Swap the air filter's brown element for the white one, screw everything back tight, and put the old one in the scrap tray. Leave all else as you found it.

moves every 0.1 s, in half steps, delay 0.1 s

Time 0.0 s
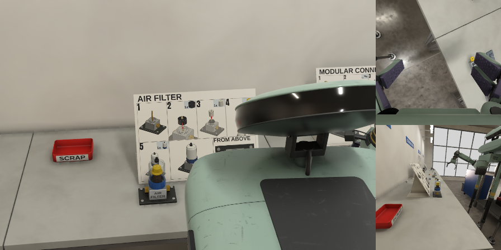C531 R612692511475592531530477593120e634669408

hold
B504498500
B515493500
B530486501
B544480501
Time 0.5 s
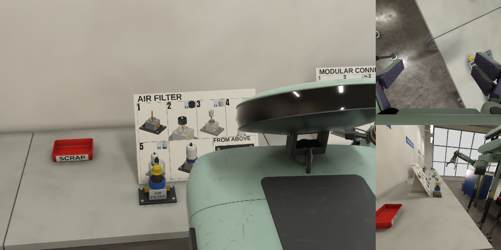C531 R614691516475591532530476592120e636669414

B551476501
B553475501
B549477501
B540482501
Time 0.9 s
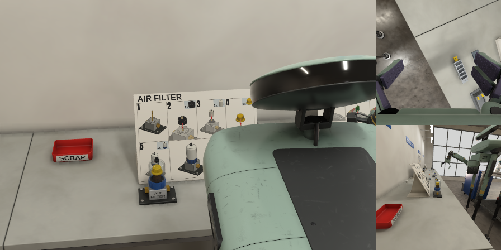C531 R622692539475592531530477593120e644669436

B526488501
hold
hold
hold
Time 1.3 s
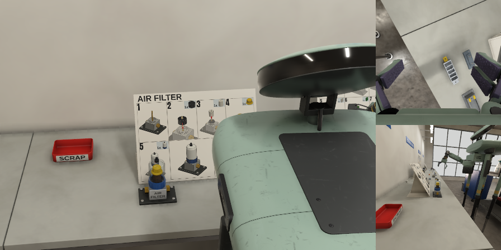C531 R624692546475592531529477593120e646669443

hold
hold
hold
hold
Re506518508
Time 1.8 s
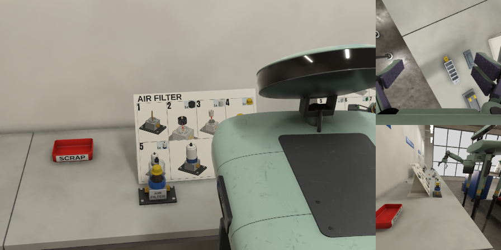C531 R624692545475592531529477593120e646669443

Re514544522
Re518564534
Re517572540
Re514572542
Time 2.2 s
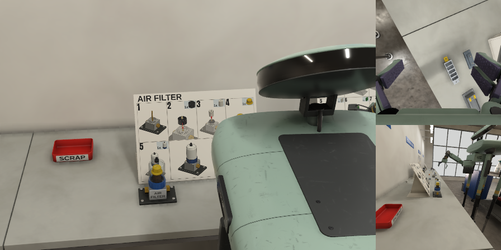C531 R624692546474591531529476593120e649681448

Re511564544
R493502500499502498460
R471502502496514498460e504522529
R447502503493528498460
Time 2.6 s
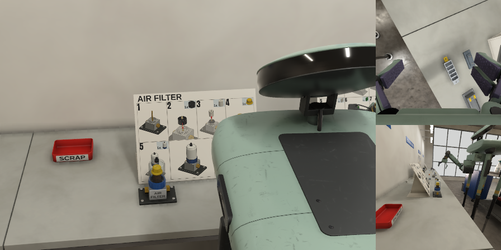C531 R623692546475592532531476592118e651689455

R418502507492544499460
R399502509490554497460
R389504506490558497500
R388506507492558499500
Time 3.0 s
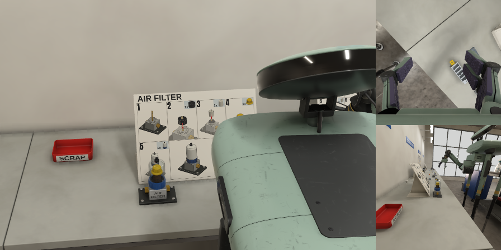C531 R606692547487594532558481579085e650679460

R388506507491558502500
R388504507491558502500e467384562
R388504507490558503500e460392580
R389504506491558504500e455422604
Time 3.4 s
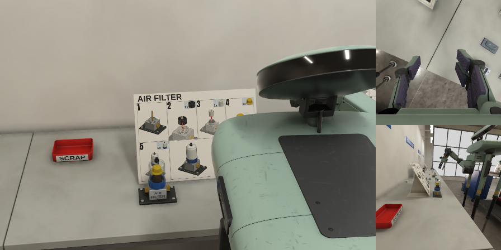C531 R583694548501596528585484550068e644656473

R389504506492558506500e450452623
R388504507492560506500e443474638
R385504507492560506500e435490644
R386504505492558506500e425488629
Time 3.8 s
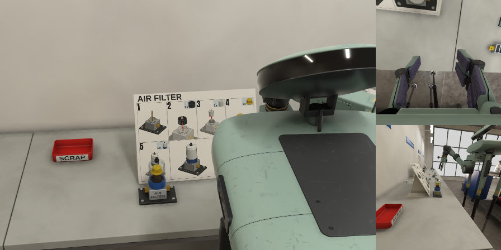C531 R560694549508598520599489512068e632649500

R386504505493560508500e417488615
R385504507494560509500e414496605
R385504507494560509500e412502596
R390504507497558510500e411508585
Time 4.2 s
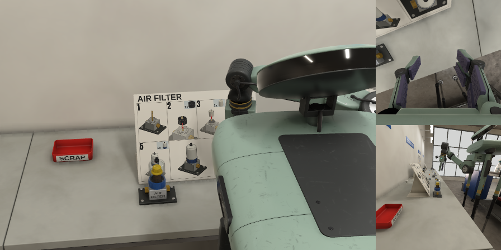C531 R537695550510599511595493471068e614647522

R388504507497560510500e410506573
R388506507498562511500e408512567
R388506507498560511500e409510556
R386504508500560510500e407518553
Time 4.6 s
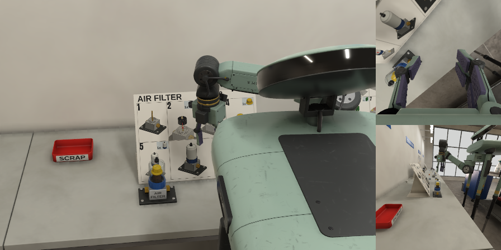C531 R513696552508600505575497433068e595649536

R388504507499558508500e407510540
R389508506497558510500e408498527
R395512507499554508500e416490515
R409518506499548508500
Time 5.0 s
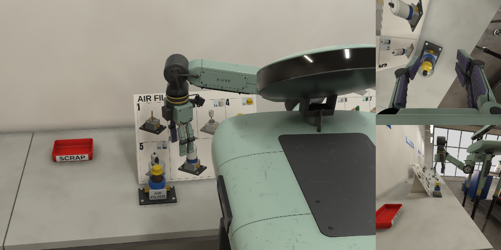C531 R491697553504600501542499409068e575649543

R436528505499534506500
R464530505501520504500
R485520504
hold
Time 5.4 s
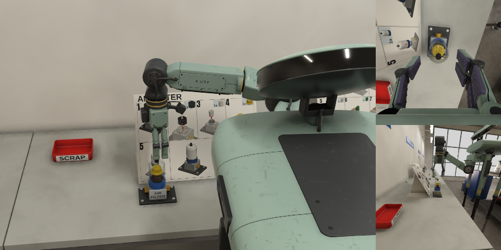C531 R479703554501600500522499402068e568650544

hold
hold
R502522499500492500500
R500544497500486500500
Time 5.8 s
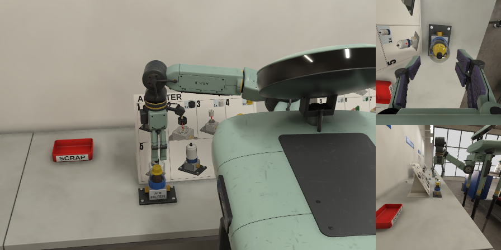C531 R479703554500600500522500403068e568651544

R498564497500486500500
R498570497498490501500
R499564498
R502552499
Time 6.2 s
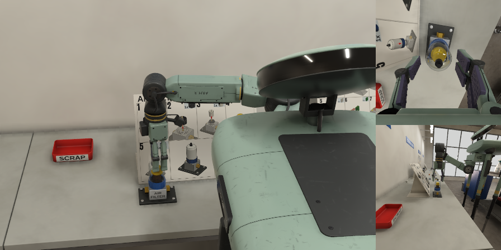C531 R478716553500600499531499405068e568657547

R500540500
R500530500
R500516500
hold
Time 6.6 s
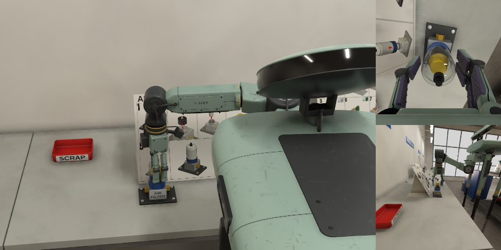C531 R478724553500600499531499405068e568659548

hold
R500500500500500500460
R500500500500500500460
R500500500500500500460
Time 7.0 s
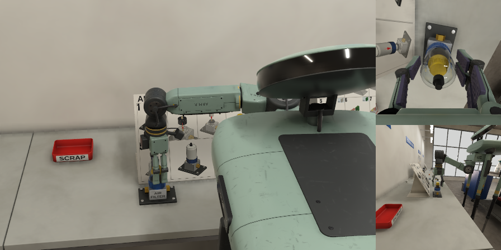C531 R478724553500600499531499405061e569659548

R500500500500500500460
R500500500500500500460
R500500500500500500490
R500500500500500500490
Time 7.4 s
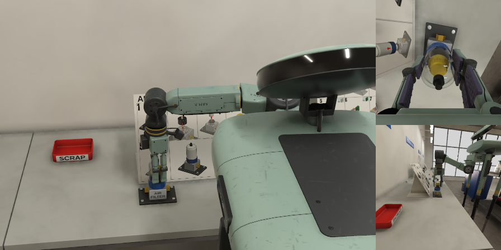C531 R478724553500600499531499405051e569659548

R500500500500500500490
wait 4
R501500502500454500500e502518506
R501500502500408500500
R501500502500386500500
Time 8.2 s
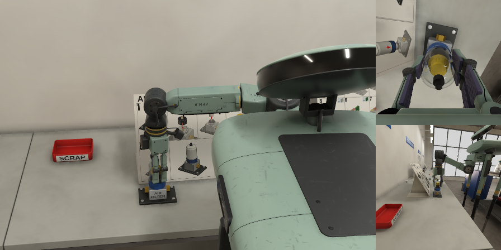C531 R479724553500600499548499412050e569662549

R501500502500382500500
R501500502500384500500
R501500502500382500500e502534509
R501500502500384500500
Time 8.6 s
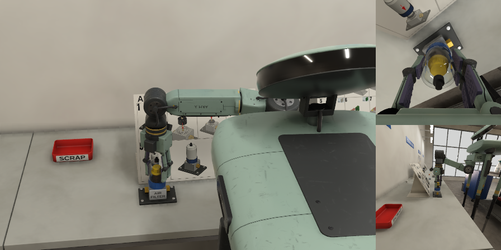C531 R478724553500600500597499476050e568668550

R501500502498384501500
R503500500498384501500
R503500500500388500500
R503500500500384500500
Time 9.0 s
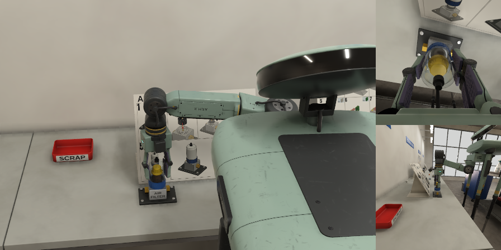C531 R478724553501600500584500554050e568672551

R503500500498384501500
R503500500498384501500
R503500500498386501500
R503500500498384501500e498526504
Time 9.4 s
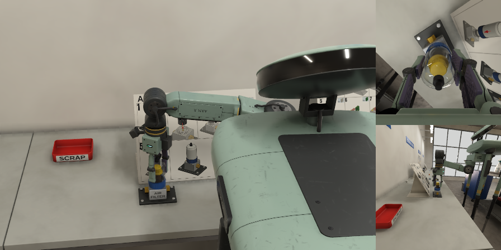C531 R478724553501600500517499599050e567676552

R503500500498386501500e503506500
R503500500497384500500e506490498
R504500502497384500500
R504500502499386498500
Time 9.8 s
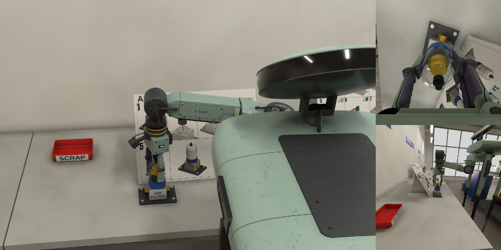C531 R478724553500600501441499581050e568676552

R502500503499382498500
R501500502499384498500e500498500
R502500503499386498500e500482497
R502500503499384498500
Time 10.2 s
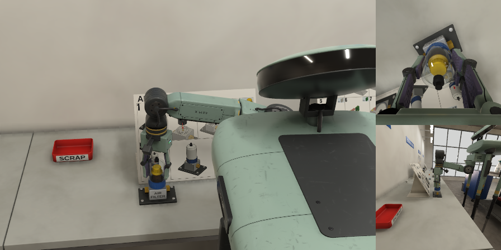C531 R478724553499600500401499511050e568676552

R502500503499384498500
R501500502502384499500
R501500502502386499500
R501500502500386500500
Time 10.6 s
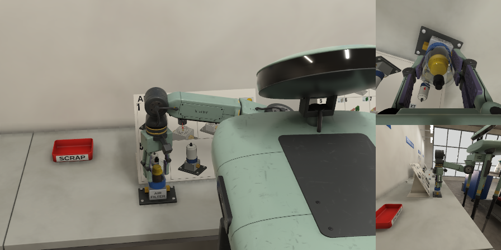C531 R478724553500600500424500435050e568679553

R501500502500394500500
R501500502500430500500
R501500502500470500500
hold
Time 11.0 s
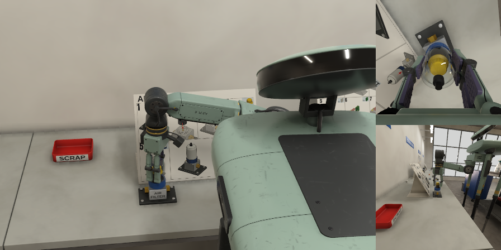C531 R479724553500600500475500403050e567680553

hold
R501500502500502500511
hold
hold
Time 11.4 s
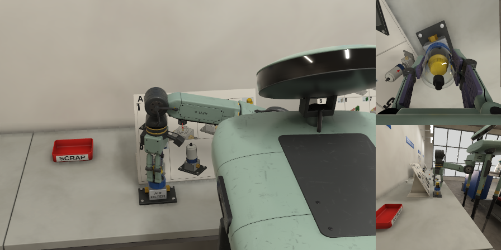C531 R479724553500600500476500403053e567680553

hold
R500500500500508500500
R500500500502544499500
R500500500502586499500e505456494
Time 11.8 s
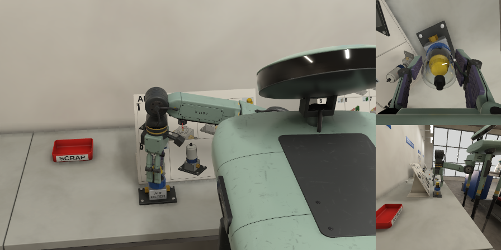C531 R479724553500600500471500404061e567680553

R500500500500608500500
R500498500500616500500
R500500500498612501500
R500500500500612500500
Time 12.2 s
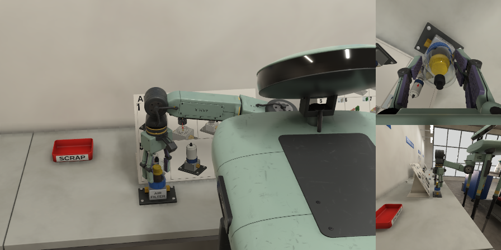C531 R479724553501600500413500450061e568672551

R502500499500616500500
R500500497500614500500
R500500500500614500500
R500500500500612500500e502486496
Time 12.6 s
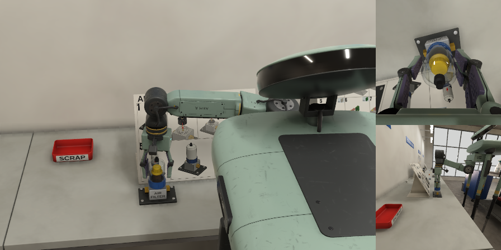C531 R479724553500600500404500528061e569667550

R500500500500614500500
R500500500500612500500
R500498500500612500500
R499498498500616500500
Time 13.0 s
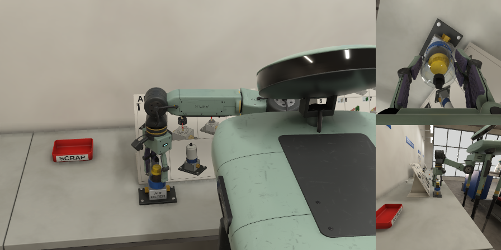C531 R479724553500600500454500589061e569663549

R500500500500616500500
R498500501500612500500e499486496
R498500501502614499500e500506503
R499500498500606500500e499516506
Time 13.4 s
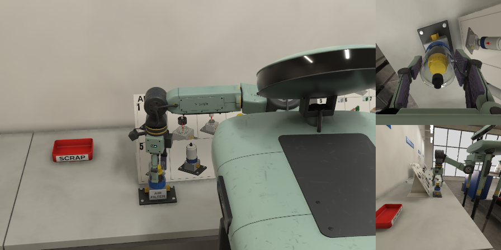C531 R479723553500600500533500594061e569660548

R500502500500570500500
hold
R500500500
R499500498500500500460
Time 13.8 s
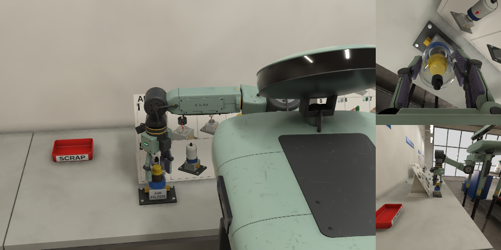C531 R479724553500600500568500573061e569661548

R500500500500500500460
R500500500500500500460
R500500500500500500460
R501500502500500500460
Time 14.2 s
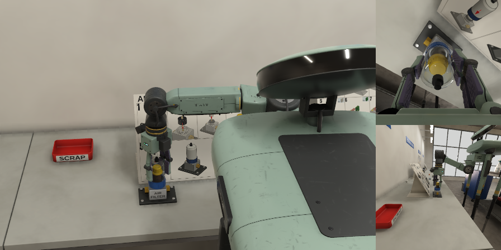C531 R478724553500600499568500573051e569661548

R501500502500500500490
R501500502500492500490
R501500502500454500490
R500500500500414500500
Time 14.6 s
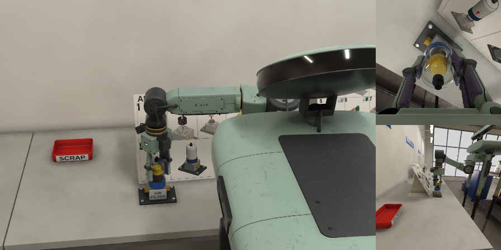C531 R478724553500600499565500576050e569662549

R500500500500390500500
R500500500500384500500
R503500500500388500500
R503500500500386500500
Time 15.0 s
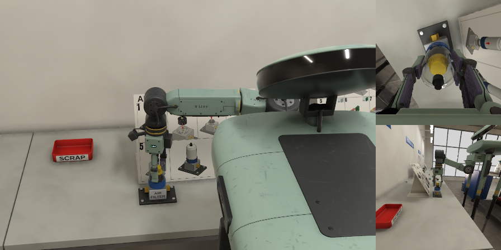C531 R478724553501600500494500600050e568667550

R503500500500386500500
R502500499498384501500
R503500500498384501500
R503500500498386501500
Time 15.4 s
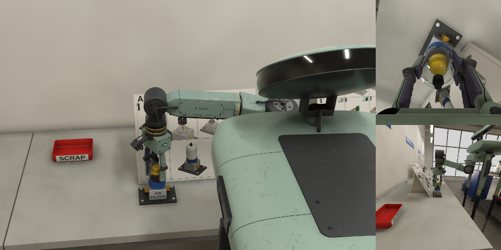C531 R478724553500600500424500565050e568672551

R503500500500384500500
R503500500500388500500
R503500500500386500500
R503500500500386500500
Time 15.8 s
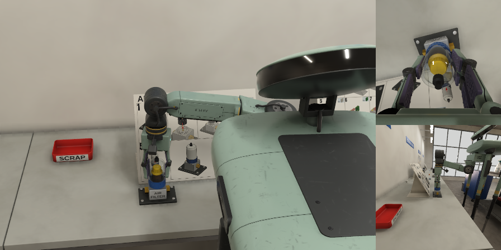C531 R478723553500600500400500490050e568676552

R503500500500384500500e503504500
R503500500500386500500e502492499
R503500500500384500500
R504500502500392500500
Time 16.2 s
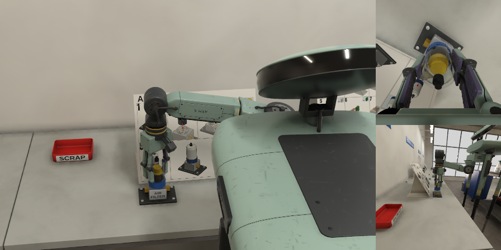C531 R478723553500600500439500420050e568676552

R504500502500432500500
hold
hold
hold
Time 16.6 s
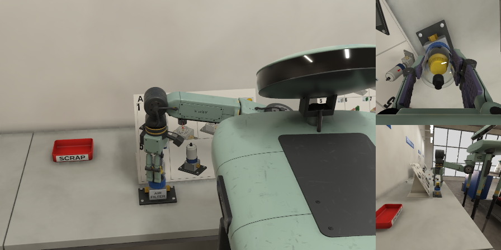C531 R478723553500600500476500403050e567677552

R504500502500500500511
hold
hold
hold
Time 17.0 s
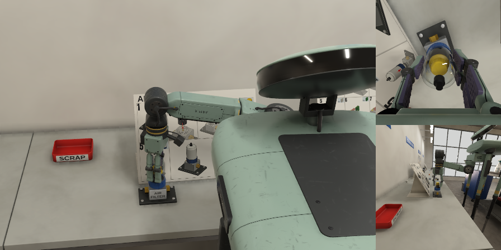C531 R479723553500600500476500403061e568678552

hold
hold
R500500500499526498500
R500500500500568500500
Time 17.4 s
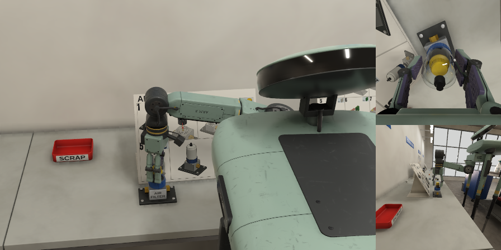C531 R479723553500600500470500404061e568677552

R499500498500600500500
R502500499500612500500
R500500500500614500500
R500500500500616500500
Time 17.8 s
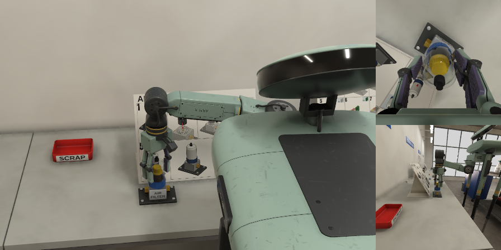C531 R479723553500600500413500450061e568674552

R500500500500614500500
R500500500500612500500
R502500499500614500500
R500500500500614500500
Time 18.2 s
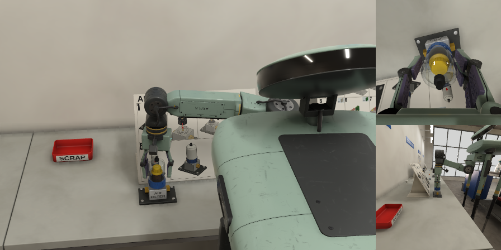C531 R479723553500600500404500528061e569669551

R500500500500614500500
R499498498500614500500
R499500498500614500500
R499498498500612500500
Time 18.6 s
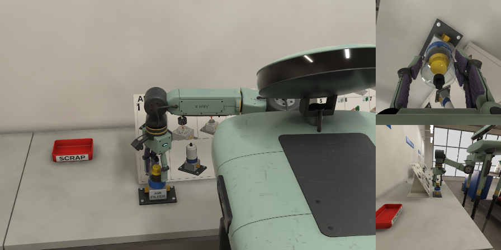C531 R479723553500600500455500589061e569663549

R500500500500614500500
R500500500500616500500e503494498
R500500500500616500500
R498500501500612500500e500492497
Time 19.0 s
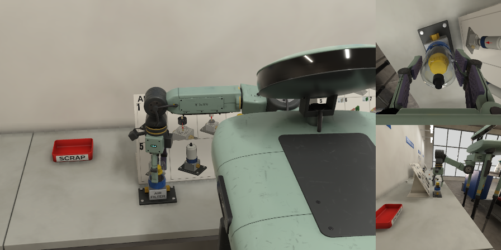C531 R479724553500600499533501594061e569660548

R498498501502590499500e500498500
R500500500500546500500
hold
hold
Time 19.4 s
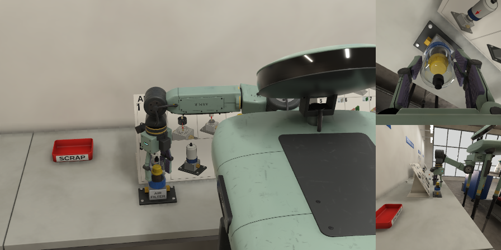C531 R479723553500600500568500573061e569660548

R500500500500498500460
R500500500500500500460
R500500500500500500460
R500500500500500500460
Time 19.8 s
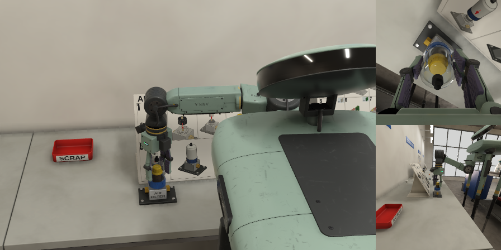C531 R478723553500600499568500573051e569660548

R500500500502500499460
R500500500502500499490
R500500500500500500490
R500500500500500500490
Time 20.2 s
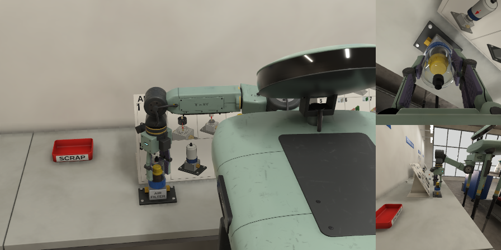C531 R478723553500600500568500573050e569660548

hold
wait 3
R500500500500454500500
R500500500500410500500
R502498499500386500500
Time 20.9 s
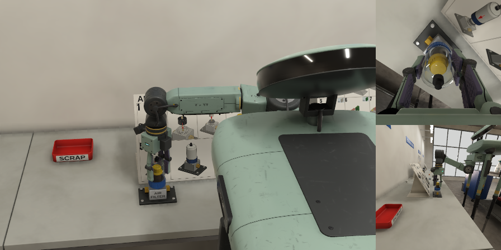C531 R479723553500600500544500590050e569662549

R502498499500386500500
R502498499500384500500
R502498499500386500500
R502498499500386500500
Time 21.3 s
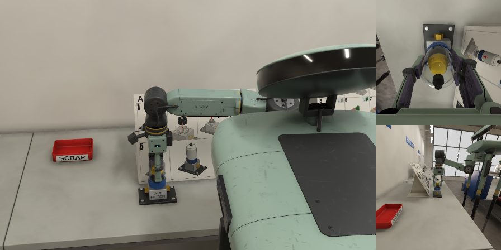C531 R479723553500600500465500594050e569668550

R502498499500386500500
R502496499500386500500
R502496499500384500500
R502496499498386501500
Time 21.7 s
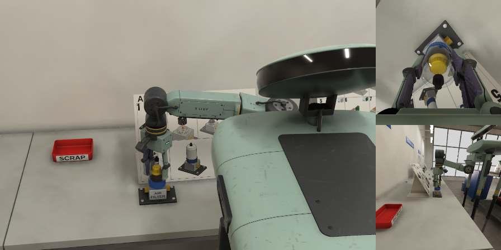C531 R478723553500600500408500539050e568672551

R504496499498386501500
R504496499500386500500
R504494499500386500500
R503494500500386500500e502494499
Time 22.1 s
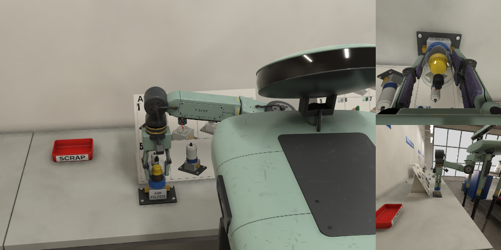C531 R478723553500600500408500460050e568676552

R503494500500388500500
R504494499500386500500
R504494499500394500500
R503496500499432498500
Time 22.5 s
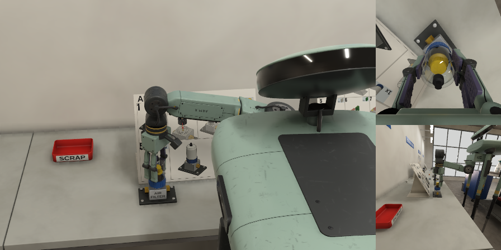C531 R479722553499600500464500407050e568677552

hold
R500502500499494498500
hold
hold
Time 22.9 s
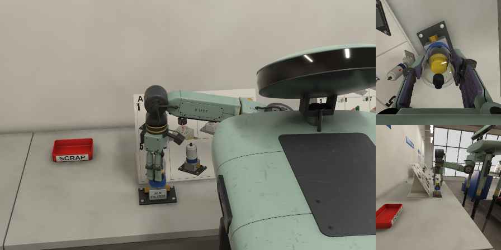C531 R479722553500600500476500403050e568677552

R500486500
R500474500
R500464500
R500466500
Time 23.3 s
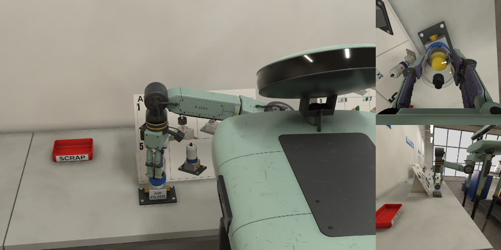C531 R479718553500600499476499403050e567675552

R500466500
R500464500
R500464500
R500462500
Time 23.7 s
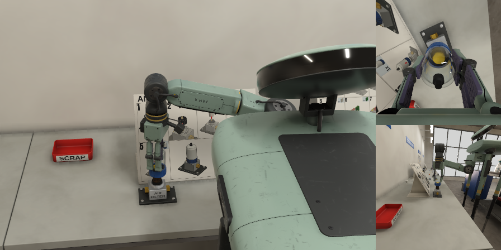C531 R479711553500600499476499403050e566671551

R500458500
R500458500
R500470500
hold
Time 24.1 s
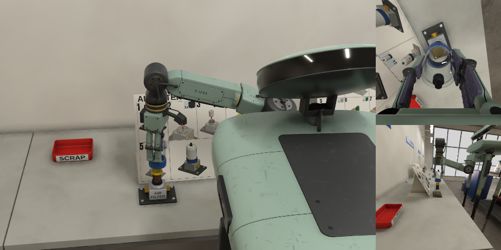C531 R479703553500600500476500403050e565667551

hold
hold
R500500500
R496500498500504500500
R480500490500526500500
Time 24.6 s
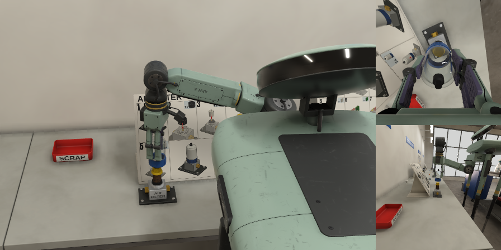C531 R479703553500600499475500403050e565667551

R462500479502552499500
R440500467502578499500
R426500461501596502500
R422502459501606502500
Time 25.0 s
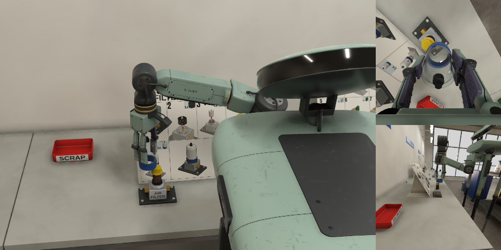C531 R467703547501600500431500427050e555663549

R427508460500610500500
R436520465500610500500e447474483
R447534473501612502500
R463550480501610502500
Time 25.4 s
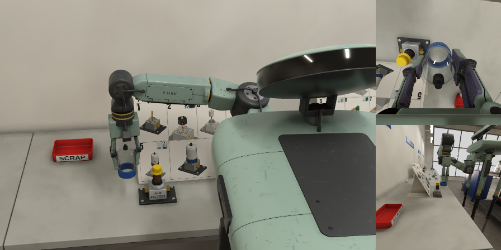C531 R454707540501600500400501496050e543657546

R474564485501612502500
R487576492501610502500e490524507
R495580496501606502500e498540514
R499578498498594501500
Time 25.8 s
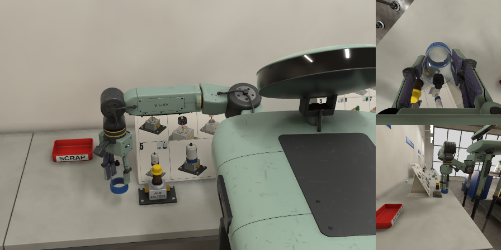C531 R450722538501600500426500568050e540662547

R500562500500570500500
R500550500500540500500
R500542500501516502500
R501532502
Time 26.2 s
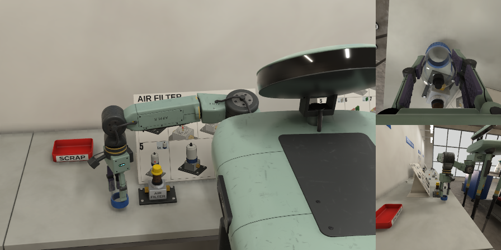C531 R450733538500600500453500588050e540666548

R501520502
R500510500
hold
hold
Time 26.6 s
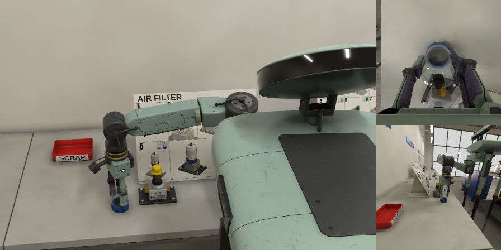C531 R450736538500600500453500588050e540667548

R500500500499500498516
hold
hold
hold
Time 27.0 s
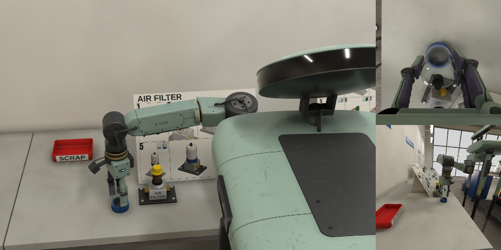C531 R450736538500600500453501588061e540667548

R500500500
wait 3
R500476500
R500450500
R500434500
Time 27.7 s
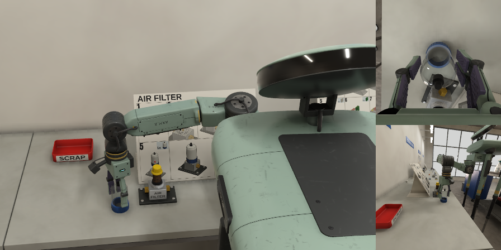C531 R450733538500600500453501588066e540665548

R500440500500502500500
R500450500500520500500
R500460500500542500500
R501454502500568500500e500492497
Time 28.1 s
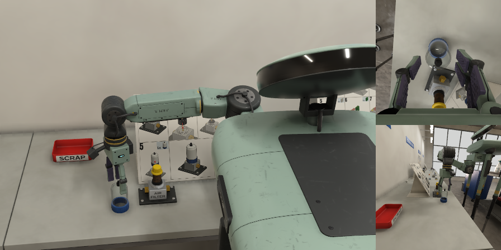C531 R450722538500600500461500592066e540659546

R501444502500590500500e501486494
R509446506500602500500e506492498
R516452508502606499480e515484496
R526464515500608500500e522494503
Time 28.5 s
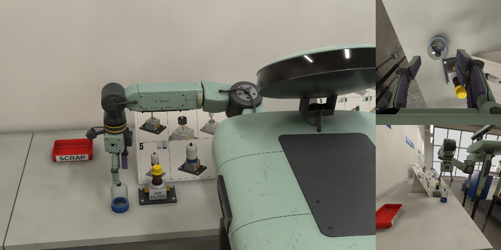C531 R452711539500600500523500597066e542657545

R536474521500608500500e534494505
R546486525499608498500e545490504
R553494527499606498500e550500507
R557498529500606500500e555502506
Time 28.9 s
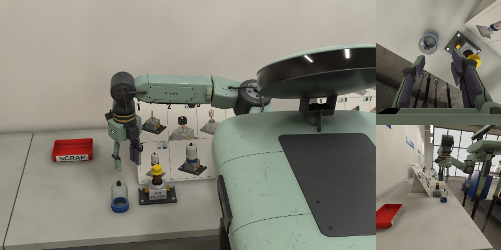C531 R459706543500600500584500554046e551655546

R560500533500610500500e561492501
R558500531500608500500e557500502
R558500531499608498500e554504502
R549510526499606498500e544502499
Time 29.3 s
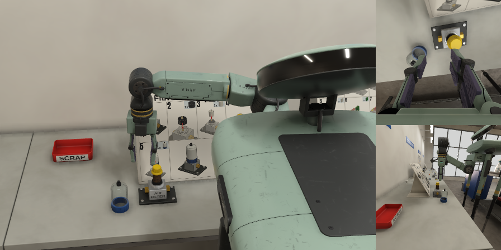C531 R471706549499600500598501481046e563656547

R540516523500608497500e534510502
R522526513502604499500e524510502
R510534507500596500500e512500499
R504532502500576500500e505492496
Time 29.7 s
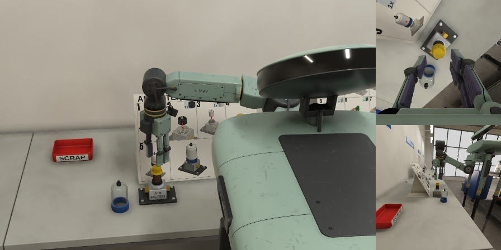C531 R478710553500600500560500420046e569657547

R502528499500552500500
R499528498500526500500
R500528500500508500460
R500518500500502500460
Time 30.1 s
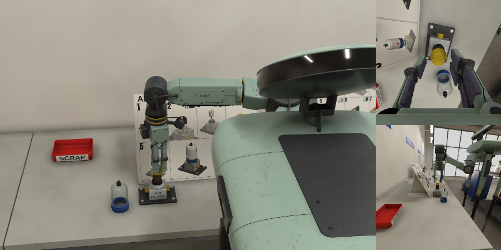C531 R479716553500600500531500405046e569657547

R500508500500500500460
R500500500500500500462
hold
hold
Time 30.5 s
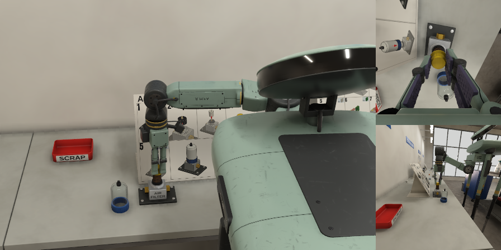C531 R479718553500600500531500405026e569657547

hold
hold
hold
hold
R500500500500454500500
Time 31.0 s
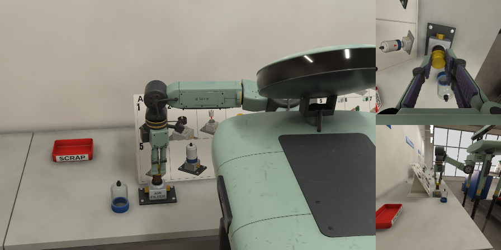C531 R479718553500600500531500405025e569657547

R500500500500410500500
R500500500500384500500
R500500500500382500500
R500500500499386498500e494536512
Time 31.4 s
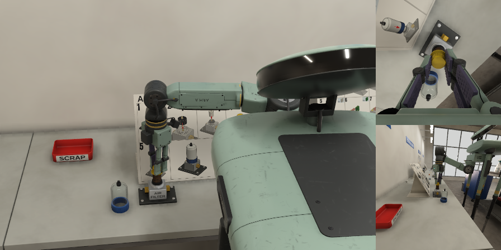C531 R478718553500600500580500440025e569662549

R502500499500386500500
R502500499500384500500
R502500499499386498500
R502500499500386500500
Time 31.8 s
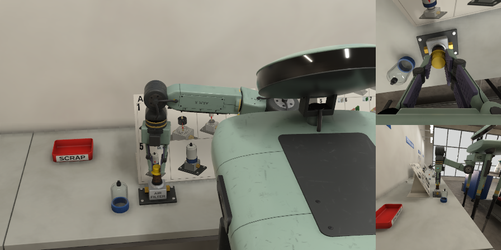C531 R478718553500600500599500517025e568669551

R502498499500386500500
R502498499499382498500
R502498499499386498500e500500500
R503498500500386500500
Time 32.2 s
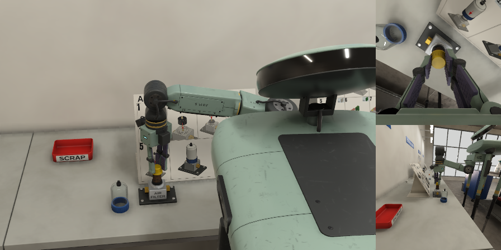C531 R478718553500600500556500583025e567672551

R504498499500384500500
R503498500500384500500e498506501
R503498500500384500500e502484496
R503498500500386500500
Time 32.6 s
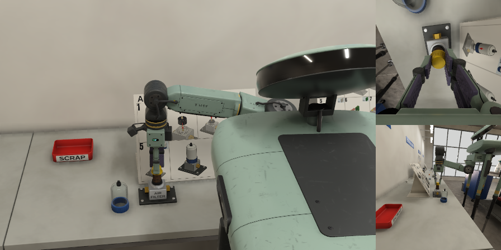C531 R478718553500600500477500597025e568672551

R503498500500386500500
R503498500500384500500e500498500
R503498500500384500500e503486498
R504498502500386500500
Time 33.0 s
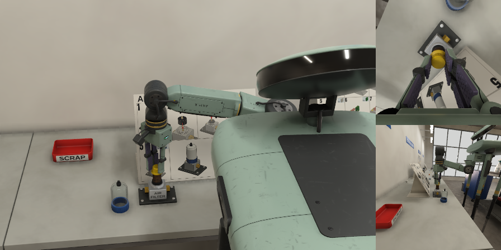C531 R478718553500600500413500550025e568671551

R504498502500386500500
R504498502500384500500e500490497
R503498500500384500500
R501498502500384500500
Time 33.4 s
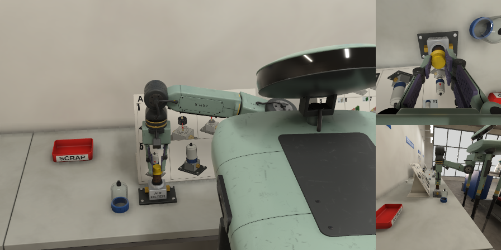C531 R478718553500600500404500472025e568671551

R501498502500384500500
R501498502500384500500
R501498502500392500500
R501498502500428500500
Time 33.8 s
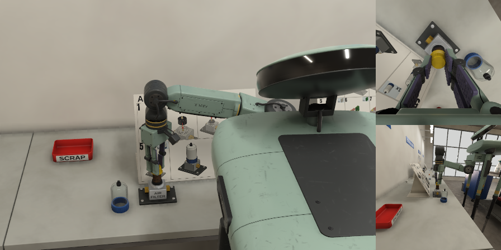C531 R478718553500600500454500411025e567675552

hold
R501498502500496500500
R501498502500500500500
hold
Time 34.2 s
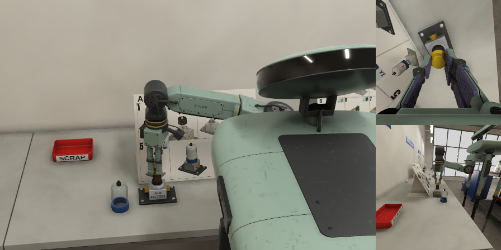C531 R478718553500600500475500403025e567676552

R501498502500500500511
hold
R501498502500502500500
hold
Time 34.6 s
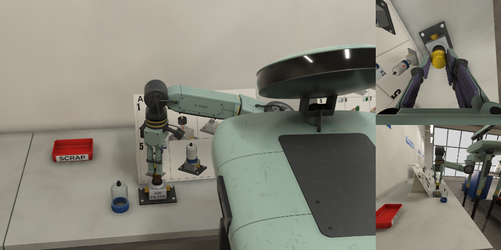C531 R479717553500600500475500403036e567676552

R499500498500508500500
R499502498500546500500
R502500499500588500500
R502500499500610500500
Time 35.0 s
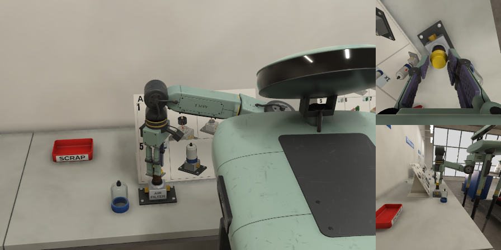C531 R479718553500600500447500415036e567674552

R500500500500616500500
R500500500500616500500
R500498500500616500500
R502500499500616500500
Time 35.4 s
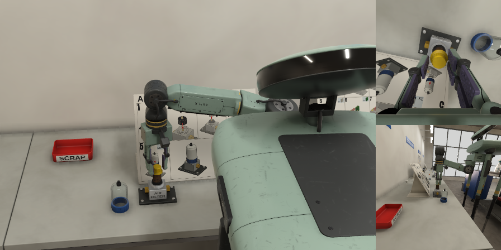C531 R479717553500600500402500481036e568669551

R500500500500616500500
R500500500500616500500
R500500500500614500500
R500500500500616500500
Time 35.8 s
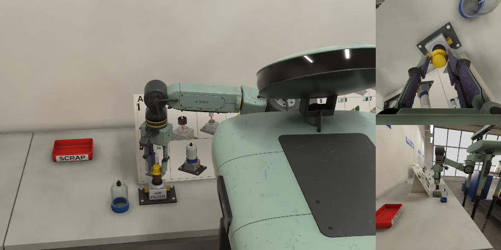C531 R479718553500600500419500559036e569664549

R500500500500616500500
R499498498500614500500e501482494
R500500500500616500500e502496499
R500500500500616500500
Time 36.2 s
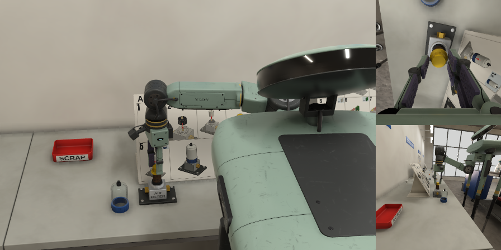C531 R479717553500600500488500599036e569660548

R500500500500618500500e500502500
R499498498502616499500e500502500
R500500500500618500500e500500500
R498500501500616500500e498502501
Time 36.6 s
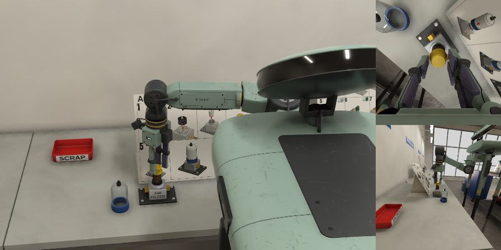C531 R479718553500600500565500576036e569659548

R500500500500616500500
R500502500500614500500e500500500
R500500500502610499500e501504502
R500500500500568500500
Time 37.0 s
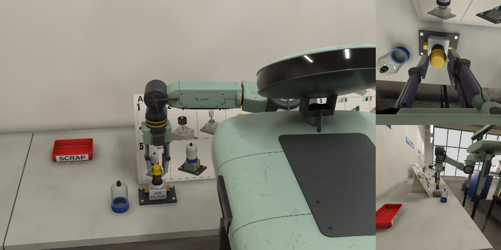C531 R479718553500600500600500506036e569660548

R500500500500528500500
hold
R500500500500500500464
hold
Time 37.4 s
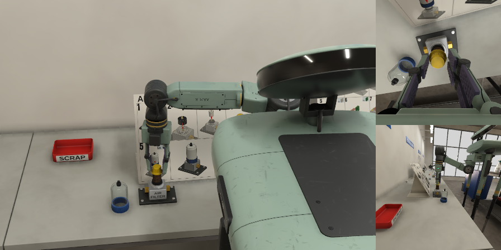C531 R479718553500600500600500493035e569660548

hold
hold
hold
hold
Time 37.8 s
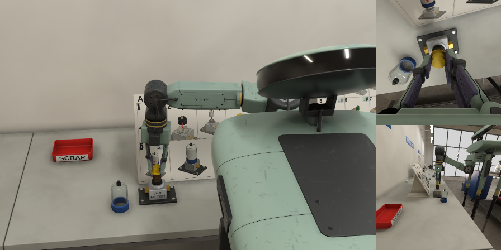C531 R478718553500600500600500493025e569660548

R503500500499492498500
R503500500500454500500
R502500499500412500500
R502500499502388499500
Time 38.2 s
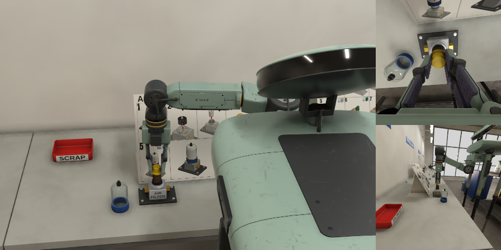C531 R478718553500600500597500522025e569662549

R502500499500382500500
R503498500500382500500
R503498500500382500500
R503498500500384500500e496532508
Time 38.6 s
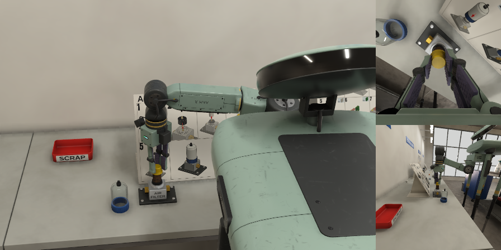C531 R478718553500600500550500587025e568667550

R503498500500382500500
R503498500500382500500
R503498500500384500500e502494499
R503498500500384500500
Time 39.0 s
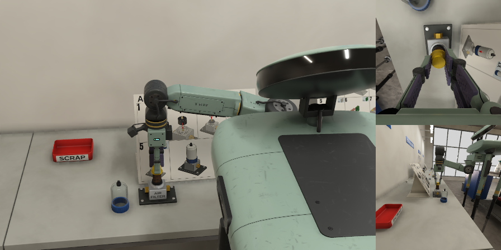C531 R478718553500600500470500595025e568671551

R503498500500382500500
R503498500500382500500e501508502
R503498500500384500500e503488498
R503498500500386500500
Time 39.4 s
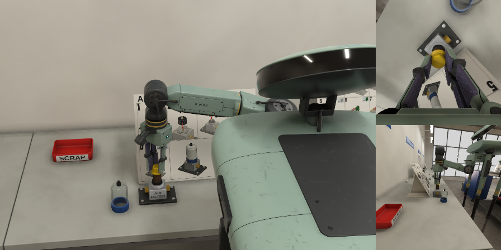C531 R478718553500600500410500543025e568671551

R503498500500382500500
R503498500500384500500e500502500
R503498500500380500500e505488496
R503498500500382500500
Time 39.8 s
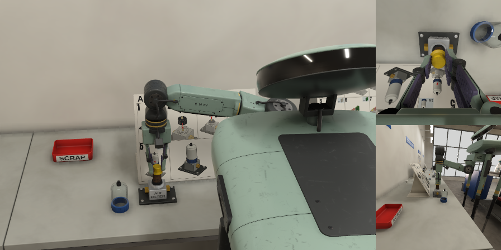C531 R478717553500600500407500463025e568671551

R503498500500382500500
R503498500500382500500
R503498500500392500500
R503498500500428500500
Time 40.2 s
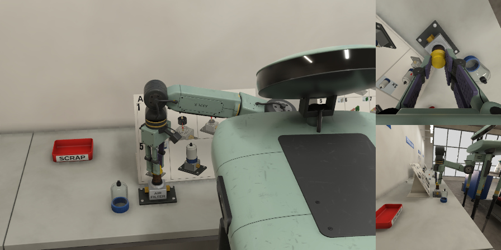C531 R478717553500600500463500407025e567674552

hold
hold
hold
R503498500499500498511
hold
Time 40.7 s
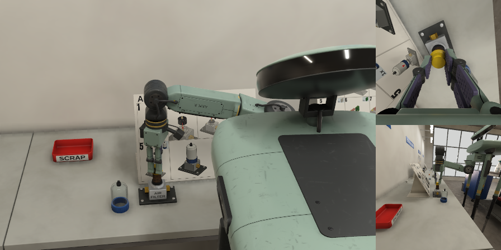C531 R478717553500600500475500403025e567675552

hold
R500500500
hold
hold
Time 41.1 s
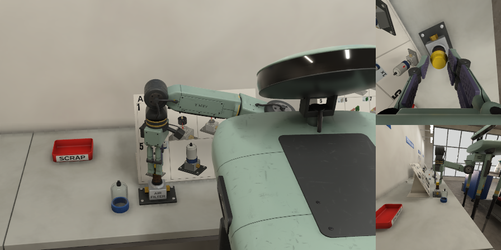C531 R479717553501600500475500403036e567675552

R500500500500524500500
R500500500500568500500
R500500500501602502500
R502500499500612500500
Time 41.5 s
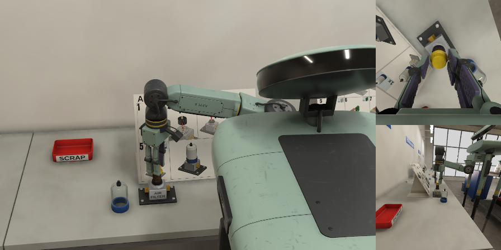C531 R479717553500600500439500421036e567673552

R502500499500616500500
R500500500500616500500
R500500500500618500500
R500500500500616500500
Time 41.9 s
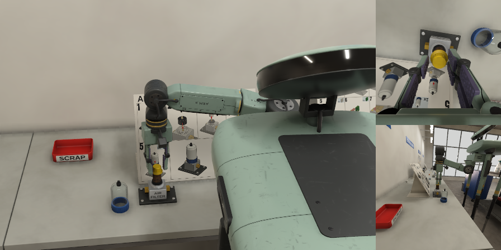C531 R479717553500600500400500491036e568668550

R500498500500616500500
R500500500500616500500
R500500500500616500500
R500500500500614500500
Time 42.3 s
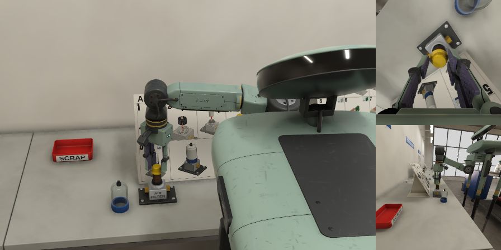C531 R479717553500600500426500568036e569662549

R499498498500614500500e502478493
R500500500500618500500e502496499
R500500500500618500500
R500500500500616500500e498504501
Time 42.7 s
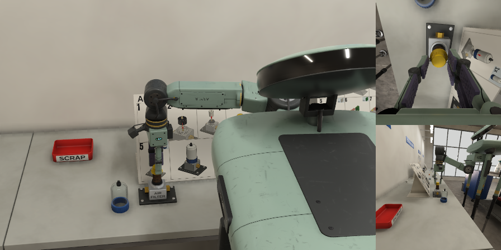C531 R479717553500600500498500600036e569659548

R500498500502616499500e498502501
R499500498500616500500
R500502500500616500500e500500500
R500500500500616500500e500502500
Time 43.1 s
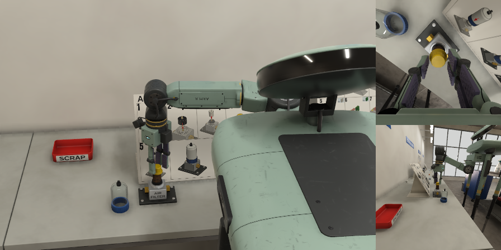C531 R479717553500600500573500569036e569659548

R500500500500616500500e498512504
R500500500502616499500e498504501
R500500500500592500500
R498500501500546500500
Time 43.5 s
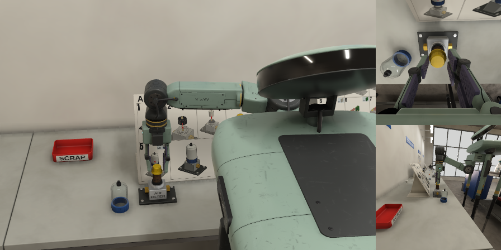C531 R479717553500600500600500499036e569659548

hold
R500500500
R500500500500500500464
hold
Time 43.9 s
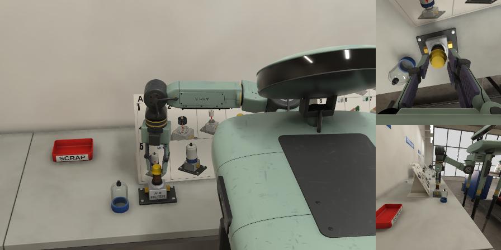C531 R479717553500600500600500493036e569659548

R500500500
hold
hold
hold
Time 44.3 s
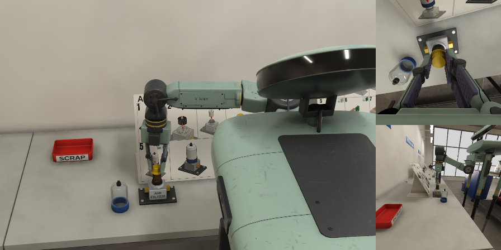C531 R478717553500600500600500493025e569659548

hold
hold
R503500500500474500500
R503500500500430500500
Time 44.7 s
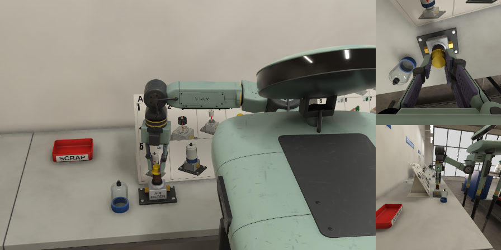C531 R478717553500600500600500498025e569659548

R503500500500398500500
R503500500500384500500
R503500500500382500500
R503500500500380500500
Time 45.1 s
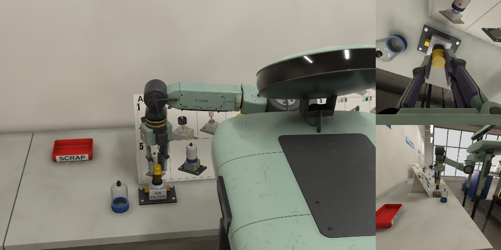C531 R478717553500600500574500567025e568665550

R503500500500382500500
R503500500500382500500
R503500500500382500500
R503500500500384500500
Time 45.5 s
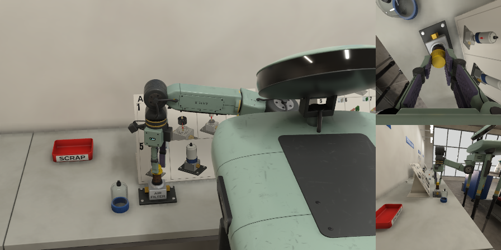C531 R478717553500600500501500600025e568670551

R503500500500382500500e503502500
R503500500500382500500
R503500500500384500500
R502500499500382500500e498504501
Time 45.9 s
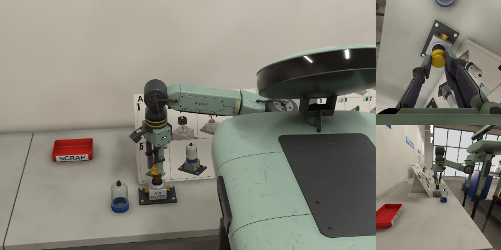C531 R479717553500600500427500568025e568672551

R502500499500382500500e503488498
R503500498500384500500
R504500499500384500500
R504500499499382498500e502498499
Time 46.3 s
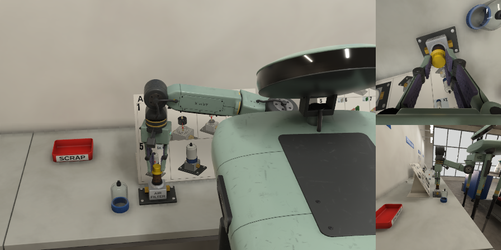C531 R478717553500600500400500494025e568672551

R502500499499380498500e503490498
R503500498499382498500
R503500498499380498500
R504500499499382498500
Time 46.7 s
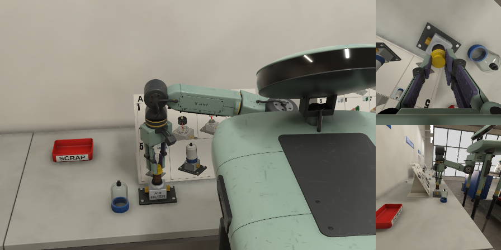C531 R478717553500600500438500422025e568672552

R504500499499408498500
R504500499499452498500
R504500499499486498500
hold
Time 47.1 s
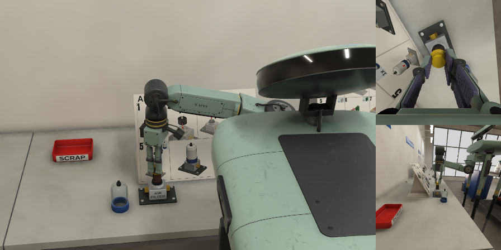C531 R478717553500600500474500403025e567675552

hold
R504500499499500498511
hold
hold
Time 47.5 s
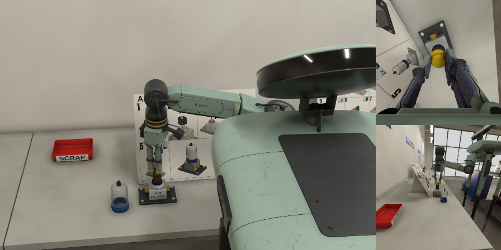C531 R479717553500600500475500403031e567675552

hold
hold
hold
R500498500500524500500
R500500500500568500500
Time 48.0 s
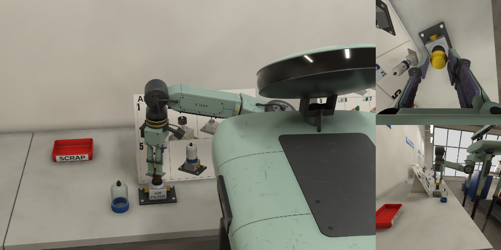C531 R479717553500600500474500404036e567674552

R500500500500602500500
R500500500500614500500
R500500500500614500500
R500500500500616500500
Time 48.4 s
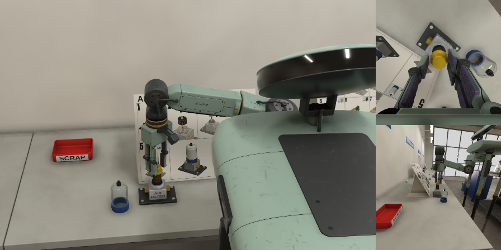C531 R479717553500600500418500443036e568670551

R500500500500616500500
R502500499500618500500
R500498500500618500500
R500500497500616500500
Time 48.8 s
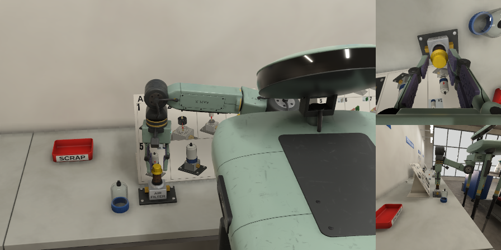C531 R479717553500600500402500521036e569665550

R499500498500618500500
R500500500500614500500
R500498500500616500500e499488496
R500500500500616500500e499496498
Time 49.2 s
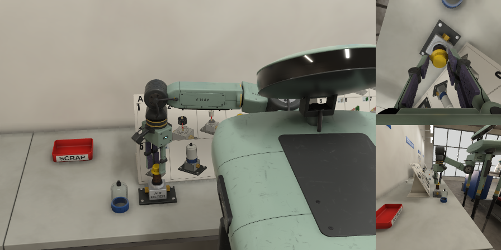C531 R479717553500600500450500586036e569659548

R500500500500616500500
R500500500500618500500e498502501
R500500500500618500500
R498502501500616500500e498512504
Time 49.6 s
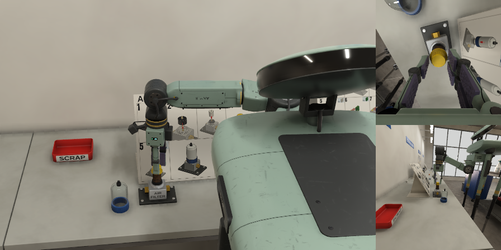C531 R479717553500600500530500595036e569659548

R498500501502614499500e498504501
R499500498500616500500
R500498500500618500500e498502501
R500498500500616500500
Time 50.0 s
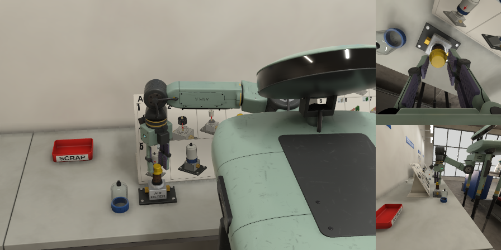C531 R479717553500600500590500544036e569659548

R500500500500592500500
R500500500500548500500e500492497
R500500500
hold
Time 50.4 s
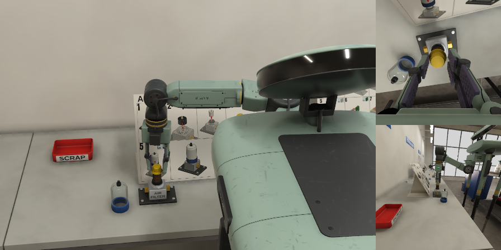C531 R479717553500600500600500493036e569658547

R500500500500500500464
R500500500
hold
hold
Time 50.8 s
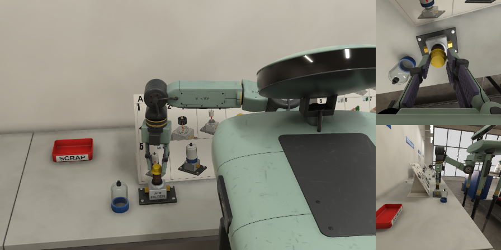C531 R478717553500600500600500493026e569658547

hold
hold
hold
hold
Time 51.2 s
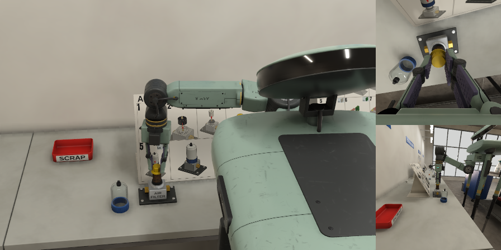C531 R478717553499600500600500493025e569658547

R503500500502454499500
R503500500502408499500
R503500500500382500500
R502500499500382500500
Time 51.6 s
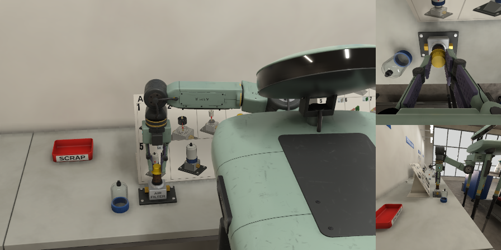C531 R478717553500600500594500533025e569662549

R502498499500384500500
R502498499500384500500
R502498499500384500500
R502498499500382500500
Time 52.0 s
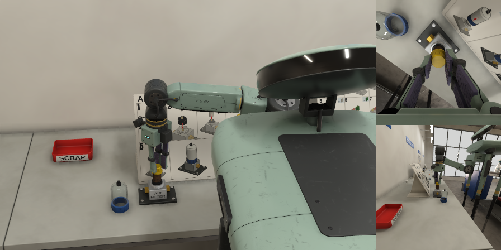C531 R479717553500600500540500592025e568667550

R502498499500384500500
R502498499500382500500
R502498499500382500500e500500500
R503498498500382500500
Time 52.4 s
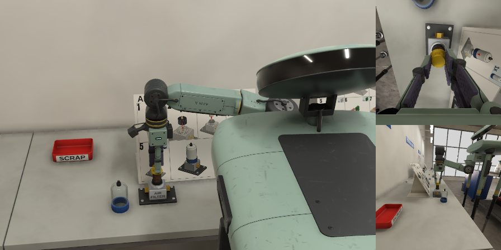C531 R479717553500600500460500592025e568671551

R503498498500384500500
R503496498500382500500e503492498
R503496498500384500500
R503496498500382500500
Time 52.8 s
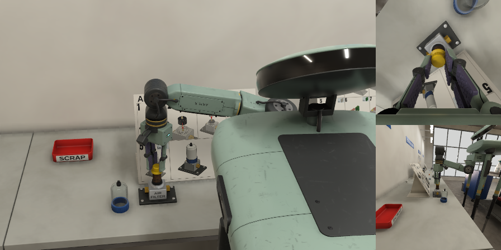C531 R478717553500600500406500534025e568670551

R503496498499382498500e498504501
R503496498499384498500e500486497
R503496498499384498500
R503496498499384498500
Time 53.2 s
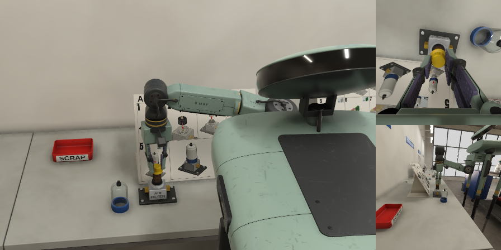C531 R478717553500600500411500453025e568671551

R506496498499384498500
R506496498499392498500
R504496499499428498500
R504498499
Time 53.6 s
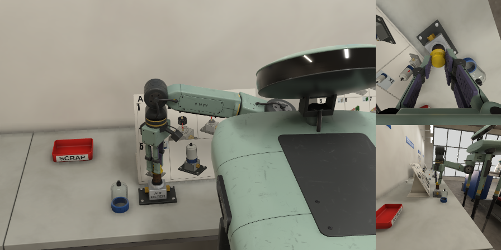C531 R478716553499600500469500405025e567675552

hold
hold
R504486499499506498500
R509472498499514498500
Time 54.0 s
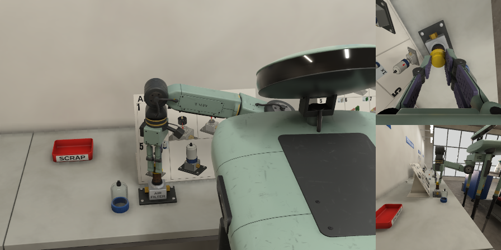C531 R478716553499600500474499404025e567674552

R522466493502532499500e520460490
R539472488502550499500e546440481
R568484481500562500500e576446475
R592498473498570501500
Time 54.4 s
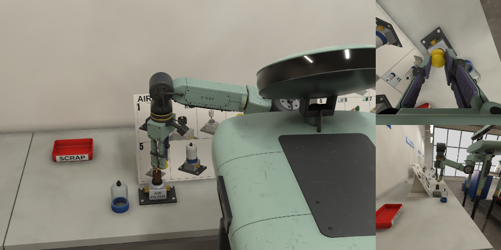C531 R486710551500600501446501416025e575665549

R603516470498580501500
R597538472499590498500
R572568479499594498500e575516476
R545592486497590500500e549530488
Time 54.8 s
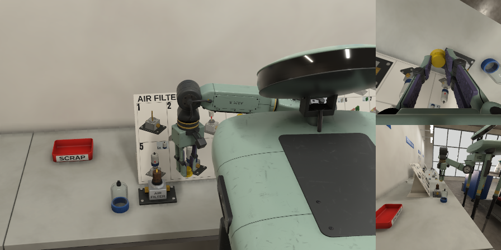C531 R505718545500600501407500462025e595664543

R521602494497578500500e524532499
R508596497500566500500e508528504
R499574498500538500500e498522507
R499558498500518500500e498522507
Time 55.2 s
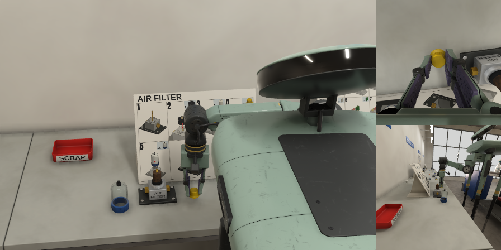C531 R508737544500600500400501507025e598670543

R500538500
R500522500
R501510502
hold
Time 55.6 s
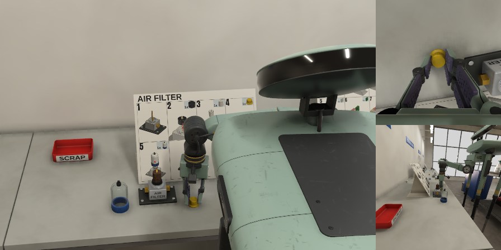C531 R508742544500600500400500509025e598672544

hold
R500502500500500500520
hold
hold
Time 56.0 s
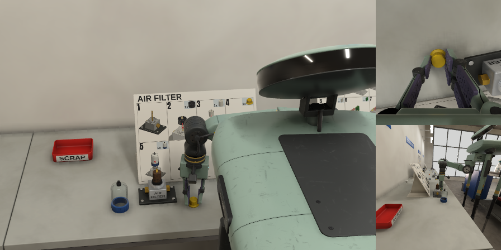C531 R508742544500600500400500509031e598673544

R500500500
hold
hold
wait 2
R500482500491524502500
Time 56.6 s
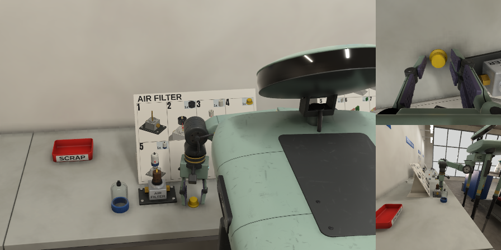C531 R508742544500600500400500509045e598673544

R499464498481550504500
R499444498471578512500
R498436497468592517500
R492434499467600522500
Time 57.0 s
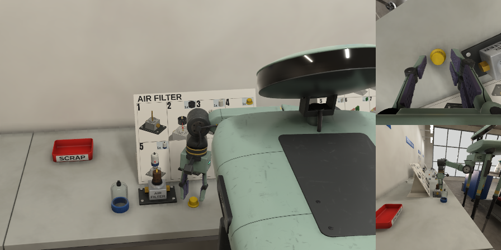C531 R508734544492599487412499547045e604672541

R484436499470602530500
R477440502476604535500
R472444503483604540500
R464454502490598540500
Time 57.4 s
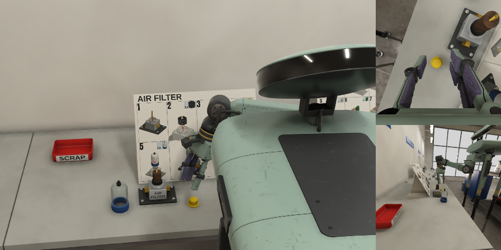C531 R504721544459590486466499594045e618672530

R462464503498588537500
R458472504502580533500
R460482503506568528500e494420472
R458492501508558524500e473462508
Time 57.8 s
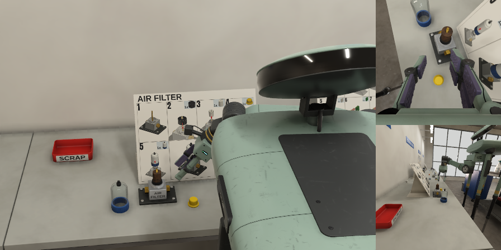C531 R496714545439577517526500597045e622659522

R456502505507550520500e462526549
R450520517508540517500e445556574
R449536526507528512500
R456544525
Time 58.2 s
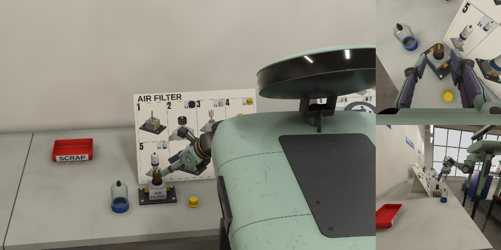C531 R487716547439568540555501583045e612666533

R468540521
R478532517
R486520511502500499460
R491510504502500499460
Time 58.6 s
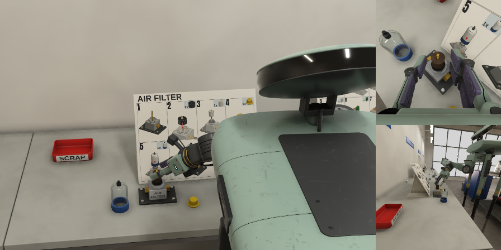C531 R481724551439567543558500582045e606671539

R498502501500500500460
R500500500500500500460
hold
R500500500
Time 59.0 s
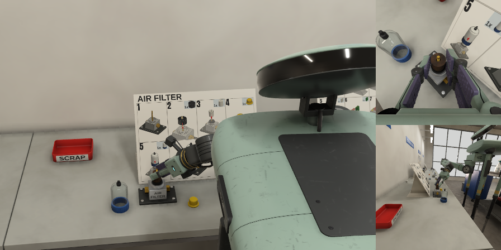C531 R480724552439567543558500582026e606671539

hold
hold
hold
hold
R500480500
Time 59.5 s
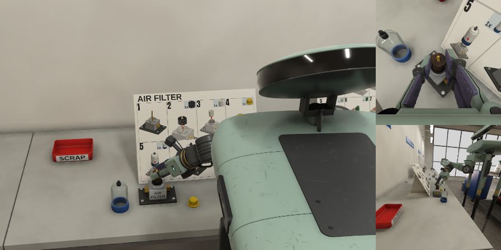C531 R480724552439567543558500582025e606671539

R500458500e502466489
R500448500e502458486
R498446501e502462486
R494446502e496464488
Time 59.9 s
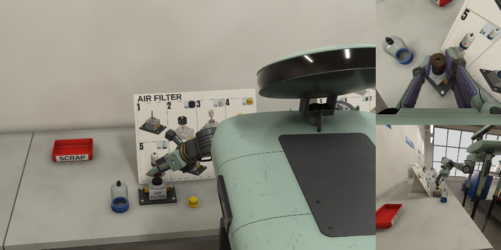C531 R480716552440567543558500582025e606664537

R482448503500502500500
R456466508500504500500
R428490514500506500500e416508545
R403508521500510500500e390534563
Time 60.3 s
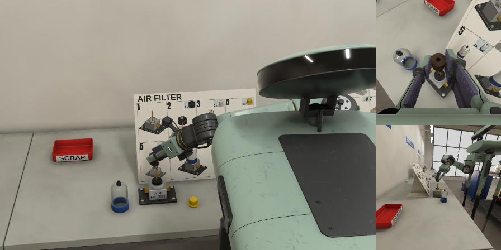C531 R474708553440567544559500580025e597660540

R391516522500512500500e375530557
R388518527501512502500e369512539
R388518534501512502500
R395516547501512502500
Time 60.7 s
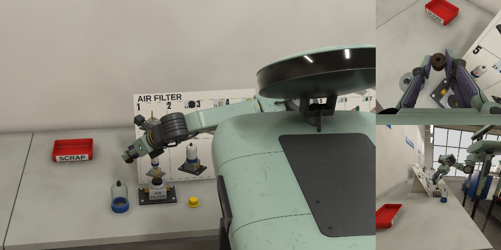C531 R452711558444567548565500576025e572664549

R400516560500512500500
R410514573501512502500
R414514582501512502500
R422512586501512502500
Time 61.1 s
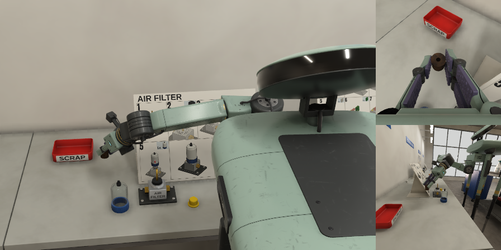C531 R432713571448568553572500570025e551668550

R425512589503512500500
R426512591503510500500
R427514593501510502500
R425512594501512502500
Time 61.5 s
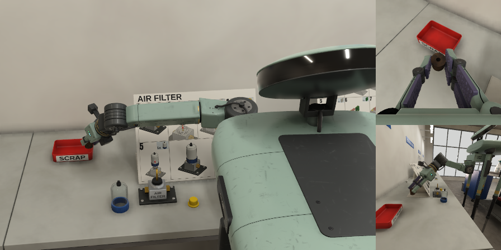C531 R416716588453568556577500564025e533674548

R427514593503512500500
R435528579503510500500
R449542566503508500500
R468550541
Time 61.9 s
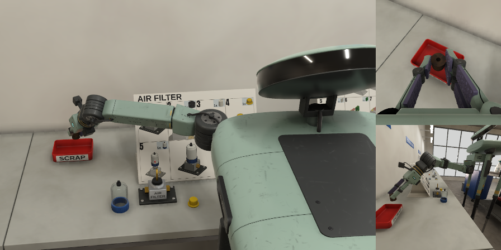C531 R402720606457568559581500558025e511682538

R487548520504502502500
R499532508
hold
hold
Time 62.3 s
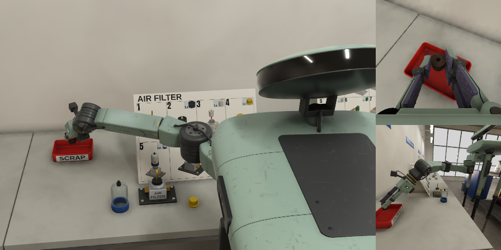C531 R399728610458567561582500557025e508686537

hold
R500524500
R500546500
R500556500
R500544500
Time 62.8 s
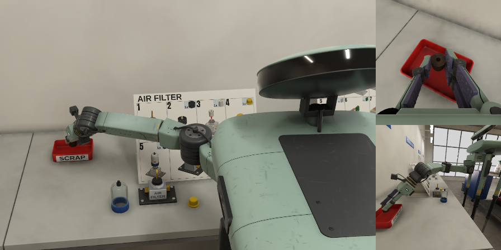C531 R399734610458567561582500557025e508689537

R500530500
R500520500
R500512500
hold
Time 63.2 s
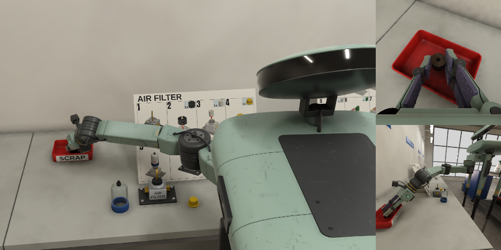C531 R399739610458567561582500557025e508691537

hold
R502504499499500498517
hold
R500502500
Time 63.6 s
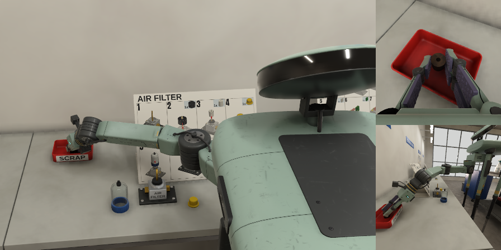C531 R399740610458567561582500557030e508692537

hold
hold
hold
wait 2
R500474500
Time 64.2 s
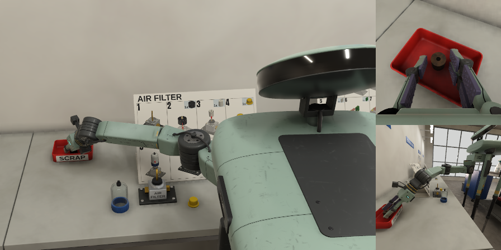C531 R399740610458567561582500557042e508692536

R500444497
R504412492
R511402482
R528404461
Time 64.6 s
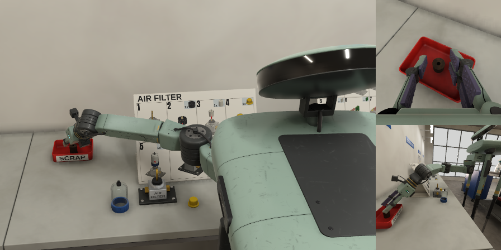C531 R400728608458567561582500557043e510684538

R543422438497498500500
R554436422e582438533
R556446418
R560452417
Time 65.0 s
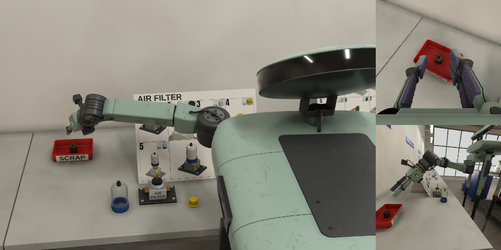C531 R409712596457567560582500558042e526671545

R566452418499498498500
R575456426
R582460433
R591466444
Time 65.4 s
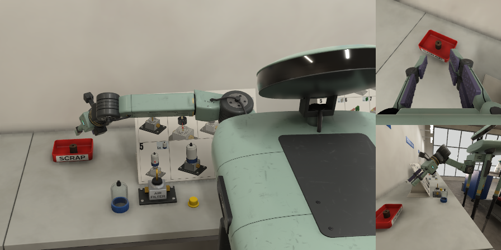C531 R423702580457567560581500559043e542662547

R600468453e592494513
R607474469497498500500e600508513
R610482483e606506505
R616488495
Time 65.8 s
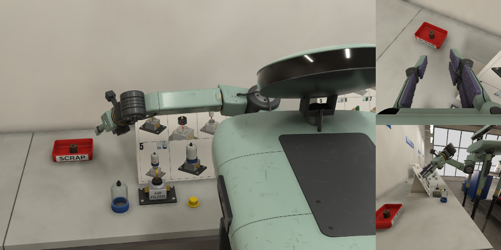C531 R443696571456567559580500560043e562661549

R615492503499500498500
R617496512
R616498518498498497500
R617498519
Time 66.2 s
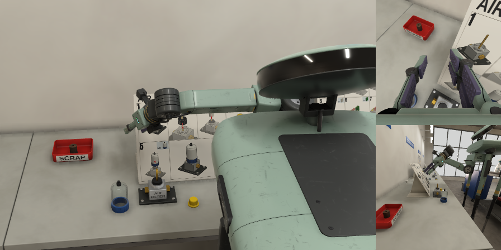C531 R466694572456567559580500560043e586662545

R617500519
R616500518
R614500519e611528444
R614498519500498500500e607516429
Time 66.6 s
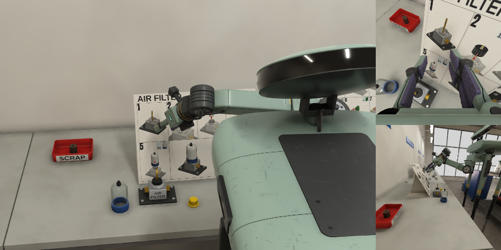C531 R490694575456568558580500561043e609668536

R613498517
R616498518
R613500517497500500500
R614500519
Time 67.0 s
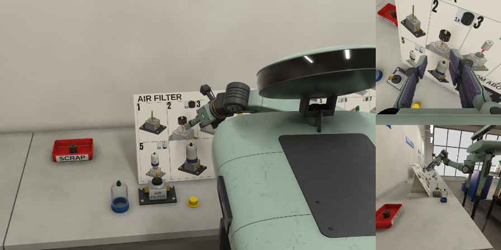C531 R513694579455568558579500561043e628674521

R614498519499498498500
R612498519
R614500519
R615500516
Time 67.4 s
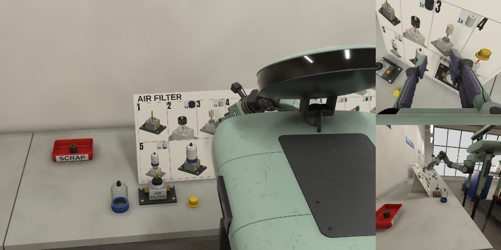C531 R537693583455569557578500562043e640683505

R616498518
R613498517499498498500
R614498519
R614500519
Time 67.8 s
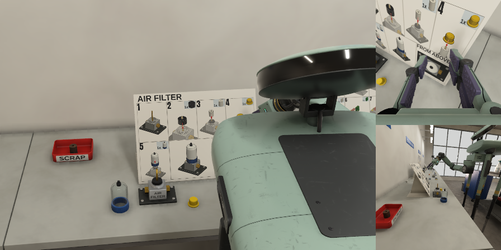C531 R561693586455569556578500563042e646691492

R611502524
R605508536
R595514553499500498512
R570526573
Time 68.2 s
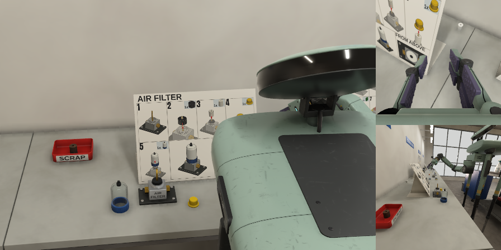C531 R583694592454569556578500563043e647695488

R541534592500500500500
R506538601500500500500
R480540603
R459540601
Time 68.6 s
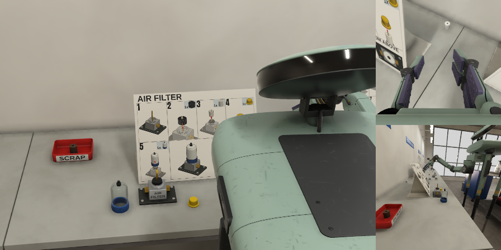C531 R590700611453569555577501564055e642697501

R447542600
R442540596
R441540595
R445540589
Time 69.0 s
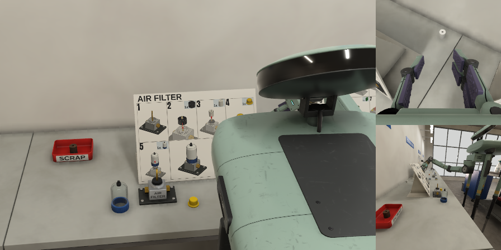C531 R580709631454570555577501564055e632697518

R445544584
R448546574
R449548566
R453548558
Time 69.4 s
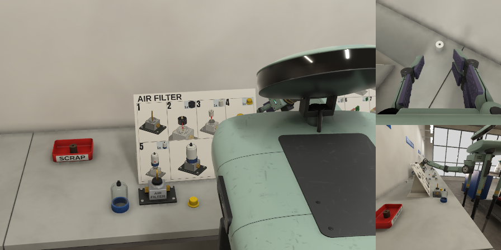C531 R570718647454570555577501564055e621698530

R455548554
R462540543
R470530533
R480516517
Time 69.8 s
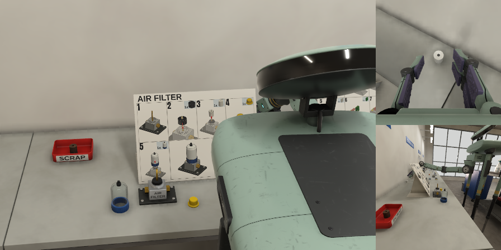C531 R562727657454570555577501564055e611700537

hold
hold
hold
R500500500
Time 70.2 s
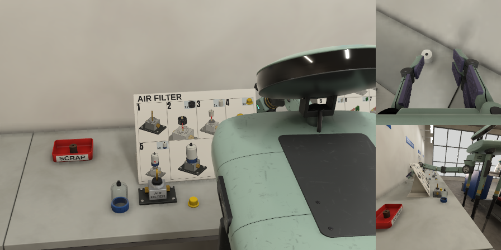C531 R561729658454569556577500564055e611701538

hold
R486500498500496500500
R460500493500488500500
R437506493500482500500
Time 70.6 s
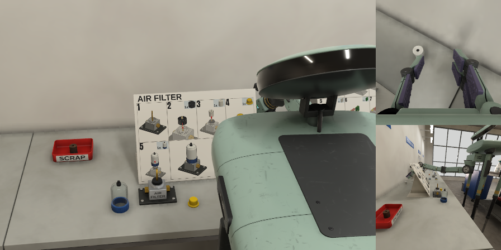C531 R557729658452569554575500566055e610701538

R428516494500480500500
R440532500500484500500
R460548507
R478552511
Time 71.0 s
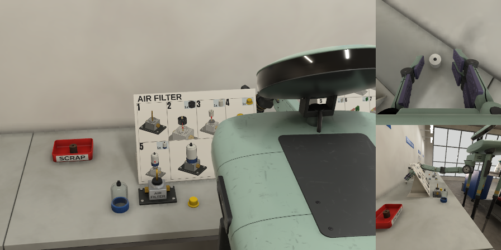C531 R545735658447569549568500574055e603704542

R487542510500500500500
R494526505
hold
R501502502
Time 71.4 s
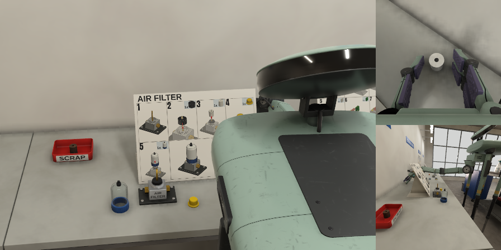C531 R544741659447570548567500574055e601706542

hold
R500500500500500500460
R500498500500500500460
R500500500500500500460
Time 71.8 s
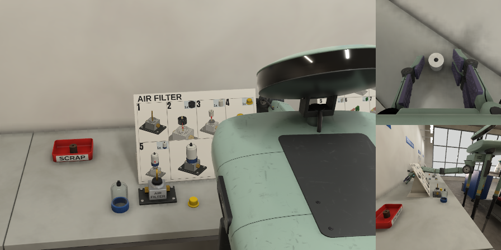C531 R544741659447569549567500574047e601706542

R500500500500500500460
R500500500500500500461
hold
hold
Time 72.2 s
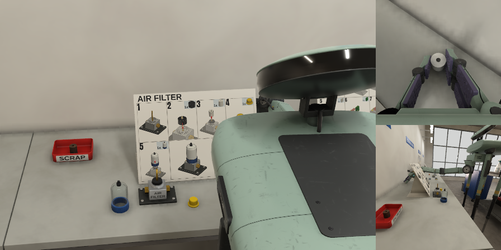C531 R544741659447570549567500574026e601706542

hold
hold
hold
R505480496
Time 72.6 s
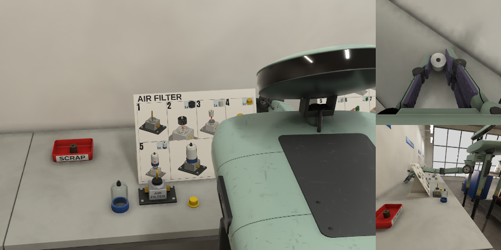C531 R544741659447570549567500574026e601706542

R515458494
R541446484
R565448473
R584450465
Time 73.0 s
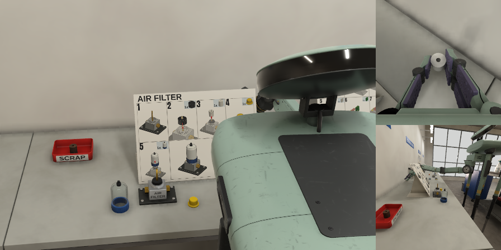C531 R551732656447569549568500574026e607703540

R590444460
R586442451
R581444441
R574448432e560496447
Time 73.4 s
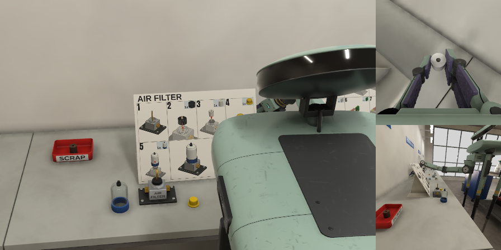C531 R569720646447569549568499573026e620700530

R567448422498498501500
R559450415498496501500
R555450411
R554450409
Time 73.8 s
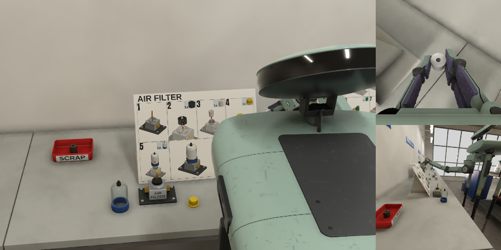C531 R582710629447569549567499574026e633699517

R549452408
R538454404497496500500
R523454400
R496460398500496500500
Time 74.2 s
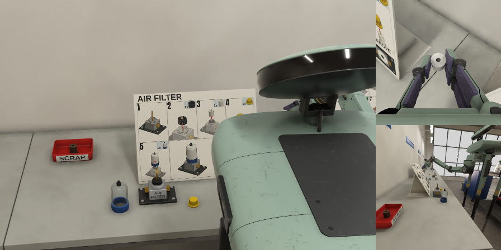C531 R590700610447570548566500575026e642698502

R469468398500496500500
R440480410498496501500
R418490424
R400500437498496501500
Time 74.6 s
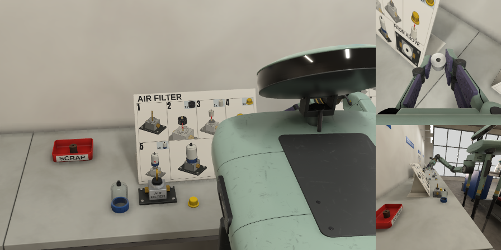C531 R579695591446570547566499576026e646698491

R393506451
R390510457498496501500
R389512459
R389510459
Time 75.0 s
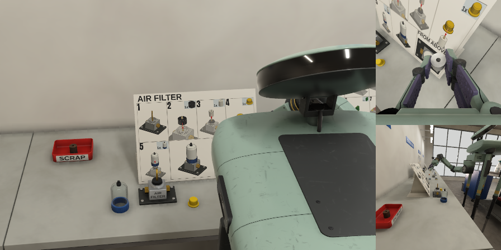C531 R557697582445570546564500577026e645696494

R392510459501498502500
R394510459
R394512459500496500500
R392510459e470474563
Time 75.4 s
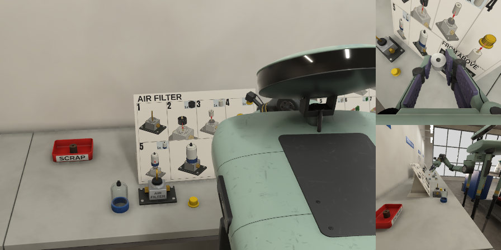C531 R535699573444570545563500578026e642690503

R392510459e462470569
R393510461
R394510459501498502500
R393510461
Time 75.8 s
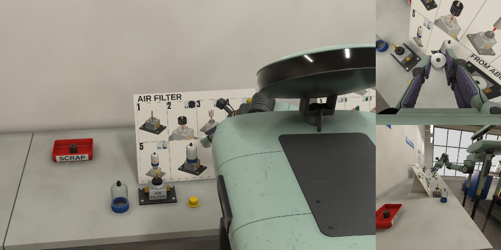C531 R513701565444570545562500578026e632683518

R392510459
R392510459500498500500
R394512459
R405516464
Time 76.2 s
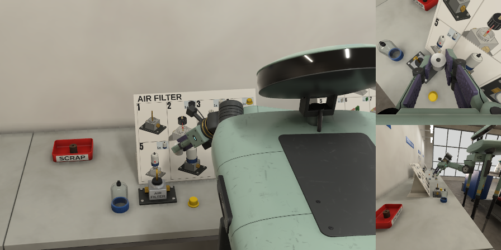C531 R491704557444570544561499579026e615675534

R423524471498498501500
R450532480
R476538491
R493526498
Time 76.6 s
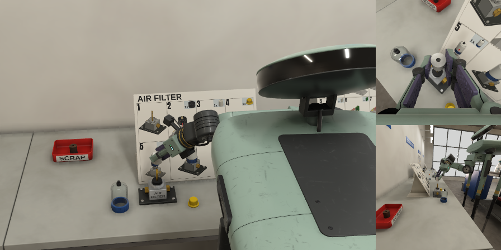C531 R479710552443570543561500579026e603674541

R500510500
hold
hold
R503504498
R505508496
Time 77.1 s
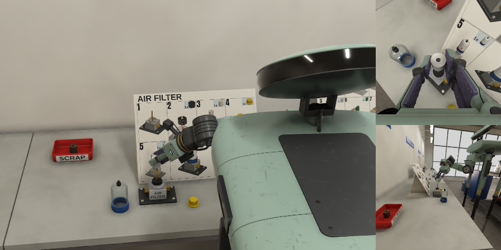C531 R479711552443570543561500579026e603675541

R505514496
R502520499
R500526500
R500532500
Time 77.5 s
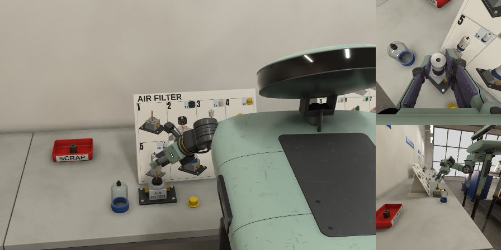C531 R480715552443570543561500579026e604678542

R500538500
R500542500
R500536500
R500522500
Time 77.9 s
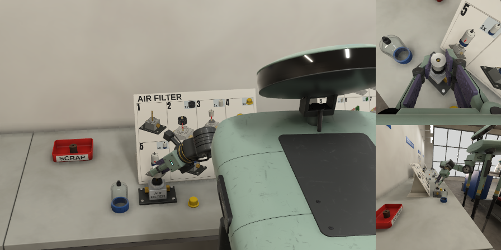C531 R480723552443570543561500579026e604683542

R502510499
hold
hold
hold
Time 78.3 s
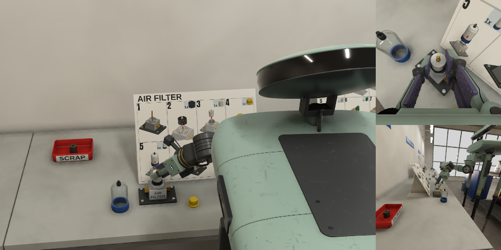C531 R480725552443570543561500579026e604684542

hold
R500500500500500500520
hold
hold
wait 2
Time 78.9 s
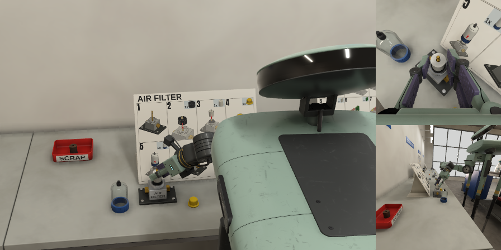C531 R480725552443570543561500579041e604684542

hold
hold
hold
R513486490
R524472482500496497500
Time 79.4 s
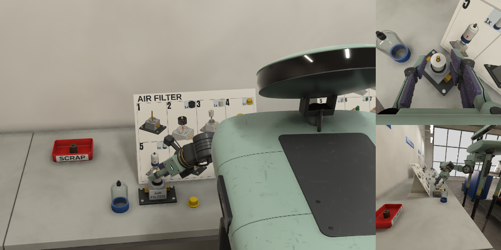C531 R480724552443570543561500579046e605683542

R526466478497478492500
R521470482492458486500e545458466
R525472484490440480500e542452463
R531470484490430477500e526474475
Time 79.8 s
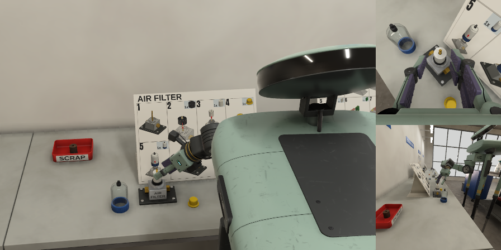C531 R485718547441575530545499590046e613675536

R537470482494420475506e504534502
R549484486496408468500e482558523
R560500490502396463500e461538532
R562514493510390463500
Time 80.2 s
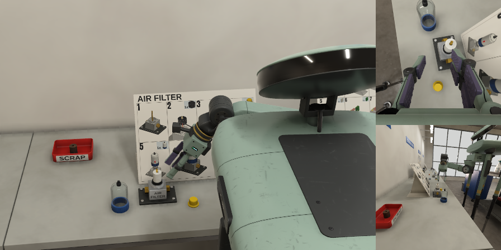C531 R494714544450587495487499599052e611682538

R558528494515388464500
R547540500523390468500
R537548502528390471500
R524552502533392478500
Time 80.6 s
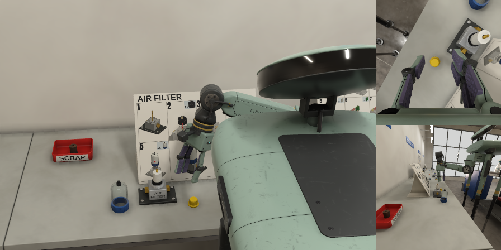C531 R505720544483597481421498562052e601681543

R514552502534400485500
R507542502528424491500
R504528502519450496500
R500514500510474500500
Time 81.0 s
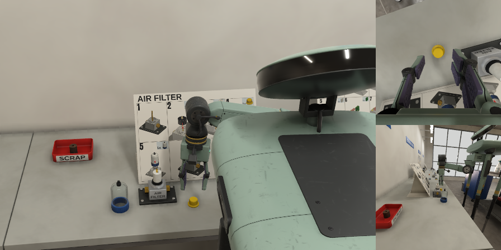C531 R508729544500600497400500504052e597682545

R500504500503492500500
R500500500
hold
hold
R499520498
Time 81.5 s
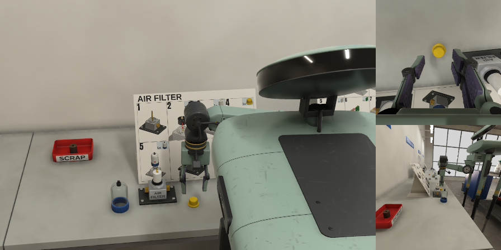C531 R508730544500600500400500497052e597683545

R499540498
R499550498
R500544500
R499536498
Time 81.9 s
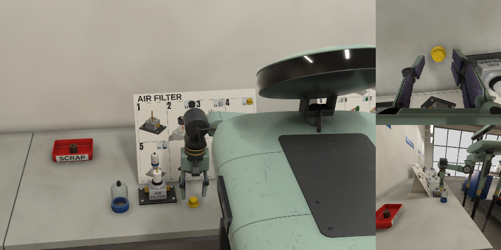C531 R508738544500600500400500497052e597687546

R499528498
R500516500
hold
hold
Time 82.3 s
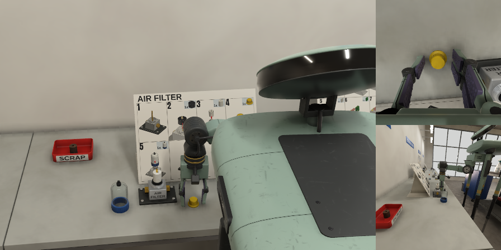C531 R508742544500600500400500497052e598689546

R500500500500500500460
R500500500500500500460
R500500500500500500460
R500498500500500500460
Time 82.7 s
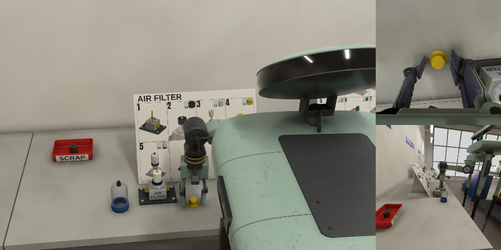C531 R508742544500600500400500497041e598689546

R500500500500500500460
R500500500
hold
hold
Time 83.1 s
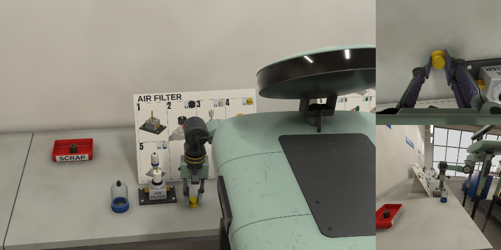C531 R508742544500600500400500497025e598689546

hold
hold
R500476500500498500500
R500450500500494500500
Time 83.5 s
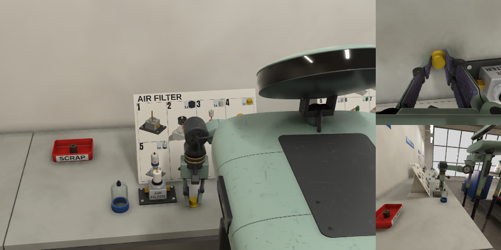C531 R508741544500600500400500497025e598688546

R500420500500476500500
R500408500500456500500e494430495
R494398502500444500500e490416493
R484398505500438500500e481412492
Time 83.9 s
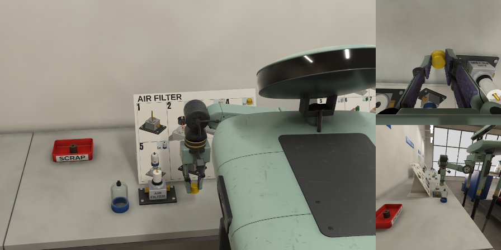C531 R507723544500600500404500470025e597675545

R460416513500432500500e454440505
R434438522500430500500e429468519
R412466529500432500500
R401488532500438500500
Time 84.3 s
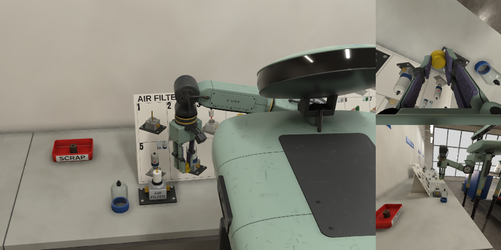C531 R495709548500600500429500430025e584667547

R407502530500444500500
R422508526501450502500
R450518517501456502500
R473526510501460502500
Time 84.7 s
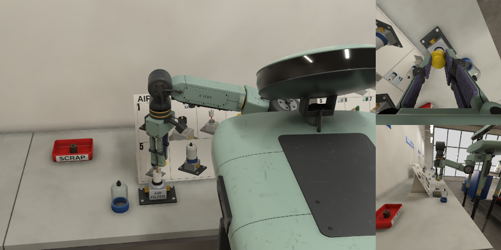C531 R479710553500600499459499409025e567669551

R491522504503476500500
hold
hold
R500500500500500500500
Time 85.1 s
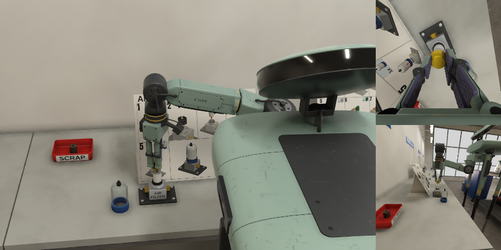C531 R478713553500600500469500405025e566671551

R500502500
R500508500
R502514499
R502516499
R499518498
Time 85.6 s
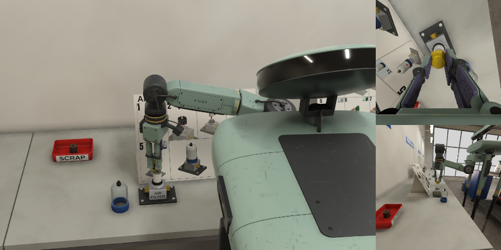C531 R478715553500600500469500405025e567672552

R499516498
R500514500
hold
hold
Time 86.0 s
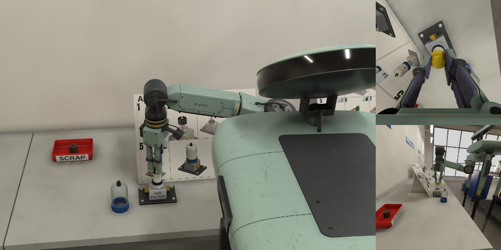C531 R479717553500600500469500405025e567673552

R498506501500544500500
R498506501500588500500
R498506501500610500500
R498506501500614500500
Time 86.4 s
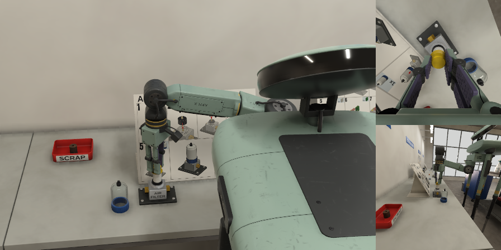C531 R479717553500600500436500423025e567671551

R498506501500616500500
R501506502500614500500
R501506502500614500500
R501506502500616500500
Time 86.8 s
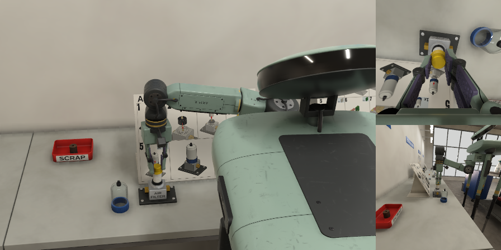C531 R478717553500600500400500493025e568666550

R501506502500614500500
R501506502502616499500
R501506502502616499500
R501506502500614500500e501484494
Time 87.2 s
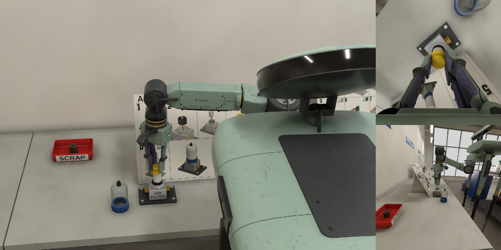C531 R478717553500600500426500567025e568660548

R501506502500614500500e500500500
R503506500500616500500
R502506499500614500500e500506503
R502506499499612498500e500506503
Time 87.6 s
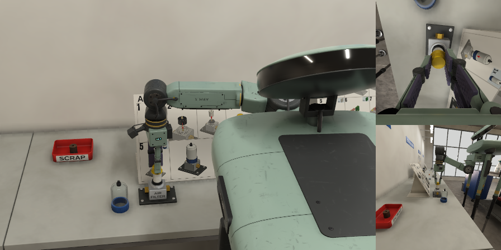C531 R478717553499600500497500600025e569659548

R502506499499614498500
R502506499499614498500e497500500
R502506499499616498500e498504501
R502506499499616498500e498502501
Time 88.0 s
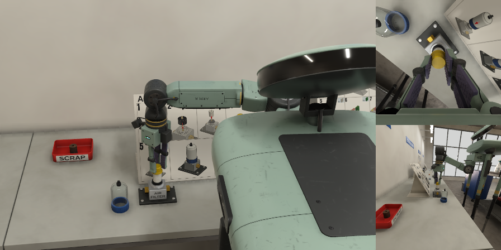C531 R478717553500600500569500572025e569659548

R502506499499614498500e497506502
R500506497499612498500
R500506497499616498500e498504501
R500506497500616500500e500508503
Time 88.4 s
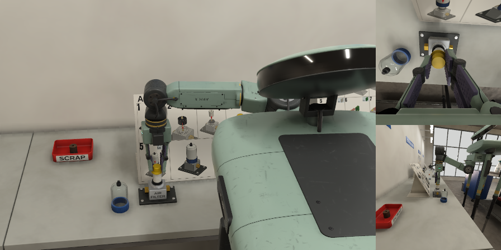C531 R478717553500600500600500501025e569658548

R499506498500614500500
R499506498500616500500e500506503
R499506498500616500500
R499506498498608501500e499496498
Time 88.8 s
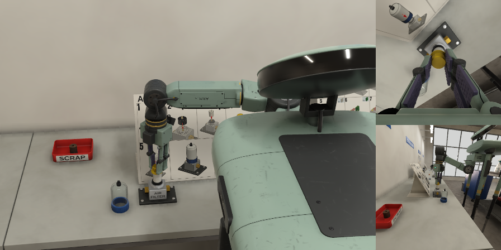C531 R478717553500600501570500428025e568659548

R499506498498568501500
R499506498498530501500
hold
hold
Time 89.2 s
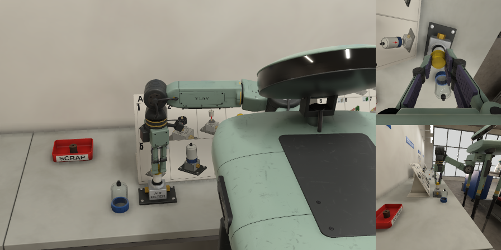C531 R479717553500600500535500406025e569657547

R497506500500500500511
hold
hold
hold
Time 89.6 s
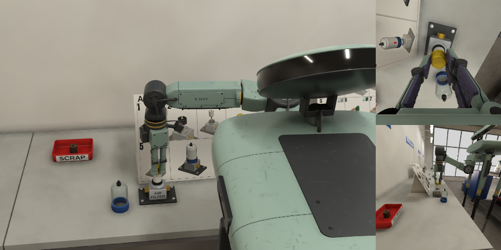C531 R478718553500600500535500406035e568658547

R502500499500492500500
R500500500500456500500
R500500500500418500500
R500500500500396500500
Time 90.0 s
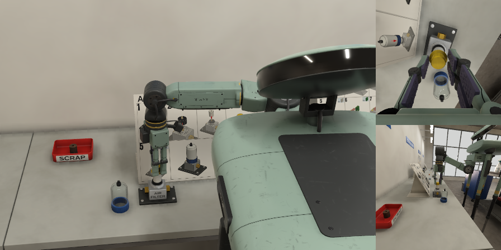C531 R478718553500600500553500415036e569660548

R500500500499390498500
R500500500500392500500
R500500500500392500500e497532510
R500500500500390500500
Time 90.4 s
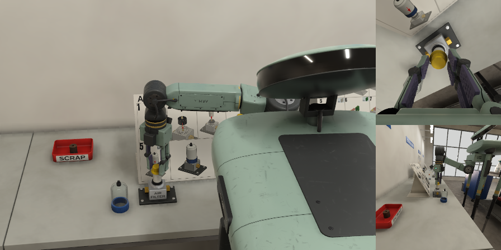C531 R478718553500600500597500475036e568665550

R499500498500392500500
R500500500500392500500
R500500500500392500500
R500500500500392500500
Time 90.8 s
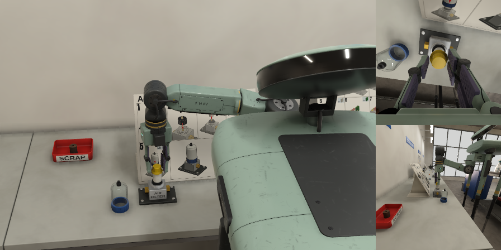C531 R478718553500600500587500550036e568670551

R500500500500392500500e498506501
R502500499500392500500e502494499
R502498499500392500500
R500498500500392500500
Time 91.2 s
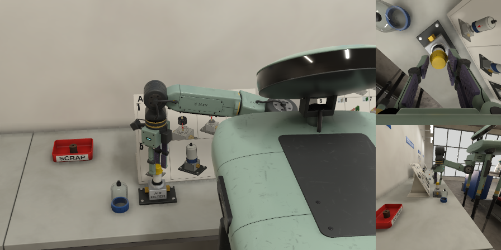C531 R478718553500600500528500596036e568671551

R500500500500390500500e500502500
R500500500500390500500e500488497
R502500499500392500500
R500500500500390500500
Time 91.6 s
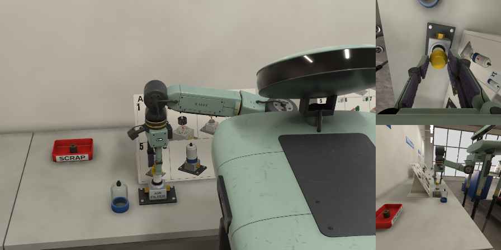C531 R478717553500600500453500588036e568671551

R501500502500390500500e500502500
R501500502500394500500e500488497
R500498500500392500500
R500500500500390500500
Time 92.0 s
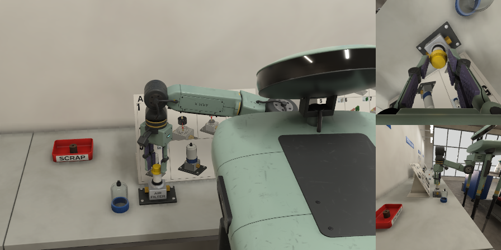C531 R479718553500600500405500531036e568671551

R500500500500396500500e498506501
R500500500500434500500
R500498500500474500500
hold
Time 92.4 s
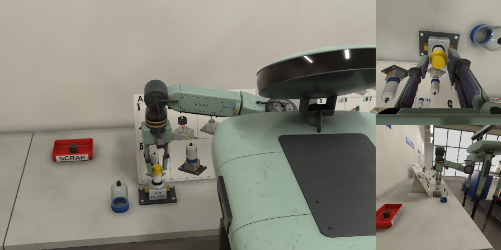C531 R478717553500600500404500474036e568672551

R500502500500500500464
hold
R500500500
hold
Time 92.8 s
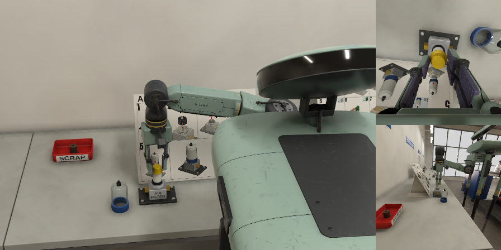C531 R478718553500600500404500473027e568672551

hold
hold
R500500500500508500500
R500500500500544500500
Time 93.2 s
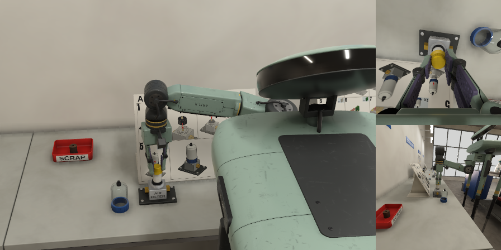C531 R478718553500600500404500473025e568672551

R500500500500582500500
R500500500499602498500
R500500500499610498500
R500500500500608500500
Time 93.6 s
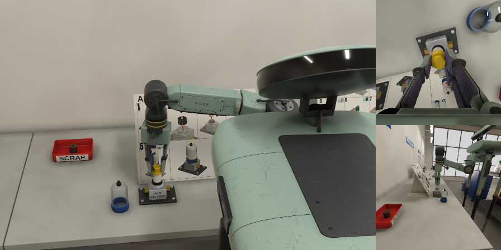C531 R478718553500600500405500530025e568668550

R502500499502608499500
R502500499499606498500
R502500499499610498500
R502500499499610498500
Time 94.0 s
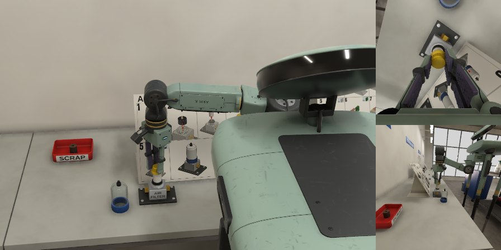C531 R478718553500600500452500588025e569663549

R502500499499608498500
R502500499499610498500e499492498
R502500499499608498500
R500500497499610498500e497504502
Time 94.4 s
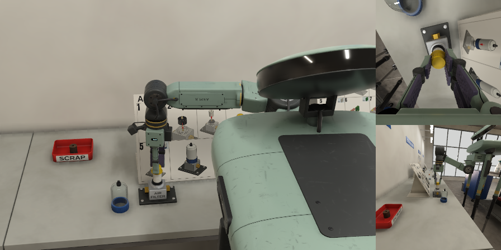C531 R478718553499600500526500596025e569659548

R500500497499610498500e497508502
R500500497499608498500
R500500497499608498500e497498500
R499500498499610498500e498502501
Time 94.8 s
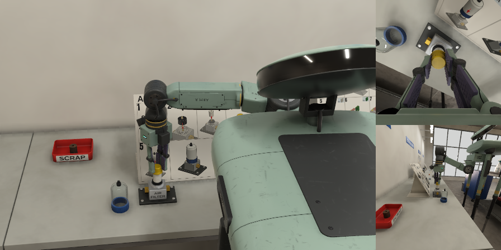C531 R478718553500600500586500550025e569659548

R499500498499608498500
R499500498500608500500e497506502
R499500498500608500500e498510504
R499500498500610500500
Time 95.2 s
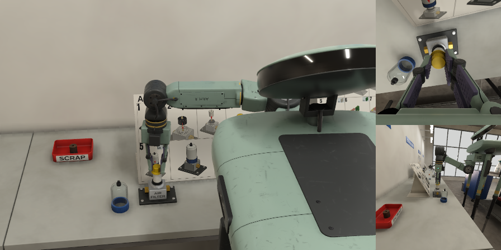C531 R478718553500600500597500476025e569660548

R499500498500606500500e498502501
R500500500500606500500
R500500500500600500500e500494497
R499500498500568500500
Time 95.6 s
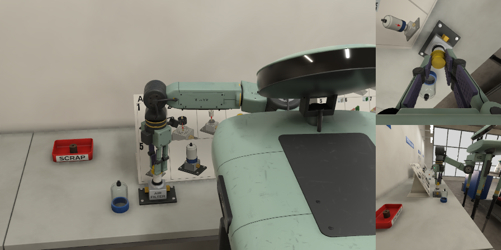C531 R478718553500600500554500416025e568658547

hold
hold
hold
R500500500498500501511
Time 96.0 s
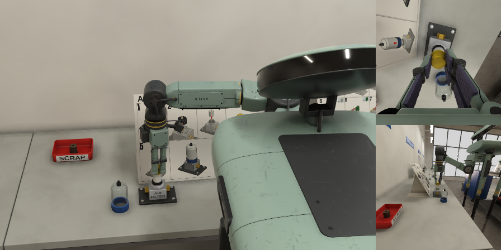C531 R478718553500600500535500407025e568658547

hold
hold
hold
hold
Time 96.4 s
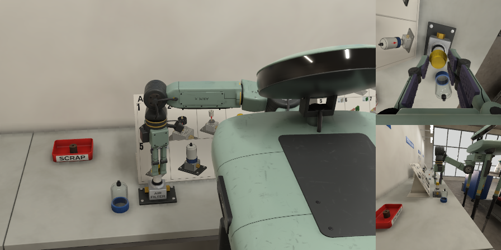C531 R478718553500600500535500406036e569658547

hold
R500500500500476500500
R500500500500436500500
R497500500500404500500
R499500498500392500500
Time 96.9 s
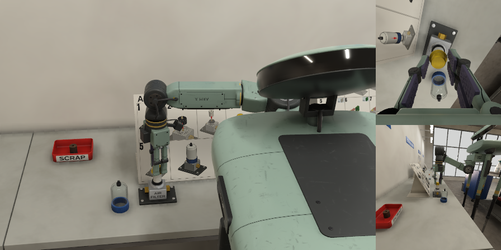C531 R478718553500600500561500421036e568661548

R500500500500392500500
R500500500500390500500
R500500500500390500500
R500500500500392500500e499530508
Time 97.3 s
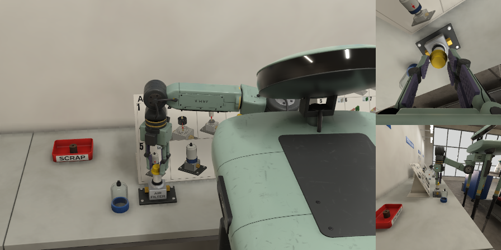C531 R478718553500600500599500485036e568666550

R500500500500392500500
R500500500500390500500
R500500500500392500500
R500500497500392500500
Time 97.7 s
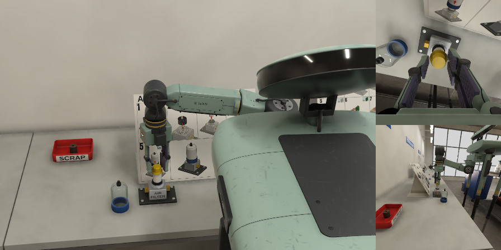C531 R478718553500600500582500558036e567671551

R500500500500392500500e502496499
R500500500500392500500
R500498500500392500500
R502500499498390501500
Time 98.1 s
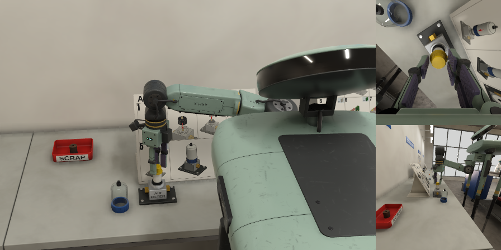C531 R478717553500600500518500598036e567672551

R500500500498392501500e503488498
R500500500500394500500
R500498500500394500500
R500502500500392500500
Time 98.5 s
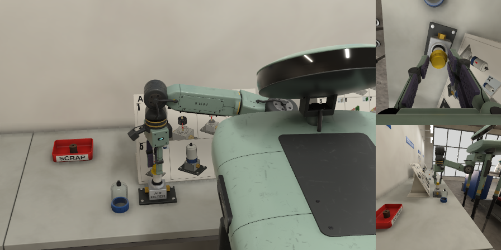C531 R478717553500600500445500583036e567672551

R501502502500392500500e503490498
R502500499500390500500
R500498500500390500500
R500500500500392500500e497512502
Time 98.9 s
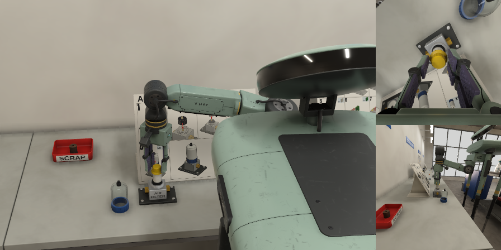C531 R479717553500600500402500521036e567672551

R501500502500416500500e502496499
R500498500500454500500
R500500500
hold
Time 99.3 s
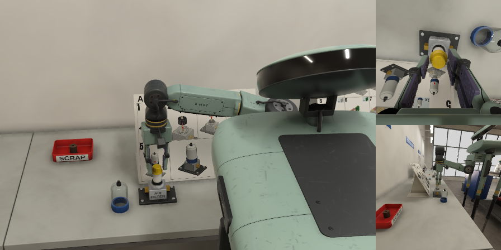C531 R478717553500600500404500473036e567672551

R500500500500500500464
hold
R500500500
hold
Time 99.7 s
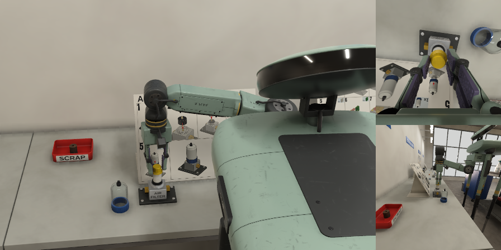C531 R478717553500600500404500473026e567672551

hold
hold
R500500500500524500500
R500502500500564500500
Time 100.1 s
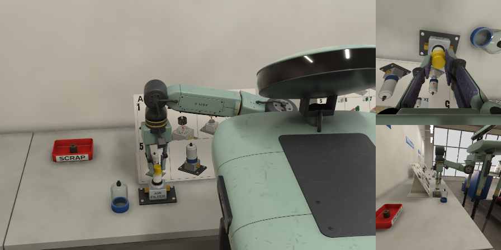C531 R478717553500600500403500474025e567671551

R500502500500596500500
R500502500500608500500
R500502500500610500500
R500502500500610500500
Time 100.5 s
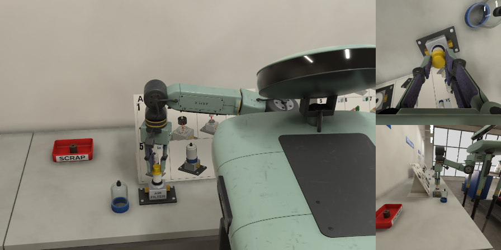C531 R478717553500600500408500538025e568667550

R500502500500610500500
R502502499500608500500
R502502499500610500500
R502502499502608499500
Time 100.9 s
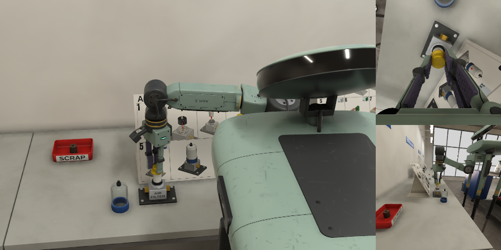C531 R478717553500600500460500592025e569661549

R502502499500610497500e498488497
R502502499499608498500e498502501
R502502499499608498500
R500502497500608500500e498504501
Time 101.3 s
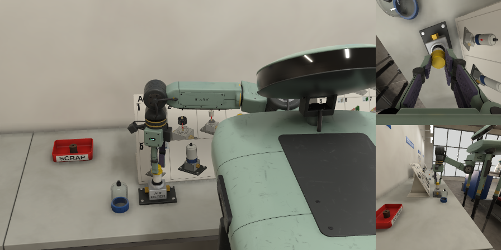C531 R478717553500600500536500593025e569659548

R500502497500608500500
R500502497499606498500e499494498
R500502497499608498500e497506502
R500502497499608498500
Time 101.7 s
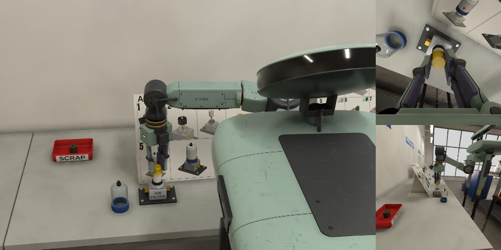C531 R478717553500600500591500542025e569659548

R500502497499608498500e498502501
R500502497500608500500e500508503
R500502497500608500500
R499502498500608500500e499498498
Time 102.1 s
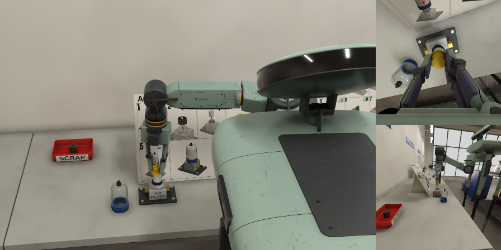C531 R478717553500600500594500467025e569659548

R499502498500610500500e500506503
R499502498500606500500
R499502498500584500500
R499502498500544500500
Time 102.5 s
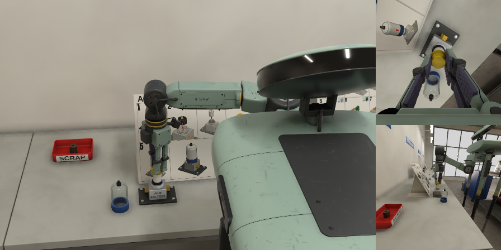C531 R479718553500600500546500411025e568657547

hold
hold
hold
R499502498498498501511
hold
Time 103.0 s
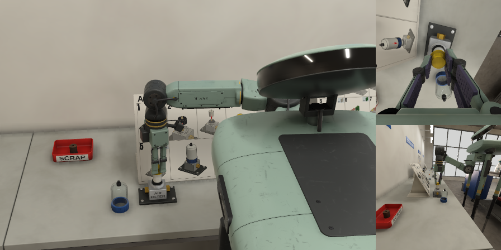C531 R479718553500600500535500406025e569657547

hold
R499502498500500500500
hold
hold
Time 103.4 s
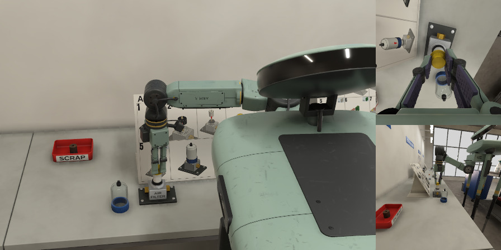C531 R478718553500600500535500406027e569657547

hold
hold
R498500501500476500500
R498500501500436500500
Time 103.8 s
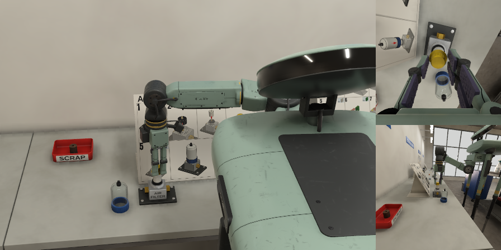C531 R478718553500600500536500407036e569657547

R500500500500404500500e498534511
R500500500500392500500
R499500498500390500500
R499500498500390500500
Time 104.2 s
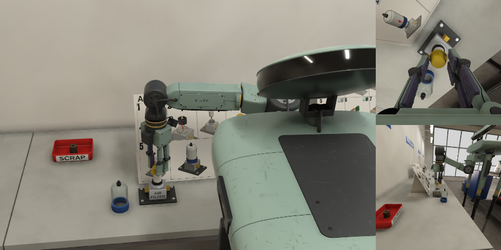C531 R478718553500600500586500449036e568664549

R500500500500392500500
R500500500500392500500
R500500500500392500500
R500500500500390500500
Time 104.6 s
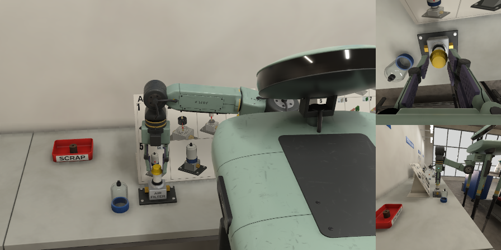C531 R478718553500600500597500523036e568668551

R500500500500392500500e498528507
R502500499500394500500
R500502500500392500500e497496500
R500500500500390500500
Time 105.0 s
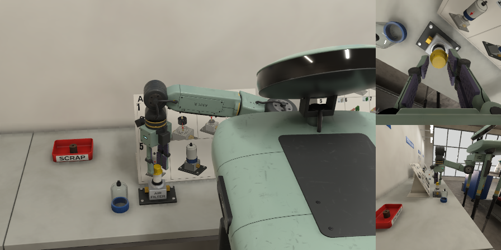C531 R478718553500600500554500584036e567672551

R500500500500390500500
R502500499500390500500
R502500499500390500500e503490498
R500500500500392500500
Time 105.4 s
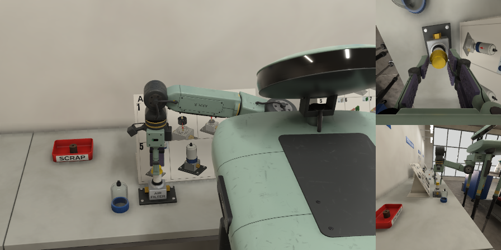C531 R478718553500600500480500598036e567672551

R500500500500392500500
R500502500500392500500e497512502
R500500500500392500500e500486497
R500498500500390500500
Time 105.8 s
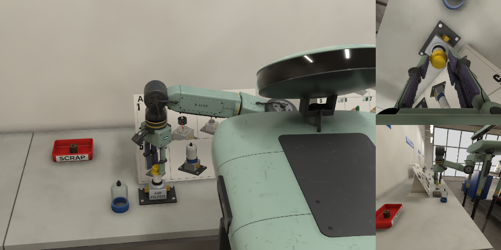C531 R478718553500600500417500556036e568672551

R501498502500392500500
R501502502500390500500e497512502
R500502500500414500500e497498500
R500500500500456500500
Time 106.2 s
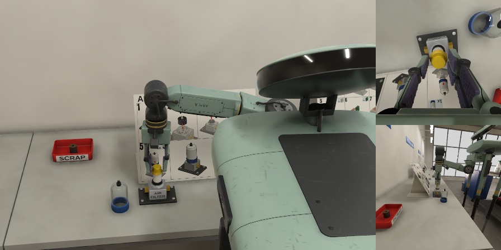C531 R478718553500600500401500484036e568672552

hold
hold
R500500500500500500464
hold
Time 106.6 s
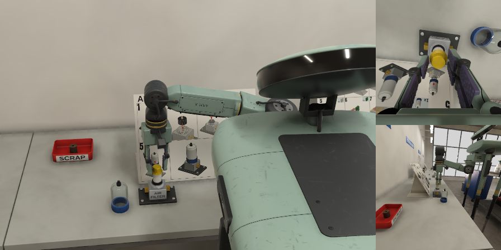C531 R478718553500600500404500473036e568672551

hold
hold
hold
hold
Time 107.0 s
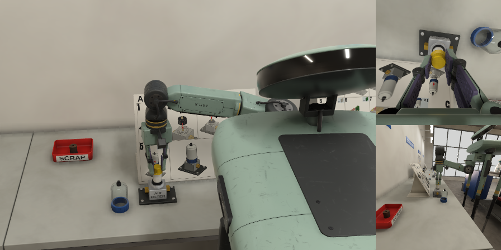C531 R478718553500600500404500473025e568672552

hold
hold
R500500500500524500500
R499500498500564500500
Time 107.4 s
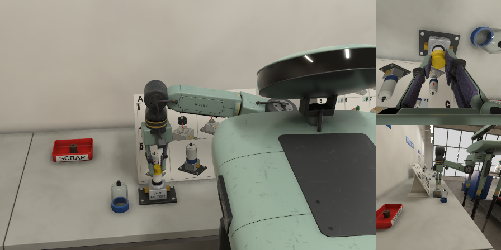C531 R478718553500600500403500474025e568672551

R499500498500596500500
R499500498500610500500
R500500500500610500500
R500500500500610500500
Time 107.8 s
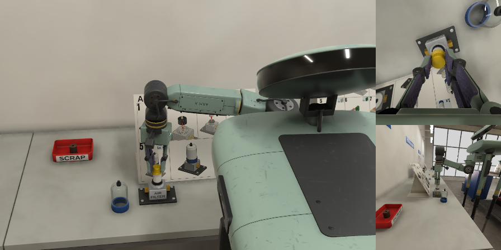C531 R478718553500600500408500540025e568667550

R499500498500608500500
R499500498500612500500
R499500498500610500500
R500500497500608500500
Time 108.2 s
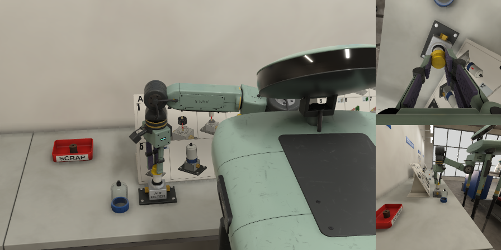C531 R478718553500600500462500593025e569662549

R500500497500608500500e499488496
R500500497500610500500e499496498
R500500497500608500500
R500500497500608500500e497498500
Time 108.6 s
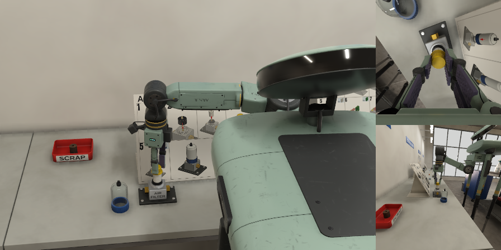C531 R478718553500600500537500593025e569659548

R500500497500610500500e498504501
R500500497500610500500
R500500497500610500500e497506502
R500500497500608500500
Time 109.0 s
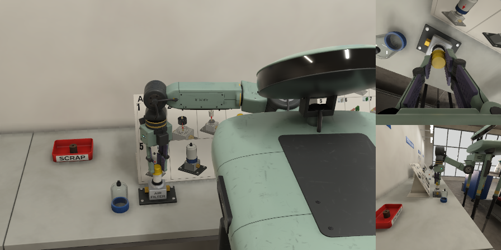C531 R478718553500600500591500541025e569659548

R499500498499610498500e497504502
R499500498499608498500e498508504
R499500498500598500500
R500500497500574500500
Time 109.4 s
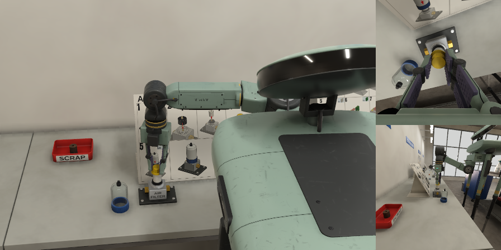C531 R478718553500600500594500466025e568659548

R499500498500560500500
R499500498500554500500e498512504
R499500498500554500500e499524508
R499500498498554501500
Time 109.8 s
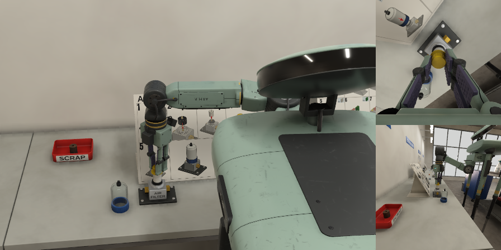C531 R478718553500600501571500430025e568660548

R499500498498554501500
R499500498500556500500
R500500500500542500500
R499500498500522500500
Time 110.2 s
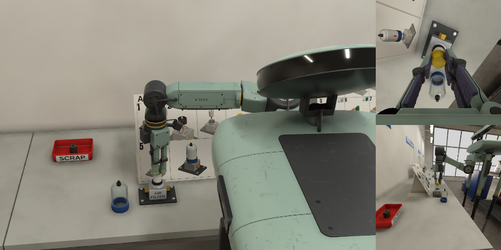C531 R478718553500600500541500409026e568658547

hold
hold
R499500498500502500521
hold
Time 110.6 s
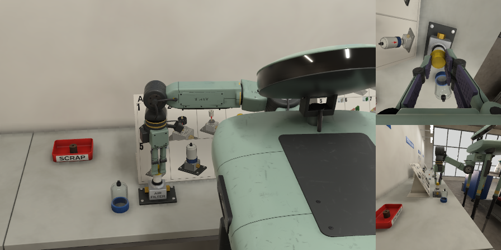C531 R478718553500600500536500407025e568658547

R500500500
hold
hold
hold
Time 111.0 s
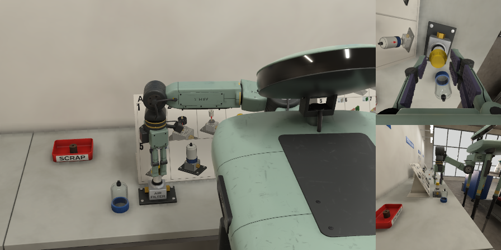C531 R478718553500600500536500407046e568657547

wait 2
R500484500500498500500
R500470500500490500500
R500462500500464500500
R499466498500438500500
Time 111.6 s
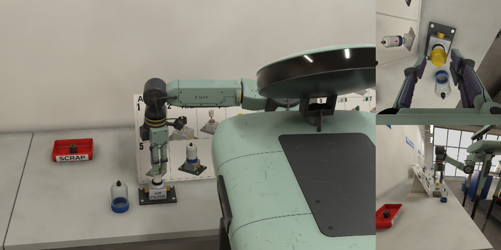C531 R478714553500600500541500409046e568656547

R492468496500412500500
R484470492499396498524e477522510
R472480486499390498500e467528512
R464490482500388500500e458528511
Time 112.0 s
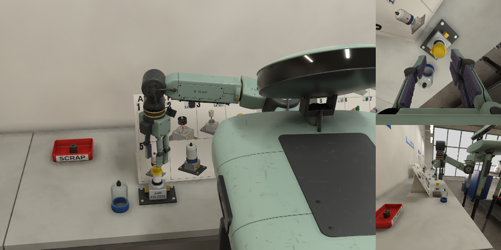C531 R476707552500600500587500451050e564660548

R458498477500386500500
R455502476500388500500
R454502475500388500500
R454504475500386500500
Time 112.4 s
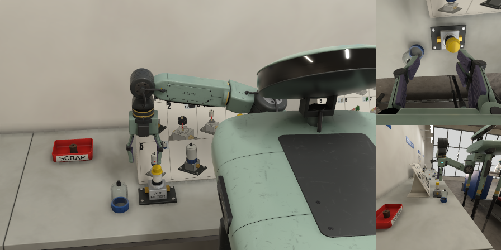C531 R467707547500600500596500528070e554665550

R454504475500388500500e456500495
R454504475498388501500e455498494
R455502476498390501500e456508495
R459506478498388501500
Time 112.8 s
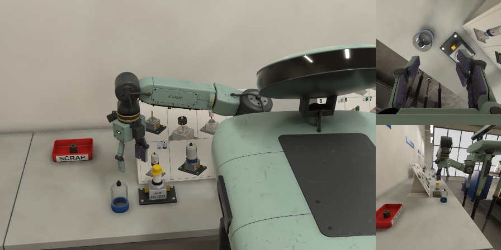C531 R458708542501600500547500588070e544666549

R465512484501386502500e466508495
R475518486501388502500e481496494
R483522490501388502500
R490526493498396501500
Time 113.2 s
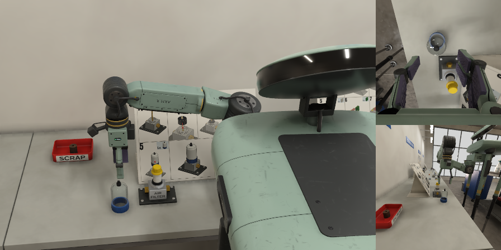C531 R451710539500600500470500595070e539667548

R495524496498416501500
R497516500500442500500
R500508500500468500500
hold
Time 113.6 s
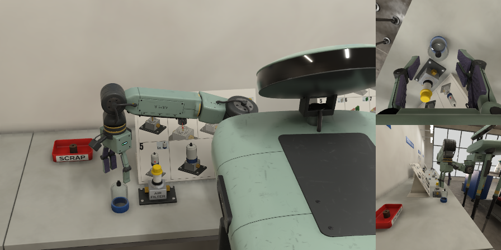C531 R450714538500600500425500566070e538671549

hold
hold
R500522500
R500546500
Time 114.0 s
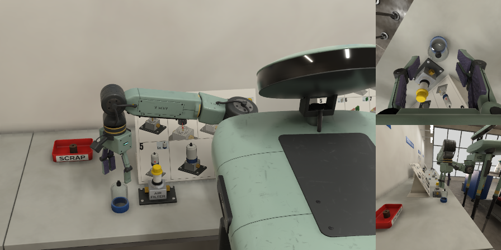C531 R450716538500600500424500565070e538672549

R500564500
R500566500
R502562499
R502554499
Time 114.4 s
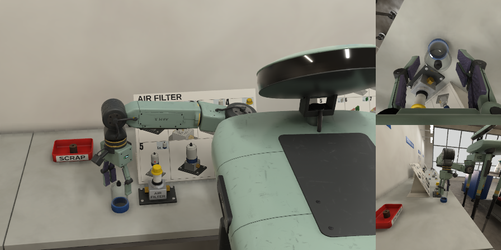C531 R450729538500600499424501565070e539678550

R499542498
R500530500
R500516500
hold
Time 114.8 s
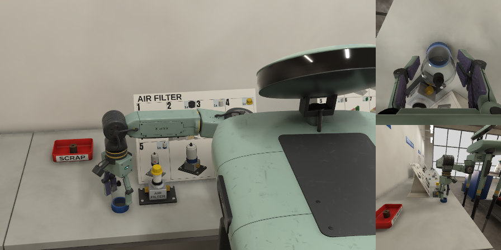C531 R450736538500600500424500565070e540681551

hold
R500498500500500500460
R500500500500500500460
R500500500500500500460
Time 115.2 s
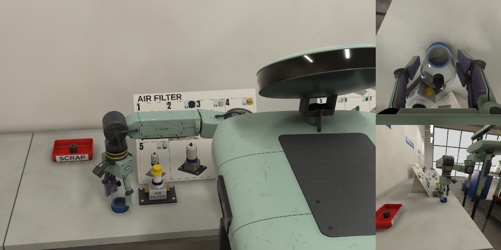C531 R450736538500600500424500565064e540681551

R500500500500500500460
R500500500500500500460
R500500500500500500490
R500500500500500500490
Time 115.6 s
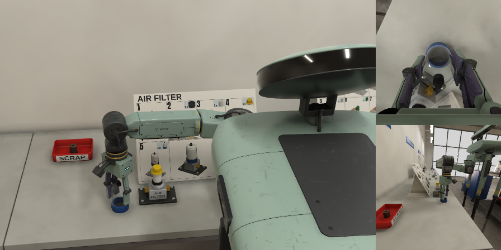C531 R450736538500600500424500565050e540681551

R500500500500500500490
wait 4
R500476500500498500500
R500448500500490500500
R500420500500466500500
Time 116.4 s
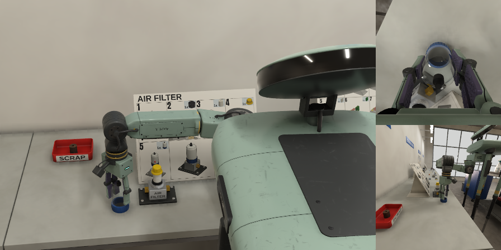C531 R450733538500600499423500564050e540679550

R500406500500440500500
R500396500500422500500e495440486
R501394502500416500500e495434484
R514400509500410500500
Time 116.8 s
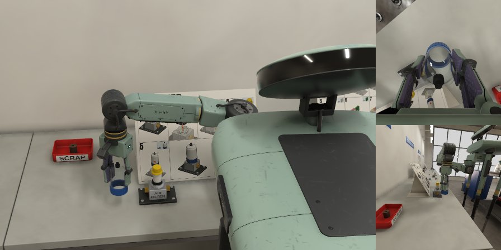C531 R451713538500600500403500526050e539668548

R532410519500404500500e524454492
R558434531500400500500e552462499
R578458541500402500500e570482507
R590482547500408500500e587492509
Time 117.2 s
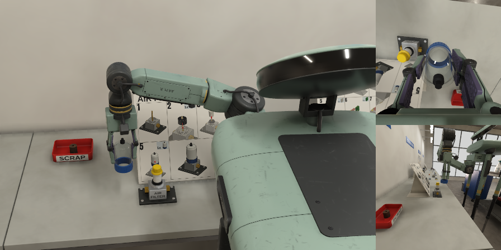C531 R459697542500600500409500459050e548661548

R589496548499416498500e588498507
R576506541502424499500e572508506
R557512529500434500500
R533520518500444500500e531516504
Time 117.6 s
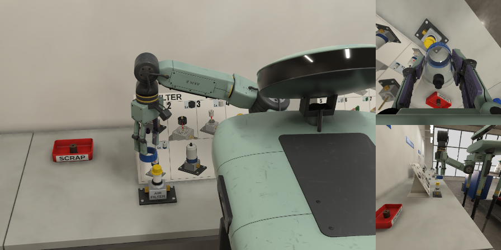C531 R475696551499600500445500416050e563663549

R516522508499456498500e520496497
R504514502500474497500e508484494
hold
hold
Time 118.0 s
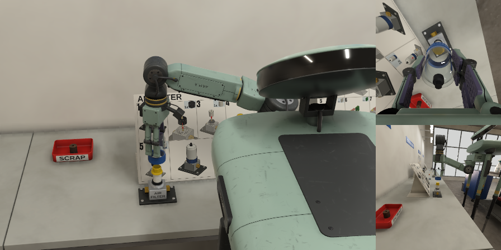C531 R479700553500600500469500405050e566661549

hold
R498520501
R498538501
R498550501
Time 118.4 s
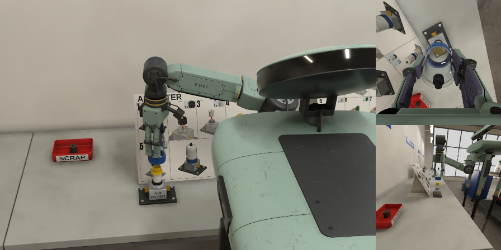C531 R479702553501600500469500405050e566663549

R500550500
R499548498
R500550500
R500548500
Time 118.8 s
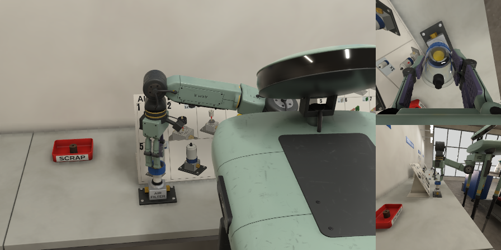C531 R478712553501600500469500405050e567668551

R500548500
R500536500
R500526500
R502516499
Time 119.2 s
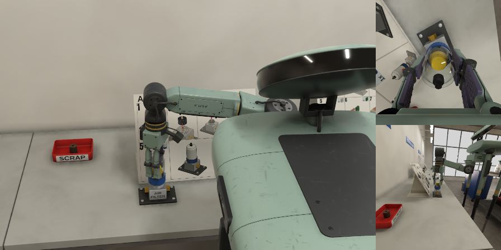C531 R478721553501600500469500405050e568672552

R502512499
R500506500
R500504500
hold
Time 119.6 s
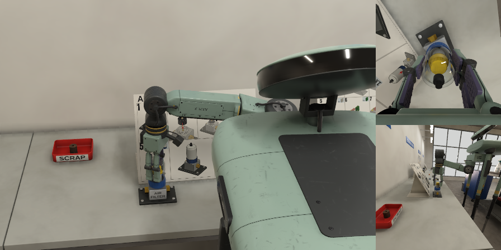C531 R478723553500600500469500405050e568673552

hold
R500504500500544500500
R500504500500588500500
R500504500500614500500
R500504500500614500500
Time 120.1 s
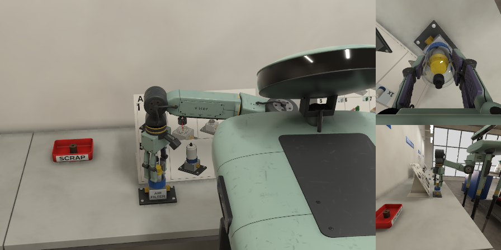C531 R478723553500600500428500431050e568670551

R500504500500614500500
R499504498500616500500
R499504498500616500500
R499504498500612500500
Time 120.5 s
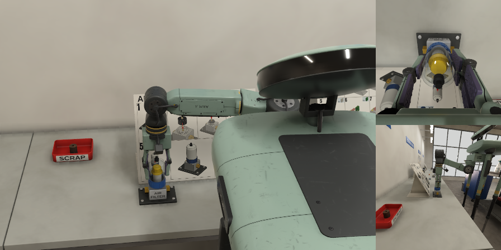C531 R478723553500600500400500503050e569666550

R499504498500614500500
R499504498500614500500
R499504498500616500500e496486495
R499504498500614500500e497498500
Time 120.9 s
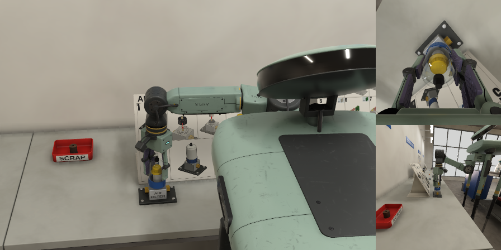C531 R478723553500600500433500575050e569661548

R499504498499614498500
R497504500499614498500e496498501
R497504500499614498500e497506502
R497504500500614500500
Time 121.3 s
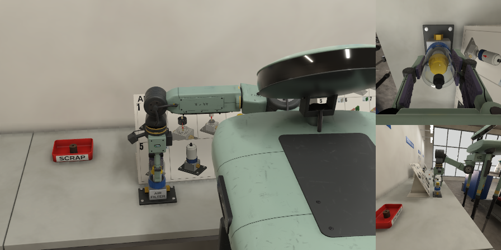C531 R478723553500600500506500600050e569660548

R498504501500614500500e498504501
R498504501500614500500e500508503
R498504501500614500500
R498504501500614500500e498504501
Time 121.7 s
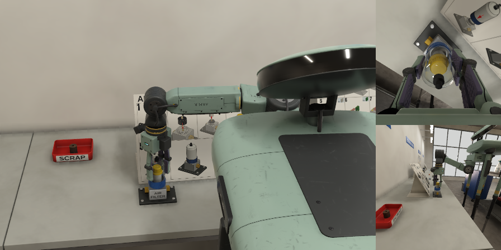C531 R478723553500600500576500565050e568660548

R498504501500614500500e500506503
R498504501500614500500
R498504501500614500500e498502501
R500504500500612500500e500510503
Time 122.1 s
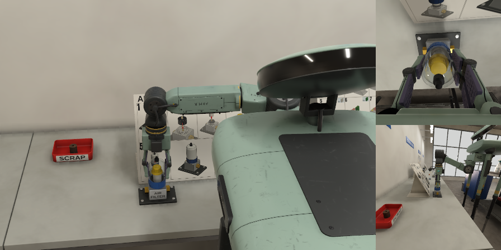C531 R478723553500600500600500491050e568660548

R500504500500616500500e500502500
R500504500500614500500e498504501
R500504500500612500500
R500504500500606500500e499488496
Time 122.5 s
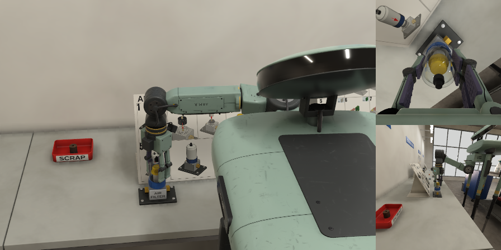C531 R478723553500600500563500422050e569660548

R500504500500572500500
hold
hold
hold
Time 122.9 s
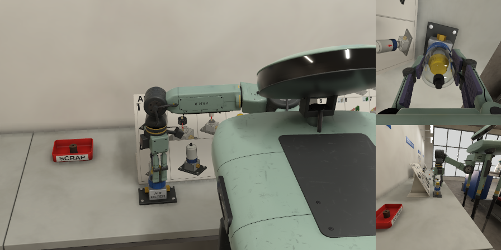C531 R478723553500600500535500406050e569658547

R500504500500500500511
hold
hold
hold
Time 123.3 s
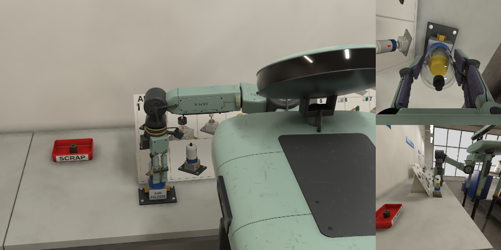C531 R478724553500600500535500406061e569659548

R500498500500476500500
R498498501500432500500
R497500500500398500500
R499500498500386500500
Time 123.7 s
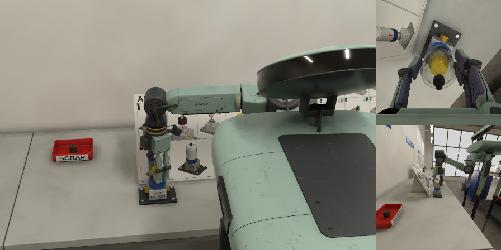C531 R478724553500600500569500428061e569661549

R500500500500384500500
R500500500500386500500e497532510
R500500500500386500500
R499500498500386500500
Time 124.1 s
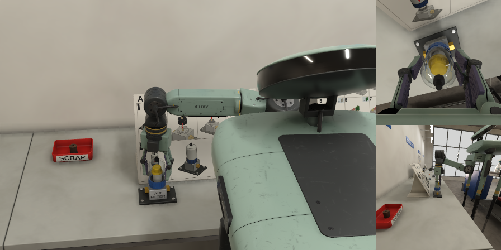C531 R478723553500600500600500502061e568667550

R500500500500384500500
R500500500500384500500
R500500500500384500500
R500500500500384500500
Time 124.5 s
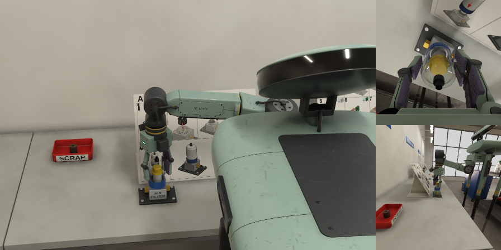C531 R478723553500600500567500574061e568672551

R502498499500384500500e496526505
R502500499500384500500
R500500500500386500500
R500500500500386500500
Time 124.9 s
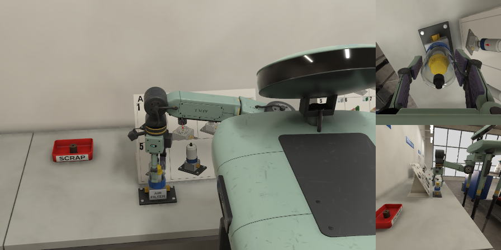C531 R478723553500600500492500600061e568676552

R500500500500384500500e502494499
R500500500500382500500e503486498
R501498502500410500500
R500498500500452500500
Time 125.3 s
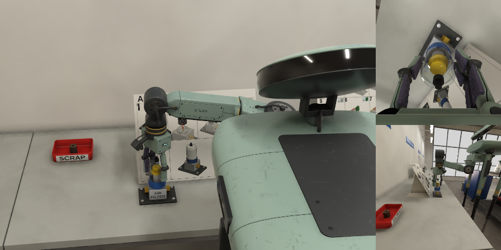C531 R478723553500600500425500566061e568675552

R500500500
hold
R500500500500500500460
R500500500500500500460
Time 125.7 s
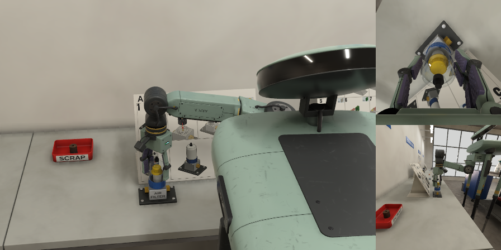C531 R478723553500600500421500561061e568676552

R500500500500500500460
R500500500500500500460
R500500500500500500490
R500500500500502500490
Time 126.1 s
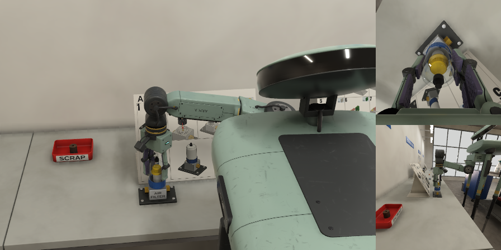C531 R478723553500600500421500561051e568676552

R500500500500526500490
R500500500500568500500
R500500500500602500500
R500500500500612500500
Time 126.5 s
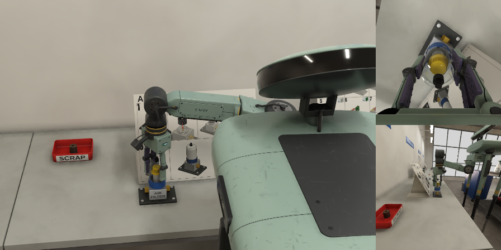C531 R478723553500600500451500587050e568673552

R500500500500616500500
R500500500500616500500
R500500500500616500500
R500500500500614500500
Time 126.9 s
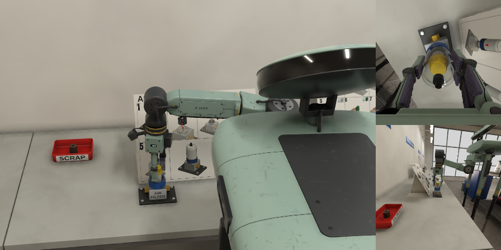C531 R478723553500600500531500595050e568668551

R499500498500614500500
R499500498500616500500e498478494
R499500498500616500500
R499500498500618500500
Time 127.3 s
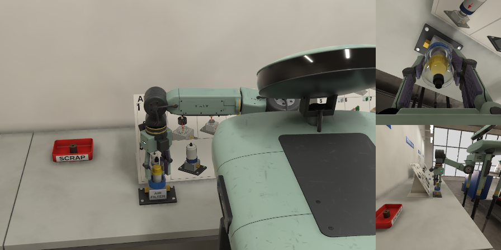C531 R478723553500600500590500543050e569663549

R499500498500616500500
R499500498500614500500e499494498
R499500498500616500500e497506502
R499500498500614500500
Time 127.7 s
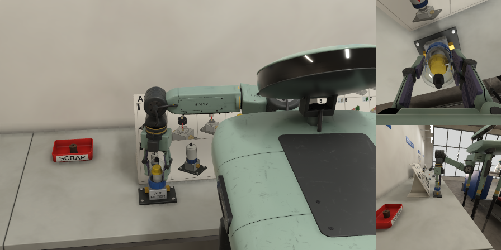C531 R478723553500600500593500463050e569661548

R499500498500618500500
R497500500500614500500
R497500500500592500500
R497500500500548500500
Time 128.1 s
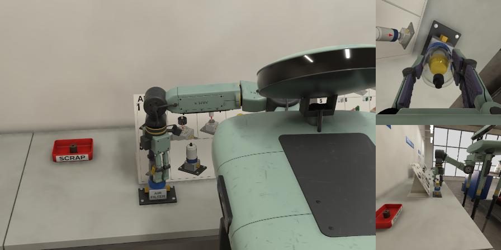C531 R478723553500600500541500409050e568655546

hold
R497500500498502501500
hold
hold
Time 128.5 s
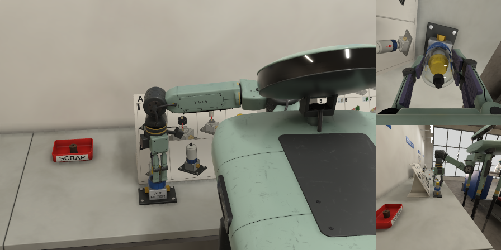C531 R479723553500600500534500406050e568654546

R497500500500498500511
hold
hold
hold
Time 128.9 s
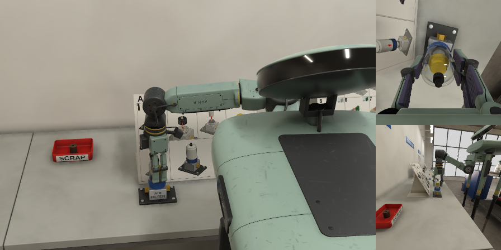C531 R478723553500600500535500406061e568654546

hold
hold
R500500500498476501500
R500500500498432501500
R500500500500398500500
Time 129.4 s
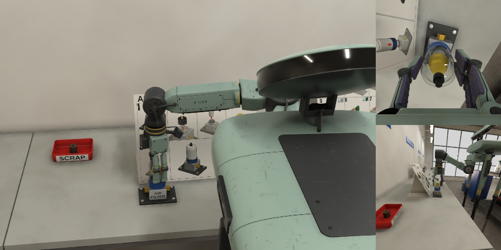C531 R478723553500600500545500411061e568656547

R500500500500384500500
R499500498500384500500e500538513
R500500500500382500500
R500502500500382500500
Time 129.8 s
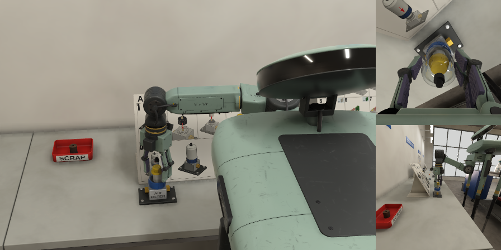C531 R478723553500600500596500471061e568663549

R500500500500386500500
R499500498500386500500
R500500500500384500500
R500502500500384500500
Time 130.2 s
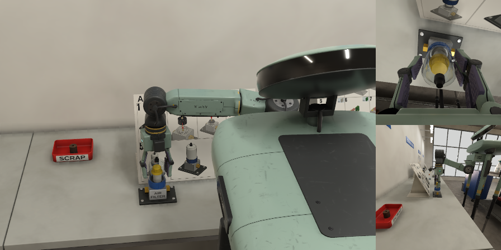C531 R478723553500600500587500550061e568668551

R500500500500382500500
R502500499500384500500
R502500499500384500500
R500500500500386500500e499528506
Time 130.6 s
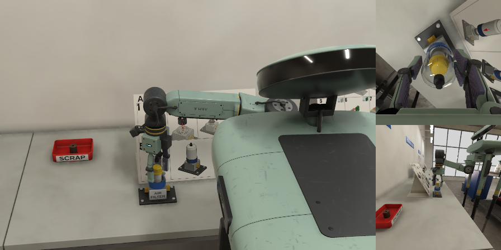C531 R478723553500600500522500598061e568673552

R500500500500384500500
R500500500500384500500
R500500500500384500500
R500500500500408500500
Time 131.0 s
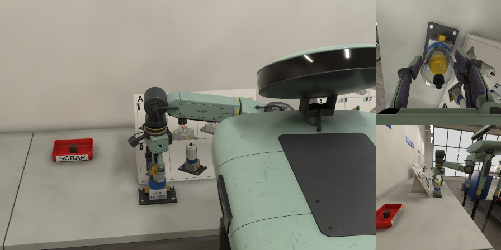C531 R478723553500600500443500582061e567677552

R500502500499452498500
R500500500
hold
R500500500500502500460
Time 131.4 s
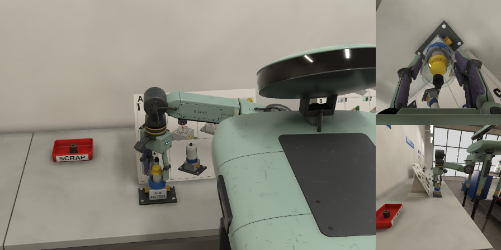C531 R478723553501600500420501561061e567678552

R500500500500502500460
R500500500500500500460
R500500500500500500460
R500500500500500500490
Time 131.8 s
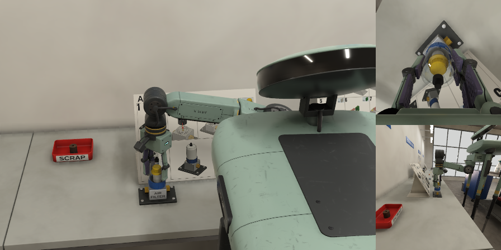C531 R478723553501600500421501561051e567678552

R500500500500500500490
R500500500500524500490e505478496
R500500500500564500500e510460493
R500500500500598500500
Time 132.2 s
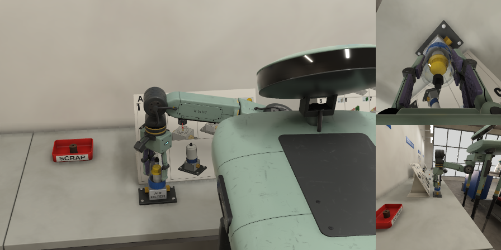C531 R478723553500600500428501570050e568674552

R500500500500608500500
R500500500502612499500
R499500498502610499500
R499500498502612499500
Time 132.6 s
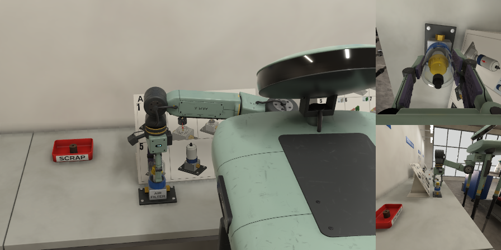C531 R478723553500600499496501600050e568669551

R499500498502610499500e500488497
R499500498502608499500
R499500498502610499500
R499500498502610499500
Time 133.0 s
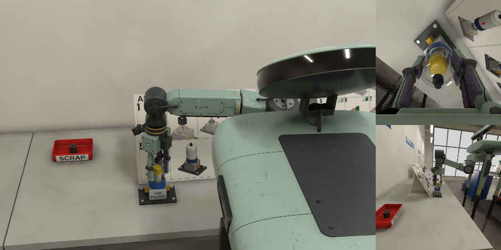C531 R478723553500600500568501574050e569665550

R499500498500610497500
R499500498500608497500
R498500497500610497500e495478494
R498500497499612498500e495490496
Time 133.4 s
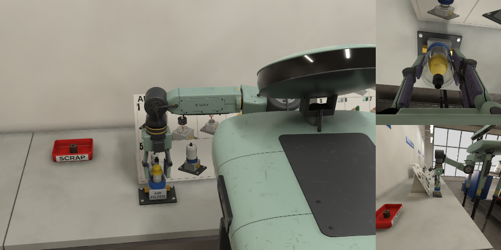C531 R478723553499600500600501505050e569660548

R496500498499608498500e495510504
R497500500499596498500e496514505
R497500500499578498500
R496500498499562498500
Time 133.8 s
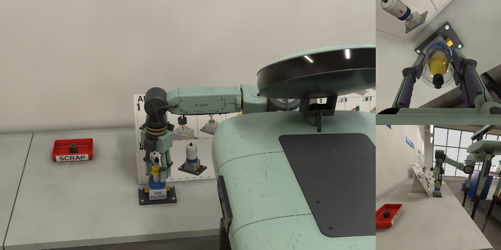C531 R478724553500600501579501438050e569661548

R496500498499556498500
R497500500499556498500
R500500500498556501500
R497500500500546503500e503496498
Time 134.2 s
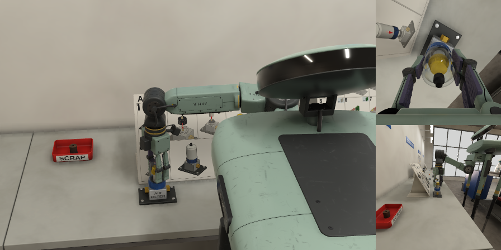C531 R478724553501600500550500413051e568657547

R496500498501528502500
hold
hold
hold
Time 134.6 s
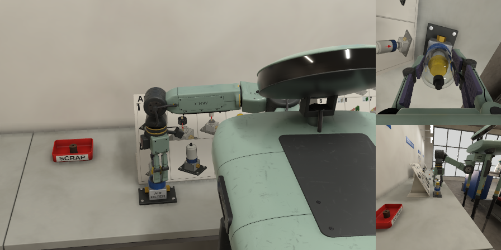C531 R479724553501600500536500407050e568657547

R494500499500502503522
hold
hold
R497500500
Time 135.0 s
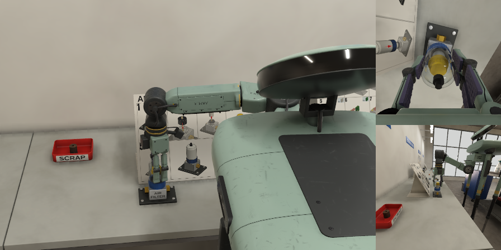C531 R478724553500600500535500406057e568657547

hold
hold
hold
hold
R500474500
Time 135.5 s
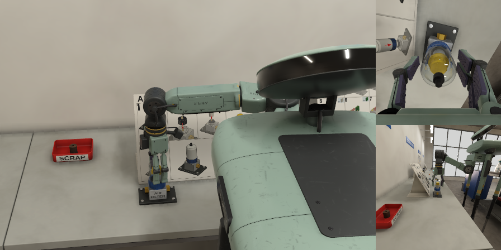C531 R478724553500600500535500406072e568657547

R500446500
R500416500501500502500e502482493
R502404499506498505500e506490495
R505398496520492517500e535496494
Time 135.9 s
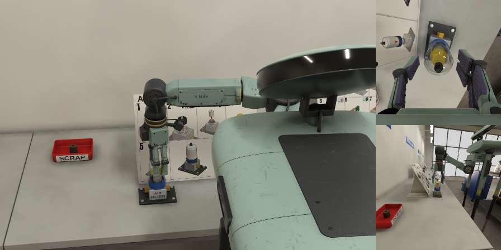C531 R478711553499600501535501406072e569654546

R510408490536482528528e564500489
R525430474539474528500e582498483
R539458458537472522500e586498478
R547482450533474518500e586504475
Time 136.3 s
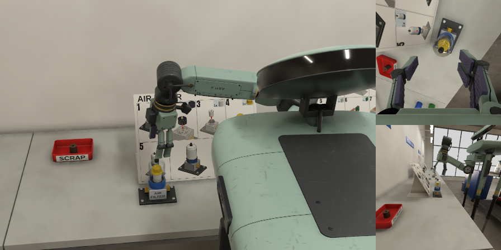C531 R481695549480596522545528415084e584653542

R549492446534474515500e585512473
R551496444536476515500
R549496446538478517500
R541496454532482513500
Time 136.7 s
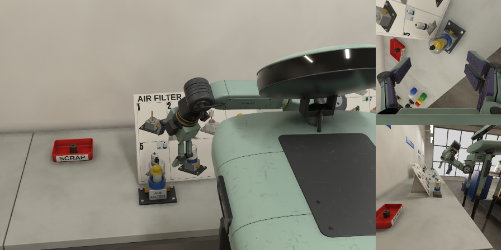C531 R492693538464584541553554435100e602656536

R529498466526486511500
R516498481514492505500
hold
hold
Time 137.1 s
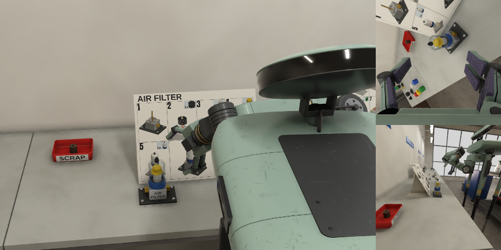C531 R497692532455574550554567449100e608658533

hold
R500502500500500500500
hold
R500500500
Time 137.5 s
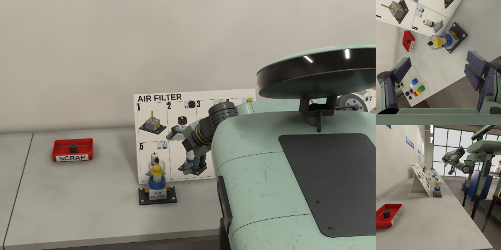C531 R497692532455575550554567449100e608658533

hold
hold
hold
hold
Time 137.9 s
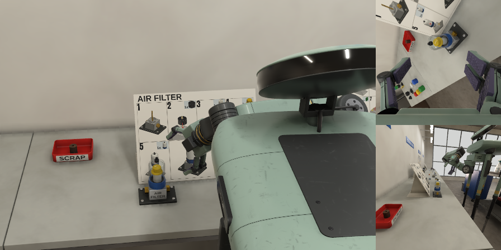C531 R497692532455575549554567449100e608658533

hold
hold
hold
hold
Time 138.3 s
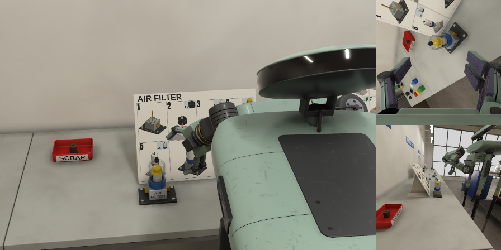C531 R497692532455575549554567449100e608658533

done
